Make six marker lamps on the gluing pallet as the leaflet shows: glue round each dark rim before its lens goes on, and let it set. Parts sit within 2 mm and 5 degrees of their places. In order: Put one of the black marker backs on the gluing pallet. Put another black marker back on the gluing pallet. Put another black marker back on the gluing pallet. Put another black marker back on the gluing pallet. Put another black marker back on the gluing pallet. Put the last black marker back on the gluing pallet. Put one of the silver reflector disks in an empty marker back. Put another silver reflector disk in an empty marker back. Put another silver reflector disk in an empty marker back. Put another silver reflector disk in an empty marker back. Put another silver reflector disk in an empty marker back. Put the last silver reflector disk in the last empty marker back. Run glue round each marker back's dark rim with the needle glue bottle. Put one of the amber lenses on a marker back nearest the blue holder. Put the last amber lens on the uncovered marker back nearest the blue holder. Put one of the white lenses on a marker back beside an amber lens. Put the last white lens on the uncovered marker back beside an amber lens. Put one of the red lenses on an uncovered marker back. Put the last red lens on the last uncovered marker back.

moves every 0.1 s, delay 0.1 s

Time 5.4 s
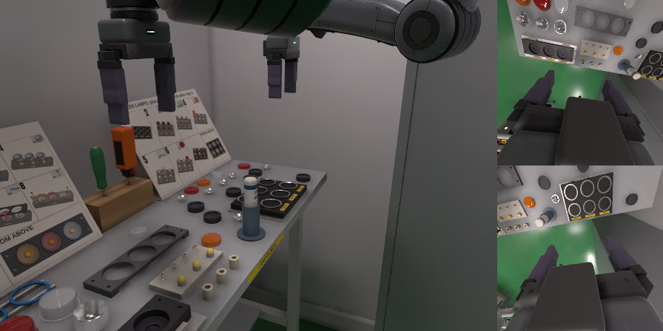C519 R522532469500600500543500590094e573498398 L462528384500600500543500590094e500488305

hold
R501501498 L500503497500499500500
R504502493 L501507493500497500500
R508505486 L503513485500494500500
R511508480 L504519476500491500500
R514510473 L504522467500489500500
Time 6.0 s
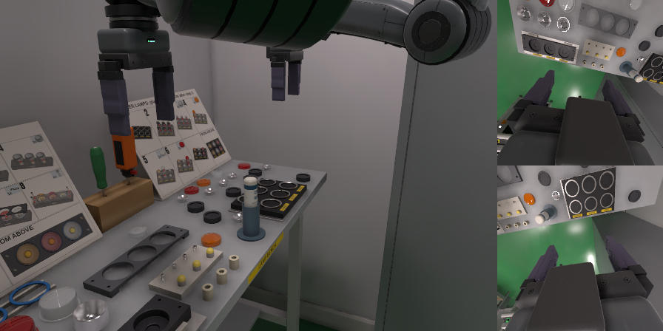C519 R524534465500600500543500590094e575498395 L463532379500600500537500593094e501490302

R516512468 L505523460500487500500
R513510475 L504517468500490500500
R506504489e512499495 L502507485
R500499500e508499507 L499500499500499500500
R503501496e509499503 L501502494500497500463
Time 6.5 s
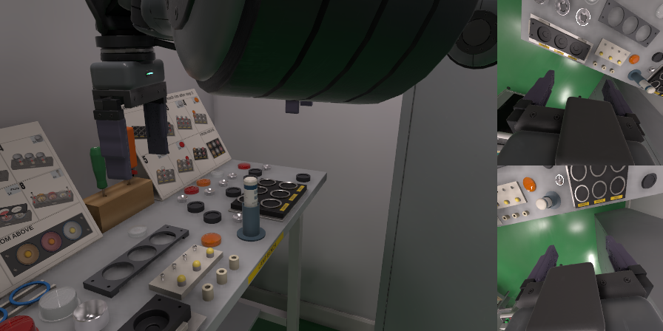C519 R530537454500600500543500590094e585499385 L464540365500600500522500598094e506495288

R510508480e517499487 L504509473500492500500
R516512469 L506513456499487500500
R519513464 L507512449499485500500
R518512466 L506508451500486500500
R518513466 L506506450500486500500
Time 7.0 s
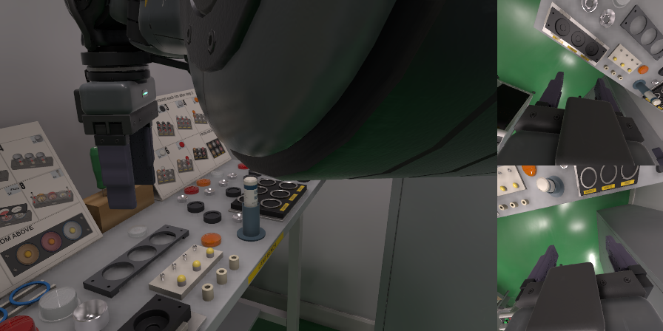C519 R537542440500600500543500590094e594497376 L467545346500600500502500600057e510498274

R518513466 L507504450500485500500
R518513466 L507502450500485500500
R517512468 L506500453499486500500
R514510472 L505499458499488500500
R511508478 L504499467500490500500
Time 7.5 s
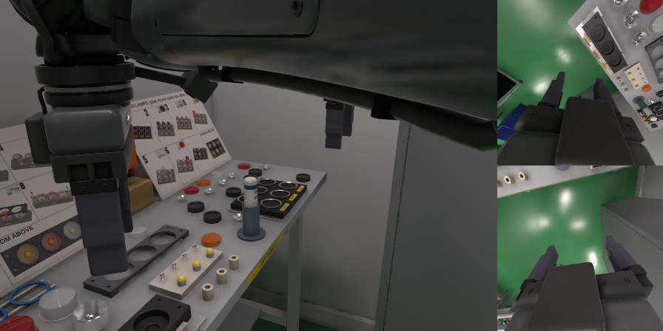C519 R547550420500600500543500590094e608489356 L470546317500600500473500596057e522496249

R508505485 L503499478500493500500
R505503491 L502499486499496500500
R502502496
L500500499
L500500501500500500500
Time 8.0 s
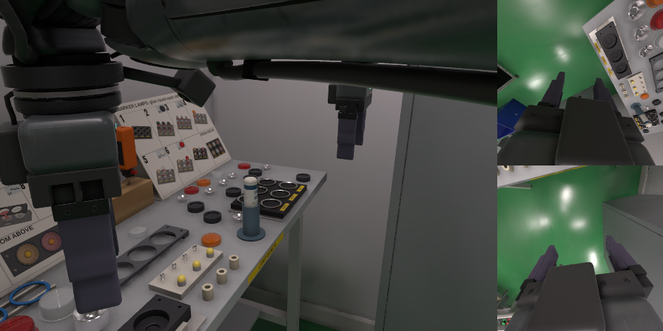C519 R549552416500600500543500590094e610486351 L471545310500600500466500594057e525495244

hold
hold
Re502501505
hold
Re502501507
hold
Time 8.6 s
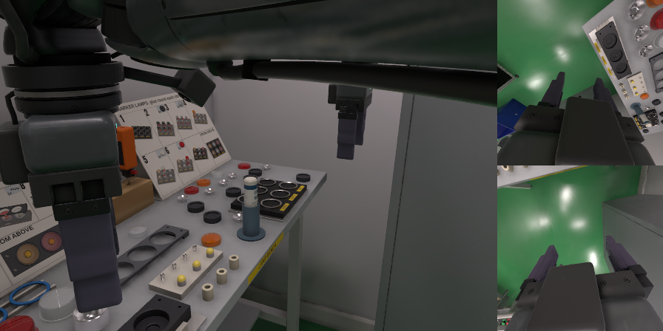C519 R549552416500600500543500590094e611487353 L471545310500600500466500594057e525495244

hold
hold
hold
B502500497
B504500491
L499500500 B507501483
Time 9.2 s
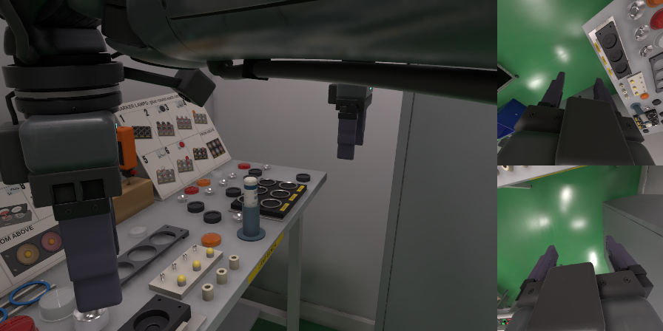C519 R550552416500600500544500590094e611487354 L471545311500600500466500594057e523495245

B511501477
B514501471
B516500464
B519500458
B522501453
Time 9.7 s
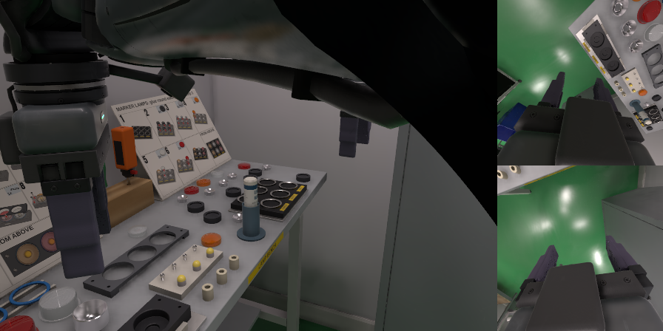C519 R553552419500600500552500585094e608487351 L464545322500600500475500597057e511495251

B524501448
B526501442
B528501437
B530501434
B532500430
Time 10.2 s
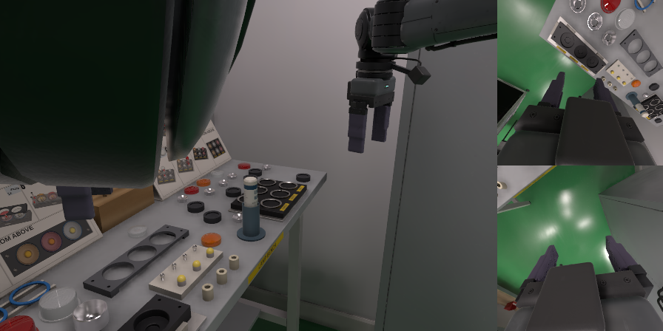C519 R562552425500600500571500571094e599487345 L453545351500600500499500600057e479495274

B534500426
B535500423
B536501421
R500500500 B537501420
B538500419
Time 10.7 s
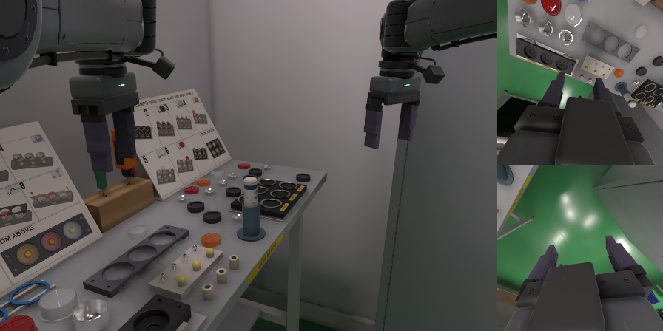C519 R575552429500600500588500547094e587487343 L450545391500600500528500596057e452495310

B538500418
B538500417
B537500418
B537500419
B536500420
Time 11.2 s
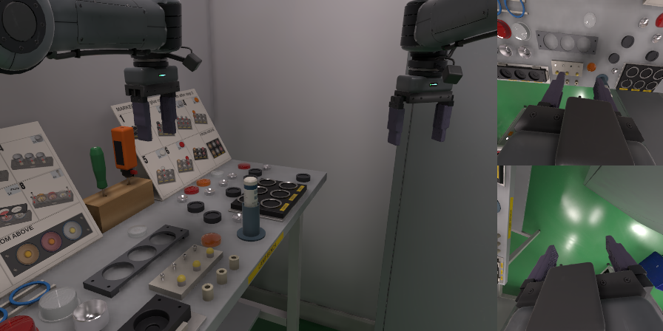C519 R588552430500600500598500520094e577487343 L457545429500600500554500584057e437495346

B535500422
B534500425
B533501428
B532501431
B530501435
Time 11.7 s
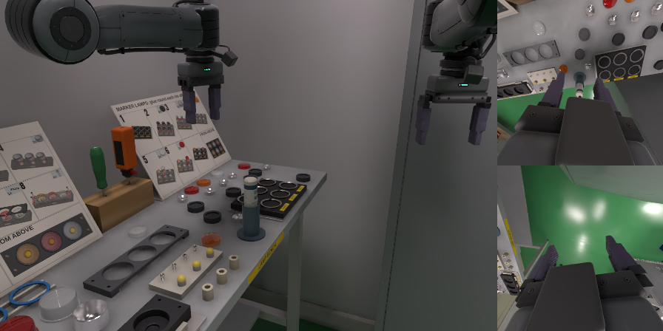C519 R603552425500600500599500488094e563487348 L478545466500600500578500562057e434495398

B527500440
B525500445
B523501450
B521501455
B518501461
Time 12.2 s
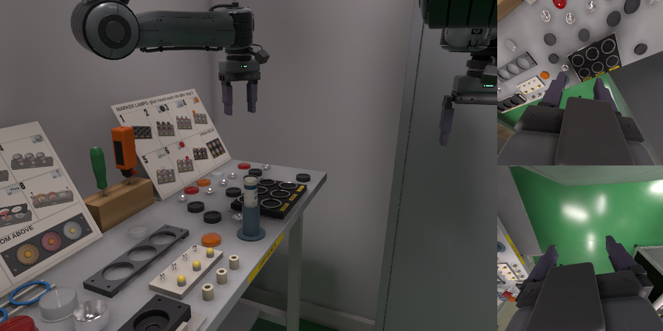C519 R612552420500600500594500466094e557487353 L499545487500600500590500544057e440495429

B515501467
B511501474
B509500480
B506500487
B503500494
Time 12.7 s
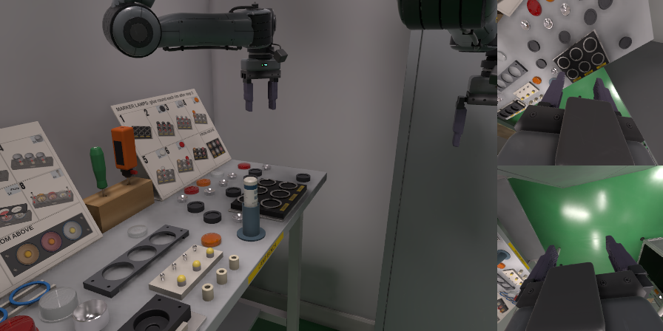C519 R616552417500600500590500456094e554487355 L511545495500600500594500534057e445495442

hold
hold
hold
hold
R500502500 L500502500
R500508500e500508500 L500508500e500508500
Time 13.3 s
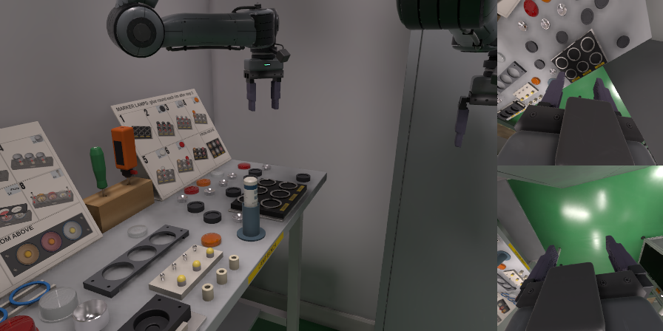C519 R616552417500600500590500456094e554487355 L511545496500600500594500533057e446495442

R500516500e501517499 L500516500e499517501
R500522500e500522500 L500522499e500522500
R500525500e497521504 L500525500e503522497
R500525500e496521504 L500525500e503521496
R500521500e499520501 L500521500e500520499
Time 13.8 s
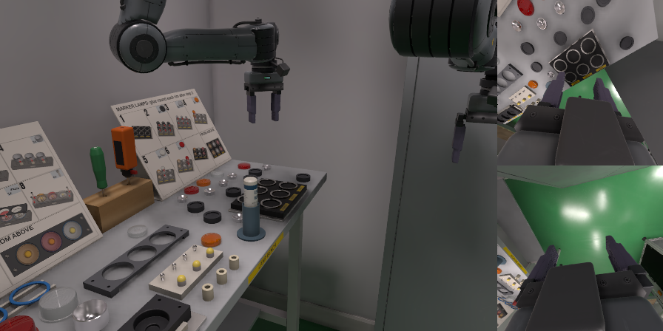C519 R616561417500600500590500456094e553495356 L511555496500600500594500533057e446504441

R500519500e501520499 L499520500e499520501
R500519500e501520499 L500519500e499520501
R500520500e500520500 L500519500e500520501
R500519500e500520500 L500519500e500520500
R500516500e503520497 L500516500e498519503
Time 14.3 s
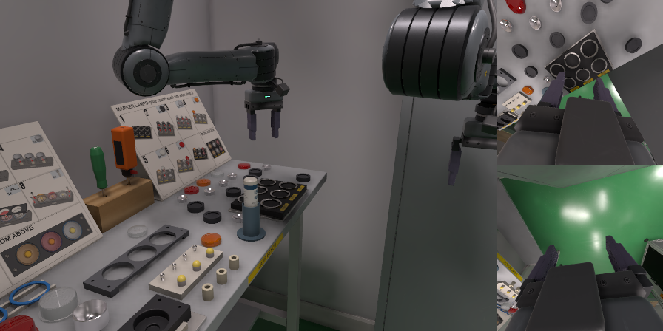C519 R616573416500600500590500456094e553507356 L511567496500600500594500533057e446515441

R500509500e505515494 L500509500e496514505
hold
hold
hold
hold
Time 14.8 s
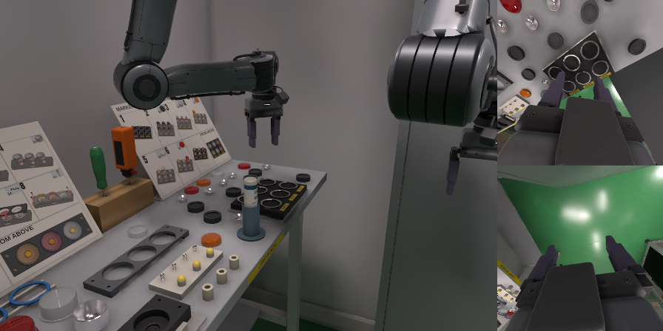C519 R616577417500600500590500456094e554513355 L511571496500600500594500533057e445521442

hold
Le502501494
Le505501486
Le507501480
Le508501479
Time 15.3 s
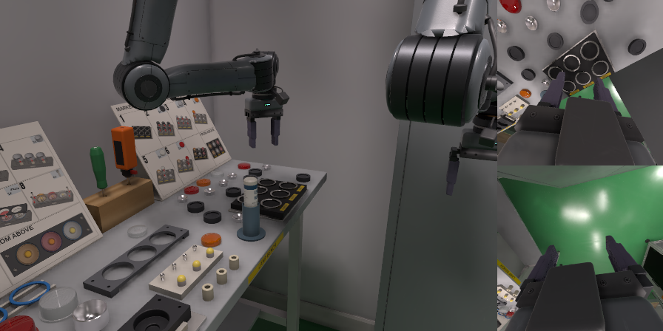C519 R616577417500600500590500456094e554513355 L511571496500600500594500533057e447521437

Le509501480
Le510500482
Le511500483
Le512500484
Le513500485
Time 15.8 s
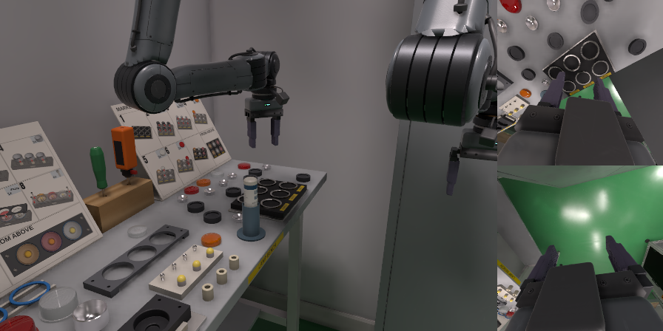C519 R616577417500600500590500456094e554513355 L511571496500600500594500533057e451521429

Le514500487
Le515500488
Le516500489
Le516500491
L495503498
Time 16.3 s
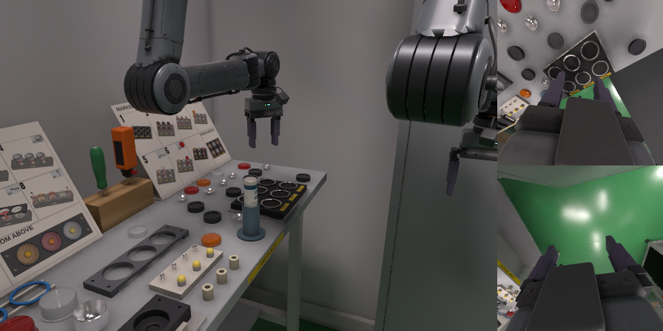C519 R616577417500600500590500456094e554513355 L511571496500600500594500533057e459521422

L489506495
L480510490
L473515486
L465520482
L460522480
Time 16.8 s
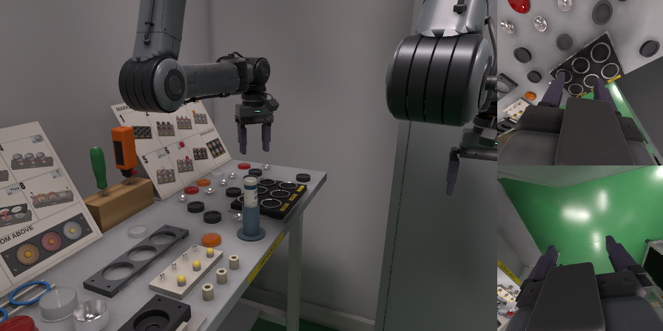C519 R616577417500600500590500456094e554513355 L501577491500600500594500533057e457517410

L458524479
L459525479
L459525480e502487478
L459526480e500489483
L464525482e498491488
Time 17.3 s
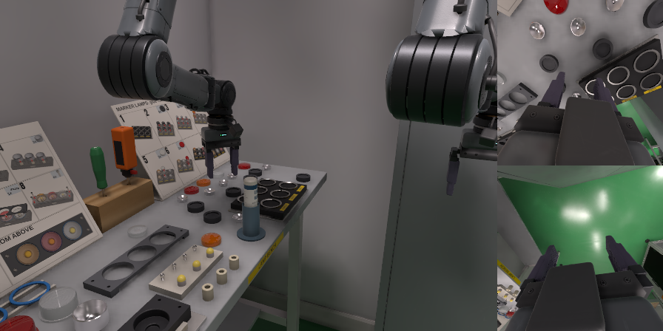C519 R616577417500600500590500456094e554513355 L480589481500600500594500533057e457510398

L471523485e497494493
L479519490e495497498
L485515493e494499501
L492510496e494500502
L497506499e496500502
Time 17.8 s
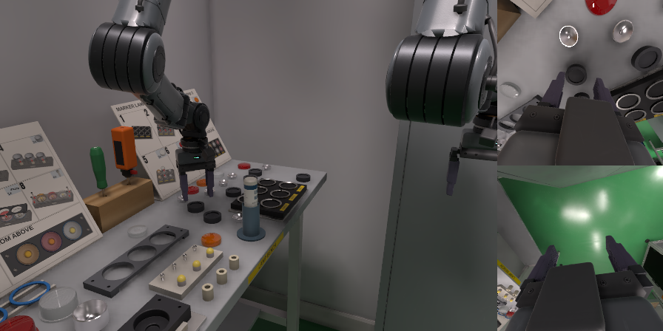C519 R616577417500600500590500456094e554513355 L465601473500600500594500533057e454507394

L499504500e498500502
Le499500501
hold
hold
L500503499
L499507498
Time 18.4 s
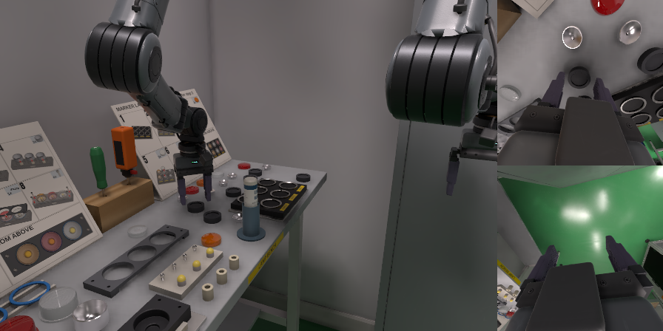C519 R616577417500600500590500456094e554513355 L465603473500600500594500533057e454507394

L499509499
L500508500499500500482
L501505500
L500503500
hold
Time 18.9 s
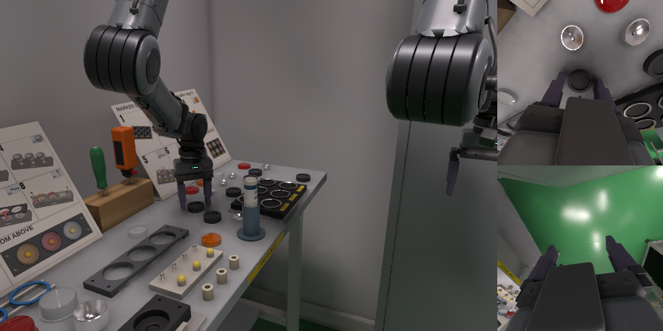C519 R616577417500600500590500456094e554513355 L464607473500600499594500534055e453508396

hold
hold
hold
L501500500500500500492
hold
L500500500
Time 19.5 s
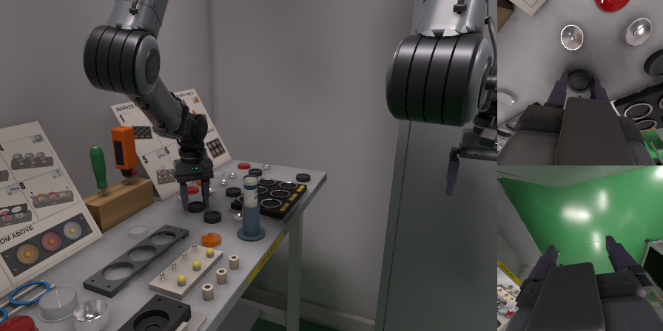C519 R616577417500600500590500456094e554513355 L464607473500600499594500534045e453508396

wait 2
L500495500
L501489500
L510485500
L521484501
L532486502
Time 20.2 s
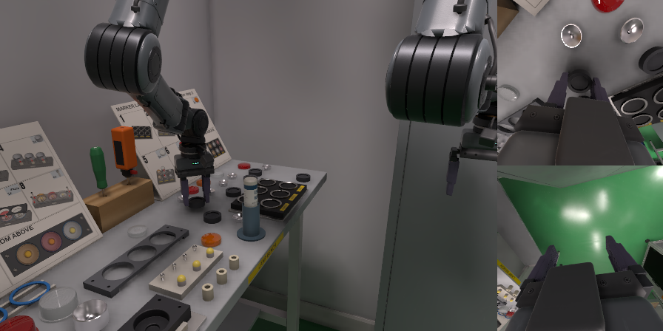C519 R616577417500600500590500456094e554513355 L466603473500600499594500534045e454507394

L539488503
L542491503
L542493503
L539497502
L534500502
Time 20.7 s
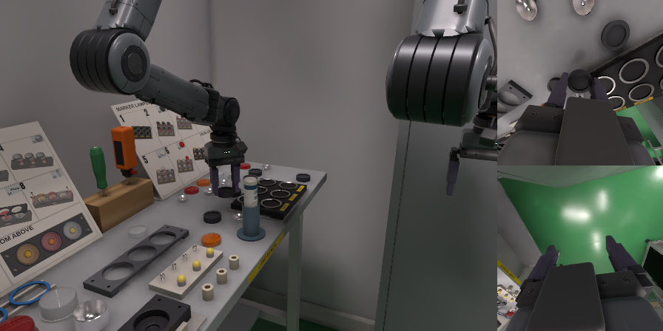C519 R616577417500600500590500456094e554513355 L487597474499600499594501534045e446509401

L525503502
L516505501
L508506500
L503504500
L501502500
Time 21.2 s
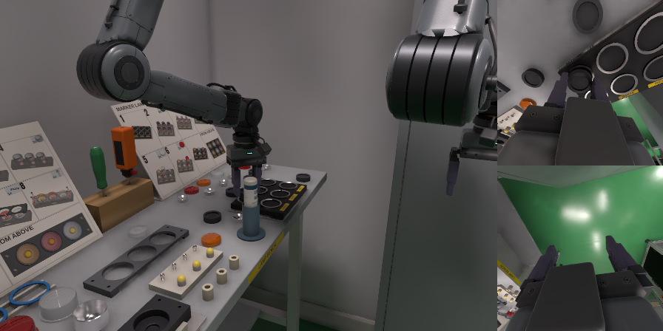C519 R616577417500600500590500456094e554513355 L499598474500600499594501534045e444513410

hold
hold
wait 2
L500502500
L501503500
L501504500
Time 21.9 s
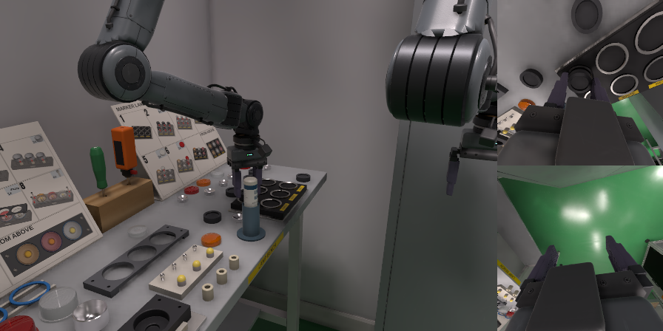C519 R616577417500600500590500456094e554513355 L499600474500600499594500534045e444513410

L500504500
L500504500
L500503500500500500514
L500501500500500500512
L500500500
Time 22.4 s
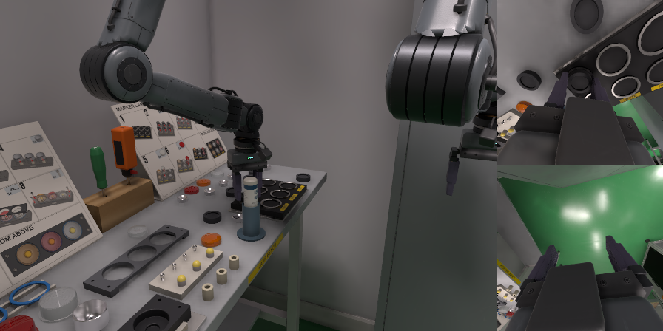C519 R616577417500600500590500456094e554513355 L500601474500600499594500534045e444514411

hold
hold
hold
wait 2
L500494500500501500500
L498487499500502500500
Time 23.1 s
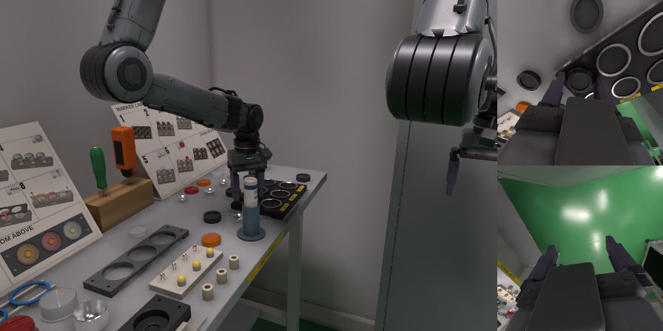C519 R616577417500600500590500456094e554513355 L500601474500600499594500533057e444514411

L490484492500504500500
L480485484500505500500
L469493476500506500500
L464502472500507500500e480474474
L466509474500508500500e480476481
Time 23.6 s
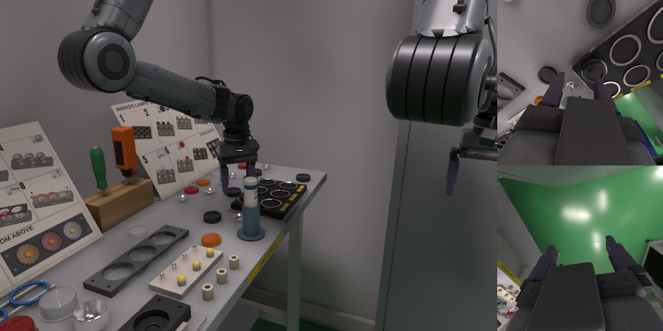C519 R616577417500600500590500456094e554513355 L491595468500600500597500526057e439507402

L471512479500508500500e484481488
L481513485500506500500e488489495
L488513490500505500500e491495500
L494510495500504500500
L498506499500503500500
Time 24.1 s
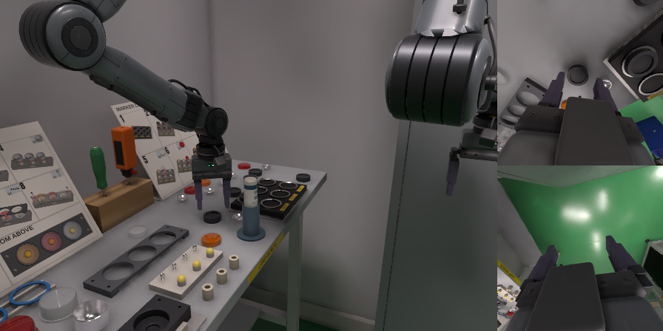C519 R616577417500600500590500456094e554513355 L477601458500600500599500513057e430498397

hold
L500501500
hold
hold
hold
L500503500
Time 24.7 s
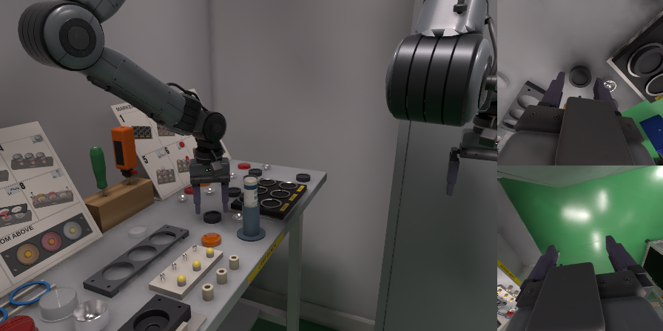C519 R616577417500600500590500456094e554513355 L477603457500600500599500510057e430499398

L501507499
L501509499
L500509500500500500482
L500507500
hold
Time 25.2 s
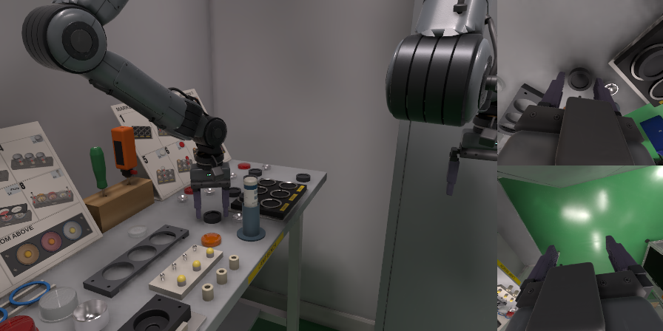C519 R616577417500600500590500456094e554513355 L477607457500600500599500510057e430500399

hold
L500500500
hold
L500500500500500500492
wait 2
L500494500
L502488501
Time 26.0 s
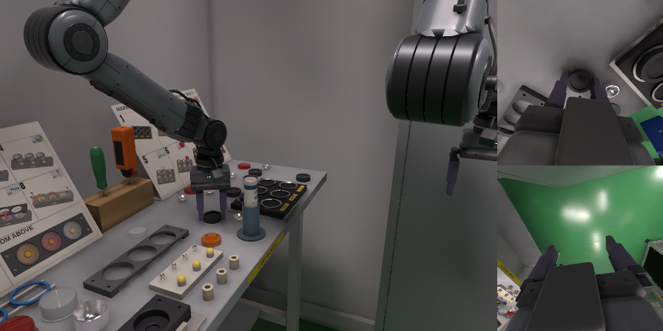C519 R616577417500600500590500456094e554513355 L477607457500600500599500510045e430500399

L512484503
L524482506
L535483510
L543485512
L546489513
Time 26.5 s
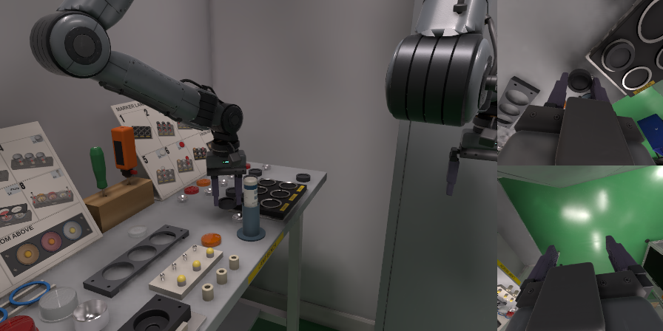C519 R616577417500600500590500456094e554513355 L489598460500600500599500510045e431502402

L546493513
L542497511
L537501509
L526507507
L516510504
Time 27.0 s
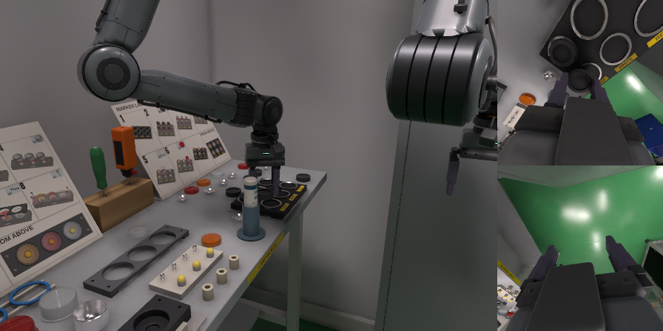C519 R616577417500600500590500456094e554513355 L513597467500600500599500510045e439516421

L507508501
L502505500
hold
hold
hold
hold
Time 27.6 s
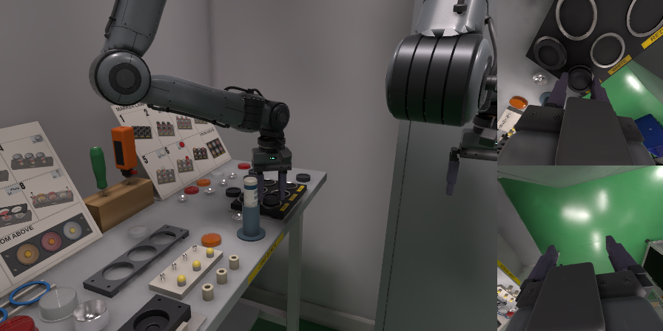C519 R616577417500600500590500456094e554513355 L515599467500600500599500510045e441517422

hold
L500502500
L500504500
L500504500
L500504500
L500504500
L500502500500500500514
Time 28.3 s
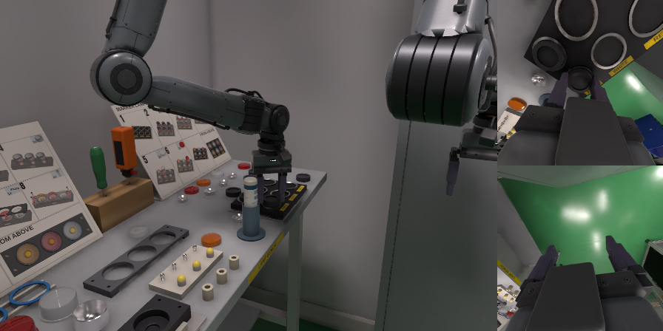C519 R616577417500600500590500456094e554513355 L515601467500600500599500510045e442517422

L500501500500500500512
hold
hold
hold
hold
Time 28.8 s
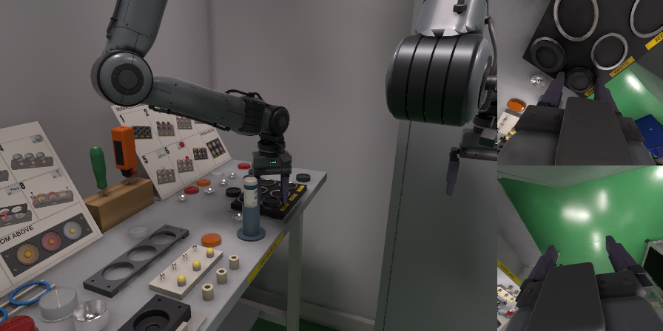C519 R616577417500600500590500456094e554513355 L515601467500600500599500510057e442517422

hold
hold
L500494500500498500500
L499487501500495500500
L492482509500491500500
L484481519500488500500
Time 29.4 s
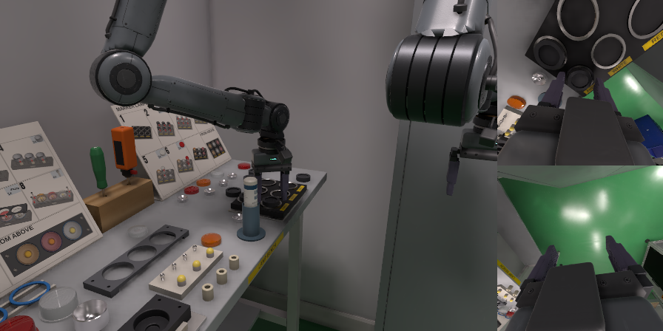C519 R616577417500600500590500456094e554513355 L514598467500600500599500516057e441516420

L476487528500485500500
L470496536500482500500
L467504538500482501500
L467509538500482501500
L471512534501482500500
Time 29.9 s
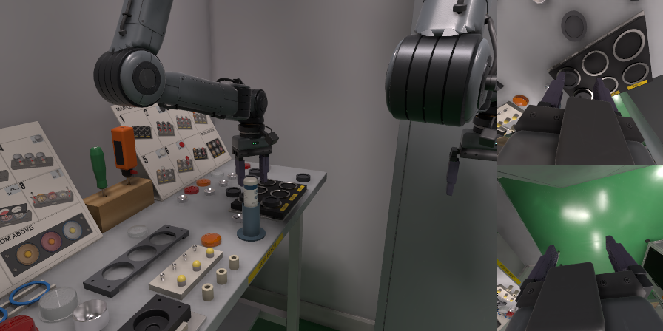C519 R616577417500600500590500456094e554513355 L501594483500600499591500542057e451516411

L477514528501482500500
L483514520500483501500
L489512513500486501500
L494509507501490500500
L498506503501493500500
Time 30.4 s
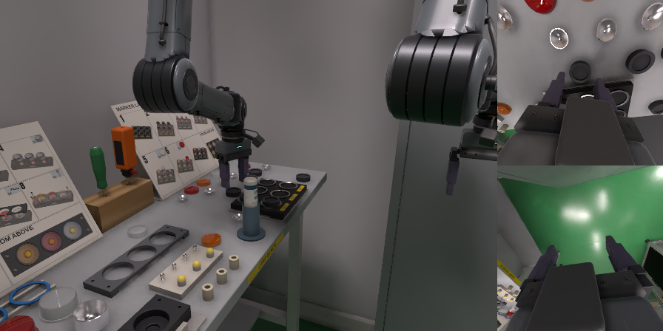C519 R616577417500600500590500456094e554513355 L489601497500600499571500570057e466520414

hold
L499501500
hold
hold
hold
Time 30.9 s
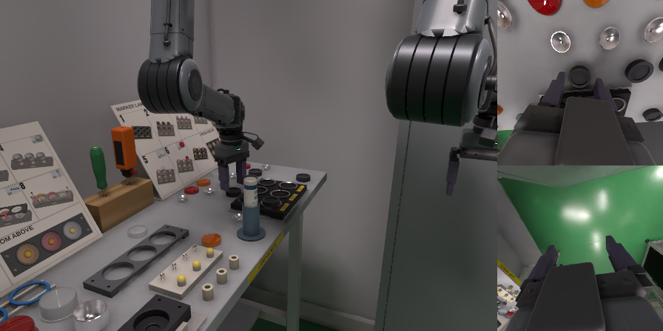C519 R616577417500600500590500456094e554513355 L489603497500600500568500573057e466520414

L500503500
L500507500
L501509500
L501509500500500500482
L500507500
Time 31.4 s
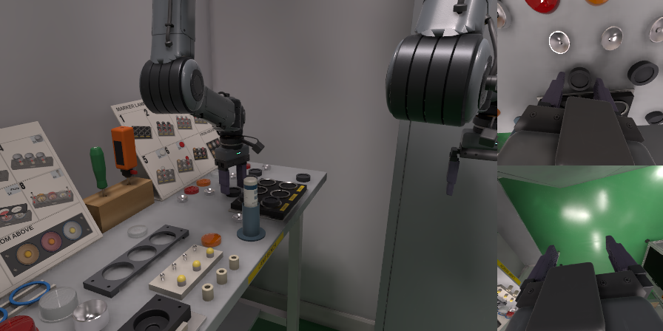C519 R616577417500600500590500456094e554513355 L489606497500600500568500573057e467520415

L500503500
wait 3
L500500500500500500493
L500500500500500500504
hold
hold
L500493500500499500500
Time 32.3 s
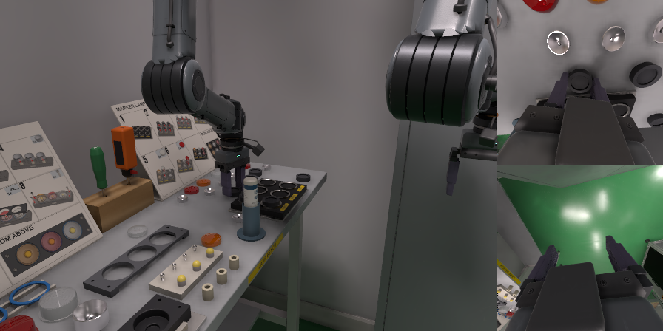C519 R616577417500600500590500456094e554513355 L489607497500600500568500573045e468520415

L502485499500498500500
L510477496500497500500
L519473492500495500500
L530481487499494500500
L536493485499494500500
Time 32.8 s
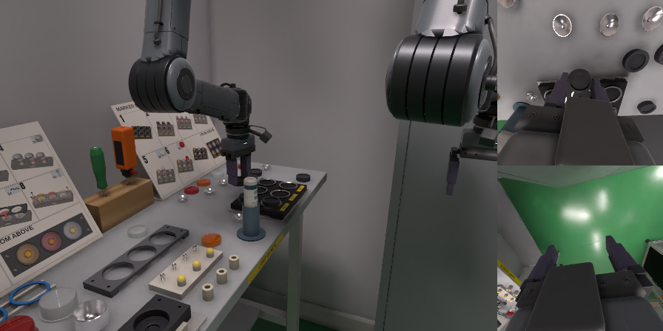C519 R616577417500600500590500456094e554513355 L495596494500600500563500577045e463519414

L530502488500494500500
L519508493500495500500
L510508496500497500500
L504505498500498499500
L501503500
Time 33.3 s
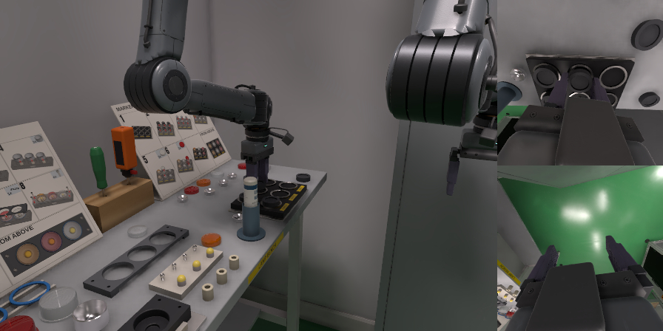C519 R616577417500600500590500456094e554513355 L507599490500600500556500583045e461520417

L500501500500499500500
hold
hold
hold
hold
L500502500e497500501
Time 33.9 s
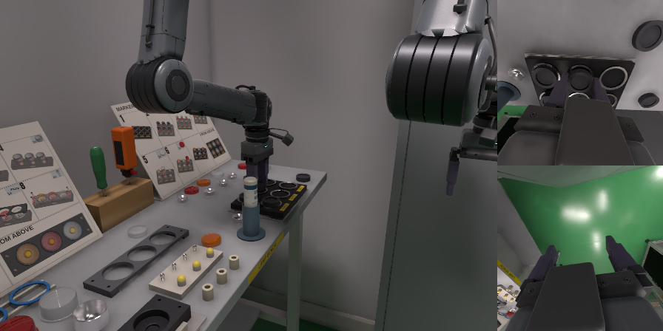C519 R616577417500600500590500456094e554513355 L507599490500600500555500583045e461520417

L499504500
L499505501
L501505500
L501504500
L500503500500500500514
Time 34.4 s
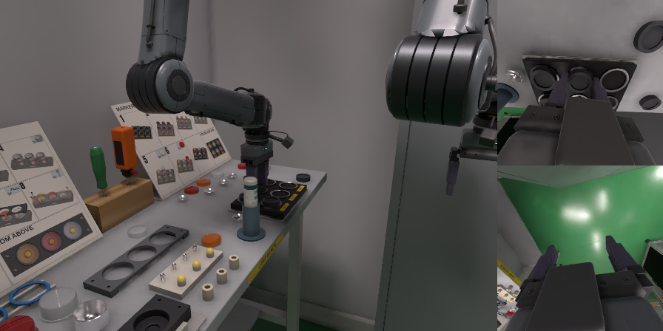C519 R616577417500600500590500456094e554513355 L507601490500600500555500583045e461520417

L500501500500500500512
hold
hold
hold
hold
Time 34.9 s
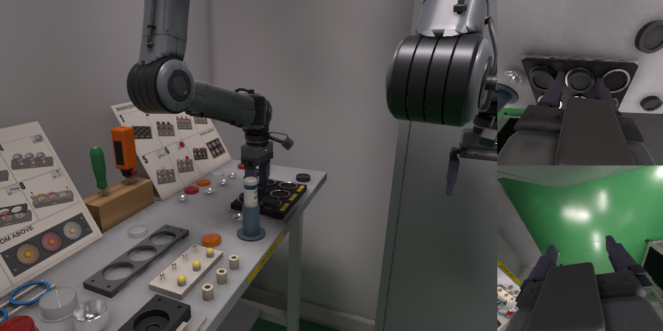C519 R616577417500600500590500456094e554513355 L507602490500600500555500583059e461520417

hold
hold
L500495500500502500500
L500489502500504500500
L498485510500507500500
L497484521500510500500
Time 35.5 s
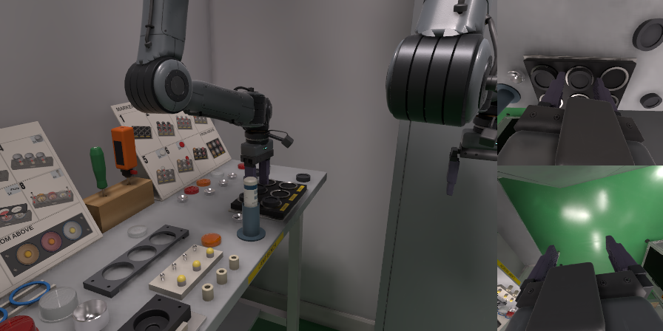C519 R616577417500600500590500456094e554513355 L507598490500600500559500581057e460520418

L495489533500512500500
L493496541500513500500
L494502543500514500500
L494506542500514500500
L494509537500514500500
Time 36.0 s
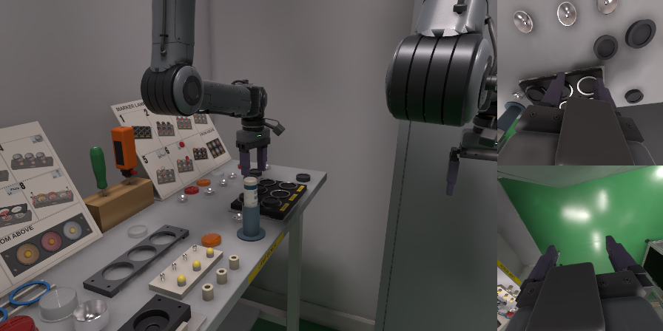C519 R616577417500600500590500456094e554513355 L504596510500600500577500564057e468524432

L495511530500514500500
L497512521500513500500
L498511514500511500500
L498508507501508500500
L499505502501505500500
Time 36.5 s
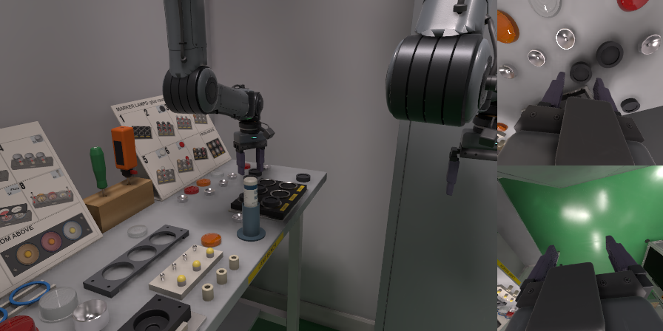C519 R616577417500600500590500456094e554513355 L502601523500600499589500545057e471525441

L500503500500502500500
hold
hold
hold
L500504500
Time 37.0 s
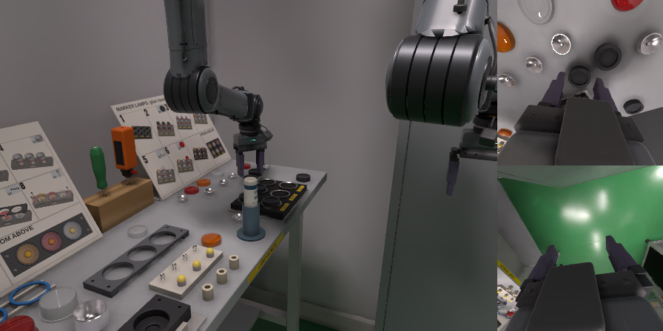C519 R616577417500600500590500456094e554513355 L502602524500600500591500541057e471525442

L500507501
L500509500
L500509500500500500482
L500507500
hold
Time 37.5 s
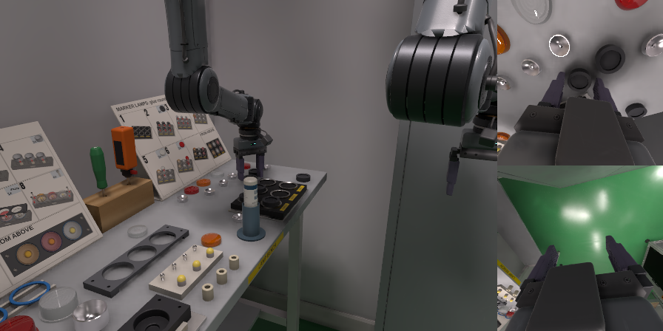C519 R616577417500600500590500456094e554513355 L502606524500600500591500541057e472525443

L499501500
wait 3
L500501500500500500493
hold
hold
L500495500
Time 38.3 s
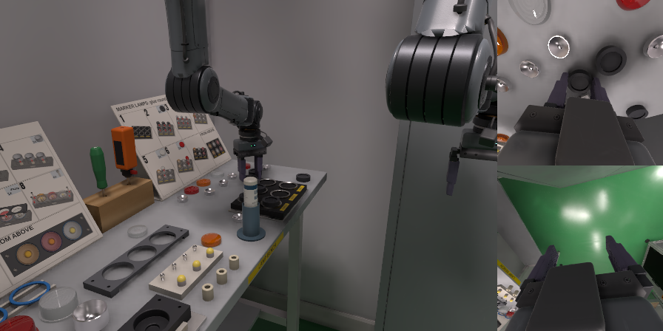C519 R616577417500600500590500456094e554513355 L502607524500600500591500541045e472525443

L501488498
L504482492
L509479484
L514481473
L518486464
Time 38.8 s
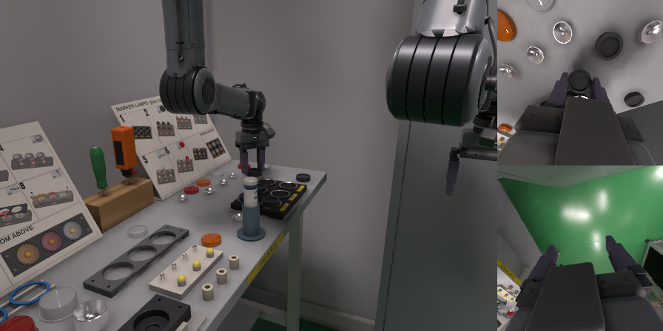C519 R616577417500600500590500456094e554513355 L505598517500600500591500541045e469525436

L519491460
L520495459
L521498460
L521501460
L518503463
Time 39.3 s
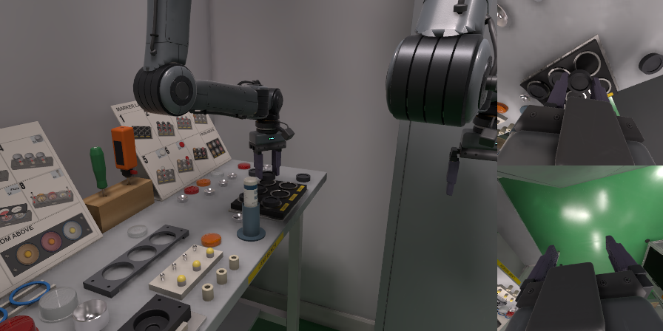C519 R616577417500600500590500456094e554513355 L516595494500600500591500541045e459522427

L516505468
L512507477
L508508485
L504506493
L502504497
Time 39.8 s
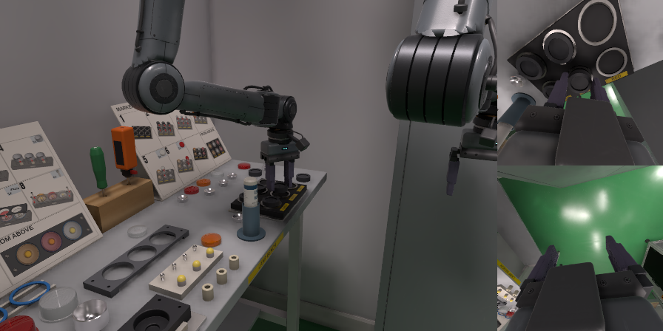C519 R616577417500600500590500456094e554513355 L522599483500600500591500541045e456522426

hold
hold
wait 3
L499502501
L499504501
L500504500
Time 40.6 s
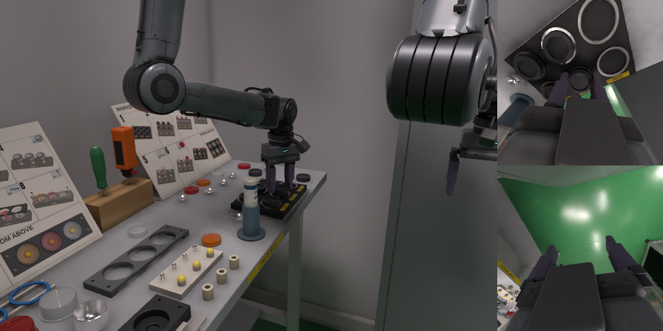C519 R616577417500600500590500456094e554513355 L522600483500600500591500541045e456522426

L500504500
L500504500
L500503500500500500514
L500501500500500500512
hold
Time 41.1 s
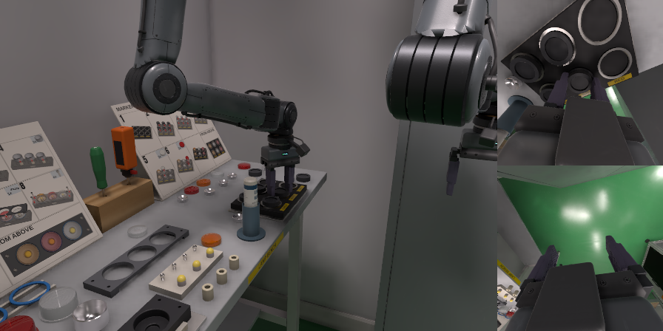C519 R616577417500600500590500456094e554513355 L522601483500600500591500541045e457522426

hold
hold
hold
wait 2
L500493500
L499487503
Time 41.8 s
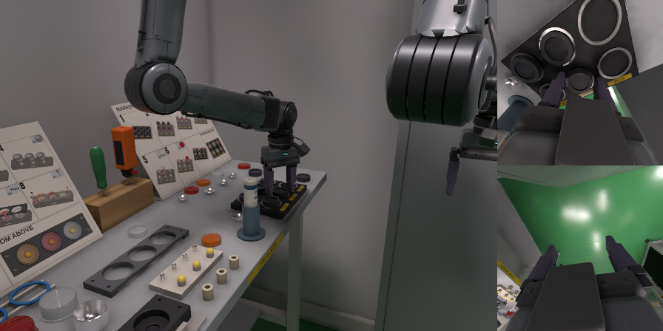C519 R616577417500600500590500456094e554513355 L522601483500600500591500541057e457522426

L495485516
L491486531
L488491543
L486496550
L485500553
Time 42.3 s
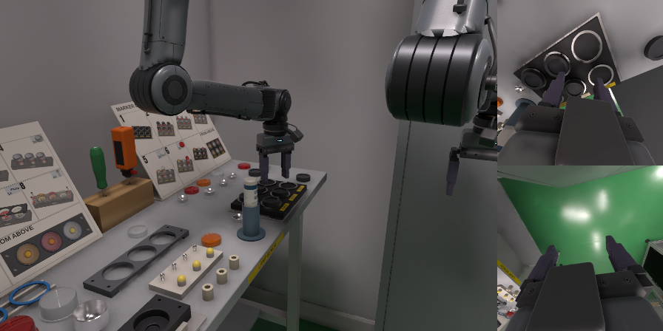C519 R616577417500600500590500456094e554513355 L518595498500600500591500541057e463524430

L485502554
L484505553
L484507553
L486508547
L489509539
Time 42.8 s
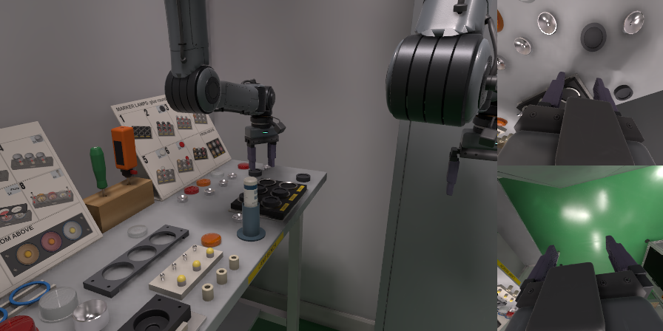C519 R616577417500600500590500456094e554513355 L510597527500600499591500541057e475525448

L492510528
L494509520
L496507511
L498506504
hold
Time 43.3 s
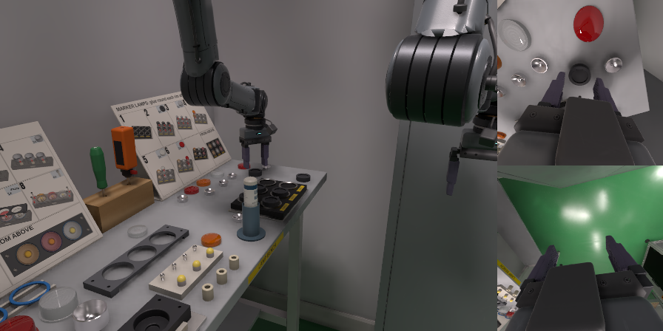C519 R616577417500600500590500456094e554513355 L506602539500600499591500541057e477524457

L501501500
hold
hold
hold
L499504499
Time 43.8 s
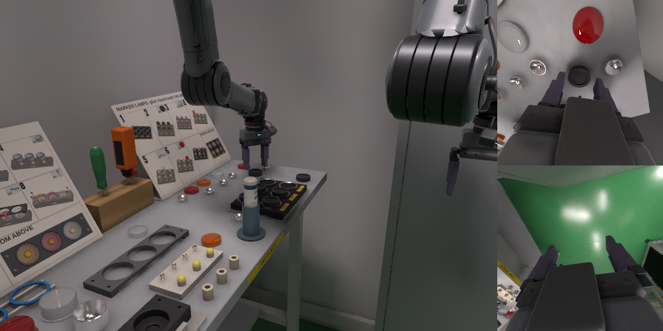C519 R616577417500600500590500456094e554513355 L506602539500600500591500541057e477524457

L499507499
L500509500
L501509500500500500482
L500506500
L500503500
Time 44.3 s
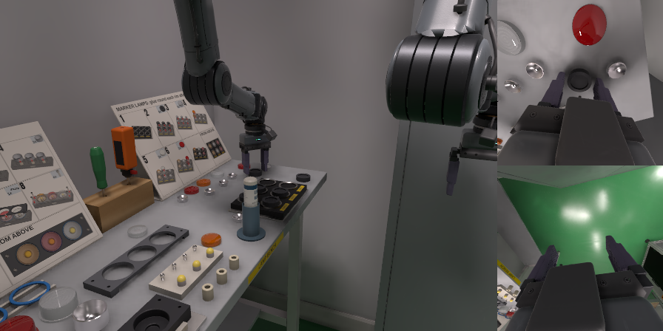C519 R616577417500600500590500456094e554513355 L506607539500600499591500541054e478523458

L500501500
hold
hold
L500501500500500500493
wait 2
L500495499
L500489498
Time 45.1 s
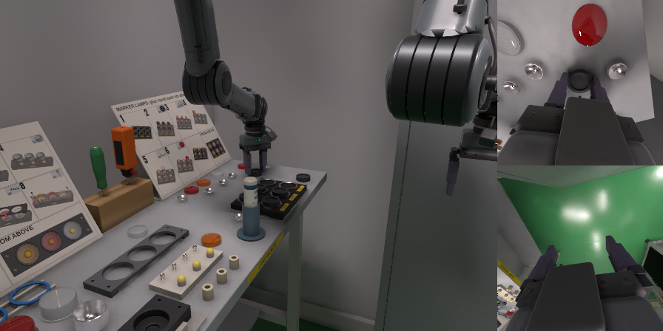C519 R616577417500600500590500456094e554513355 L506607539500600499591500541045e478523458

L502485490
L505484480
L508486469
L509489462
L510492459
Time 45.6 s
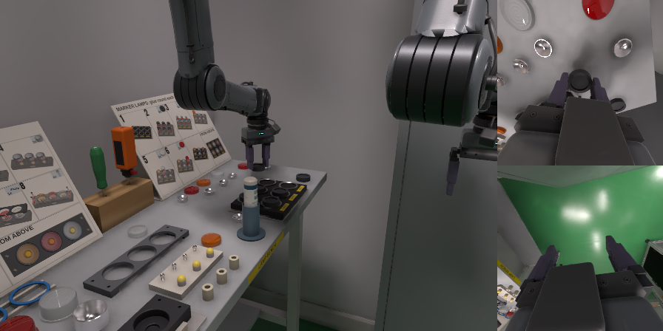C519 R616577417500600500590500456094e554513355 L509599529500600500591500541045e475525449

L510494459
L509497462
L508500467
L506504476
L504506485
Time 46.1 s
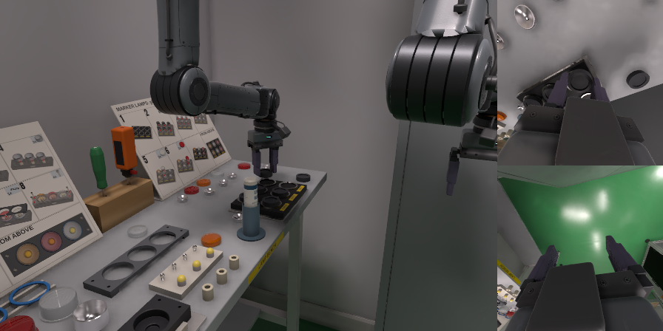C519 R616577416500600500590500456094e554513355 L513597508500600500591500541045e467524434

L502505493
L501504497
hold
hold
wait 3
L500502500
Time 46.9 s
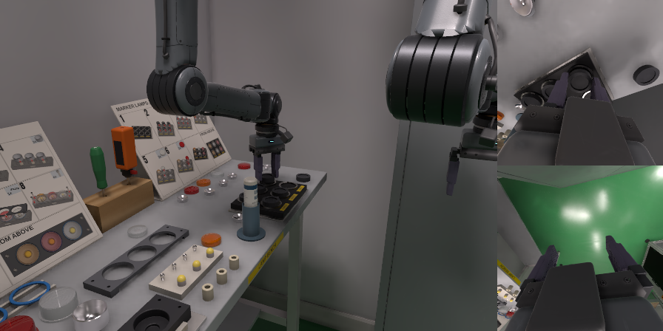C519 R616577417500600500590500456094e554513355 L514599505500600500591500541045e466524431

L500504501
L500504501
L500504500
L500504499
L500503500500500500514
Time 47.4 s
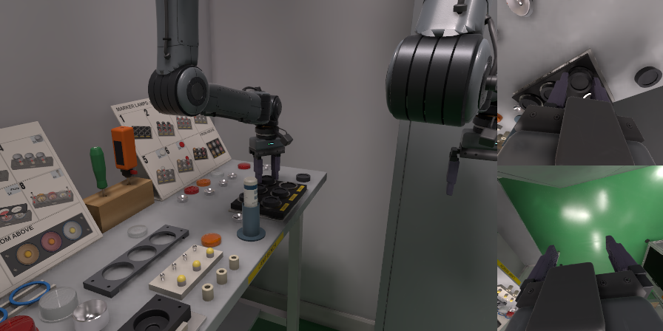C519 R616577417500600500590500456094e554513355 L514601505500600499591500541045e467524432

L500501501500500500512
hold
hold
L500500500
hold
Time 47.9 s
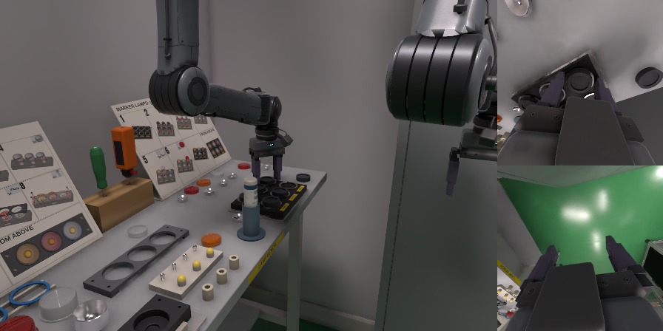C519 R616577417500600500590500456094e554513355 L514601505500600499591500541057e467524432

hold
hold
L500494500
L501488501
L508483505
L518481511
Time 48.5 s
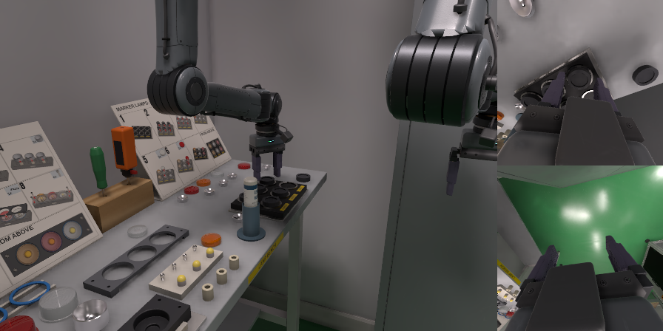C519 R616577417500600500590500456094e554513355 L515598505500600499591500541057e466524432

L529487520
L537496525
L540503527
L539508526
L534511522
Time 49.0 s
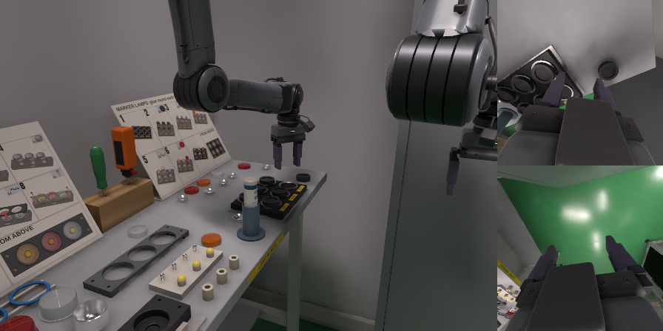C519 R616577417500600500590500456094e554513355 L535595519500600499591501541057e480524450

L528513518
L519513513e516494519
L512511508
L505509505
L503506501
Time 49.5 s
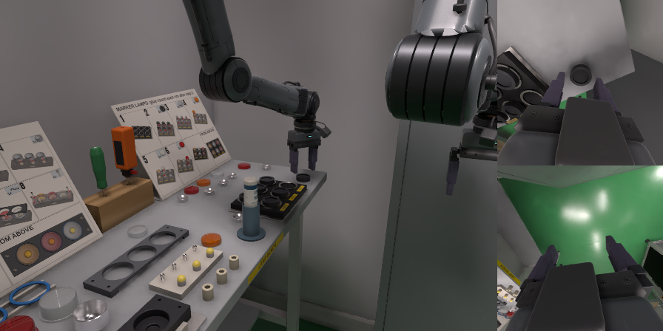C519 R616577417500600500590500456094e554513355 L545602525500600499591501541057e489521459

L501503500
hold
hold
hold
L499504500
L498508500
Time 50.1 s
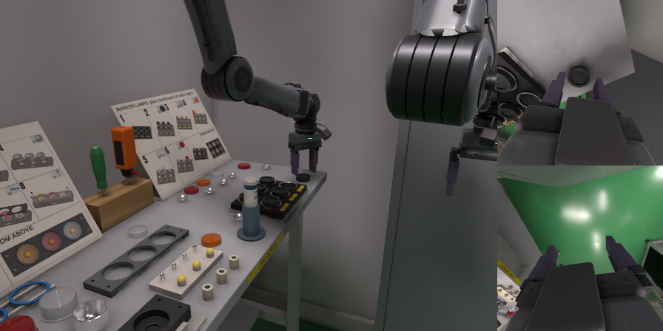C519 R616577417500600500590500456094e554513355 L545602525500600499591500541057e489521459

L499509500
L500509500500500500482
L500506500
L500503500
hold
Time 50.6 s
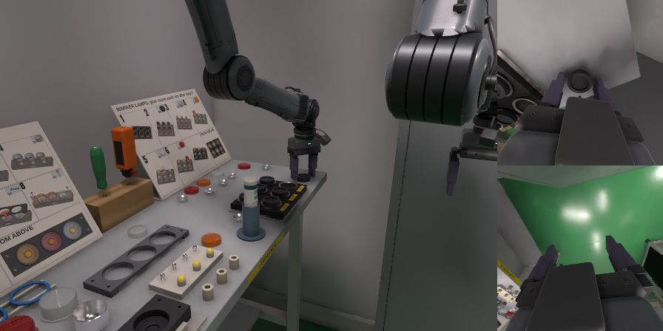C519 R616577417500600500590500456094e554513355 L545607525500600499591500541057e490521460

hold
hold
hold
L500500499500500500492
hold
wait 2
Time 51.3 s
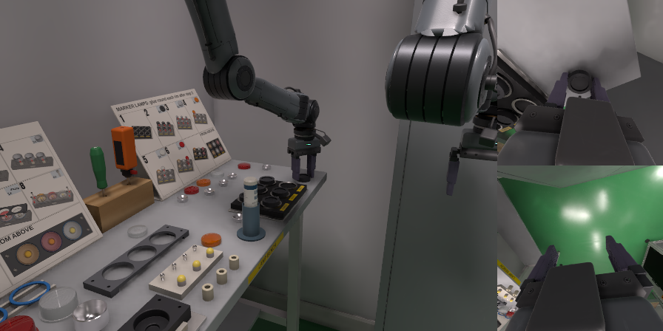C519 R616577417500600500590500456094e554513355 L545607525500600499591500541045e490521460

L500494500
L499487498
L493483488
L487482476
L480485465
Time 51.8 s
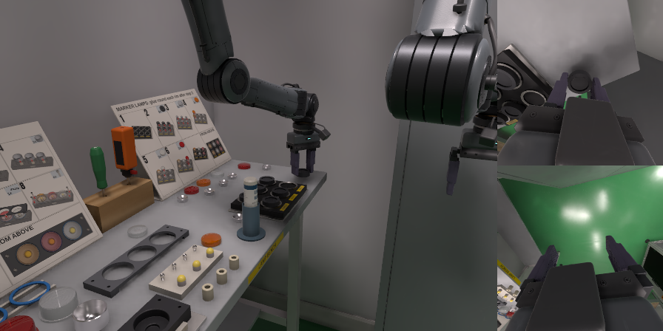C519 R616577417500600500590500456094e554513355 L542600520500600500591500541045e484523454

L477489459500500500500
L478494459
L481498464
L485502474
L490505482
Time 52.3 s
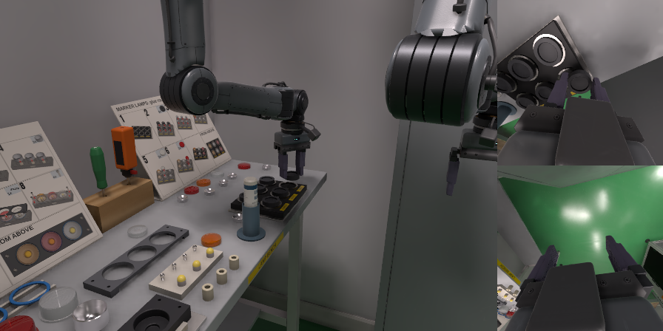C519 R616577416500600500590500456094e554513355 L531597500500600500591500541045e469525437

L495506491
L499505497
hold
hold
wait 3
L499502500
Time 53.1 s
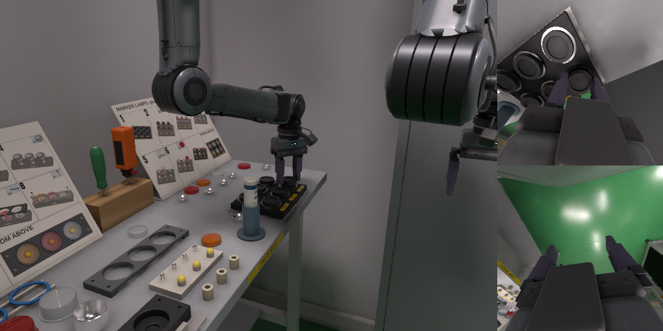C519 R616577417500600500590500456094e554513355 L529599498500600500591500541045e467524436

L499504500
L500505499
L500504500
L500503501
L500503500500500500514
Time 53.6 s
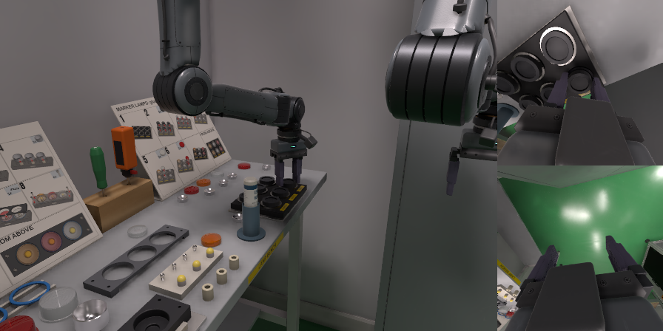C519 R616577417500600500590500456094e554513355 L529601498500600500591500541045e468524435

L500502500500500500512
hold
hold
hold
hold
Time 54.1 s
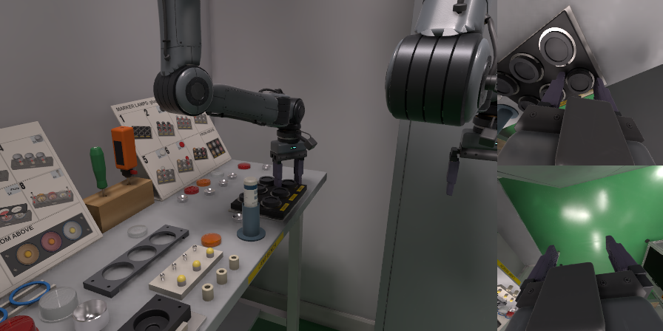C519 R616577417500600500590500456094e554513355 L529602498500600500591500541057e468524435

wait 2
L500493500
L499486502
L496485515
L493487530
L491490543
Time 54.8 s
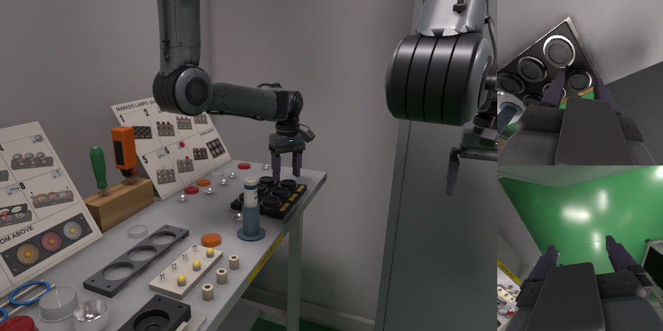C519 R616577416500600500590500456094e554513355 L528596504500600500591500541057e469525438

L488495550500500500486
L487500552
L487502553
L487504553
L487506552
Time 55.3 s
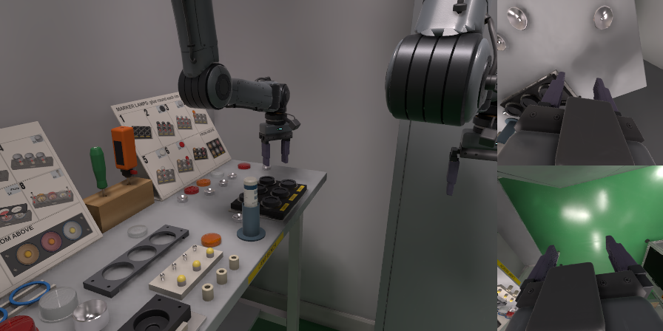C519 R616577417500600500590500456094e554513355 L521596533500600499591500541046e480524455

L489508546
L490509538
L493510528
L495509519
L498508510
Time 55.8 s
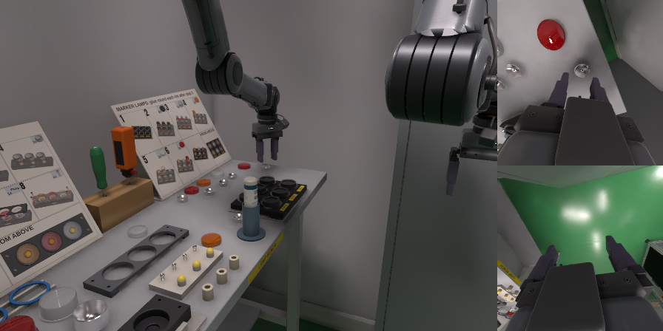C519 R616577417500600500590500456094e554513355 L517601552500600499591500541043e485518472

L499506504
hold
hold
L500501500
hold
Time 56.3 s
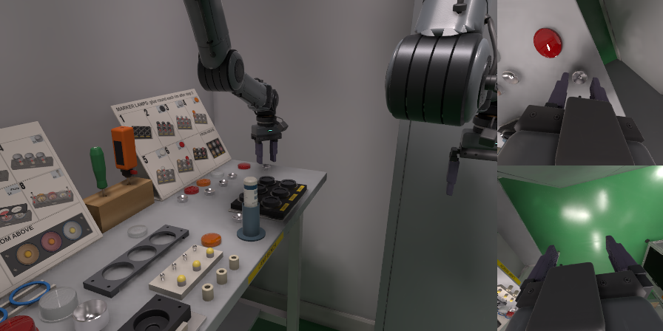C519 R616577417500600500590500456094e554513355 L516602553500600500591500541043e485518474

L500500500
hold
hold
L500504499
L501507498
L501509498
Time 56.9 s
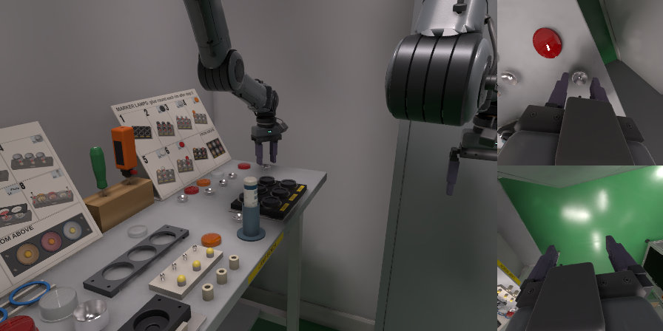C519 R616577417500600500590500456094e554513355 L516604553500600500591500541043e485518474

L500510499500500500482
L500507500
L500503501
hold
hold
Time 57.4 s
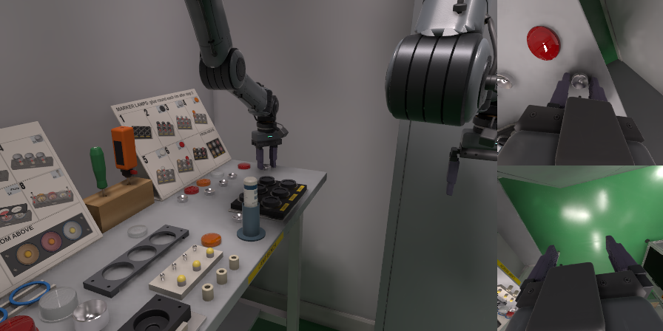C519 R616577417500600500590500456094e554513355 L516607553500600500591500541032e486517475

hold
hold
L500500500500500500492
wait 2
L500493500
L501486497
L504485484
L507486470
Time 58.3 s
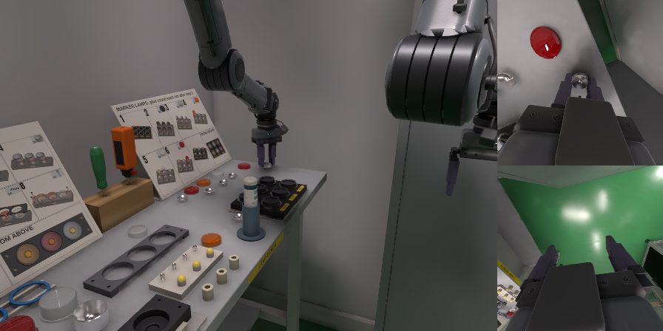C519 R616577417500600500590500456094e554513355 L517603552500600500591500541031e484519471

L510487458
L512488452
L513490449
L513492447
L512494447
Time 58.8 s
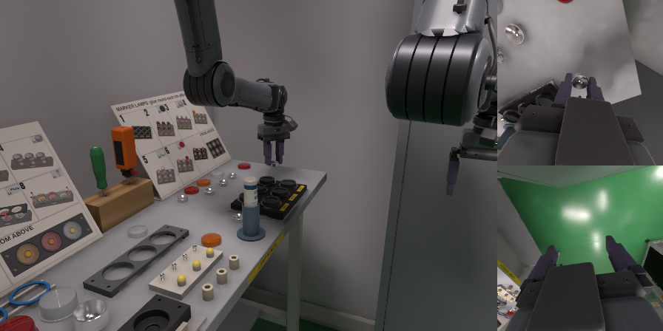C519 R616577417500600500590500456094e554513355 L522597530500600500591500541031e479524453

L512496448
L512498453
L510500459
L507502470
L505504479
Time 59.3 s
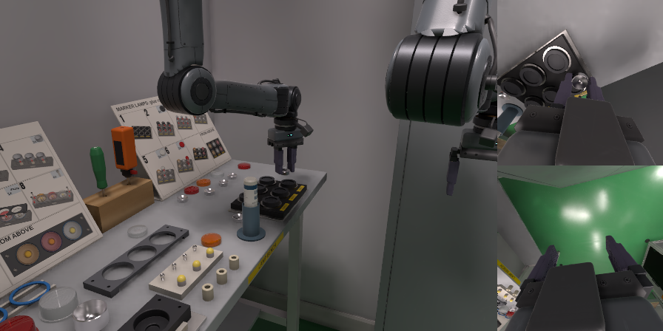C519 R616577417500600500590500456094e554513355 L528595504500600500591500541031e469525438

L504504489
L501504496
L500502499
hold
hold
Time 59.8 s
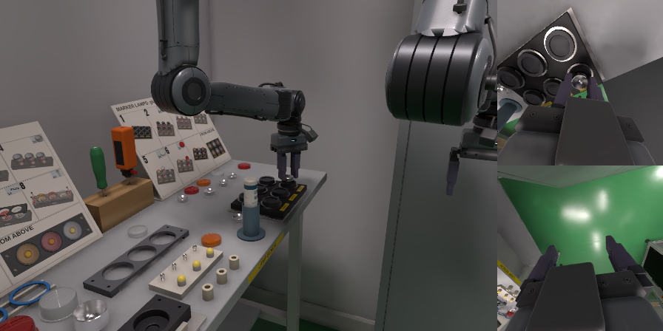C519 R616577417500600500590500456094e554513355 L529596498500600500591500541031e467524435

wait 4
L500502500
L500504500
L500505500
L500505500
L500504500
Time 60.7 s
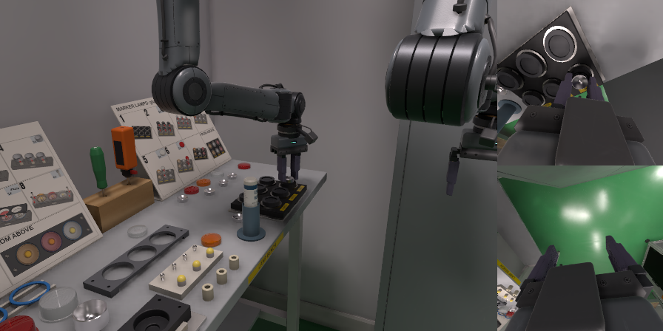C519 R616577417500600500590500456094e554513355 L529598497500600499591500541031e467524435

L500502500500500500514
L500501500500500500512
hold
hold
hold
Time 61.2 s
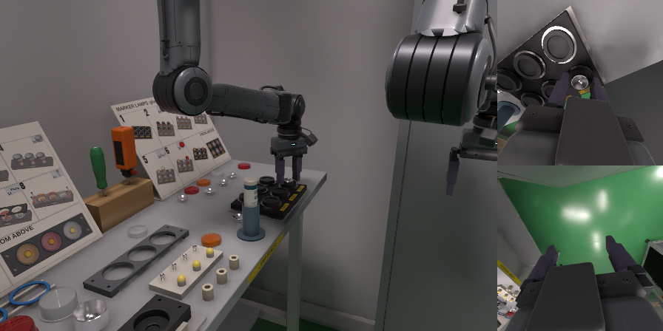C519 R616577417500600500590500456094e554513355 L529599498500600500591500541043e468524435

hold
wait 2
L500494500
L498488502500499500500
L488488510500497500500
L476491519500496500500
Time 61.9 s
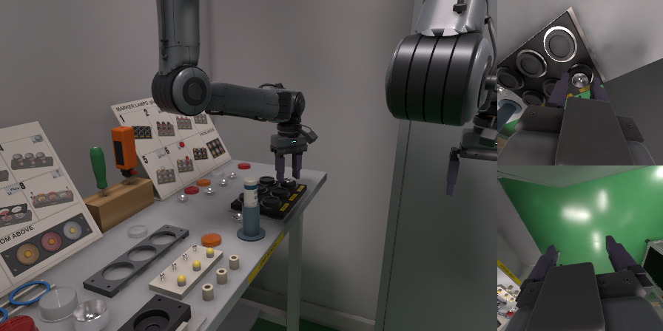C519 R616577417500600500590500456094e554513355 L528596498500600500591500542043e467524435

L467495527500496500500
L461499531500495500500
L460502532500495500500
L460504532500495500500
L460506532500495501500
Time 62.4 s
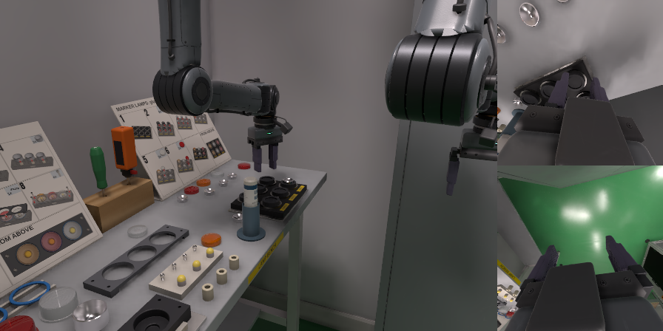C519 R616577417500600500590500456094e554513355 L509595514501600499587500550043e470524435

L461507532501495501500
L465508529501495500500
L471509523500495500500
L478510517500495501500
L485509512501496501500e497500510
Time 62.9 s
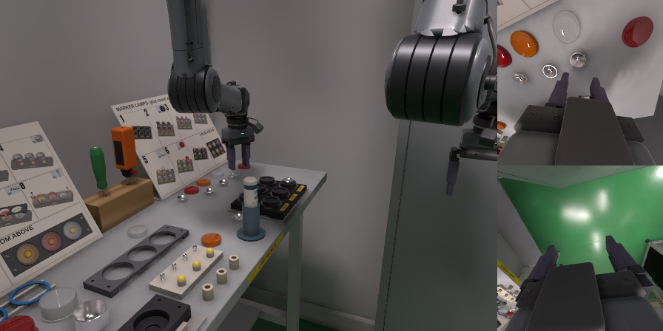C519 R616577417500600500590500456094e554513355 L491599529501600499582500558043e474525442

L492507506501497500500e497500506
L496506502
hold
hold
hold
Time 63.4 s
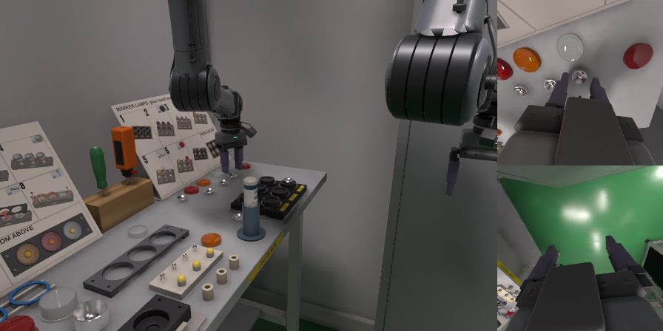C519 R616577417500600500590500456094e554513355 L487602532500600500579500561043e473525446

L501504499
L501508499
L501510499
L500510500500500500482
L500507500
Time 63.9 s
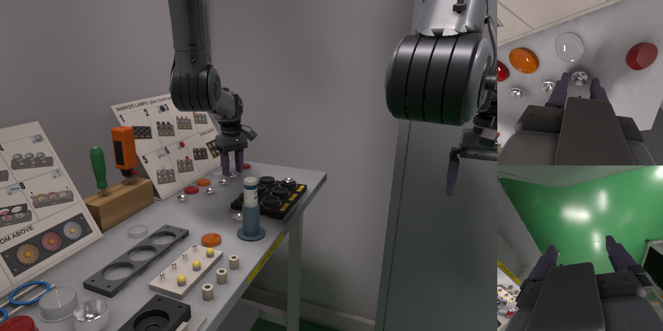C519 R616577417500600500590500456094e554513355 L487605532500600500579500561043e473525446

hold
hold
L500500500
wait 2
L500500500500500500493
L500500500500500500504
hold
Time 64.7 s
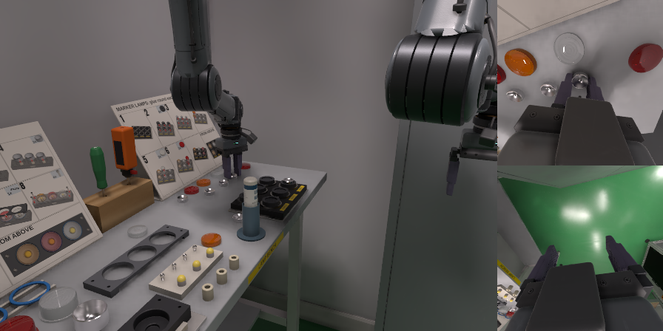C519 R616577417500600500590500456094e554513355 L487607532500600500579500561030e473525447

hold
L500494500
L502488499
L509485492
L517483483
L524484475
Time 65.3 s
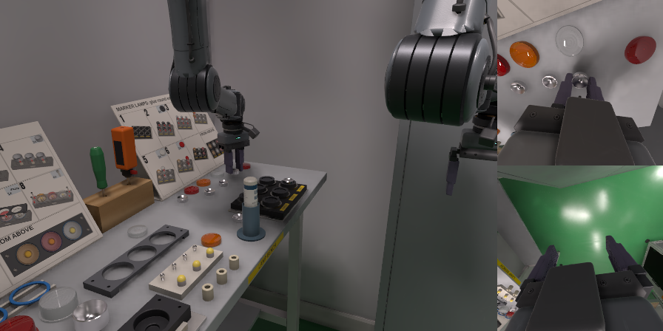C519 R616577417500600500590500456094e554513355 L491601528500600500579500561030e473525442

L529486470
L532488468
L532491469
L530495471
L527498474
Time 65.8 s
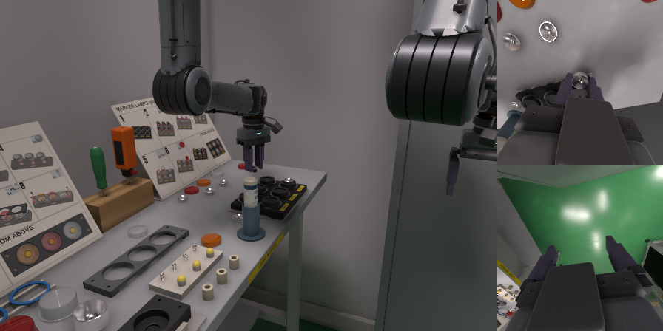C519 R616577417500600500590500456094e554513355 L508595511500600500579500561030e467524432

L520501481
L513504488
L507505493
L502504497
hold
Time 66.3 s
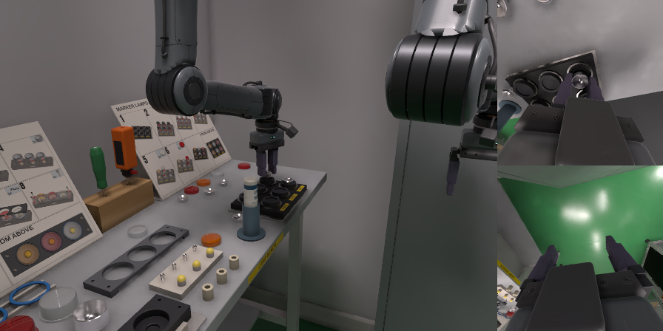C519 R616577417500600500590500456094e554513355 L514596505500600500579500561030e466524431

hold
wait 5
L500502500
L500504499
L500505499
L500505500
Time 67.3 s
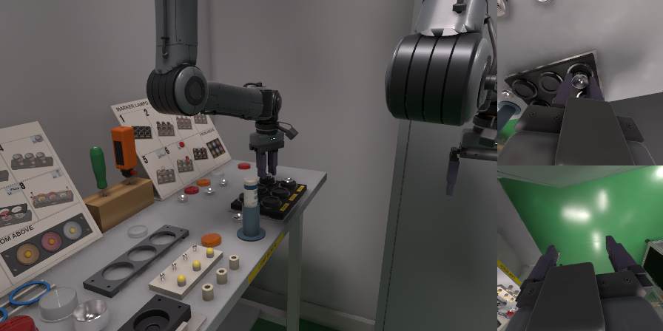C519 R616577417500600500590500456094e554513355 L514598505500600500579500561030e466524431

L500503500
L500502500500500500515
L500501500500500500513
L500501500
hold
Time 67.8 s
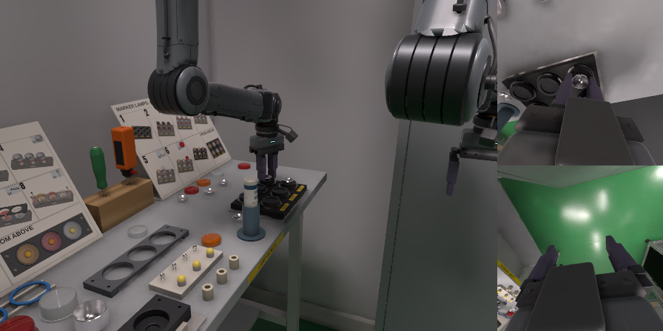C519 R616577417500600500590500456094e554513355 L514599505500600500579500561031e467524431

hold
hold
hold
hold
L500494500500499500500
L498489501
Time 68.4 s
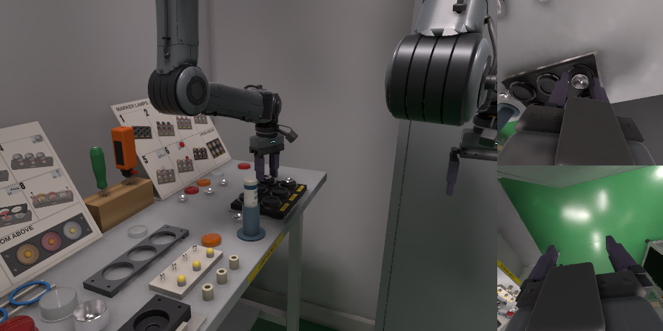C519 R616577417500600500590500456094e554513355 L514599505500600500579500561043e467524431

L488488504
L477490508500499500500
L467495512500498500500
L461500514500498500500
L458505514500498500500
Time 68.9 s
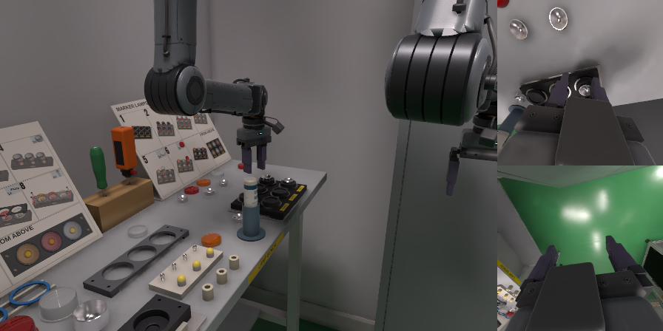C519 R616577417500600500590500456094e554513355 L503594509500600500577500563043e466523428

L459508514500498500500
L465510513500498501500
L471511511500498501500
L478511508500498500500
L487510505500498500500
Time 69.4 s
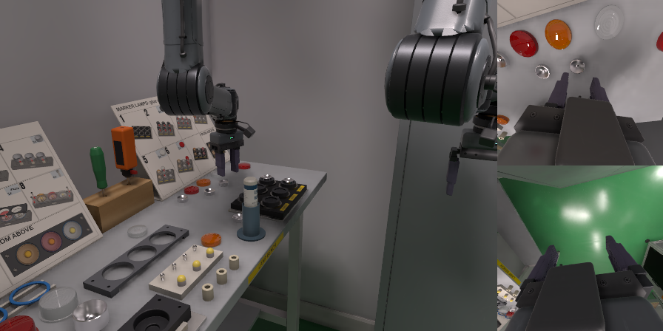C519 R616577417500600500590500456094e554513355 L482600516500600500575500567043e472524429

L494508502
L497505501
L499503500
hold
hold
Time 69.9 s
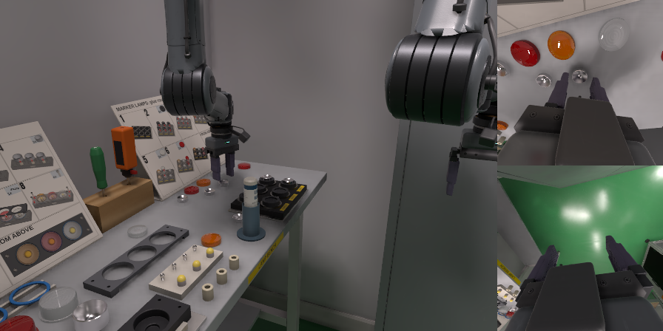C519 R616577417500600500590500456094e554513355 L481602517500600500574500567043e472524430

hold
L500504500
L500508500
L500510500
L500509499500500500482
L500506499
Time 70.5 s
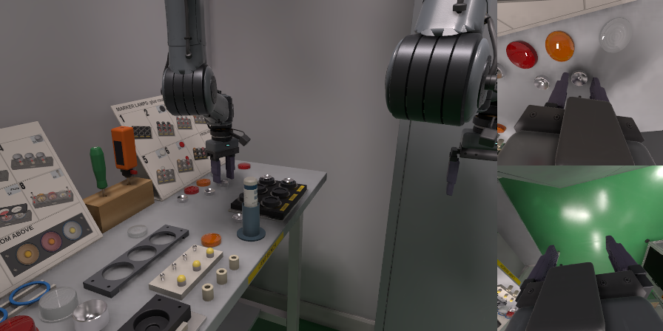C519 R616577417500600500590500456094e554513355 L481606517500600500574500567043e473524431

L500503500
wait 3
L500501500500500500493
L500501500500500500504
hold
hold
L500494500
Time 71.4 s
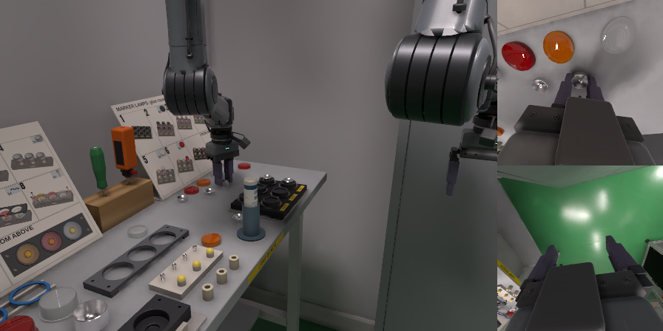C519 R616577417500600500590500456094e554513355 L481607517500600500574500567030e473524431

L502488498
L511485491
L522484482
L531486475
L536488471
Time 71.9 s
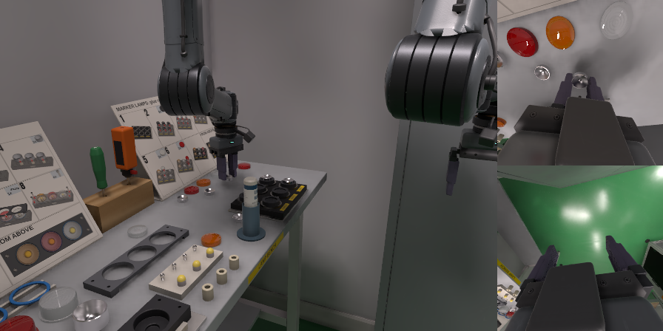C519 R616577417500600500590500456094e554513355 L487600511500600500574500567031e469523424

L539490469
L539491469
L539493469
L539494469
L536496471
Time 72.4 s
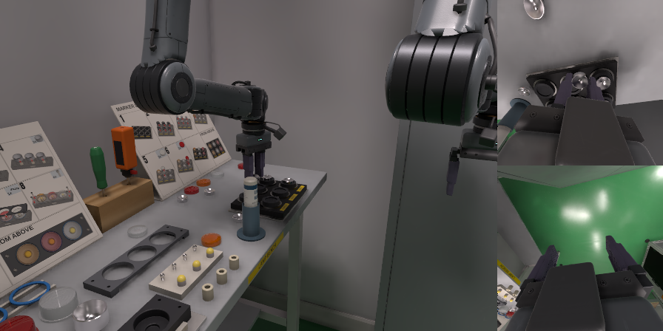C519 R616577417500600500590500456094e554513355 L509595494500600500574500567031e458521422

L531499475
L523502481
L516504487
L508504494
L503504498
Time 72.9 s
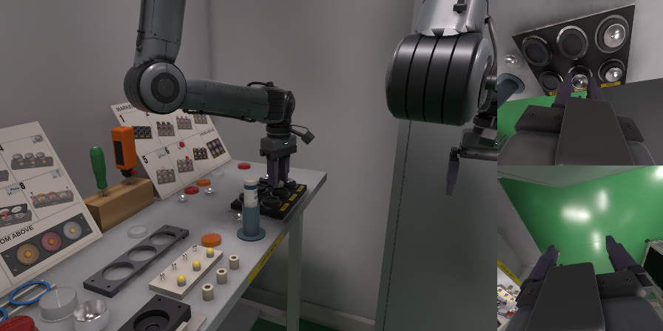C519 R616577417500600500590500456094e554513355 L522595482500600500574500567031e457522426

hold
hold
L500500500
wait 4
L500502500
L501504499
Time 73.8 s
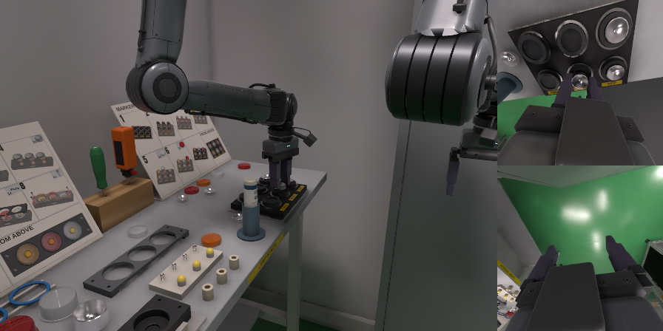C519 R616577417500600500590500456094e554513355 L522597482500600500574500567031e458522425

L501504499e499500500
L500504500
L499504501
L500503500500500500514
L500501500500500500512
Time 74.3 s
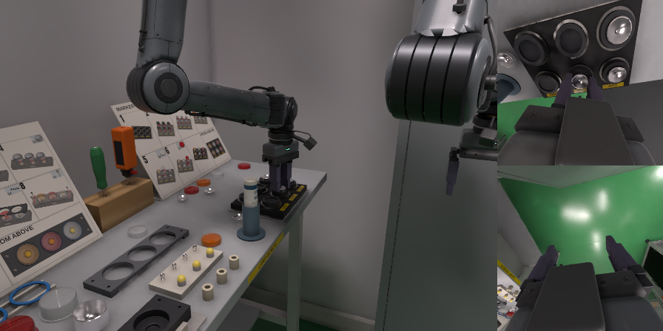C519 R616577417500600500590500456094e554513355 L522599482500600500574500567031e458522425

L500500500
hold
hold
hold
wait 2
L500494500
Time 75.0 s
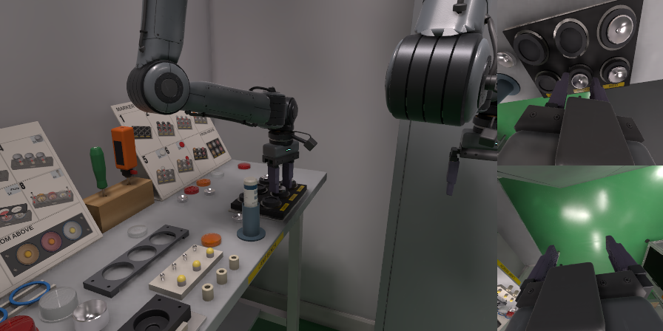C519 R616577417500600500590500456094e554513355 L522599482500600500574500567043e458522425

L497488501
L485488506
L471491510
L460496513
L455500515
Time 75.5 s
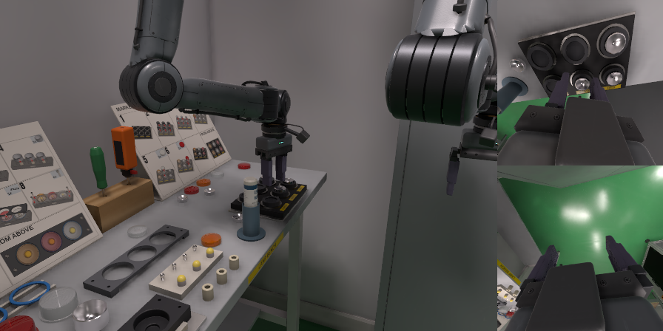C519 R616577417500600500590500456094e554513355 L513594485500600500574500567043e455520420

L452502516
L451504516
L452506516
L453508516
L458509515
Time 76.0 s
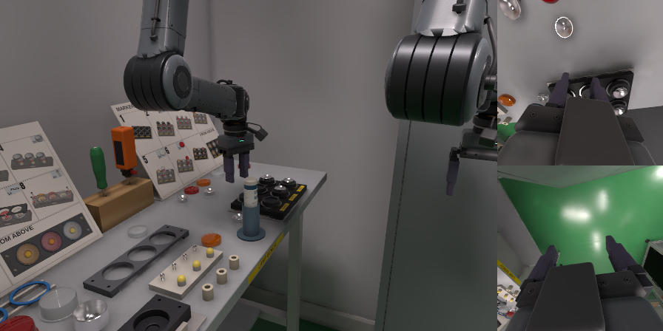C519 R616577417500600500590500456094e554513355 L487596494501600499574500567043e467518410

L465510512
L475510508
L483510506
L490508504
L496505502
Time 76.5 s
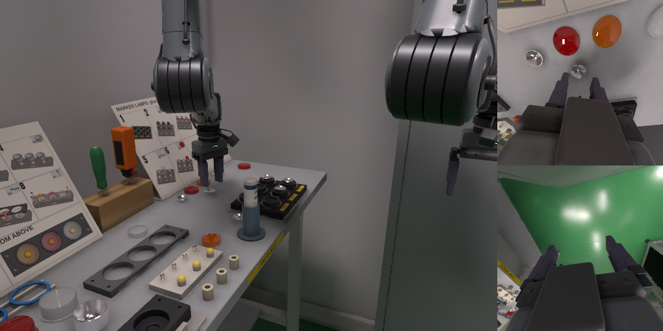C519 R616577417500600500590500456094e554513355 L472601499500600499574500567043e473519413

L499502500
L500501500
hold
L500500500
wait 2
L500504500
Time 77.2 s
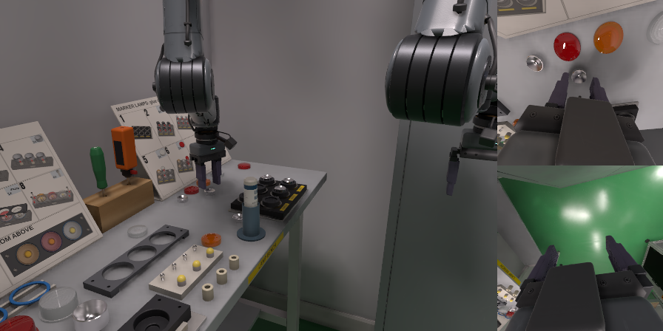C519 R616577417500600500590500456094e554513355 L471602500500600500574500567043e473520414

L499508499
L499510499
L500510500500500500482
L501507501
hold
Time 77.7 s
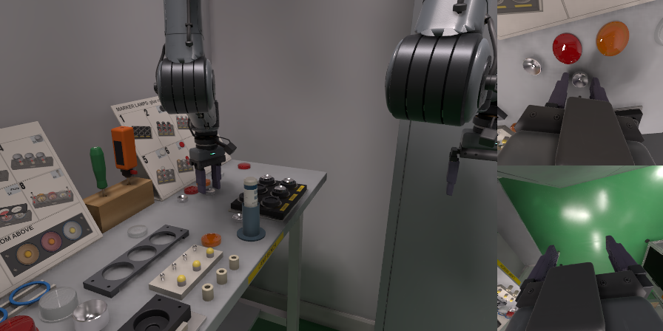C519 R616577417500600500590500456094e554513355 L471607500500600499574500567043e474520415

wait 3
L500500500500500500492
hold
hold
L500495500
L501489499
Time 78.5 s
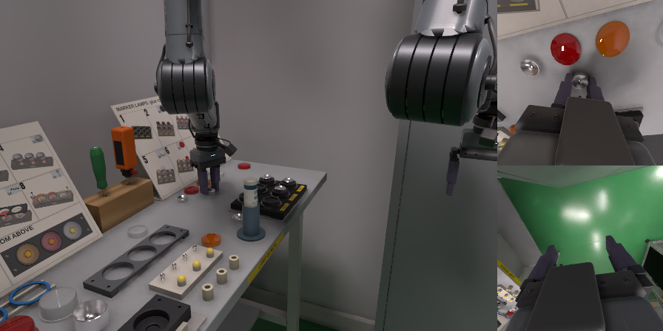C519 R616577417500600500590500456094e554513355 L471606500500600500574500567031e473520415

L510484497
L522482494
L532483492
L539486490
L543488489
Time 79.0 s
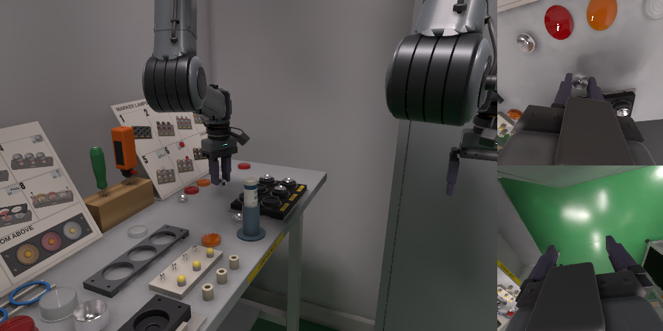C519 R616577417500600500590500456094e554513355 L482598497500600500574500567031e469519411

L543490489
L539494489
L535497491
L526501493
L517504495
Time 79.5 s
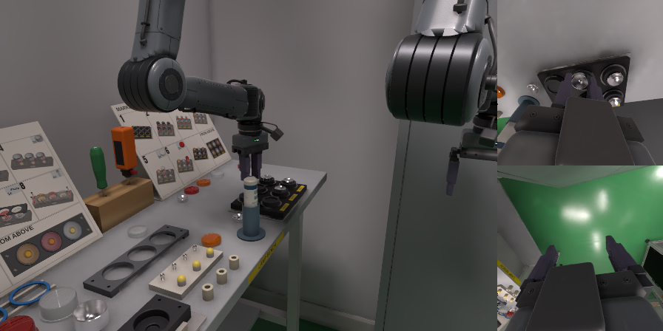C519 R616577417500600500590500456094e554513355 L504595490500600500574500567031e458520417

L509505498
L504504499
hold
hold
hold
hold
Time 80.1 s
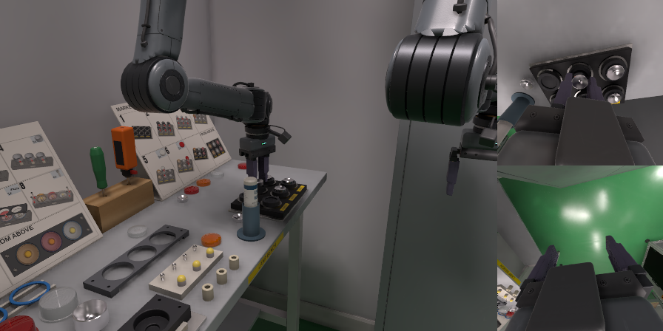C519 R616577417500600500590500456094e554513355 L507596490500600500574500567031e459520418

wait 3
L500502500
L500504500
L500505501
L500505501
L500503500
L500502500500499500514
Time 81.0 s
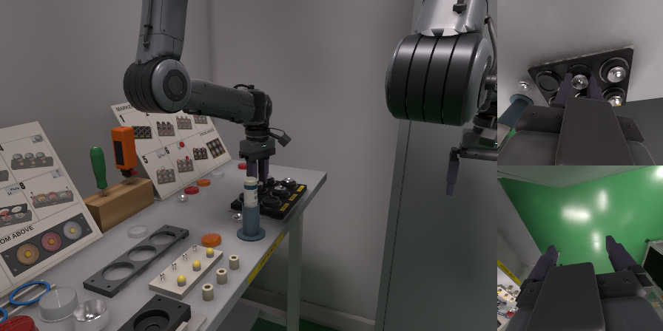C519 R616577417500600500590500456094e554513355 L507598490500600499574500567031e460520418

L500502500500500500512
hold
hold
hold
hold
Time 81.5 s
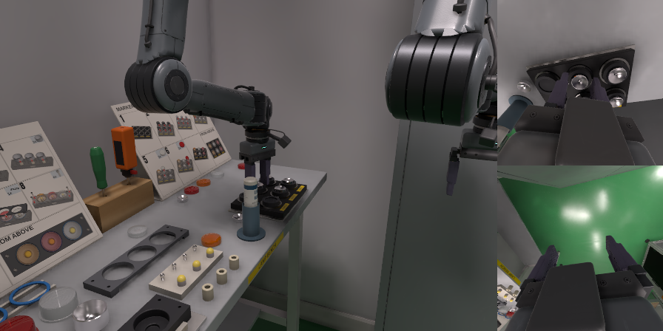C519 R616577417500600500590500456094e554513355 L507599490500600500574500567043e460520418

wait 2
L500493500
L497488500501501501500
L483488499502503501500
L469491498502504501500
L458495498502505502500
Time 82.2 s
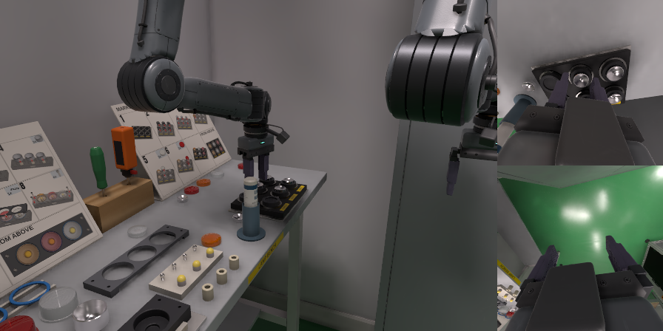C519 R616577417500600500590500456094e554513355 L504595490499600501575500566043e456519417

L452499498503506502500e495488473
L449502498503506502500
L449504498503506502500
L450505498503506502500
L450507498503506503500
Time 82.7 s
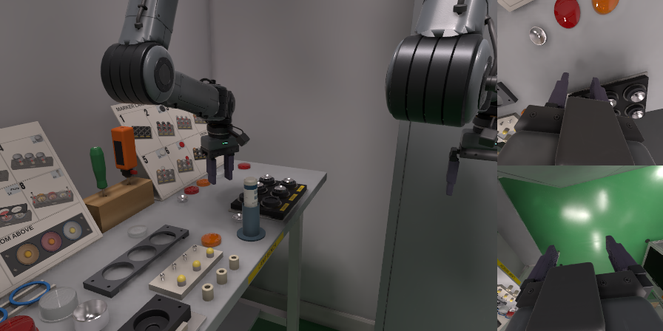C519 R616577417500600500590500456094e554513355 L475595489496600507583499556043e460512400

L455509498503505503500
L462509498502504502500
L473509499501503501500
L482509500501503501500
L490508500
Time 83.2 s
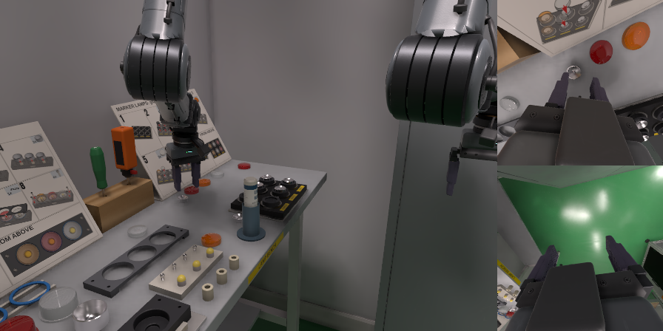C519 R616577417500600500590500456094e554513355 L455600488494599511587500549043e465512398

L496506500
L499503500
hold
hold
hold
L501504500
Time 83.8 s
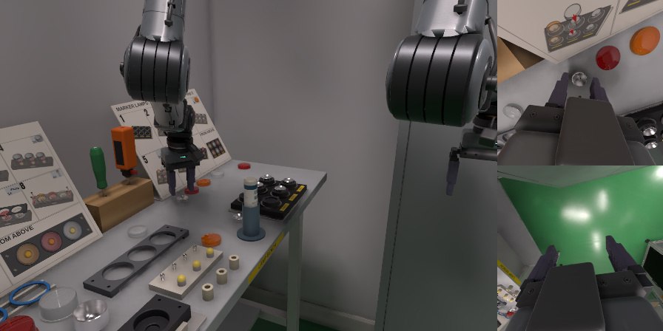C519 R616577417500600500590500456094e554513355 L453602488493599512588500548043e465512399

L501508499
L500510499
L499510499500500500482
L500507500
L501503500
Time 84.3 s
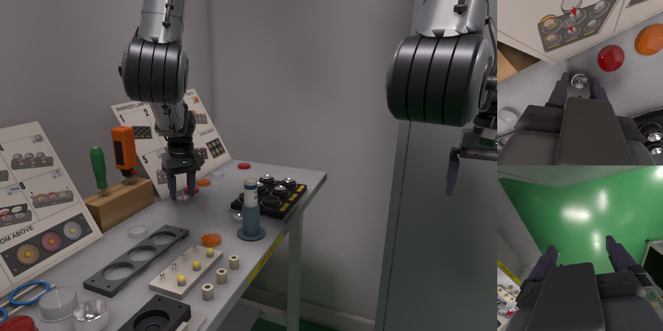C519 R616577417500600500590500456094e554513355 L453606488493599512588500548043e464513400

L500501500
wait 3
L500501500500500500493
L500501500500500500504
hold
hold
L501494500
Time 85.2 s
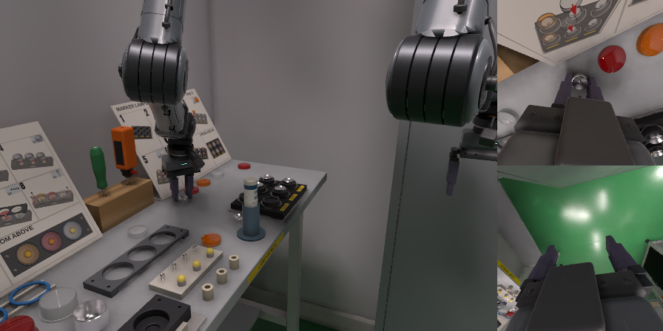C519 R616577417500600500590500456094e554513355 L453607488493599512588500548030e464513400

L503488499
L513486496
L526486492
L538487488
L545488487
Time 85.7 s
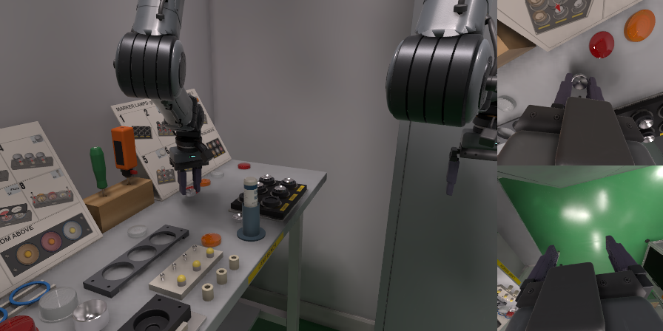C519 R616577417500600500590500456094e554513355 L461600485493599512588500548030e463510396

L547490486
L547492485
L549493485
L549494485
L548496484
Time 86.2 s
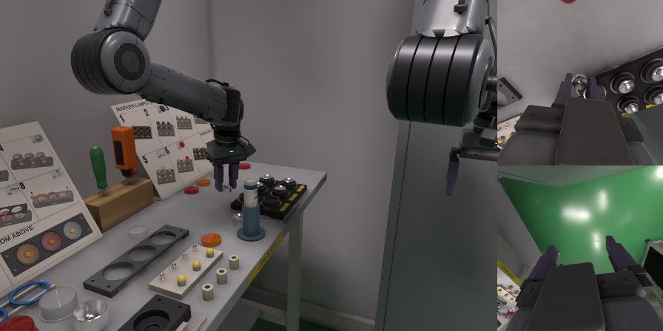C519 R616577417500600500590500456094e554513355 L487595477493599512588500548030e447509400

L547497484
L544498485
L538500488
L528503491
L520504494
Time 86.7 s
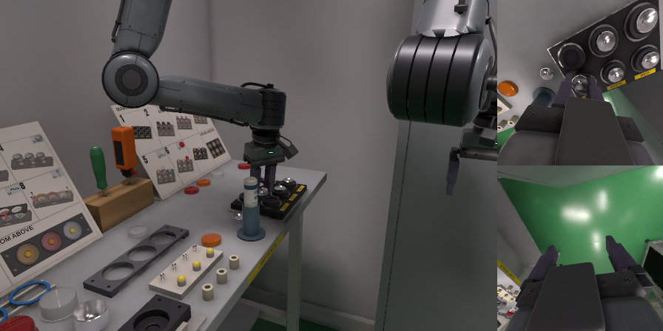C519 R616577417500600500590500456094e554513355 L511595469493599512588500548030e448519423

L511504496
L505503498
L501502500
hold
hold
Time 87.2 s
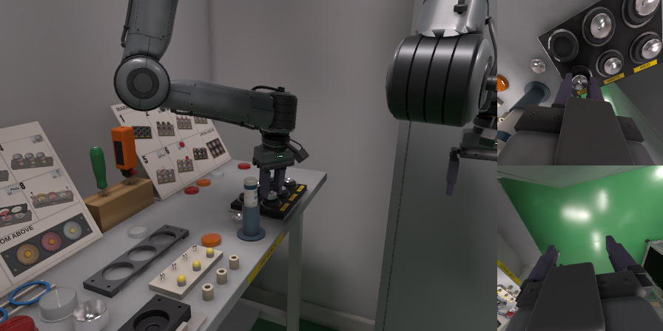C519 R616577417500600500590500456094e554513355 L514596468493599512588500548030e451520423

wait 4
L500502500
L500503500
L500504500
L500505500
L500504499
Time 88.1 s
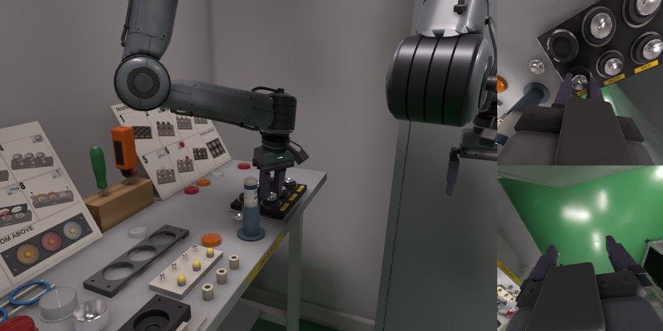C519 R616577417500600500590500456094e554513355 L514597468493599512588500548030e451520421

L500502500500500500515
L500501501501500500512
hold
hold
hold
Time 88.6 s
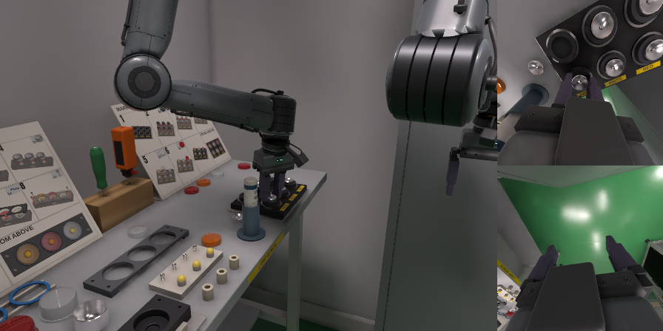C519 R616577417500600500590500456094e554513355 L514598468493599512588500548040e452519420

hold
hold
hold
L500497500499502500500
L500494499499505500500
L498491499499509500500
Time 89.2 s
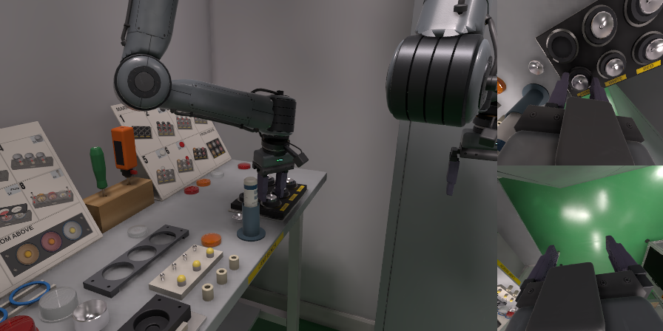C519 R616577417500600500590500456094e554513355 L514598467493599512588500547042e452519420

L496489497498512500500
L489491494497515500500
L483495491497518500500
L480500489497519500500
L481503489497519499500
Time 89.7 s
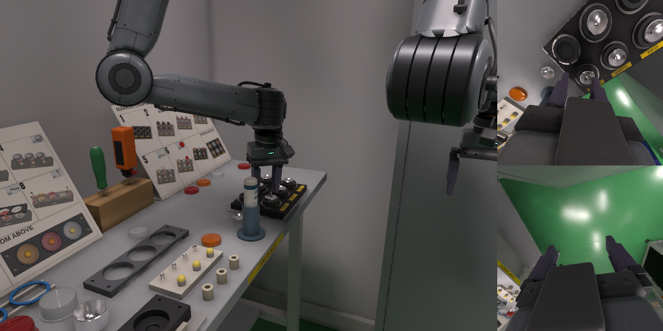C519 R616577417500600500590500456094e554513355 L509593464496600509598502519042e440515419

L481504489497518499500
L481505489497518500500
L482507490497519500500
L483510491497518500500
L485511491497516499500
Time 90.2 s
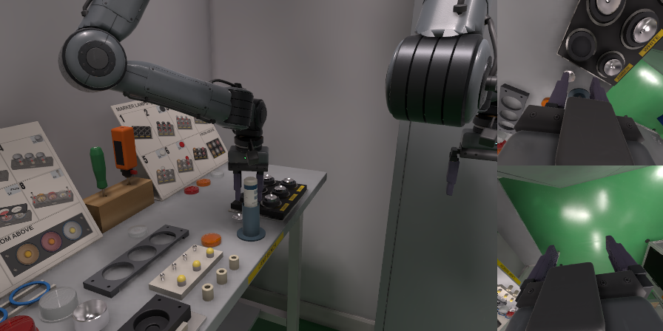C519 R616577417500600500590500456094e554513355 L499596459499600504599502487042e435508407

L488510493497514499500
L493509496498511500500
L497508499499507500500
L499505500500503500500
L499503499
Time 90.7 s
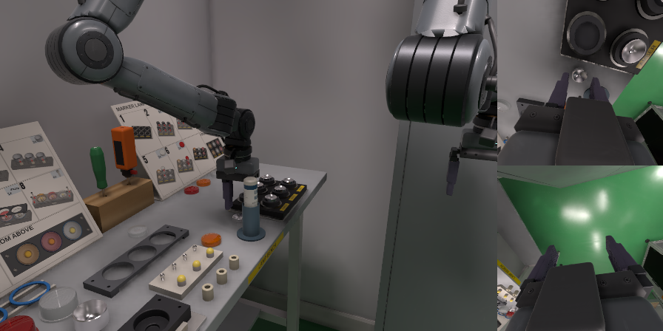C519 R616577417500600500590500456094e554513355 L494602456500600500593500463042e436505401

hold
hold
L501500500
hold
hold
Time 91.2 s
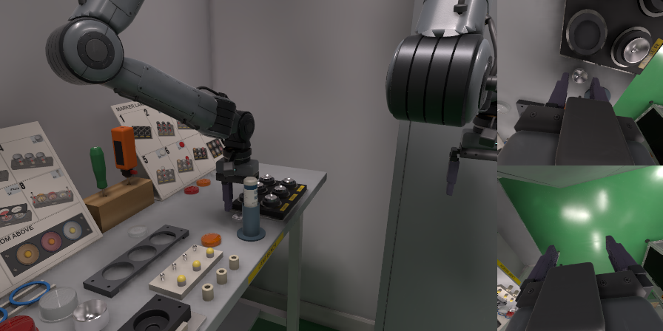C519 R616577417500600500590500456094e554513355 L494602456500600500593500463042e436505402

hold
L500504501
L501508501
L501510500
L500510499500500500482
L500506500
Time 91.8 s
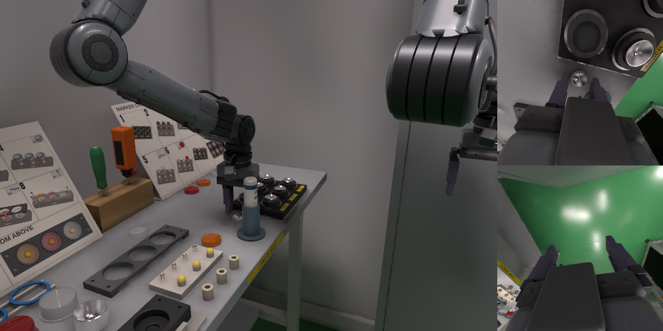C519 R616577417500600500590500456094e554513355 L494605456500600500593500463042e437506402

L500503500
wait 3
L500501500500500500493
hold
hold
L500494500
L500485501
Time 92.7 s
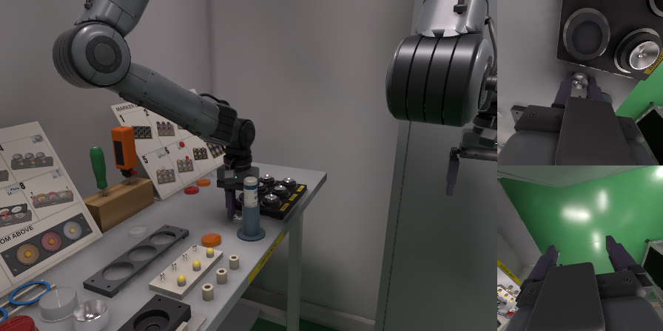C519 R616577417500600500590500456094e554513355 L494607456500600500593500463031e438507402

L502476509
L505471519
L509476531
L511486537
L510497531
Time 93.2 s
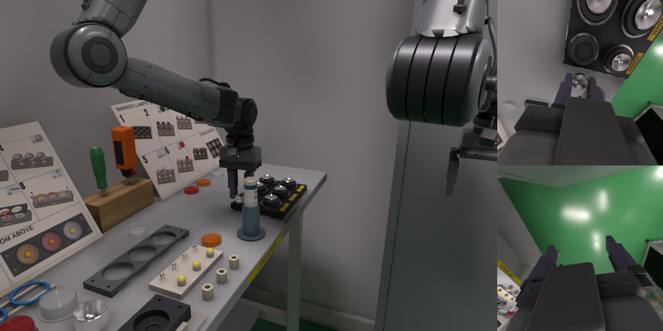C519 R616577417500600500590500456094e554513355 L496595464500600500593500463031e437507404

L507505521
L503506510
L501505504
hold
hold
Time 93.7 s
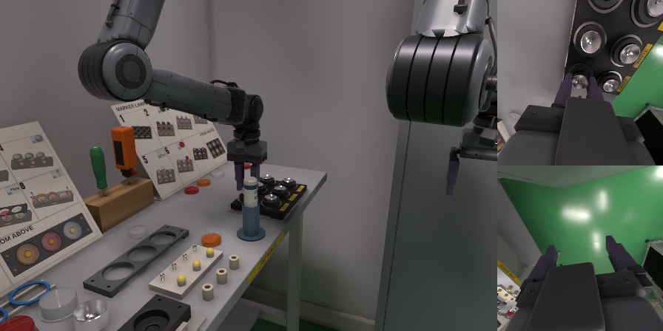C519 R616577417500600500590500456094e554513355 L500596475500600500593500463031e445513408

hold
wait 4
L500502499
L500504499
L500505500
L501505501
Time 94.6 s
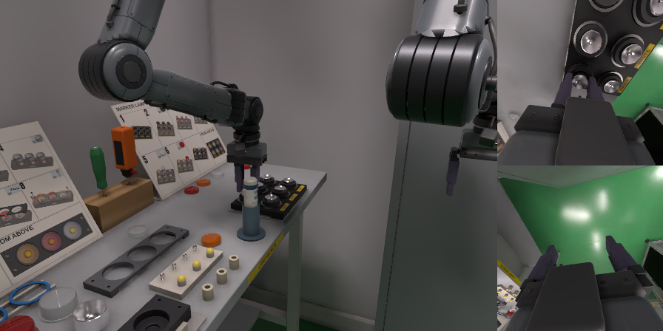C519 R616577417500600500590500456094e554513355 L499597474500600500593500463031e445513408

L501503500
L500502500500500500515
L499502500500500500512
hold
hold
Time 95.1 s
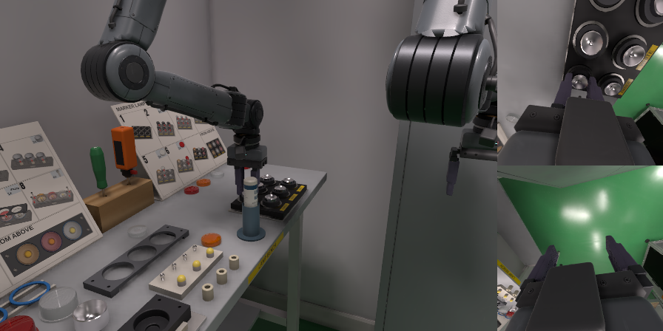C519 R616577417500600500590500456094e554513355 L500599474500600500593500463031e446513408

hold
hold
hold
hold
L500493500500499500500
L500485498500497500500
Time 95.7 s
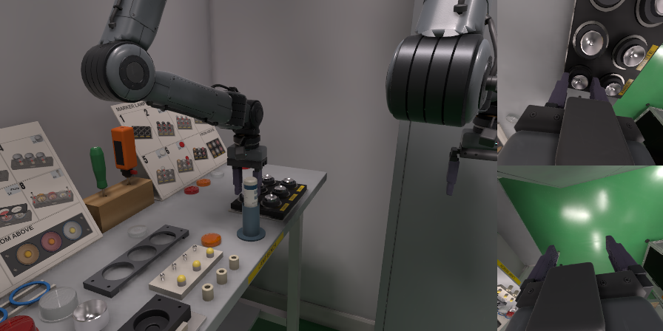C519 R616577417500600500590500456094e554513355 L500599474500600500593500463043e446513408

L500476492500495500500
L501469484500492500503
L502465473500490500500
L502465464500489500500
L503468460500489500495
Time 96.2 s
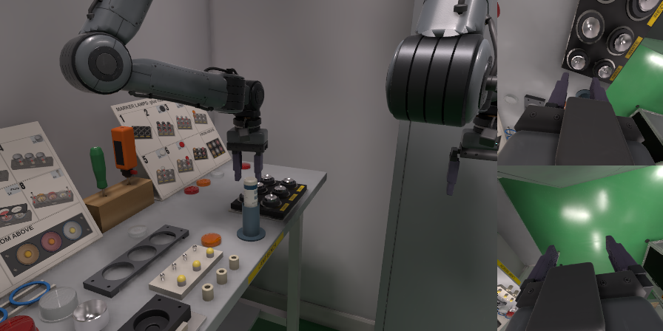C519 R616577417500600500590500456094e554513355 L500583465500600501597500477046e427507416

L503472459499490500500e455485569
L503477460499490500500e471487570
L502482461499489500505e486491569
L501490468499489500500e499496552
L501498475499490500500e505500531
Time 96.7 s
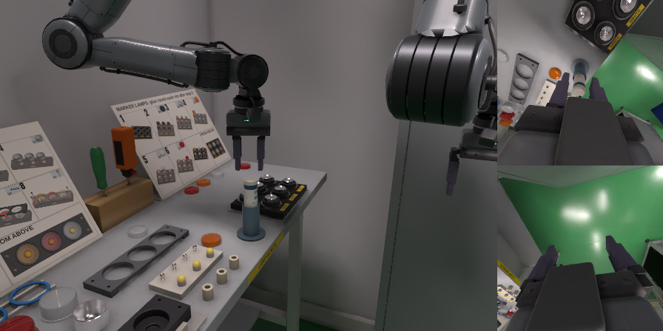C519 R616577417500600500590500456094e554513355 L501570444499600501600501497041e413501455

L502503484499493499500e505501513
L501505493499495499500e502501502
L500503497e500501497
Le500501497
hold
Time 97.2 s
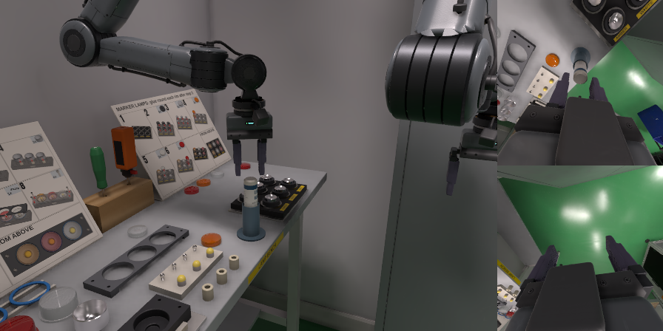C519 R616577417500600500590500456094e554513355 L501571438500600500600500507041e415501459

hold
L500501500
hold
hold
L501502500
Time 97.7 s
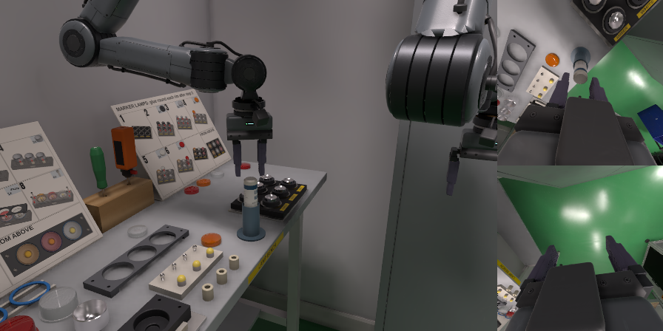C519 R616577417500600500590500456094e554513355 L501571438500600500600500507041e415501459

L501506500
L501513500
L501520500
L500524500
L500525500
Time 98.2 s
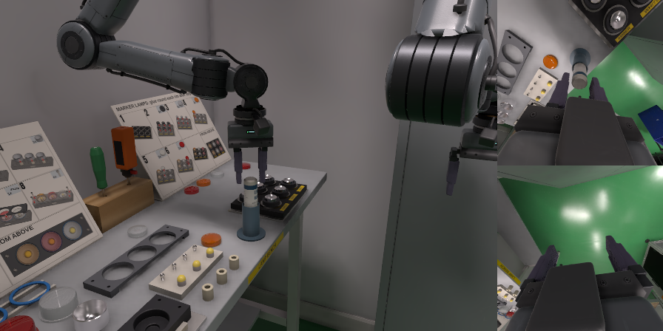C519 R616577417500600500590500456094e554513355 L501577438500600500600500507041e415503454

L500521500
L500515500500500500482
L499508501
L500503501
hold
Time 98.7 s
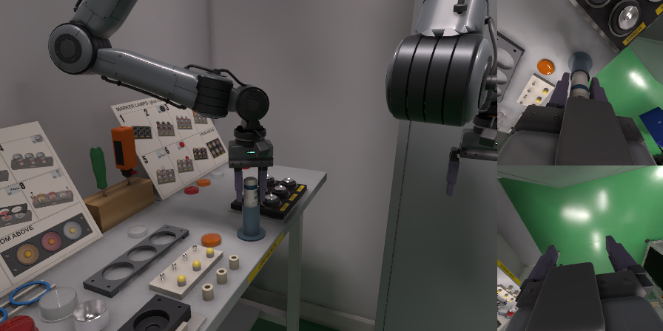C519 R616577417500600500590500456094e554513355 L501587439500600500600500507031e416504444

hold
hold
L500500500500500500492
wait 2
L500494500
L500487500
L500477501
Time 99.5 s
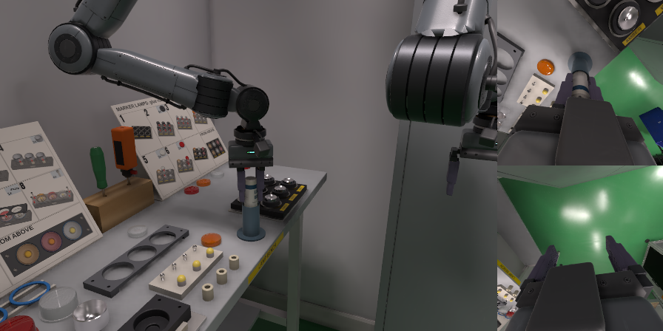C519 R616577416500600500590500456094e554513355 L501585438500600500600500507029e416504446

L501469500
L500466500
L501467502
L505475508
L511485516
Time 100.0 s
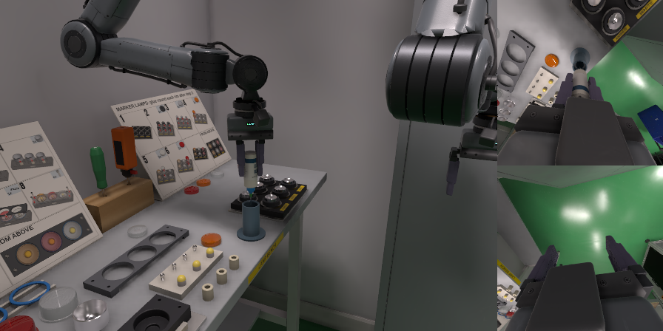C519 R616577417500600500590500456094e554513355 L502568440500600500600500507029e415502459

L517495525
L521502533
L523507537
L524511540
L522516536
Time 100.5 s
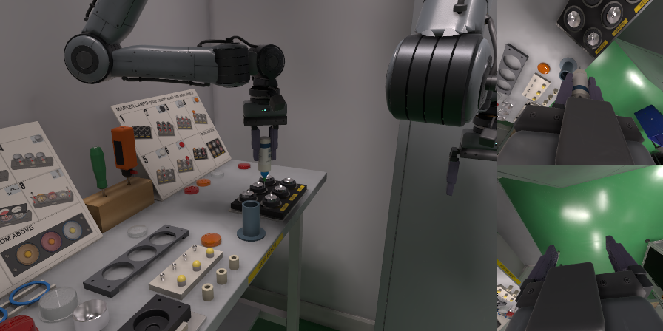C519 R616577417500600500590500456094e554513355 L512568456500600499600500507029e427512443

L518519529
L512518520
L506516512
L502511505
L501506501
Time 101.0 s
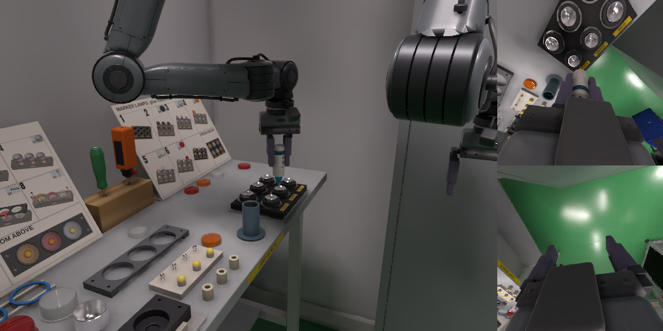C519 R616577417500600500590500456094e554513355 L520577467500600499600500507029e438518436

hold
hold
hold
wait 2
L499504496
L498507491
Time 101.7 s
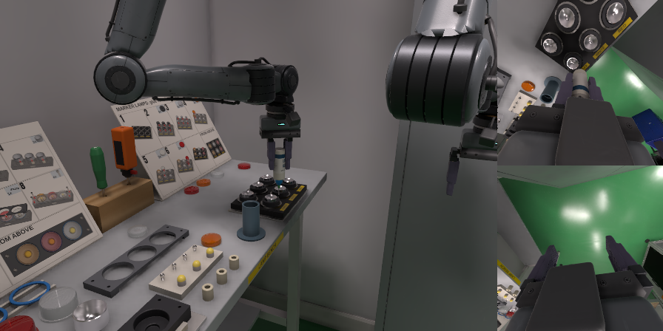C519 R616577417500600500590500456094e554513355 L520578467500600500600500507029e438518436

L496506489
L493504492
L491502494
L489501495
L489500499
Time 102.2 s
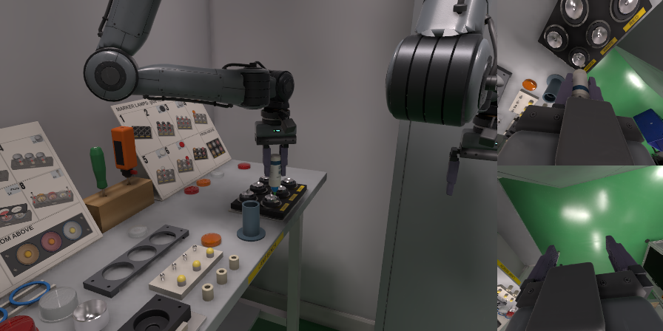C519 R616577417500600500590500456094e554513355 L516581462500600500600500507029e434515432

L489499502
L490499504
L491500506
L494500509
L496500511
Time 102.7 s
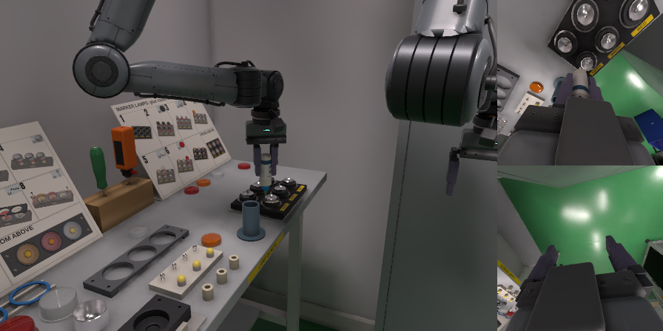C519 R616577417500600500590500456094e554513355 L511581465500600499600500507029e432514427

L498500512
L501500511
L504500510
L507500509
L509500507
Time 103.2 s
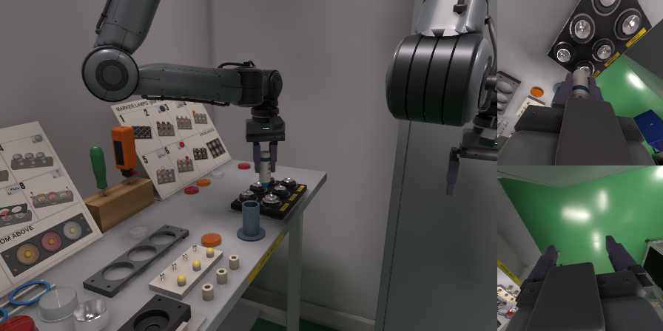C519 R616577417500600500590500456094e554513355 L511581470500600499600500507029e436515425

L510500505
L511500502
L511499498
L511499495
L509500493
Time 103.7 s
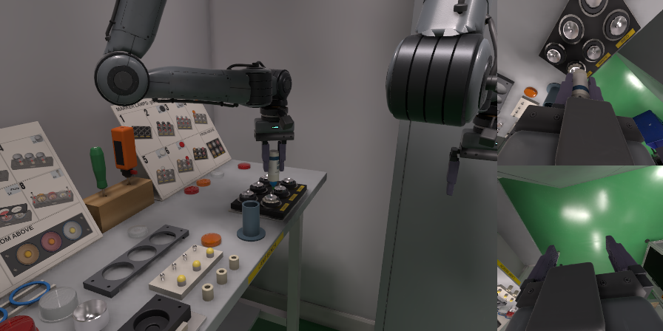C519 R616577417500600500590500456094e554513355 L518581471500600500600500507029e440518431

L507500492
L504500490
L501500488
L499500488
L496500490
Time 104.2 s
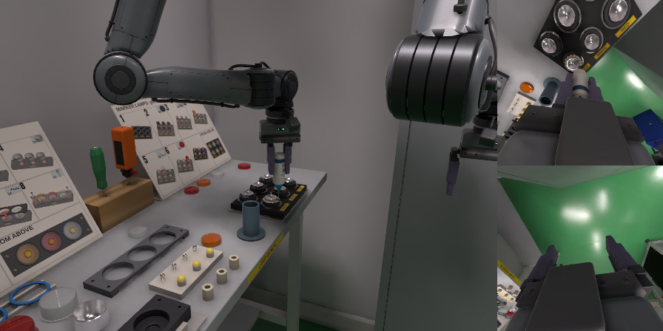C519 R616577417500600500590500456094e554513355 L519581466500600500600500507029e438518434

L494499491
L491497493
L489496495
L489494499
L488493502
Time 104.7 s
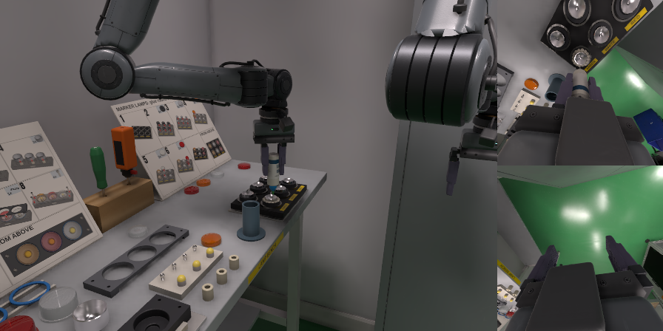C519 R616577417500600500590500456094e554513355 L514579462500600500600500507029e432515433

L484495506
L481498509
L479499511
L478500512
L481501510
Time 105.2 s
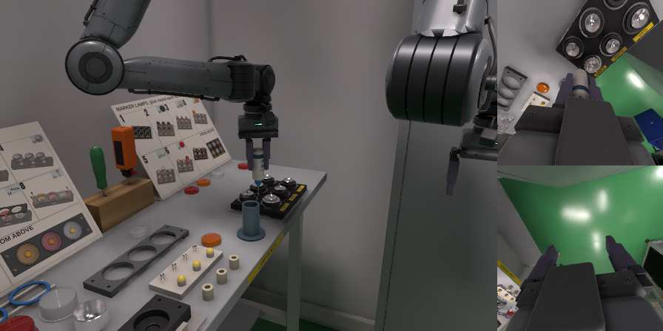C519 R616577417500600500590500456094e554513355 L505578467500600499600500507029e430512424

L486501507
L492501505
hold
hold
hold
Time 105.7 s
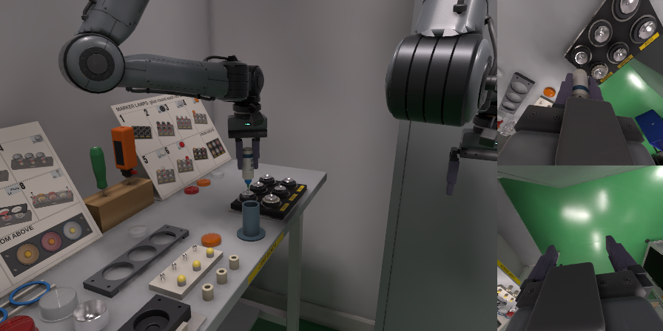C519 R616577417500600500590500456094e554513355 L500578469500600500600500507029e432510415

L495503501
L490506503
L489506504
L491504506
L493502510
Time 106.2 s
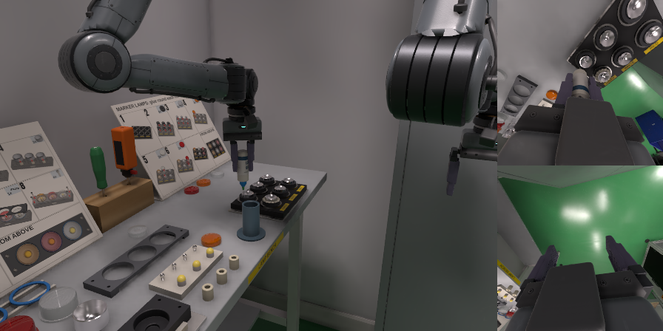C519 R616577417500600500590500456094e554513355 L496580472500600499600500507029e438509407

L495501511
L498500511
L501500511
L504500511
L507499509
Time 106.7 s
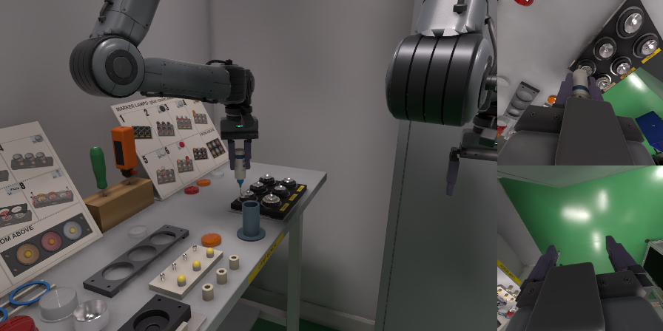C519 R616577417500600500590500456094e554513355 L495581478500600500600500507029e443512408

L509499506
L510500505
L512500502
L512500499
L510500495
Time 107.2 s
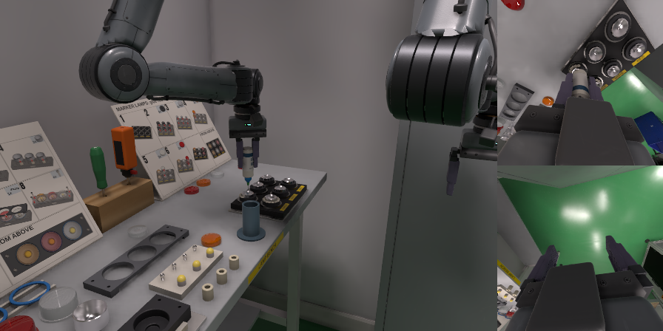C519 R616577417500600500590500456094e554513355 L501581479500600500600500507029e442514415

L509500493
L507500491
L505500490
L501499488
L498499488
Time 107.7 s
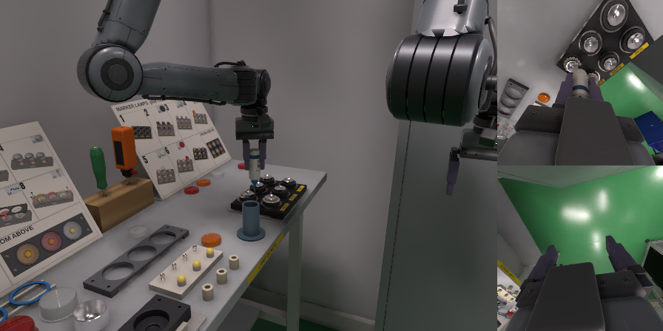C519 R616577417500600500590500456094e554513355 L504581474500600500600500507029e437514418

L495500490
L494500491
L492500493
L489500495
L489500499
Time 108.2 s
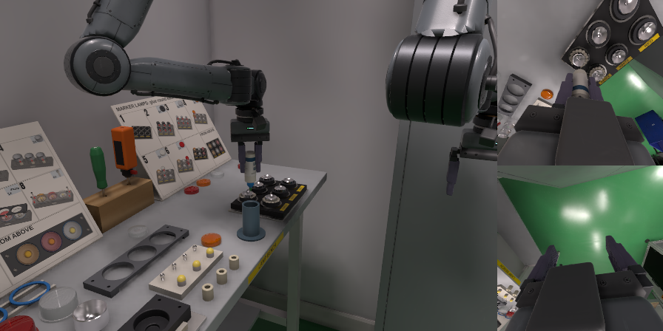C519 R616577417500600500590500456094e554513355 L501581470500600500600500507029e435511415

L489500502
L490500505
L491499507
L493498509
L495496510
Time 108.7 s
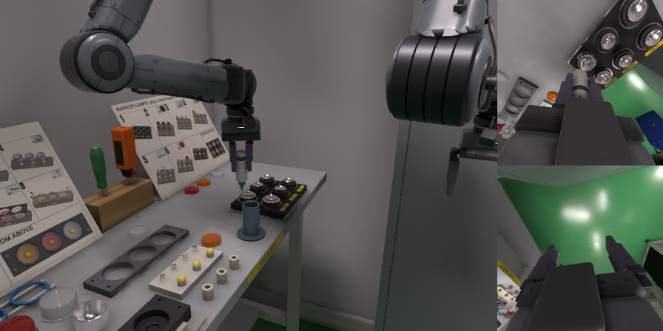C519 R616577417500600500590500456094e554513355 L495581472500600500600500507029e438509407

L498494511
L501493512
L506495516
L510497520
L512499523
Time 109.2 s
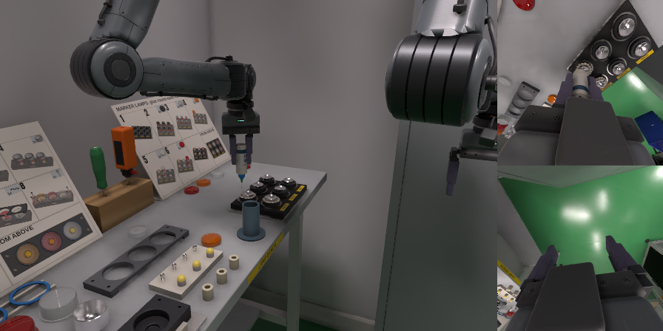C519 R616577417500600500590500456094e554513355 L496578480500600500600500507029e441512410

L512500523
L510500519
L507500513
L503500507
L501500502
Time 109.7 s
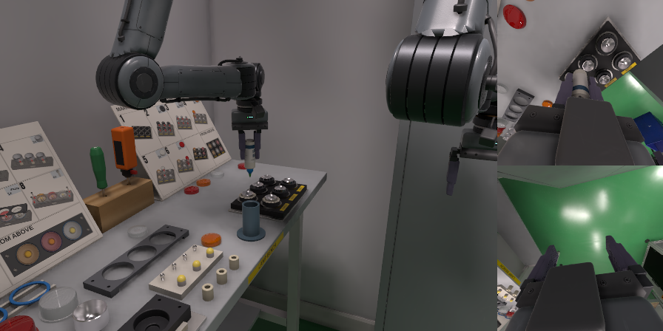C519 R616577417500600500590500456094e554513355 L502578490500600500600500507029e447518420

hold
L501500500
hold
hold
L500504505
L502508509
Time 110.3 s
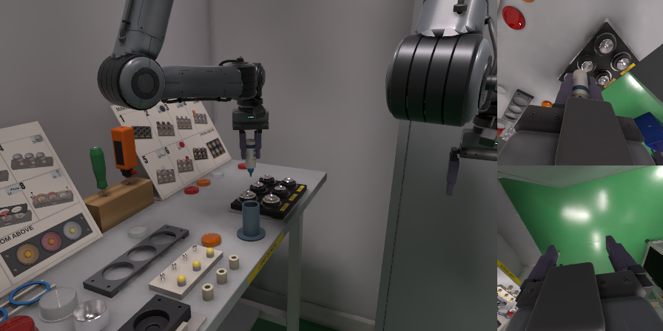C519 R616577417500600500590500456094e554513355 L502578490500600500600500507029e447518420

L505507510
L507504510
L508501508
L510500504
L511500501
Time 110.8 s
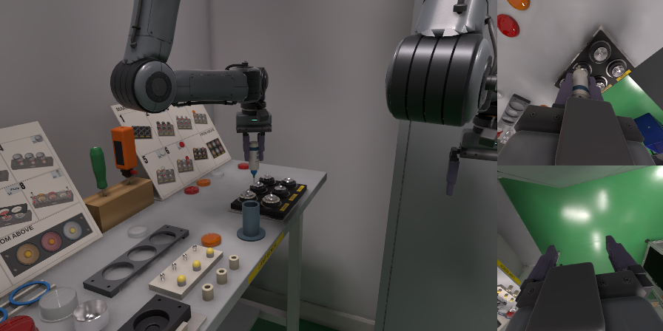C519 R616577417500600500590500456094e554513355 L505581495500600500600500507029e452521424

L511500498
L510500496
L509500493
L507500491
L505500490
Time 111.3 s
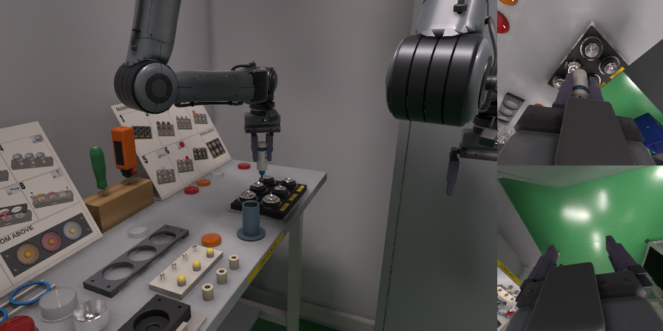C519 R616577417500600500590500456094e554513355 L510581493500600500600500507029e452521427

L502500488
L498499488
L495499490
L493500492
L491500493
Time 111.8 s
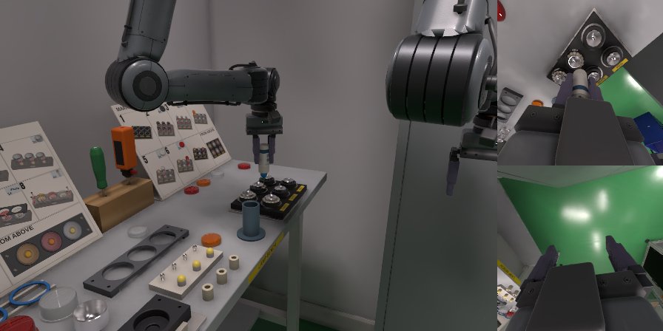C519 R616577417500600500590500456094e554513355 L510581487500600500600500507029e447519424

L490500495
L489500499
L489500502
L490500504
L491500507
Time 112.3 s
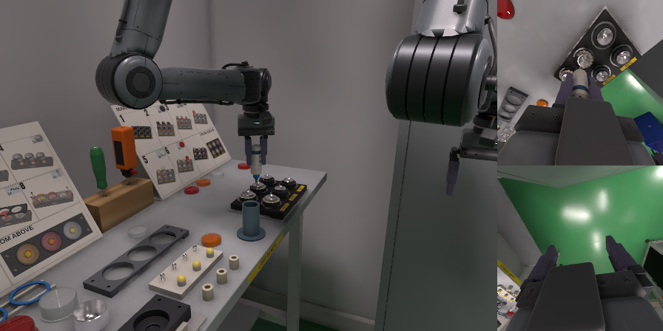C519 R616577417500600500590500456094e554513355 L505581485500600499600500507029e446518420

L493500509
L495500510
L498500511
L502499512
L505499511
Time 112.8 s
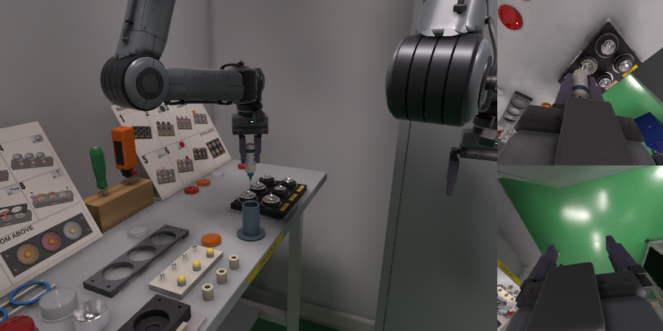C519 R616577417500600500590500456094e554513355 L502581491500600500600500507029e451519420

L507499510
L509498507
L510496504
L511494501
L511493498
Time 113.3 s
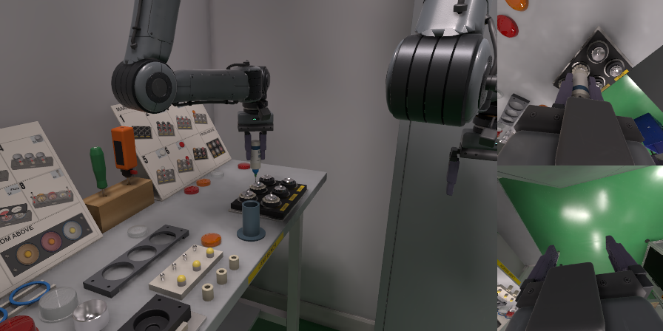C519 R616577417500600500590500456094e554513355 L507580495500600500600500507029e452521426

L513495489
L515498480
L516500474
L516500474
L513500479
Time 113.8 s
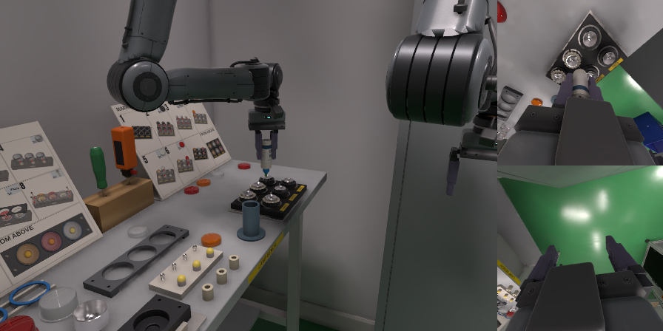C519 R616577417500600500590500456094e554513355 L514578486500600500600500507029e445520430

L509500485
L505500492
L502500497
hold
hold
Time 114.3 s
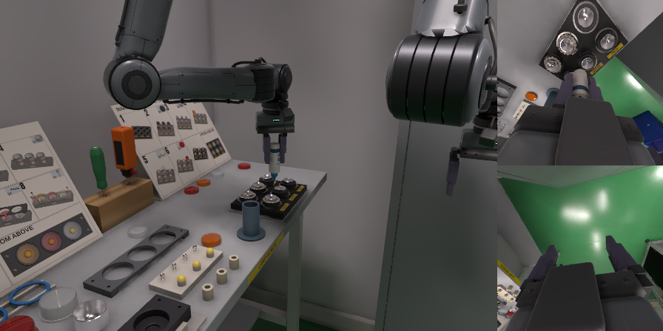C519 R616577417500600500590500456094e554513355 L518578480500600500600500507029e444519431

L500500500
hold
L500500501
L499503505
L498507509
L499506510
L501504511
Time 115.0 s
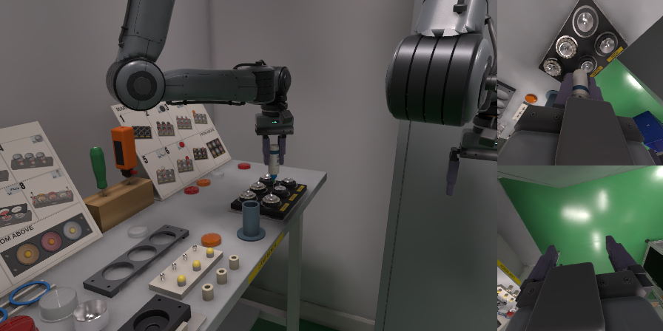C519 R616577417500600500590500456094e554513355 L517580482500600499600500507029e446520430

L504502511
L507500510
L509500507
L510499504
L511499501
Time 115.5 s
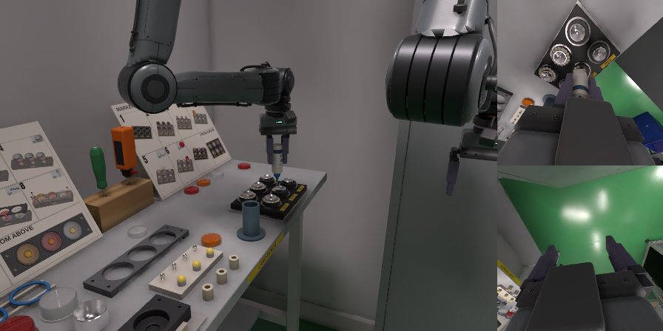C519 R616577417500600500590500456094e554513355 L521581487500600500600500507029e451522432

L511500499
L511500496
L509500493
L506500491
L504500490
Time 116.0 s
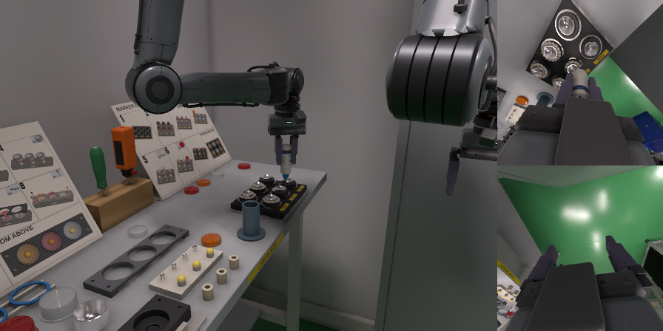C519 R616577417500600500590500456094e554513355 L527581485500600500600500507029e453522436

L502500489
L499500488
L496499489
L493499491
L491500493
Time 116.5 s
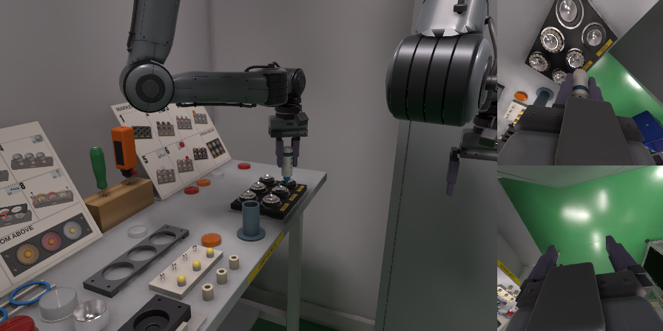C519 R616577417500600500590500456094e554513355 L525581479500600500600500507029e449521435

L490500495
L489500499
L488500502
L489500505
L491500507
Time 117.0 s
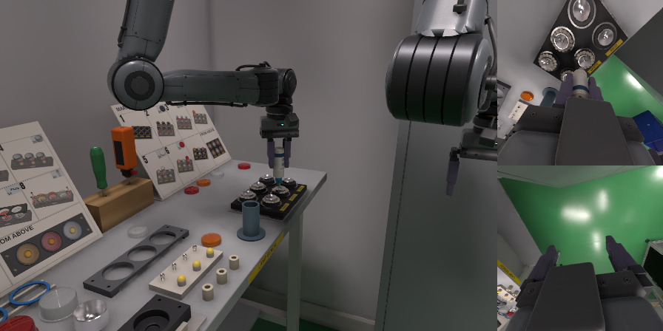C519 R616577417500600500590500456094e554513355 L519581479500600500600500507029e445520430

L494500509
L496500510
L498500511
L501499511
L505498511
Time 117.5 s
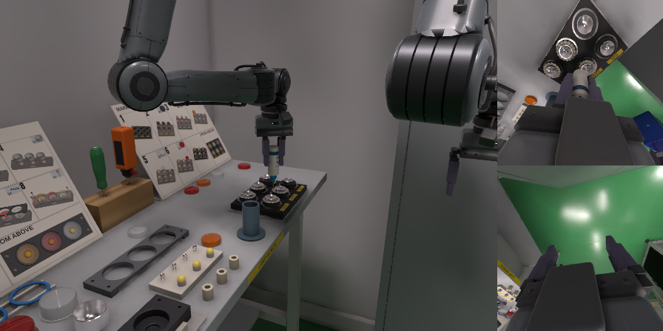C519 R616577417500600500590500456094e554513355 L518581484500600499600500507029e448520430

L507496510
L509494507
L511493505
L515495510
L519497516
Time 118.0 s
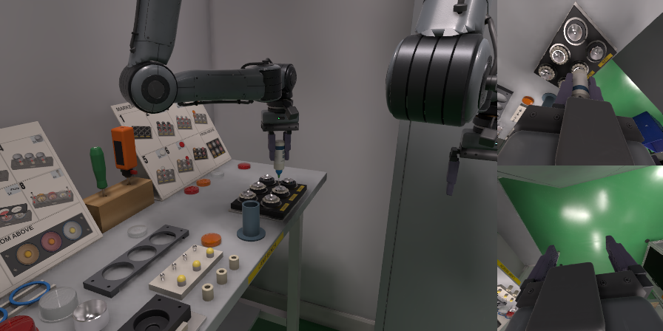C519 R616577416500600500590500456094e554513355 L523578489500600500600500507029e453522436

L523499519
L523499519
L518500515
L513500511
L506500506
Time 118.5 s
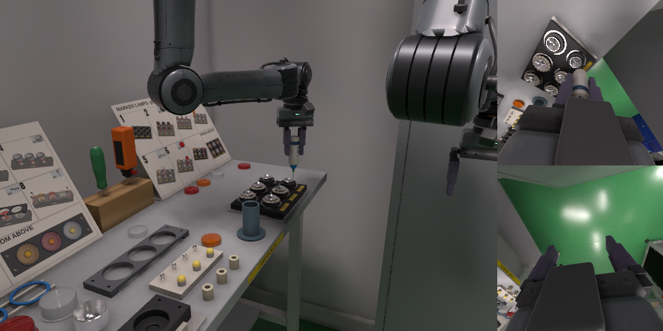C519 R616577417500600500590500456094e554513355 L534578498500600499600500507029e464525443

L502500502
hold
hold
hold
L500504496
L499507491
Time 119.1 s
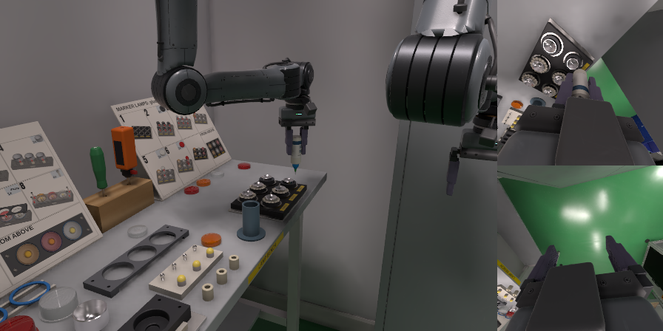C519 R616577417500600500590500456094e554513355 L534578498500600500600500507029e464525443

L496507489
L493504491
L491501493
L489500495
L488500499
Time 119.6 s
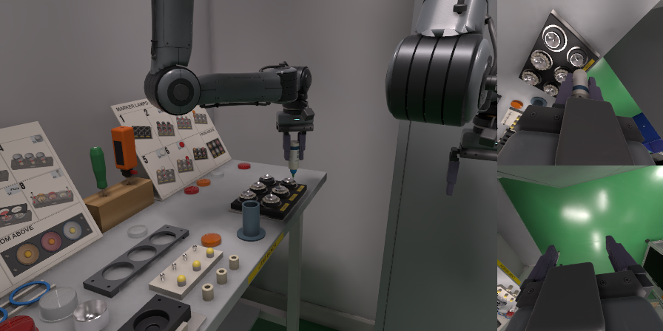C519 R616577417500600500590500456094e554513355 L531581493500600500600500507029e460524439

L488500502
L490500504
L491500507
L493500509
L496500510
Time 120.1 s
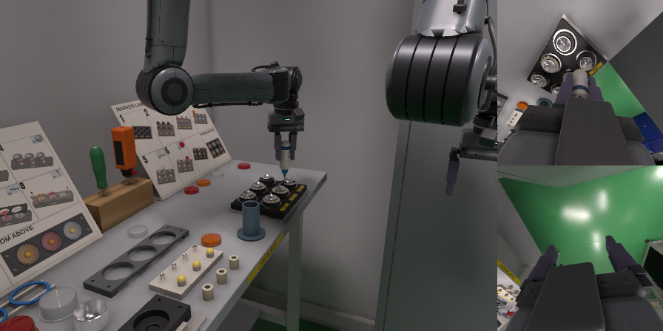C519 R616577417500600500590500456094e554513355 L526581495500600500600500507029e459524437

L499500511
L501500512
L505500511
L507499509
L509499507
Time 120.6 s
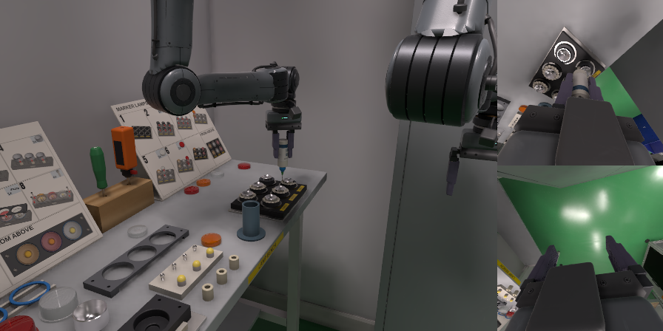C519 R616577417500600500590500456094e554513355 L526581501500600500600500507029e462524439

L510500505
L511500501
L511500498
L511500496
L509500493
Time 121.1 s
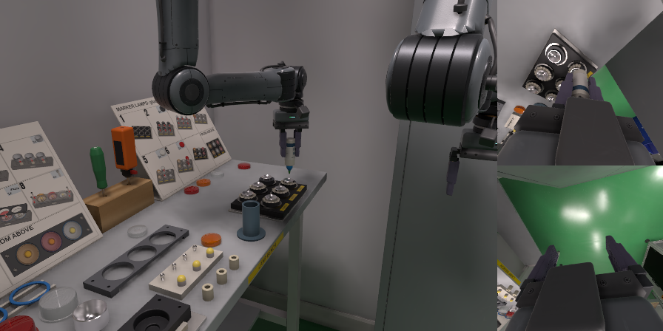C519 R616577417500600500590500456094e554513355 L531581503500600500600500507029e466525442

L507500490
L504500489
L502500489
L499499489
L495499490
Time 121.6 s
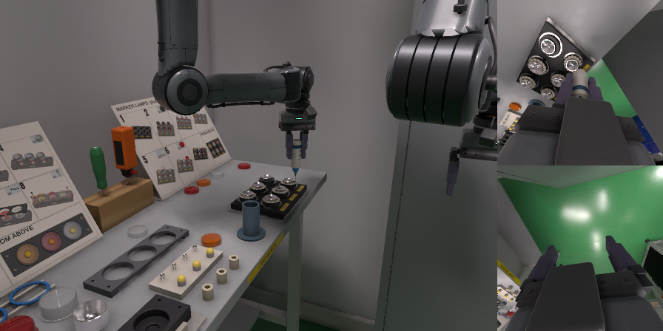C519 R616577417500600500590500456094e554513355 L535581497500600500600500507029e464525442

L493500491
L491498493
L490496496
L488494499
L488493502
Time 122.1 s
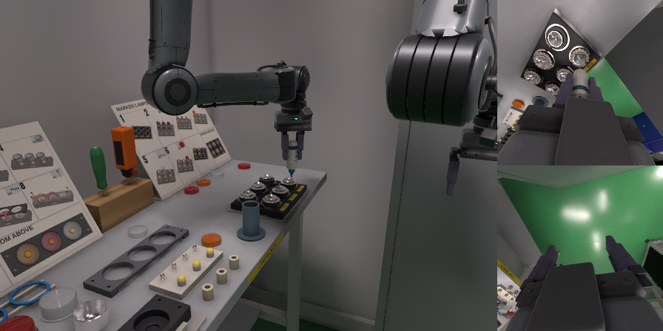C519 R616577417500600500590500456094e554513355 L531580493500600500600500507029e460524440

L485495506
L481498510
L477499511
L477500511
L482501510
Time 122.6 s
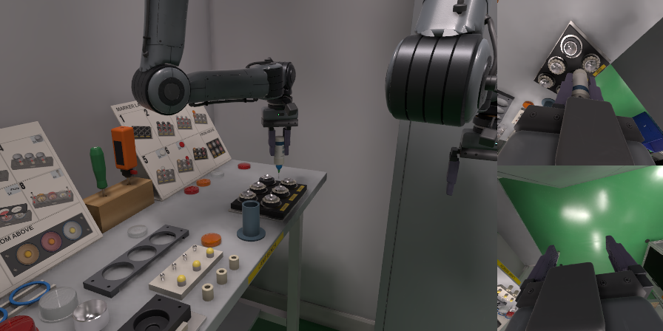C519 R616577417500600500590500456094e554513355 L520578498500600499600500507029e456523434

L487501507
L493500504
L497500502
hold
hold
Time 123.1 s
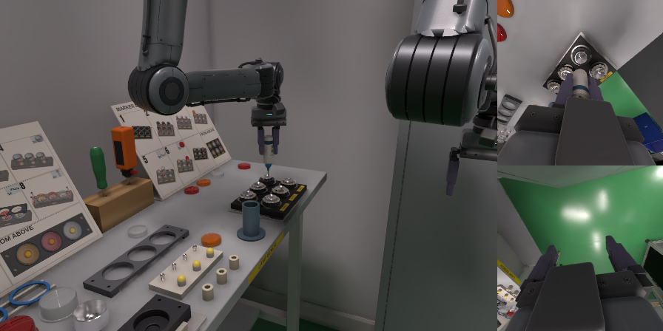C519 R616577417500600500590500456094e554513355 L515578500500600500600500507029e456523433

hold
L495503501
L490507502
L490507504
L491504506
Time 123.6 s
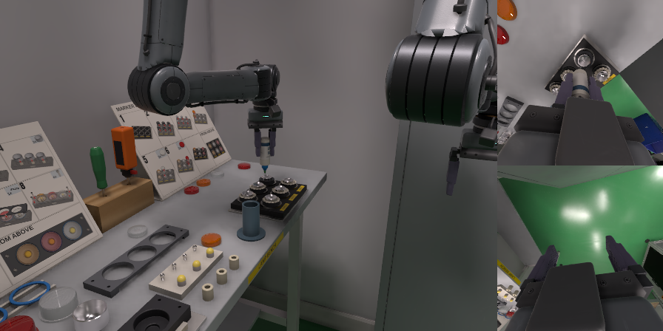C519 R616577416500600500590500456094e554513355 L511580501500600499600500507029e457523431

L493501509
L496500511
L499500512
L502500511
L504500510
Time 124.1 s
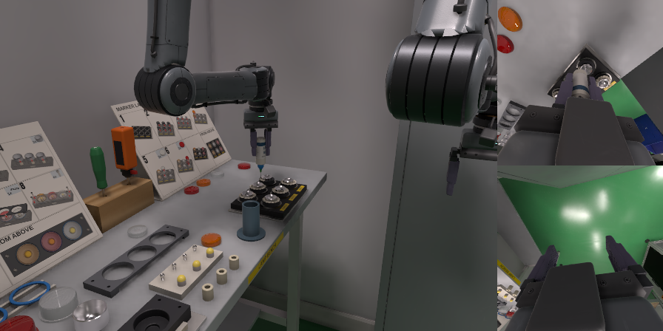C519 R616577417500600500590500456094e554513355 L510581506500600499600500507029e460523432

L506499510
L509499507
L511500504
L511500501
L511500499
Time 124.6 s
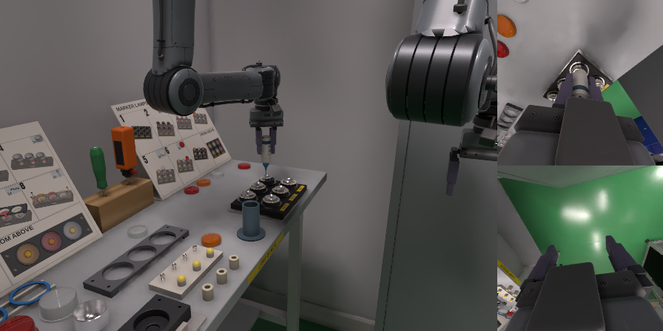C519 R616577417500600500590500456094e554513355 L514581510500600500600500507029e463524437

L510500496
L509500493
L507500490
L504500489
L501500489
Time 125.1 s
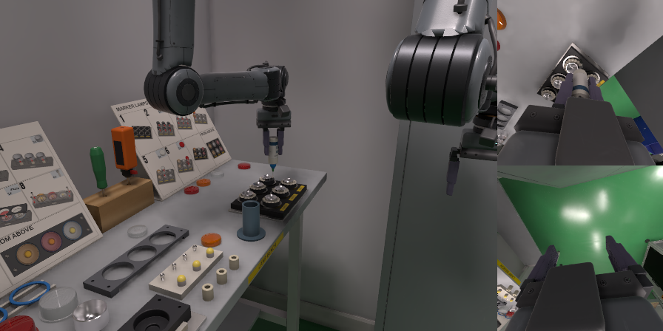C519 R616577417500600500590500456094e554513355 L519581506500600500600500507029e462524438

L499500489
L496499490
L493499491
L491500493
L489500496
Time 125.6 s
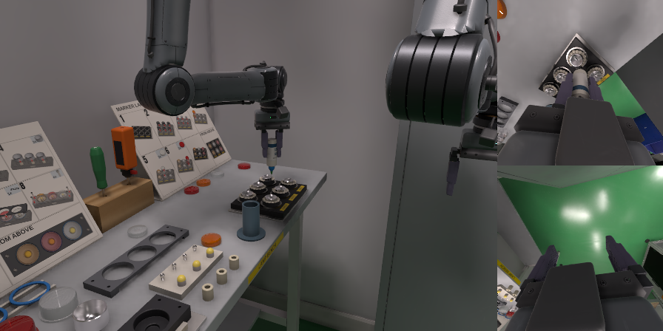C519 R616577417500600500590500456094e554513355 L516581501500600500600500507029e458523434

L489500499
L489500501
L490500504
L491500507
L493498510
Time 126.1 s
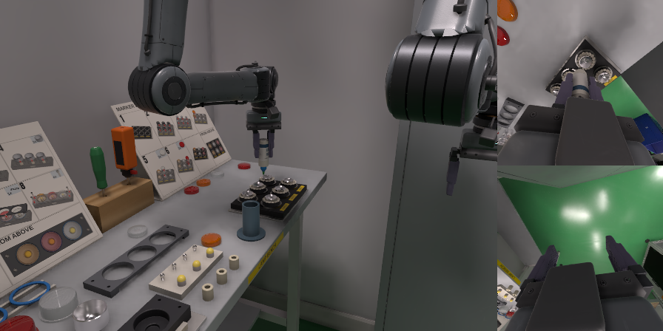C519 R616577417500600500590500456094e554513355 L510581502500600500600500507029e458523431

L496496511
L499493511
L501492510
L501494507
L500496503
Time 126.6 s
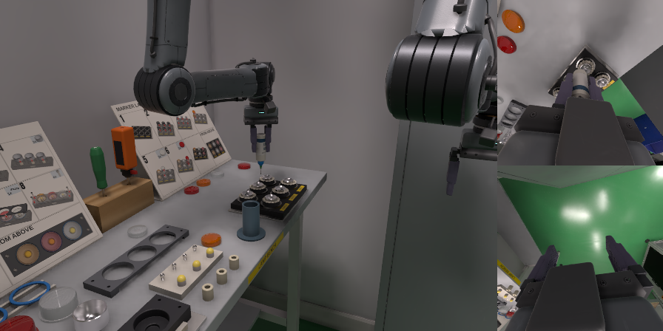C519 R616577417500600500590500456094e554513355 L510578508500600500600500507029e459524434

hold
hold
hold
L500495497
L500489492
L498486481
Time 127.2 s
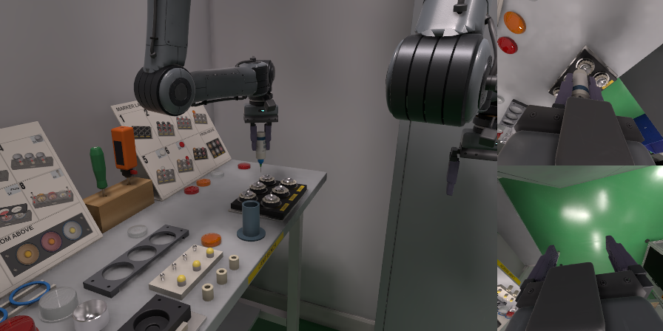C519 R616577417500600500590500456094e554513355 L510576507500600500600500507029e457523434

L496485471
L495487460
L495489454
L495491451e460483490
L495493451e459481496
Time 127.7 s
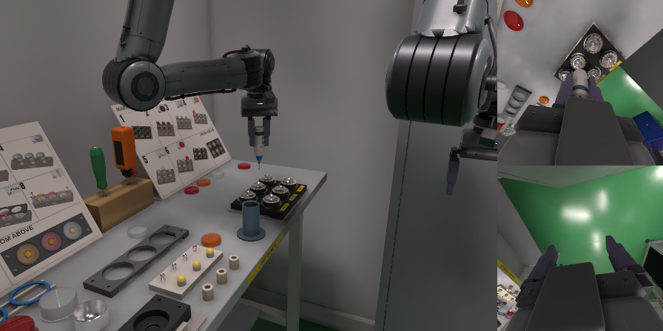C519 R616577417500600500590500456094e554513355 L508569489500600500600500507029e444519428

L495495451e460480500
L495496451e461479507
L495496451e463479518
L496497452e467480529
L497499457e476484535
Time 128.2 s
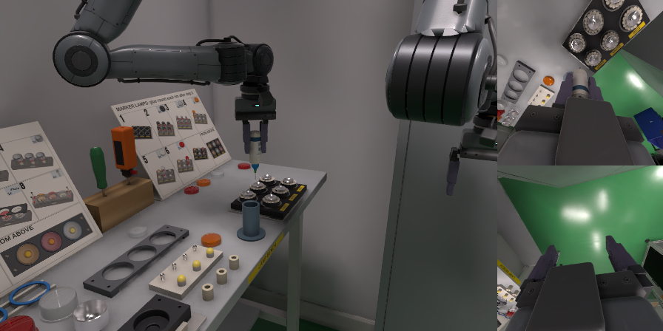C519 R616577416500600500590500456094e554513355 L504566462500600500600500507029e421507433

L497499463e485488536
L498500468e492493531
L498503474e498496525
L499509481e502499517
L500515487e503502509
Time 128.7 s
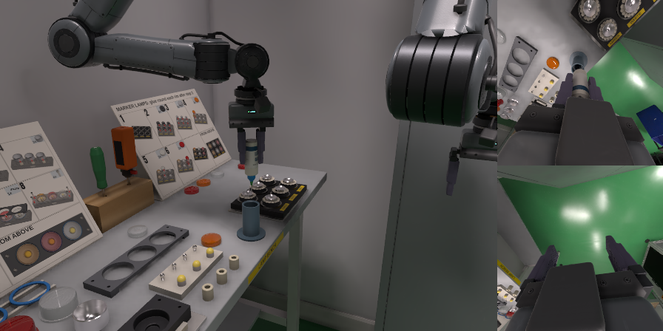C519 R616577417500600500590500456094e554513355 L502566442500600500600500507029e413501453

L501522493e503504499
L501526498e503504491
L500528499
L500527501
L500522501
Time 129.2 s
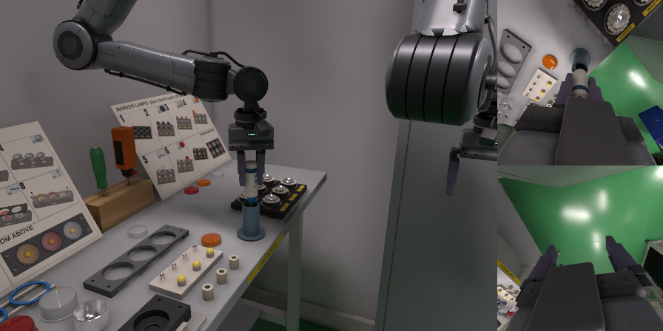C519 R616577417500600500590500456094e554513355 L502580438500600499600500507029e415503449

L500516501
L500509501
L500505500500500500515e501501505
L500503500500500500512e501501506
Le500501501
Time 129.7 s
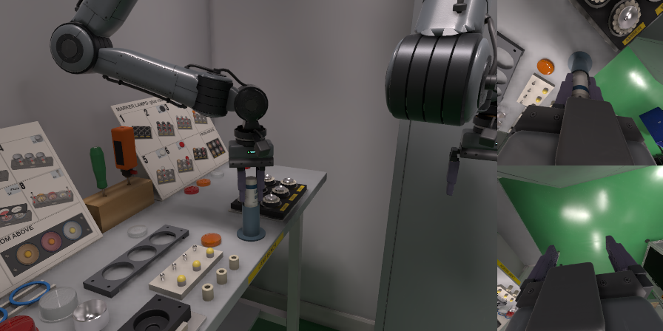C519 R616577416500600500590500456094e554513355 L501587438500600499600500507029e416504447

hold
hold
hold
hold
hold
L500494500
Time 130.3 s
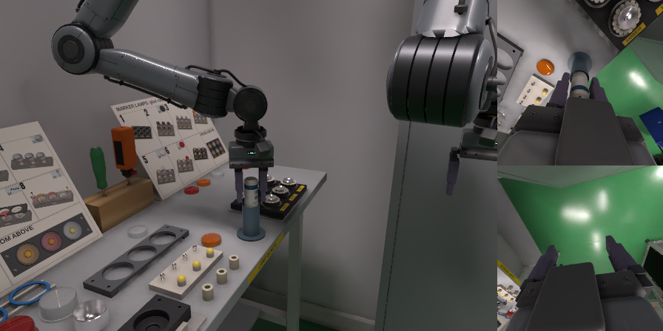C519 R616577417500600500590500456094e554513355 L502587438500600500600500507041e416504448

L500486500
L500475501500501500500
L501468498
L502473483500501500500
L501484468500502500500
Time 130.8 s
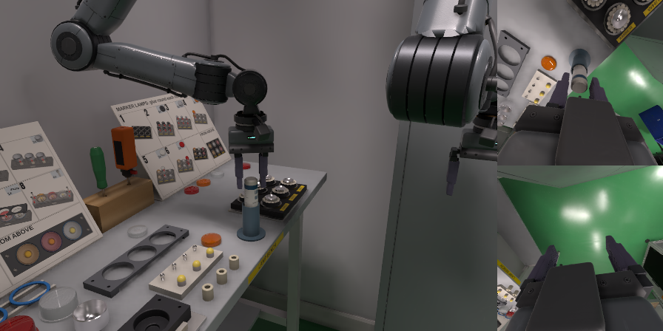C519 R616577417500600500590500456094e554513355 L502575437500600499600500506041e416503458

L493499462
L484511460500501500500
L473522472
L466529489499502501500
L463533504
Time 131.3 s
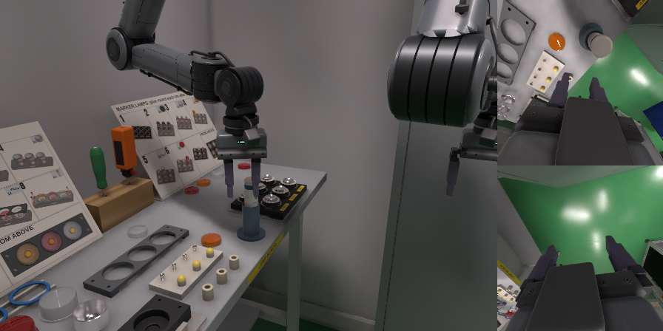C519 R616577417500600500590500456094e554513355 L494580421501600501600499503041e435503487

L466535514499501500500e498484518
L475533519499501500500e483487502
L481530517499502501516e477492491
L489525512500502500500e486498491
L495519507e497501495
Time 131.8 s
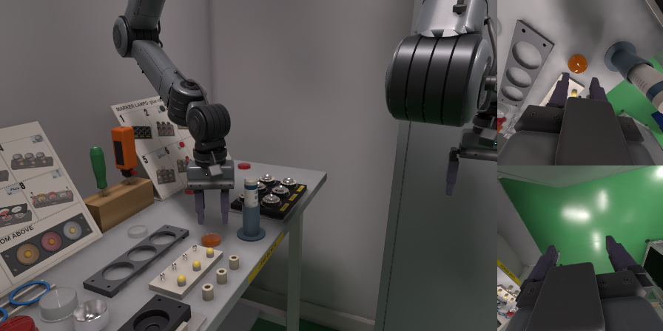C519 R616578417500600500590500456094e554513355 L480596428499600500600501501041e430498490

L499513503
L500508501500501500500
hold
hold
hold
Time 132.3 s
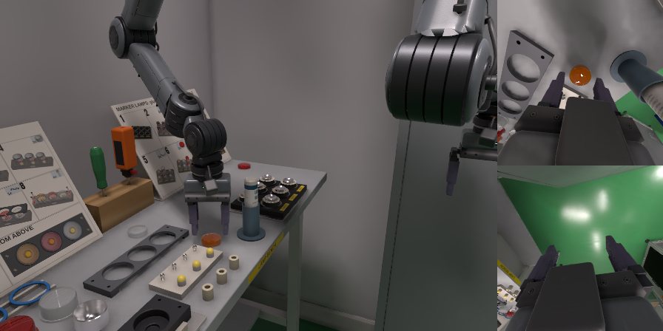C519 R616577417500600500590500456094e554513355 L479602430500600500600500499057e430498488

L501504500
L501509501
L501511500
L500511500500500500482
L499507500
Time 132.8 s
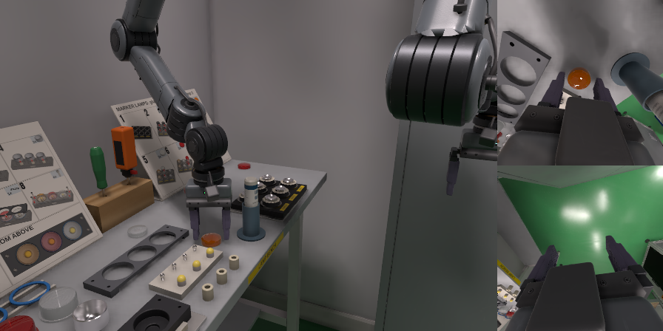C519 R616577417500600500590500456094e554513355 L479606430500600500600500499057e431500487

L500503500
L500501500
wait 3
L500500500500500500494
hold
hold
L500494500
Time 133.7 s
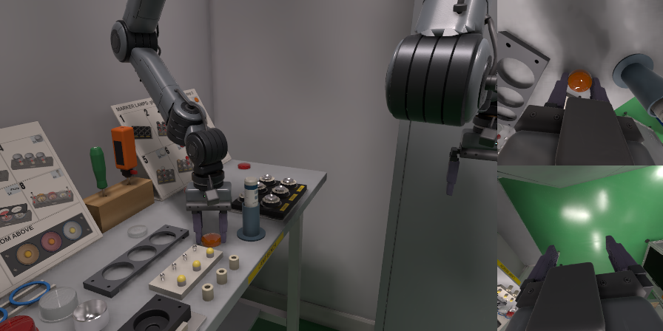C519 R616577417500600500590500456094e554513355 L479608430500600500600500499044e431501487

L500488502
L498486514e491487509
L497487528e486480512
L499487539e484477511
L503487544e486478511
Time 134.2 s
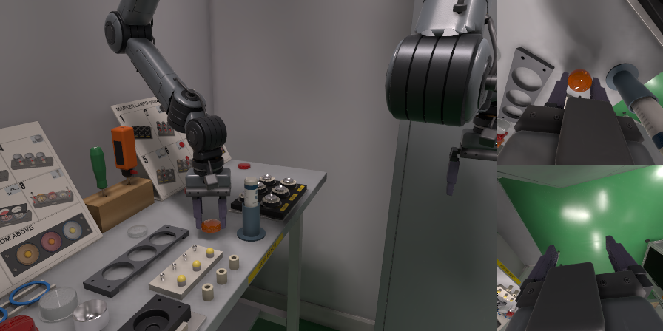C519 R616577417500600500590500456094e554513355 L478600441500600500600500499044e425492491

L511488545e494484511
L519490543e503491511
L527491538e513500511
L533492532e523508512
L540493524e530515510
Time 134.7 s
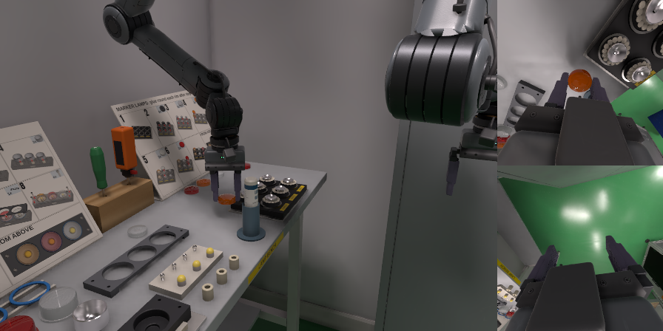C519 R616578417500600500590500456094e554513355 L491595463500600500600500499044e429489498

L544495517e532523501
L542498509e529528491
L537501503e525528486
L528503500e519523485
L519504498e513517486
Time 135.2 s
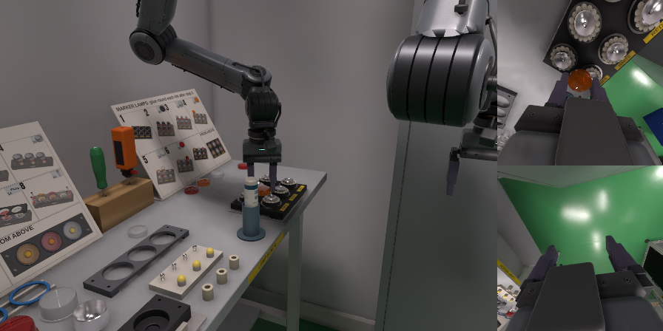C519 R616577417500600500590500456094e554513355 L512594467500600500600500499044e443502493

L510504498e506510489
L505503499e501506492
Le498504493
hold
hold
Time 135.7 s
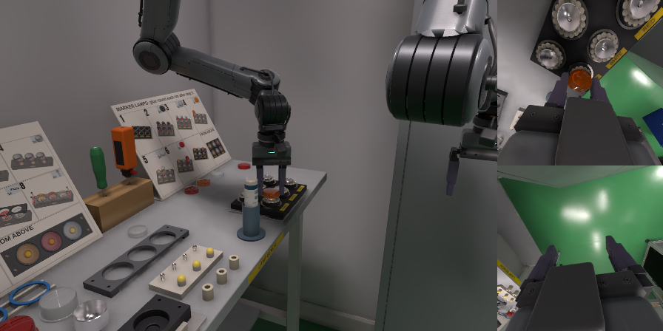C519 R616577417500600500590500456094e554513355 L515595467500600500600500499044e444506489

hold
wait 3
L500502500e498503494
L501504500e497505491
L501506499e498504492
L500506500e498503493
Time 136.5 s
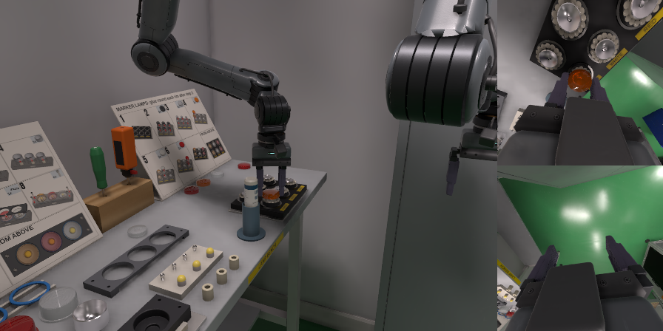C519 R616577417500600500590500456094e554513355 L515596467500600500600500499044e443507487

L499504500e497503493
L500502500500500500514e497503494
L500501500500500500513e499502496
hold
hold
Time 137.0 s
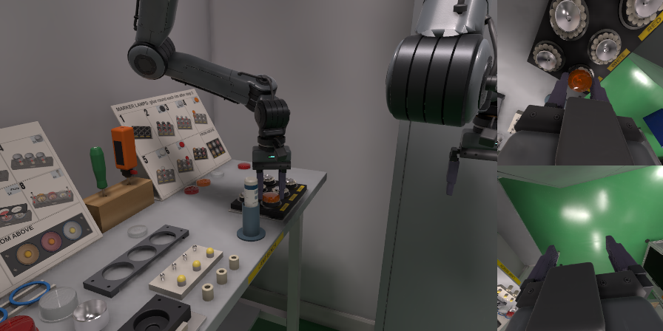C519 R616577417500600500590500456094e554513355 L515598467500600500600500499046e442508484

hold
hold
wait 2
L500494500500498500500e497502493
L499488502500495500500e494505486
L491485508500491500500e487503483
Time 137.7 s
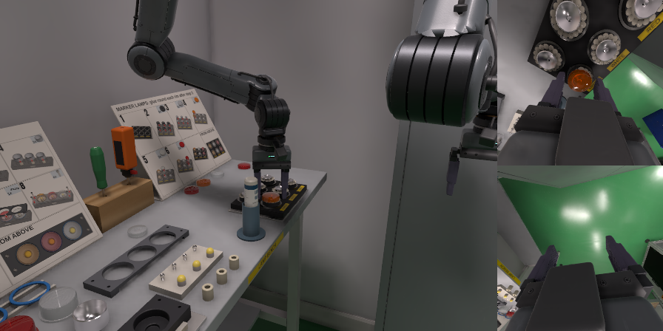C519 R616577417500600500590500456094e554513355 L515597467500600500600500500057e441509483

L482484518500488500500e481497488
L473489527500485500500
L468495533500483500500
L466499536500482500500
L466502536500482500500
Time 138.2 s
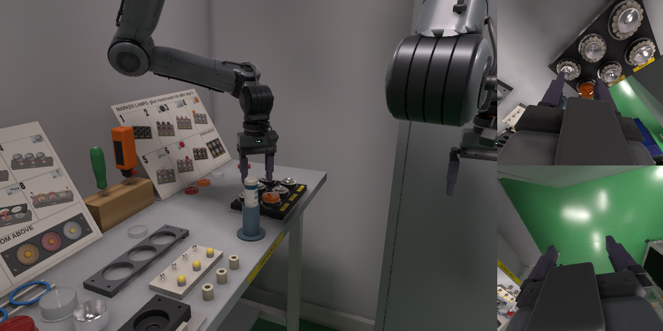C519 R616577417500600500590500456094e554513355 L504591478500600500597500525057e430505479

L466504535500483500500
L465505535500483500500
L465507535500482500500
L466508535500482500500
L467509535500482500500
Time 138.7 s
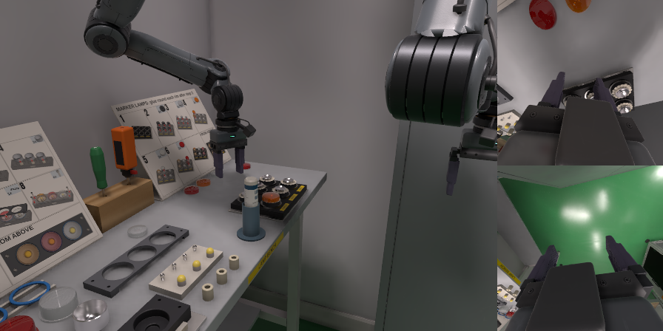C519 R616577417500600500590500456094e554513355 L483593500500600500581500559057e416493480

L467510534500482500500e493494497
L470511530501482500500e497503491
L476512525501483500500e501509488
L483512518500485500500e505513487
L488510513500487500500e506513487
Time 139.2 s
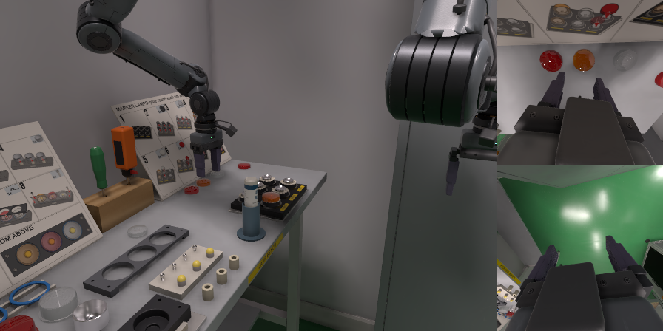C519 R616577417500600500590500456094e554513355 L468599516500600500559500581057e415493477

L493507506500490500500e505511489
L497505502500493501500e504508492
Le503506494
L500501501501499500500
hold
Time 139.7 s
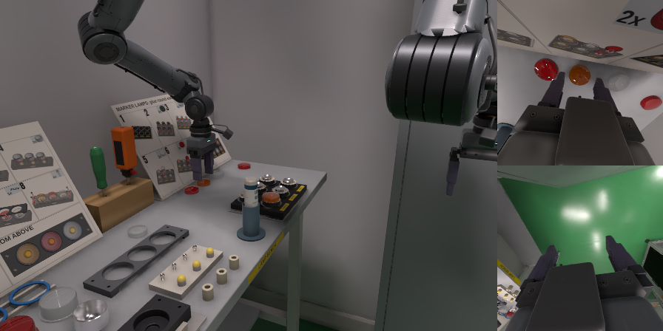C519 R616577417500600500590500456094e554513355 L465602520500600500544500590057e417499472

hold
hold
L500504500e503506495
L499508500e506509493
L499510499e506508494
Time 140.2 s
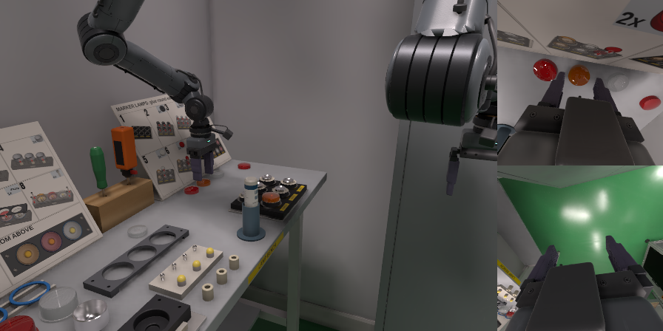C519 R616577417500600500590500456094e554513355 L465604520500600500544500590057e418501470

L499510500500500500482e506507495
L500507500e506506495
L501503500e504505495
L500501500
hold
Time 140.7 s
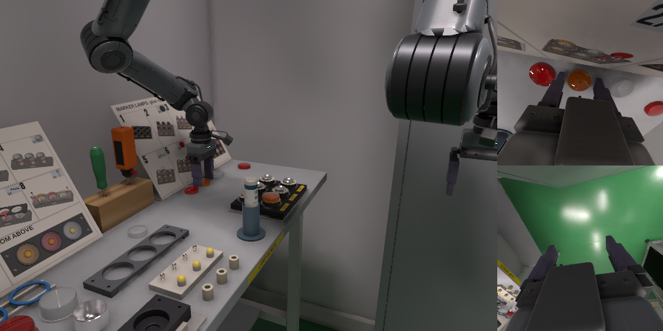C519 R616577417500600500590500456094e554513355 L465607520500600500544500590056e421503468

hold
hold
L500500500500500500492
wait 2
L500494500e501502495
L502487498e501505489
L510484488e503509480
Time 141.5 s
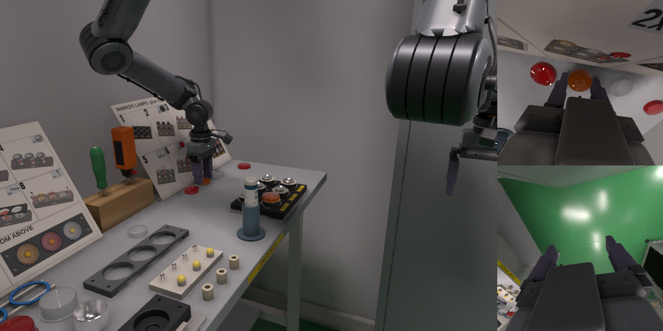C519 R616577417500600500590500456094e554513355 L465604519501600500544500590045e421504465

L519484476e508514471
L527486466e515518462
L531487461e522521455
L533488459e529521451
L533490459e532517449
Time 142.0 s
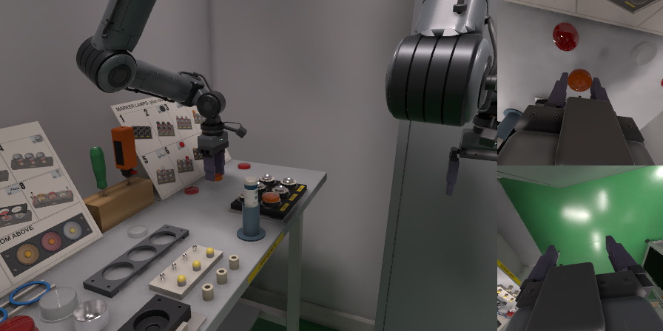C519 R616577417500600500590500456094e554513355 L479596501501600500544500590045e430514443

L534492458e530511449
L533494458e521503455
L530496462e506496468
L526498468e493492482
L520500476e488493494
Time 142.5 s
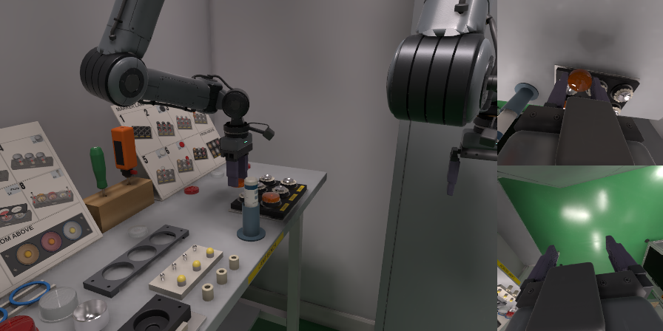C519 R616577416500600500590500456094e554513355 L494594481500600500544500590045e438516424

L514503483e489495501
L507504491e492497503
L503504496e495498503
Le499499500
hold
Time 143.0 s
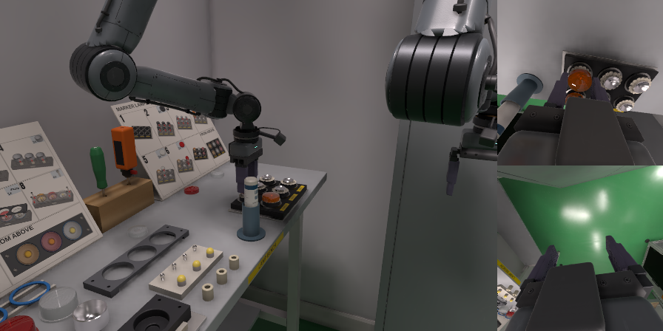C519 R616577417500600500590500456094e554513355 L500595474500600500544500590045e434514424

hold
hold
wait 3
L500502499
L500505499
L500506500
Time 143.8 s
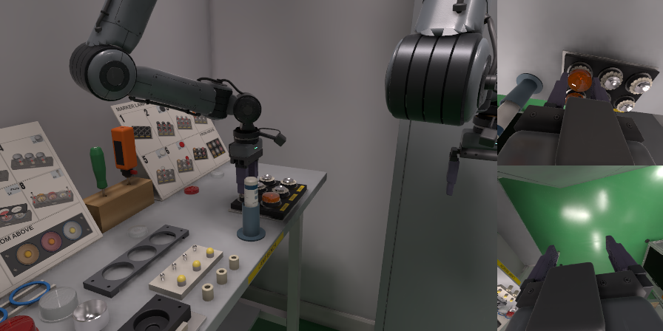C519 R616577417500600500590500456094e554513355 L500596474500600500544500590045e433513424

L499505501
L500504500
L501503500500500500514
L500502500500500500512
hold
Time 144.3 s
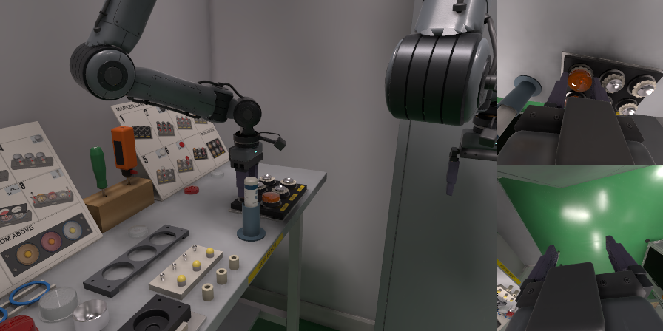C519 R616577417500600500590500456094e554513355 L500598474500600500544500590050e433513426

hold
hold
hold
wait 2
L500493500
L499486500
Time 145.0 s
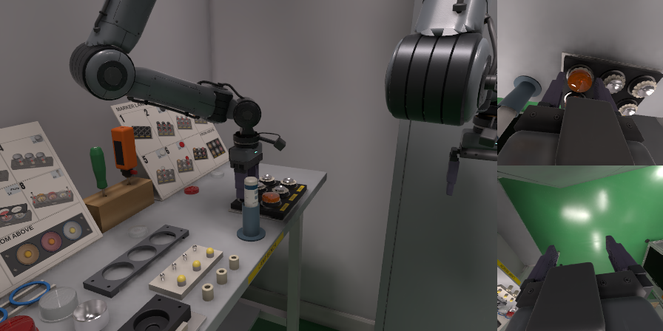C519 R616577417500600500590500456094e554513355 L499597474500600500544500590057e433513425

L493479495
L483476490
L469481484
L458489479
L453496477
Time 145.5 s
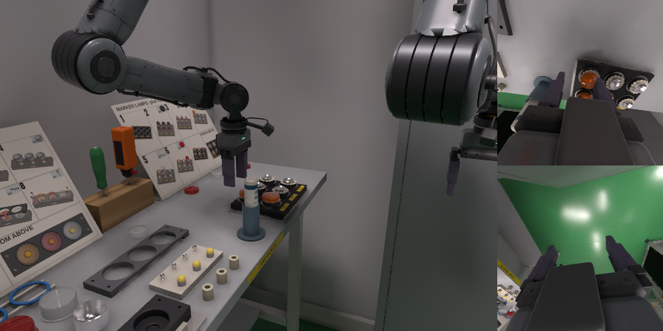C519 R616577417500600500590500456094e554513355 L487587468500600500544500590057e429505409

L453501476e450460498
L454505476
L454508476
L455510476
L458511478
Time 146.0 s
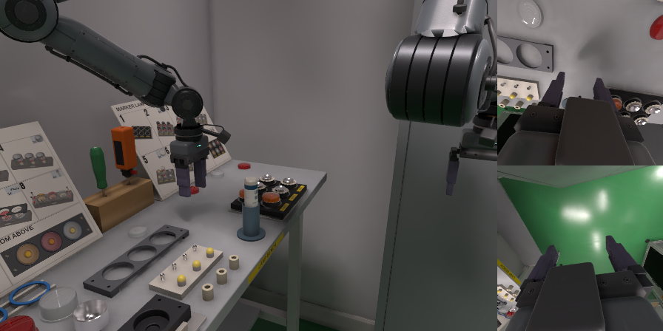C519 R616577417500600500590500456094e554513355 L461590455500600499544500590057e407483408

L468509484e486476499
L480507490e480482521
L486506492e470481550
L484505493e473482554
L483505492e483486542
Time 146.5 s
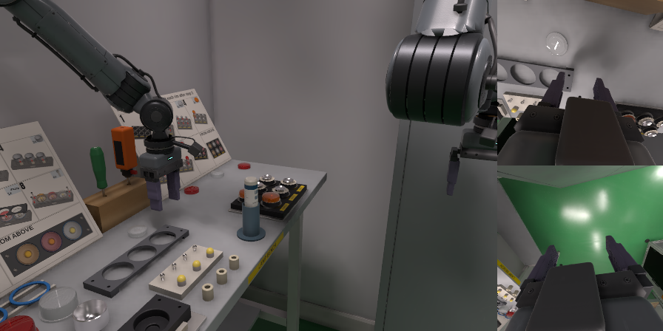C519 R616577417500600500590500456094e554513355 L449594449500600500544500590057e397473418

L483506489e489488532
L477510488e492490526
L473513487e495493518
L478513489e499498506
L486511492e501502497
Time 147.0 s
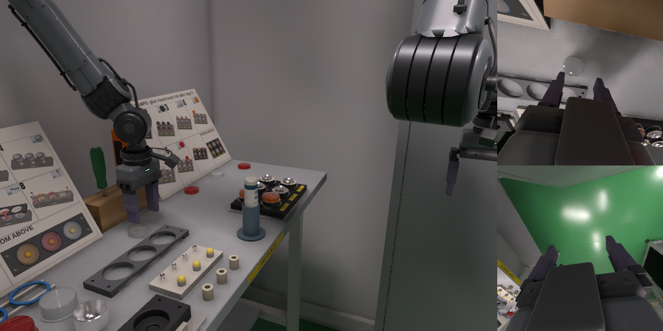C519 R616577417500600500590500456094e554513355 L437599443500600500544500590057e391467435

L493509496e502504496
L497505498
L500502500
L500501500
hold
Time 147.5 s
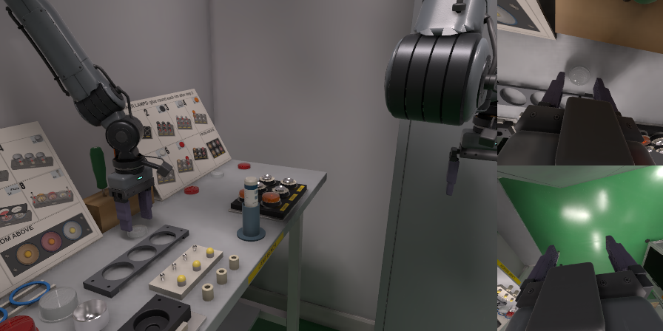C519 R616577417500600500590500456094e554512355 L434602441500600500544500590057e392468434

hold
L500504500
L500508499
L500511499
L500510500500500500482
L500507501
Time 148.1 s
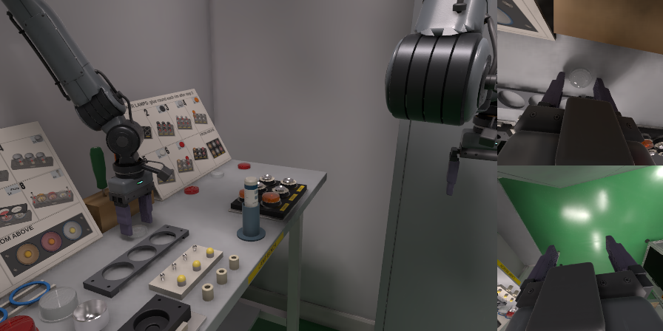C519 R616577417500600500590500456094e554513355 L434606441500600500544500590057e393471432

hold
hold
L500500500
hold
hold
L500500500500500500492
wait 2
L500494500
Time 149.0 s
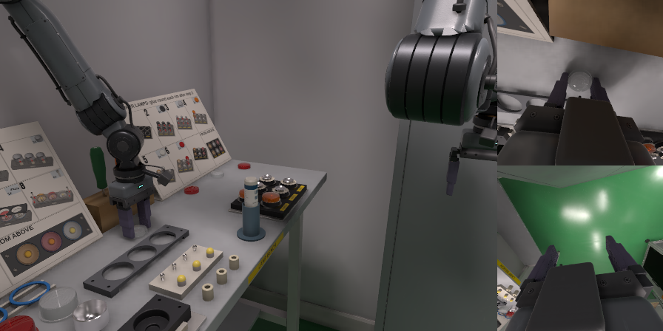C519 R616577417500600500590500456094e554513355 L434607441500600500544500590045e394472432

L502488502
L512485509
L524486516
L534487523e502509508
L539488527e506517508
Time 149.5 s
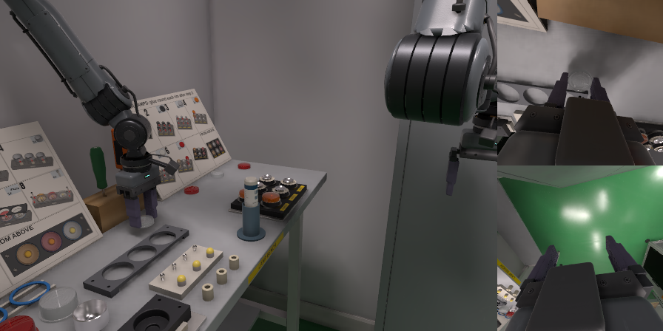C519 R616577417500600500590500456094e554513355 L439601445500600500544500590045e392470434

L541490528e509522505
L541491528e513527503
L542491528e517532499
L542492529e526539485
L542493528e539547471
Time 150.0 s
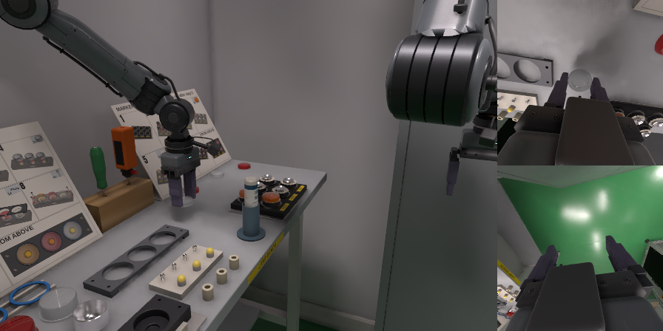C519 R616577417500600500590500456094e554513355 L464595462500600500544500590045e402488433

L542494527e552551466
L541495528e563551469
L542495529e570546475
L542497528e569537486
L542498528e557529503
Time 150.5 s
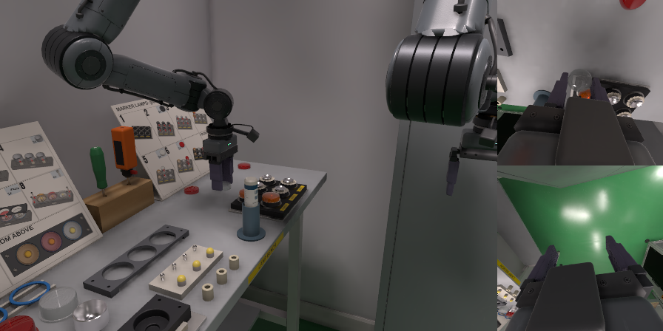C519 R616577417500600500590500456094e554513355 L488592477501600500544500590045e436513419

L538500526
L532502523
L524505516
L516507510
L507507506
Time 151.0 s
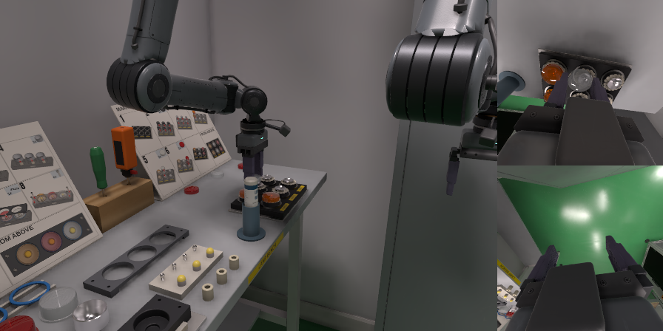C519 R616577417500600500590500456094e554513355 L506594489500600499544501590045e450521429

L502504502
L501502500
hold
hold
hold
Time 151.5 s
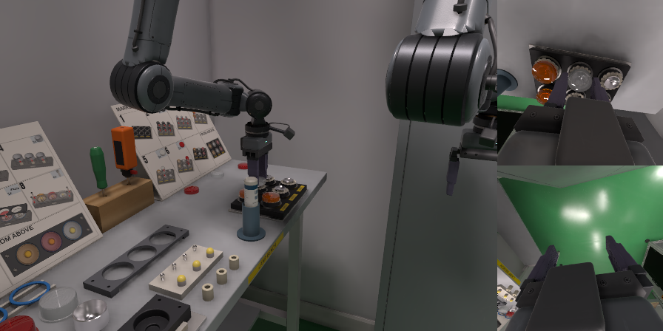C519 R616577417500600500590500456094e554513355 L507595490500600500544500590045e449521430

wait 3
L500502500
L500504499
L500505500
L500505500
L500504500
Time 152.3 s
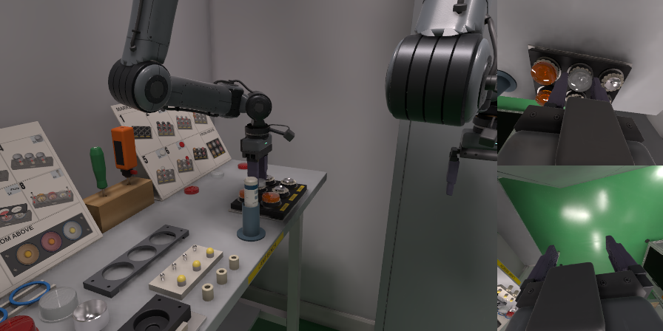C519 R616577417500600500590500456094e554513355 L507597490500600500544500590045e448521432

L500502500500500500514
L500501500500500500512
hold
hold
hold
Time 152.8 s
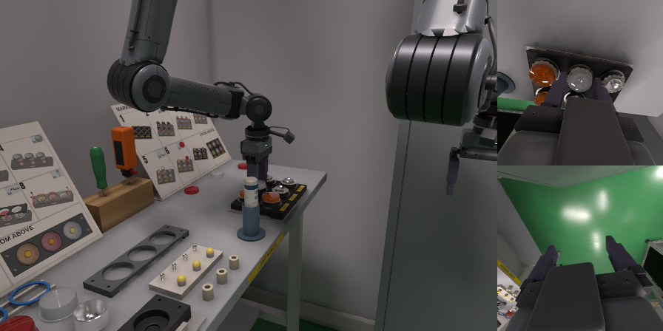C519 R616577417500600500590500456094e554513355 L507598490500600500544500590059e447521433

hold
hold
hold
L500494500
L498488503
L490488514
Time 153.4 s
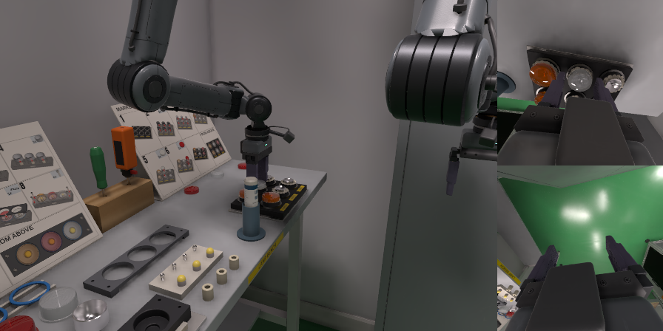C519 R616577417500600500590500456094e554513355 L507597490500600500544500590057e448521432

L481492528
L474496539
L470500543
L469503545
L468505546
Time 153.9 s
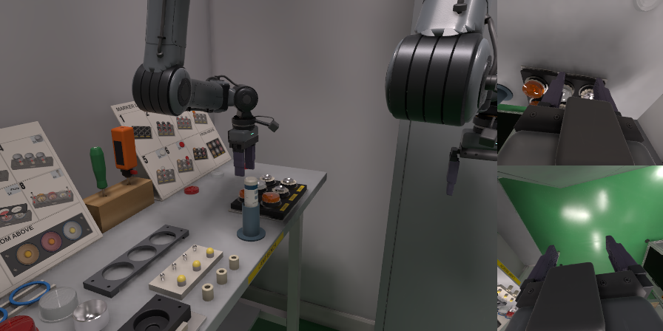C519 R616577417500600500590500456094e554513355 L494594508500600499544500590057e461524436

L468506546e494501539
L469507544e487498541
L472509540
L477510533
L483510524
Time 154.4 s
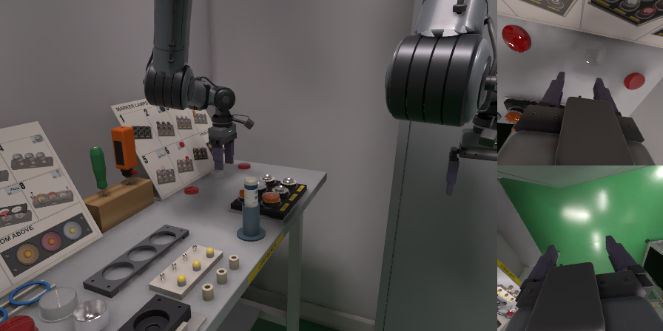C519 R616577417500600500590500456094e554513355 L480598530500600499544500590057e458523453

L488509516
L494508509
L498506504
hold
hold
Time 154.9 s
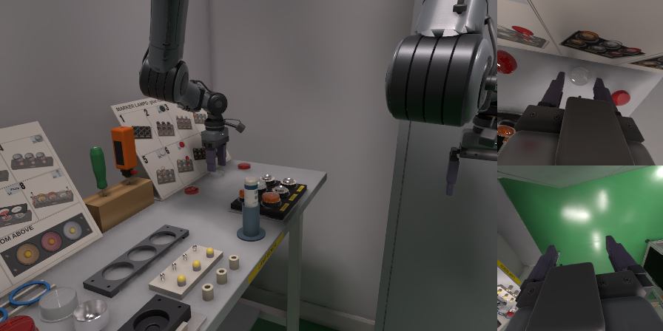C519 R616577417500600500590500456094e554513355 L474602538500600499544500590057e453521462

hold
L501504499
L502509499
L501511499
L500510500500500500482
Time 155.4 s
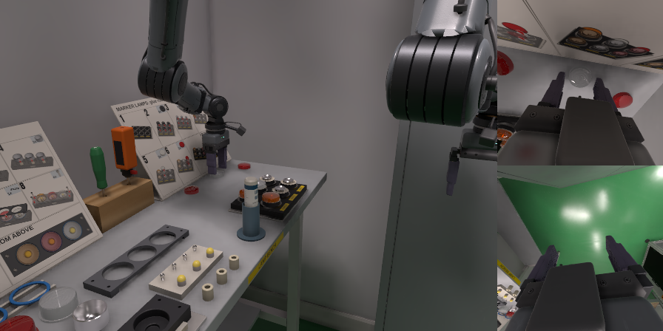C519 R616577417500600500590500456094e554513355 L474606538500600500544500590057e452520462

L500507500
hold
hold
L500500500
hold
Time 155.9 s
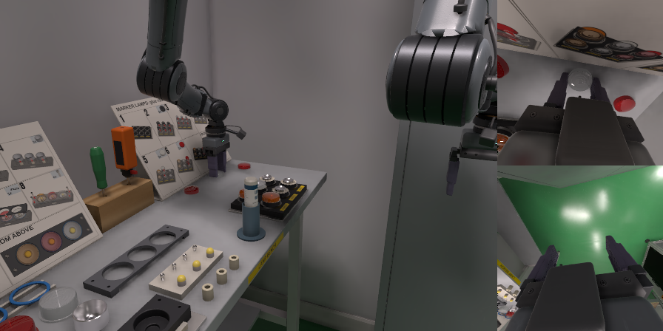C519 R616577417500600500590500456094e554513355 L474607538500600500544500590045e452520463

L500500500500500500492
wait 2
L500494500
L501488498
L509485490
L519485479
L526487470e511506472
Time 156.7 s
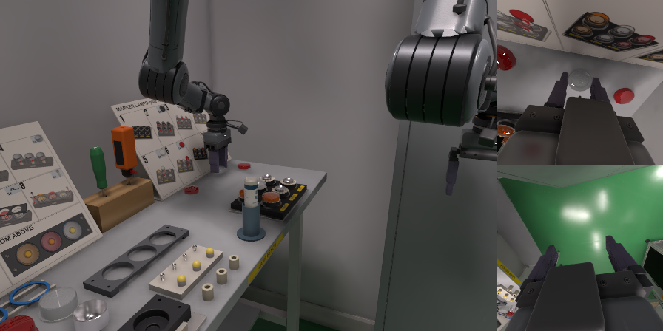C519 R616577417500600500590500456094e554513355 L478601534500600500544500590045e455522457

L530488465e511505470
L531488464
L532490463
L533492463
L533492463
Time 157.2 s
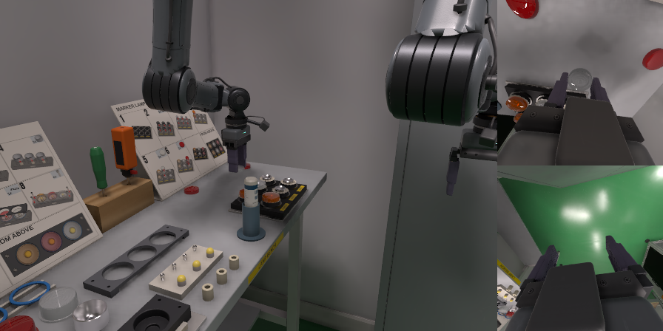C519 R616577417500600500590500456094e554513355 L496595513500600500544500590045e461524439

L532493464
L532494463
L532495463
L532497464
L530500467
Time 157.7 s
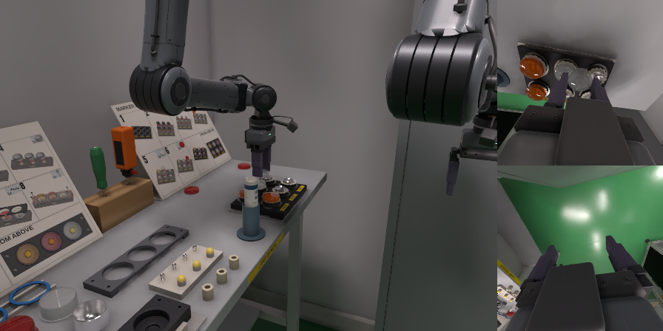C519 R616577417500600500590500456094e554513355 L512592495500600500544500590045e458523431

L526503471
L518506478
L511507486
L506506493
L503505498
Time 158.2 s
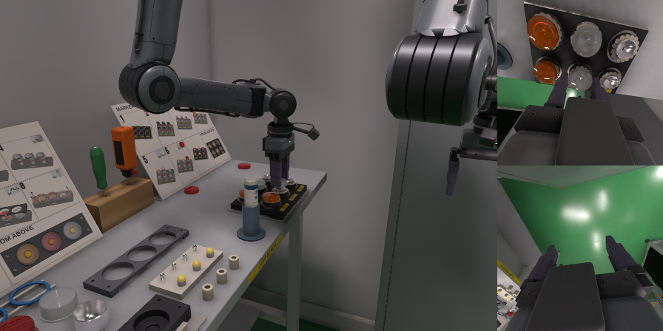C519 R616577417500600500590500456094e554513355 L522595482500600500544500590045e452522434

hold
hold
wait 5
L500502500
L500504500
L500505500
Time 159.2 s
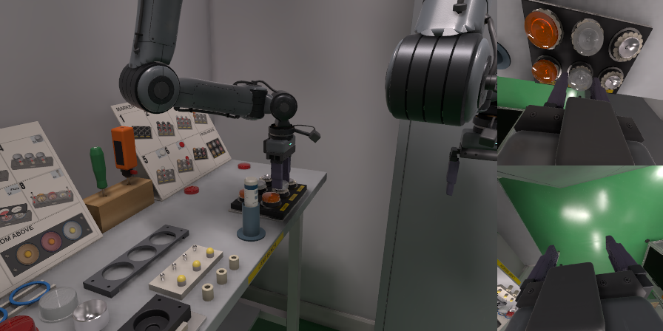C519 R616577417500600500590500456094e554513355 L523596482500600499544500590045e451522435

L500505500e497500501
L500504500e498500499
L500503499500500500515
L500502499500500500512
hold
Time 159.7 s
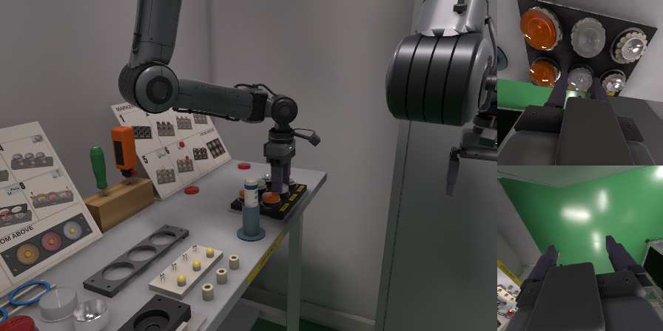C519 R616577417500600500590500456094e554513355 L523598482500600499544500590045e451522435

L500500500
hold
hold
hold
hold
L500493501
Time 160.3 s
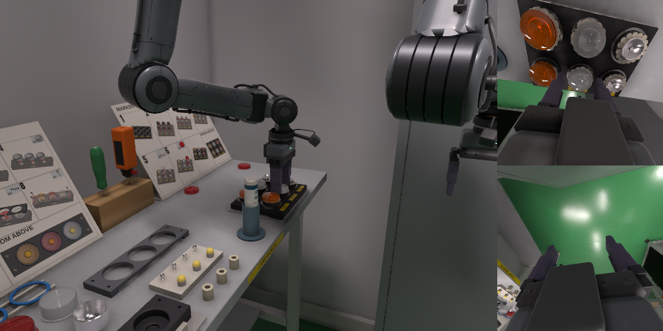C519 R616577417500600500590500456094e554513355 L523598482500600499544500590057e451522435

L497488501
L484489505
L469492510
L458496514
L452499516
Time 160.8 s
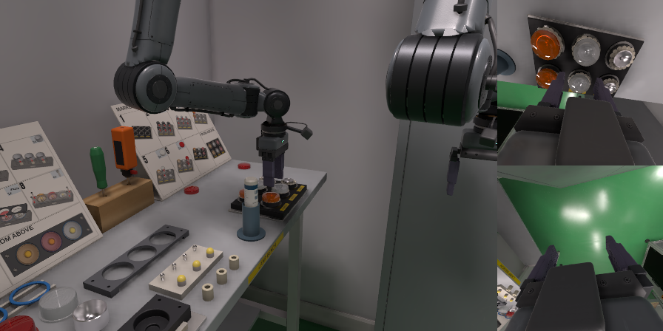C519 R616577417500600500590500456094e554513355 L513593485500600499544500590057e450520426

L450501517
L449503517e503498489
L449505517
L449505517
L450507516
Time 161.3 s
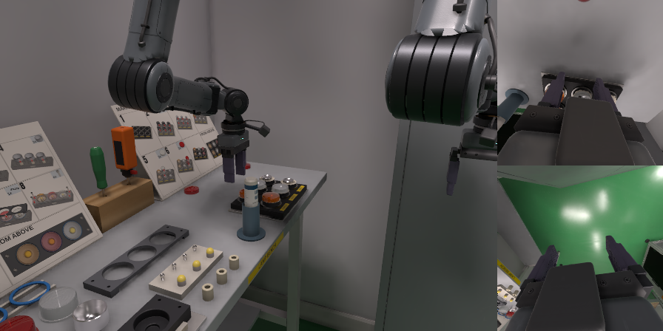C519 R616577417500600500590500456094e554513355 L485595495500600499544500590057e454519419

L451508517e495502510
L456508515e488502514
L463508513e486501513
L472509509e487499509
L481509506
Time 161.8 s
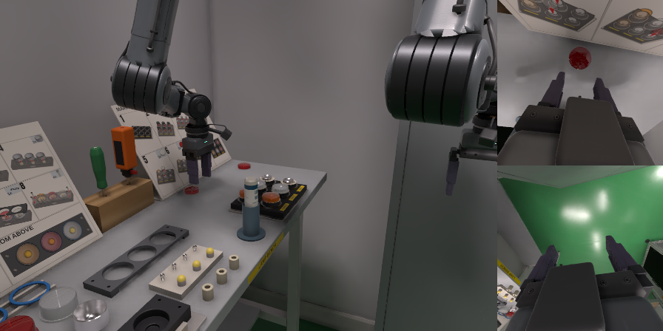C519 R616577417500600500590500456094e554513355 L463599502500600500544500590057e450520425

L490507504
L496505502
L500503500
hold
L500500500
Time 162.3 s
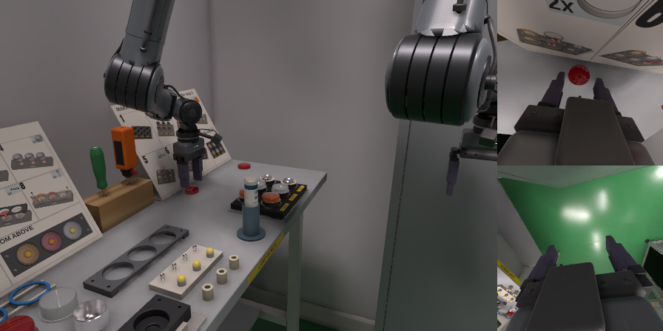C519 R616577417500600500590500456094e554513355 L457602504500600499544500590057e447519427

hold
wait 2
L499504499
L498509499
L498511499
L500510500501500500482
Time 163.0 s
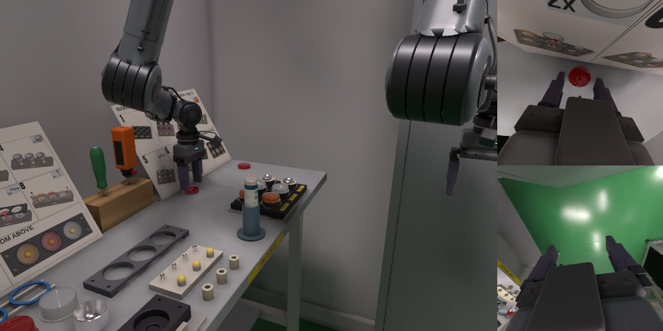C519 R616577417500600500590500456094e554513355 L457605504500600499544501590057e444519427

L500507500
L500503500500500500500
hold
hold
hold
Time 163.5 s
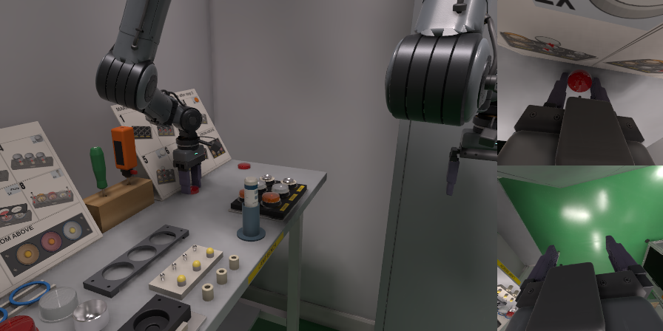C519 R616577417500600500590500456094e554513355 L457607504500600500544500590045e443518428

L500500500500500500492
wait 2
L500494500
L502488500
L513485499
L527485497
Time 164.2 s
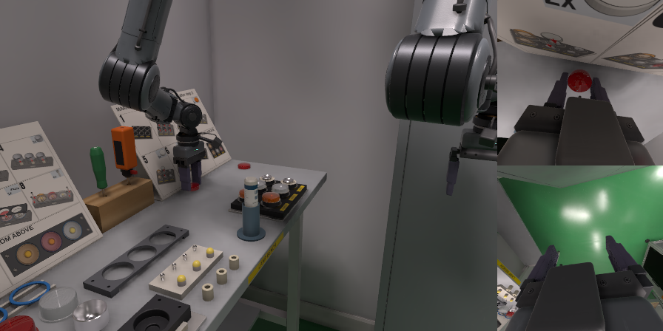C519 R616577417500600500590500456094e554513355 L459603504500600500544500590045e446519426

L539486497
L545487496
L547488496e513504500
L548490497
L547491497
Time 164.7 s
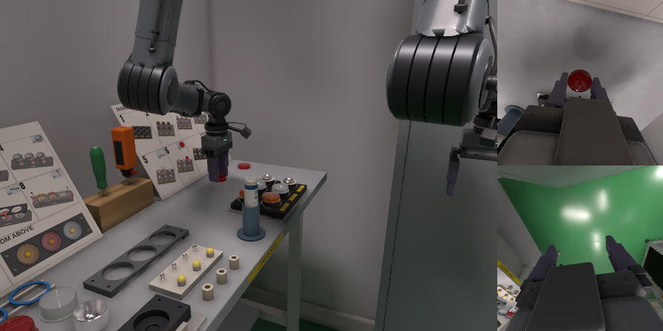C519 R616577416500600500590500456094e554513355 L481597502500600500544500590045e454521424

L549492496
L549493496
L548493497
L548495496
L548497496
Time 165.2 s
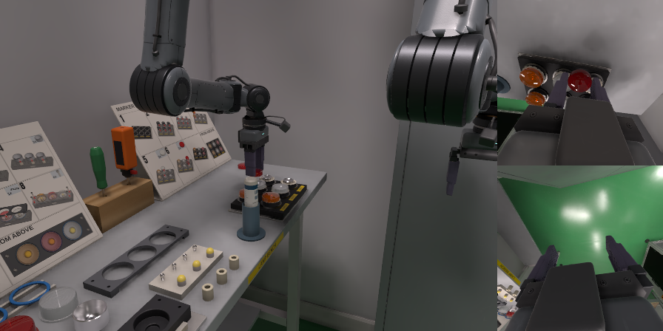C519 R616577417500600500590500456094e554513355 L508592500500600500544500590045e459523429

L544500496
L538502497
L527505498
L517507499
L509507499
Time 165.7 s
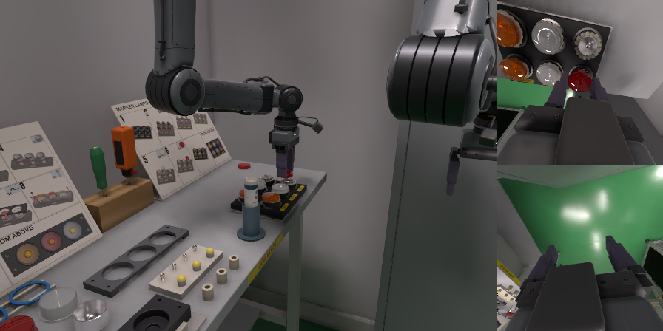C519 R616577417500600500590500456094e554513355 L528594498500600500544500590045e464525440

L504504499
L501502500
hold
hold
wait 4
L500502499
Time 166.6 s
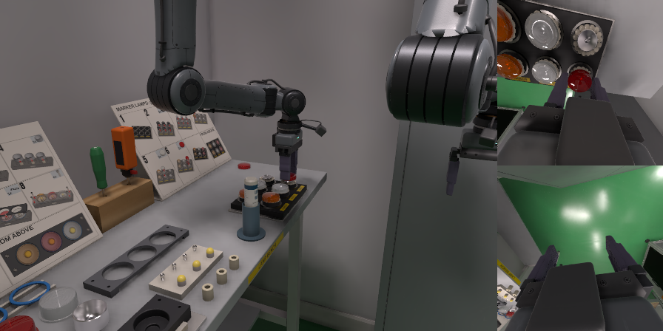C519 R616577417500600500590500456094e554513355 L529595498500600500544500590045e464525441

L500504499
L500505500e498499507
L500505501
L500504501
L500503500500500500514
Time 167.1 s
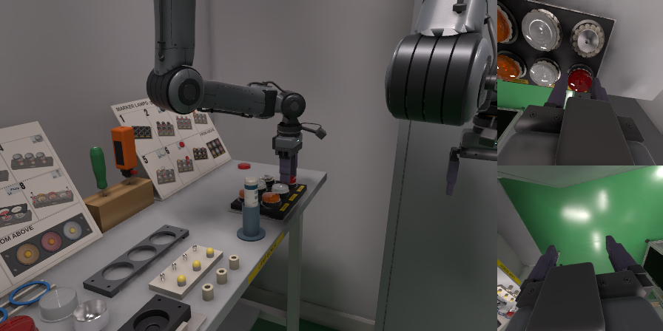C519 R616577417500600500590500456094e554513355 L529598497500600500544500590045e463524444

L500501500500500500512
hold
hold
hold
hold
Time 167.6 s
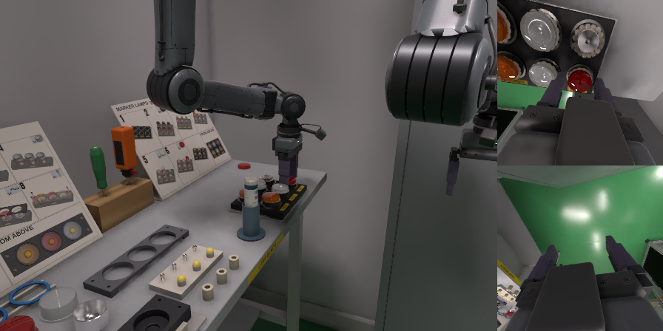C519 R616577417500600500590500456094e554513355 L529598497500600500544500590057e463524444

hold
hold
L500493500
L499487502
L492486514
L485488528
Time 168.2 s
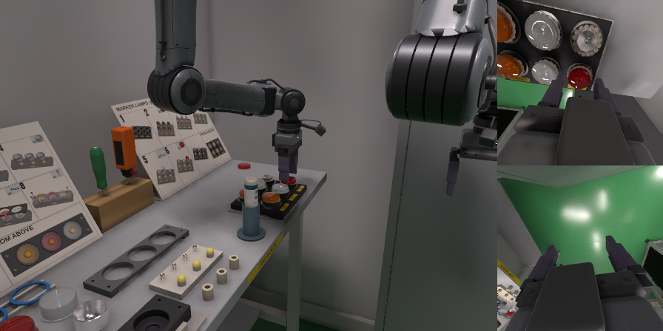C519 R616577416500600500590500456094e554513355 L528594500500600500544500590057e465524441

L479493539
L475498545
L473501547
L474503548
L474505547
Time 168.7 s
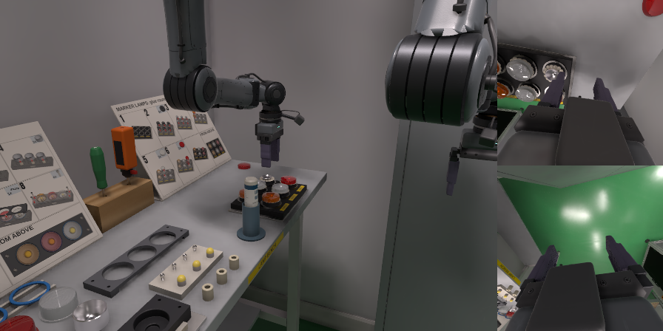C519 R616577417500600500590500456094e554513355 L516593522500600499544500590057e470525448

L474506547e497494539
L473507547e493491543
L474508547
L477510541
L481511534
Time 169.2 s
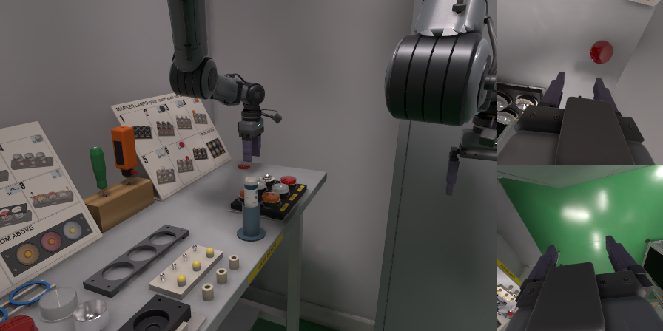C519 R616577417500600500590500456094e554513355 L502597548500600499544501590057e469521469

L486510525
L490509517
L495508509
L498506504
hold
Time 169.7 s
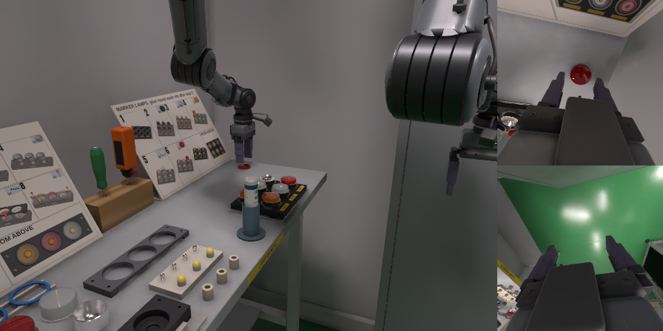C519 R616577417500600500590500456094e554513355 L497602558500600500544500590057e468515482

hold
hold
L501505500
L501509501
L500510501
L500510501500500500482
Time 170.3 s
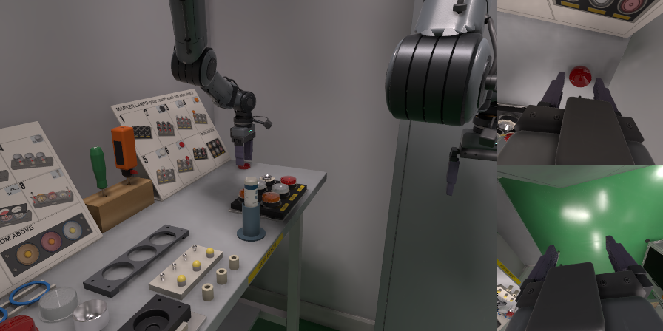C519 R616577417500600500590500456094e554513355 L497605559500600500544500590057e468514484

L500507500
L500503500
L500501500
hold
hold
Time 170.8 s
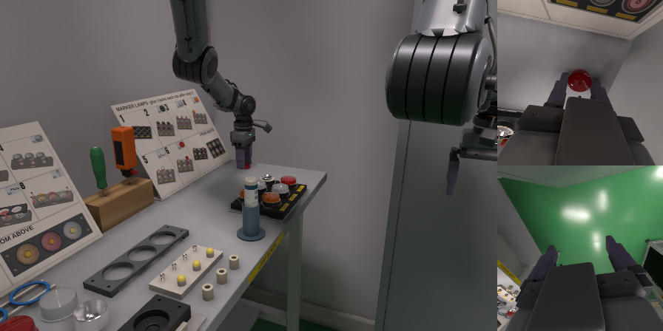C519 R616577417500600500590500456094e554513355 L497607559500600500544500590045e468513485

L500500500500500500492
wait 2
L500494499
L501487497
L506484485
L510484472
L513486460
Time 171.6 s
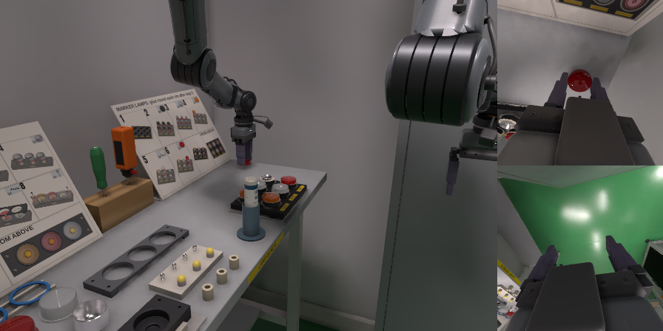C519 R616577417500600500590500456094e554513355 L498603556500600500544500590045e468516480

L515487453
L516489450
L517491450e501509457
L517492449e499506459
L517493450
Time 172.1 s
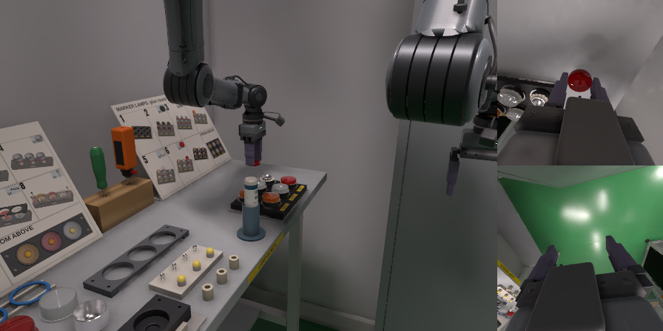C519 R616577417500600500590500456094e554513355 L507595528500600500544500590045e467524451

L516496454
L514499460
L510502470
L507504479
L504504489
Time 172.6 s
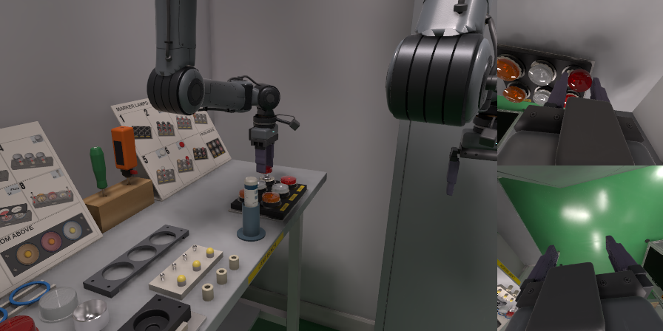C519 R616577416500600500590500456094e554513355 L513594508500600500544500590045e463524439

L502504496
hold
hold
L500500500
hold
hold
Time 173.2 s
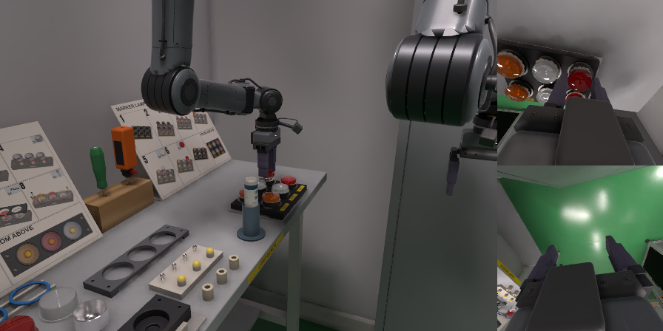C519 R616577417500600500590500456094e554513355 L514595505500600500544500590045e461524438

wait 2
L500502500
L500504500
L500505500
L500505500
L500504500
L500503500500500500515
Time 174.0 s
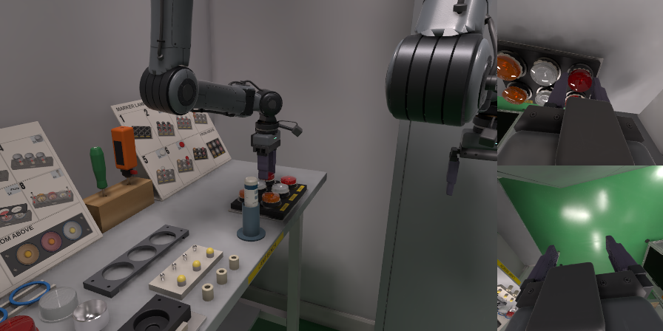C519 R616577417500600500590500456094e554513355 L514597505500600500544500590045e460524439

L500501500500500500512
hold
hold
hold
hold
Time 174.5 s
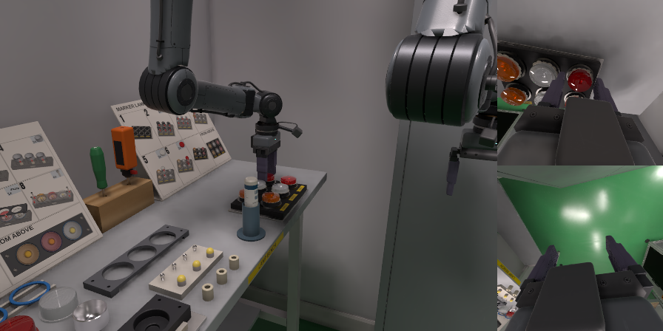C519 R616577417500600500590500456094e554513355 L514598505500600500544500590057e460524440

L500501500
hold
L500500500
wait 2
L500494500
L500487500
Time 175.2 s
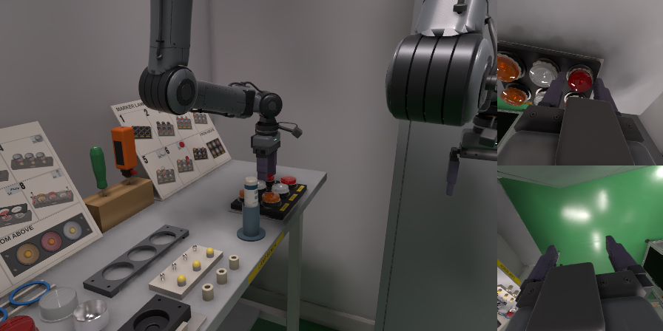C519 R616577417500600500590500456094e554513355 L514597505500600500544500590057e460524439

L499479499
L498472499500500500537
L497468498
L496468498
L496474498e524498486
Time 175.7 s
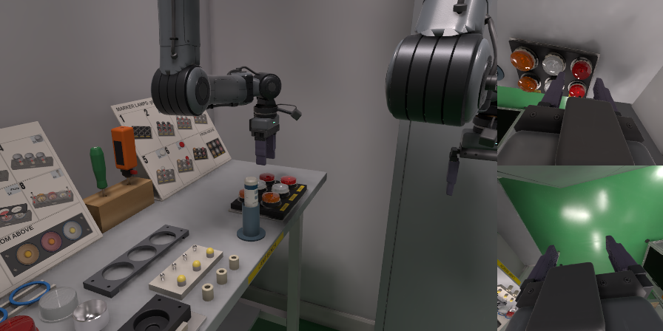C519 R616577417500600500590500456094e554513355 L513584504500600500544500590059e468524431

L497482498e519498491
L498490500
L499495500
hold
hold
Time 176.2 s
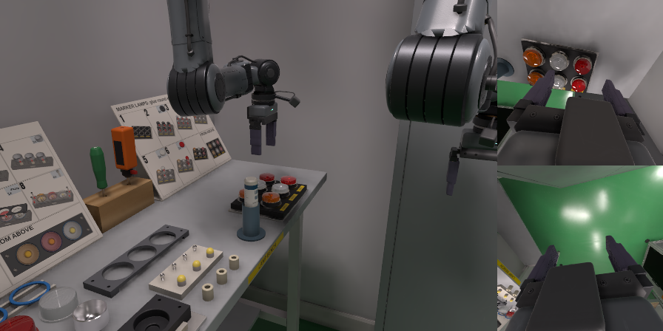C519 R616577417500600500590500456094e554513355 L512576504500600500544500590094e476523426

L500500500
hold
hold
hold
hold
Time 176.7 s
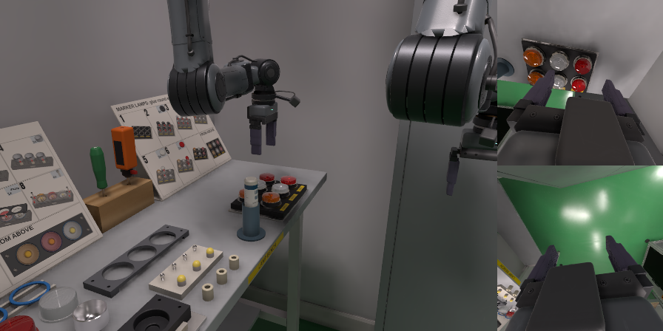C519 R616577417500600500590500456094e554513355 L512576504500600500544500590094e476523426

hold
hold
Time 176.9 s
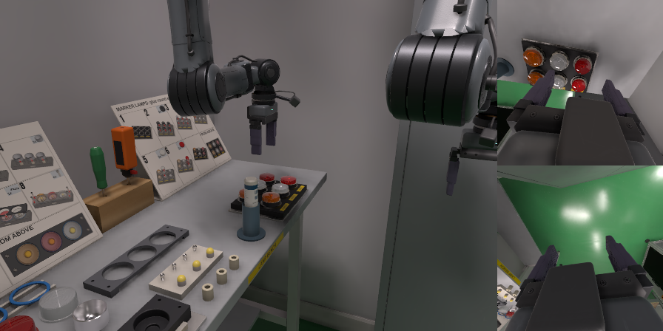C519 R616577417500600500590500456094e554513355 L512576504500600500544500590094e476523426

hold
hold
hold
hold
hold
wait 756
done
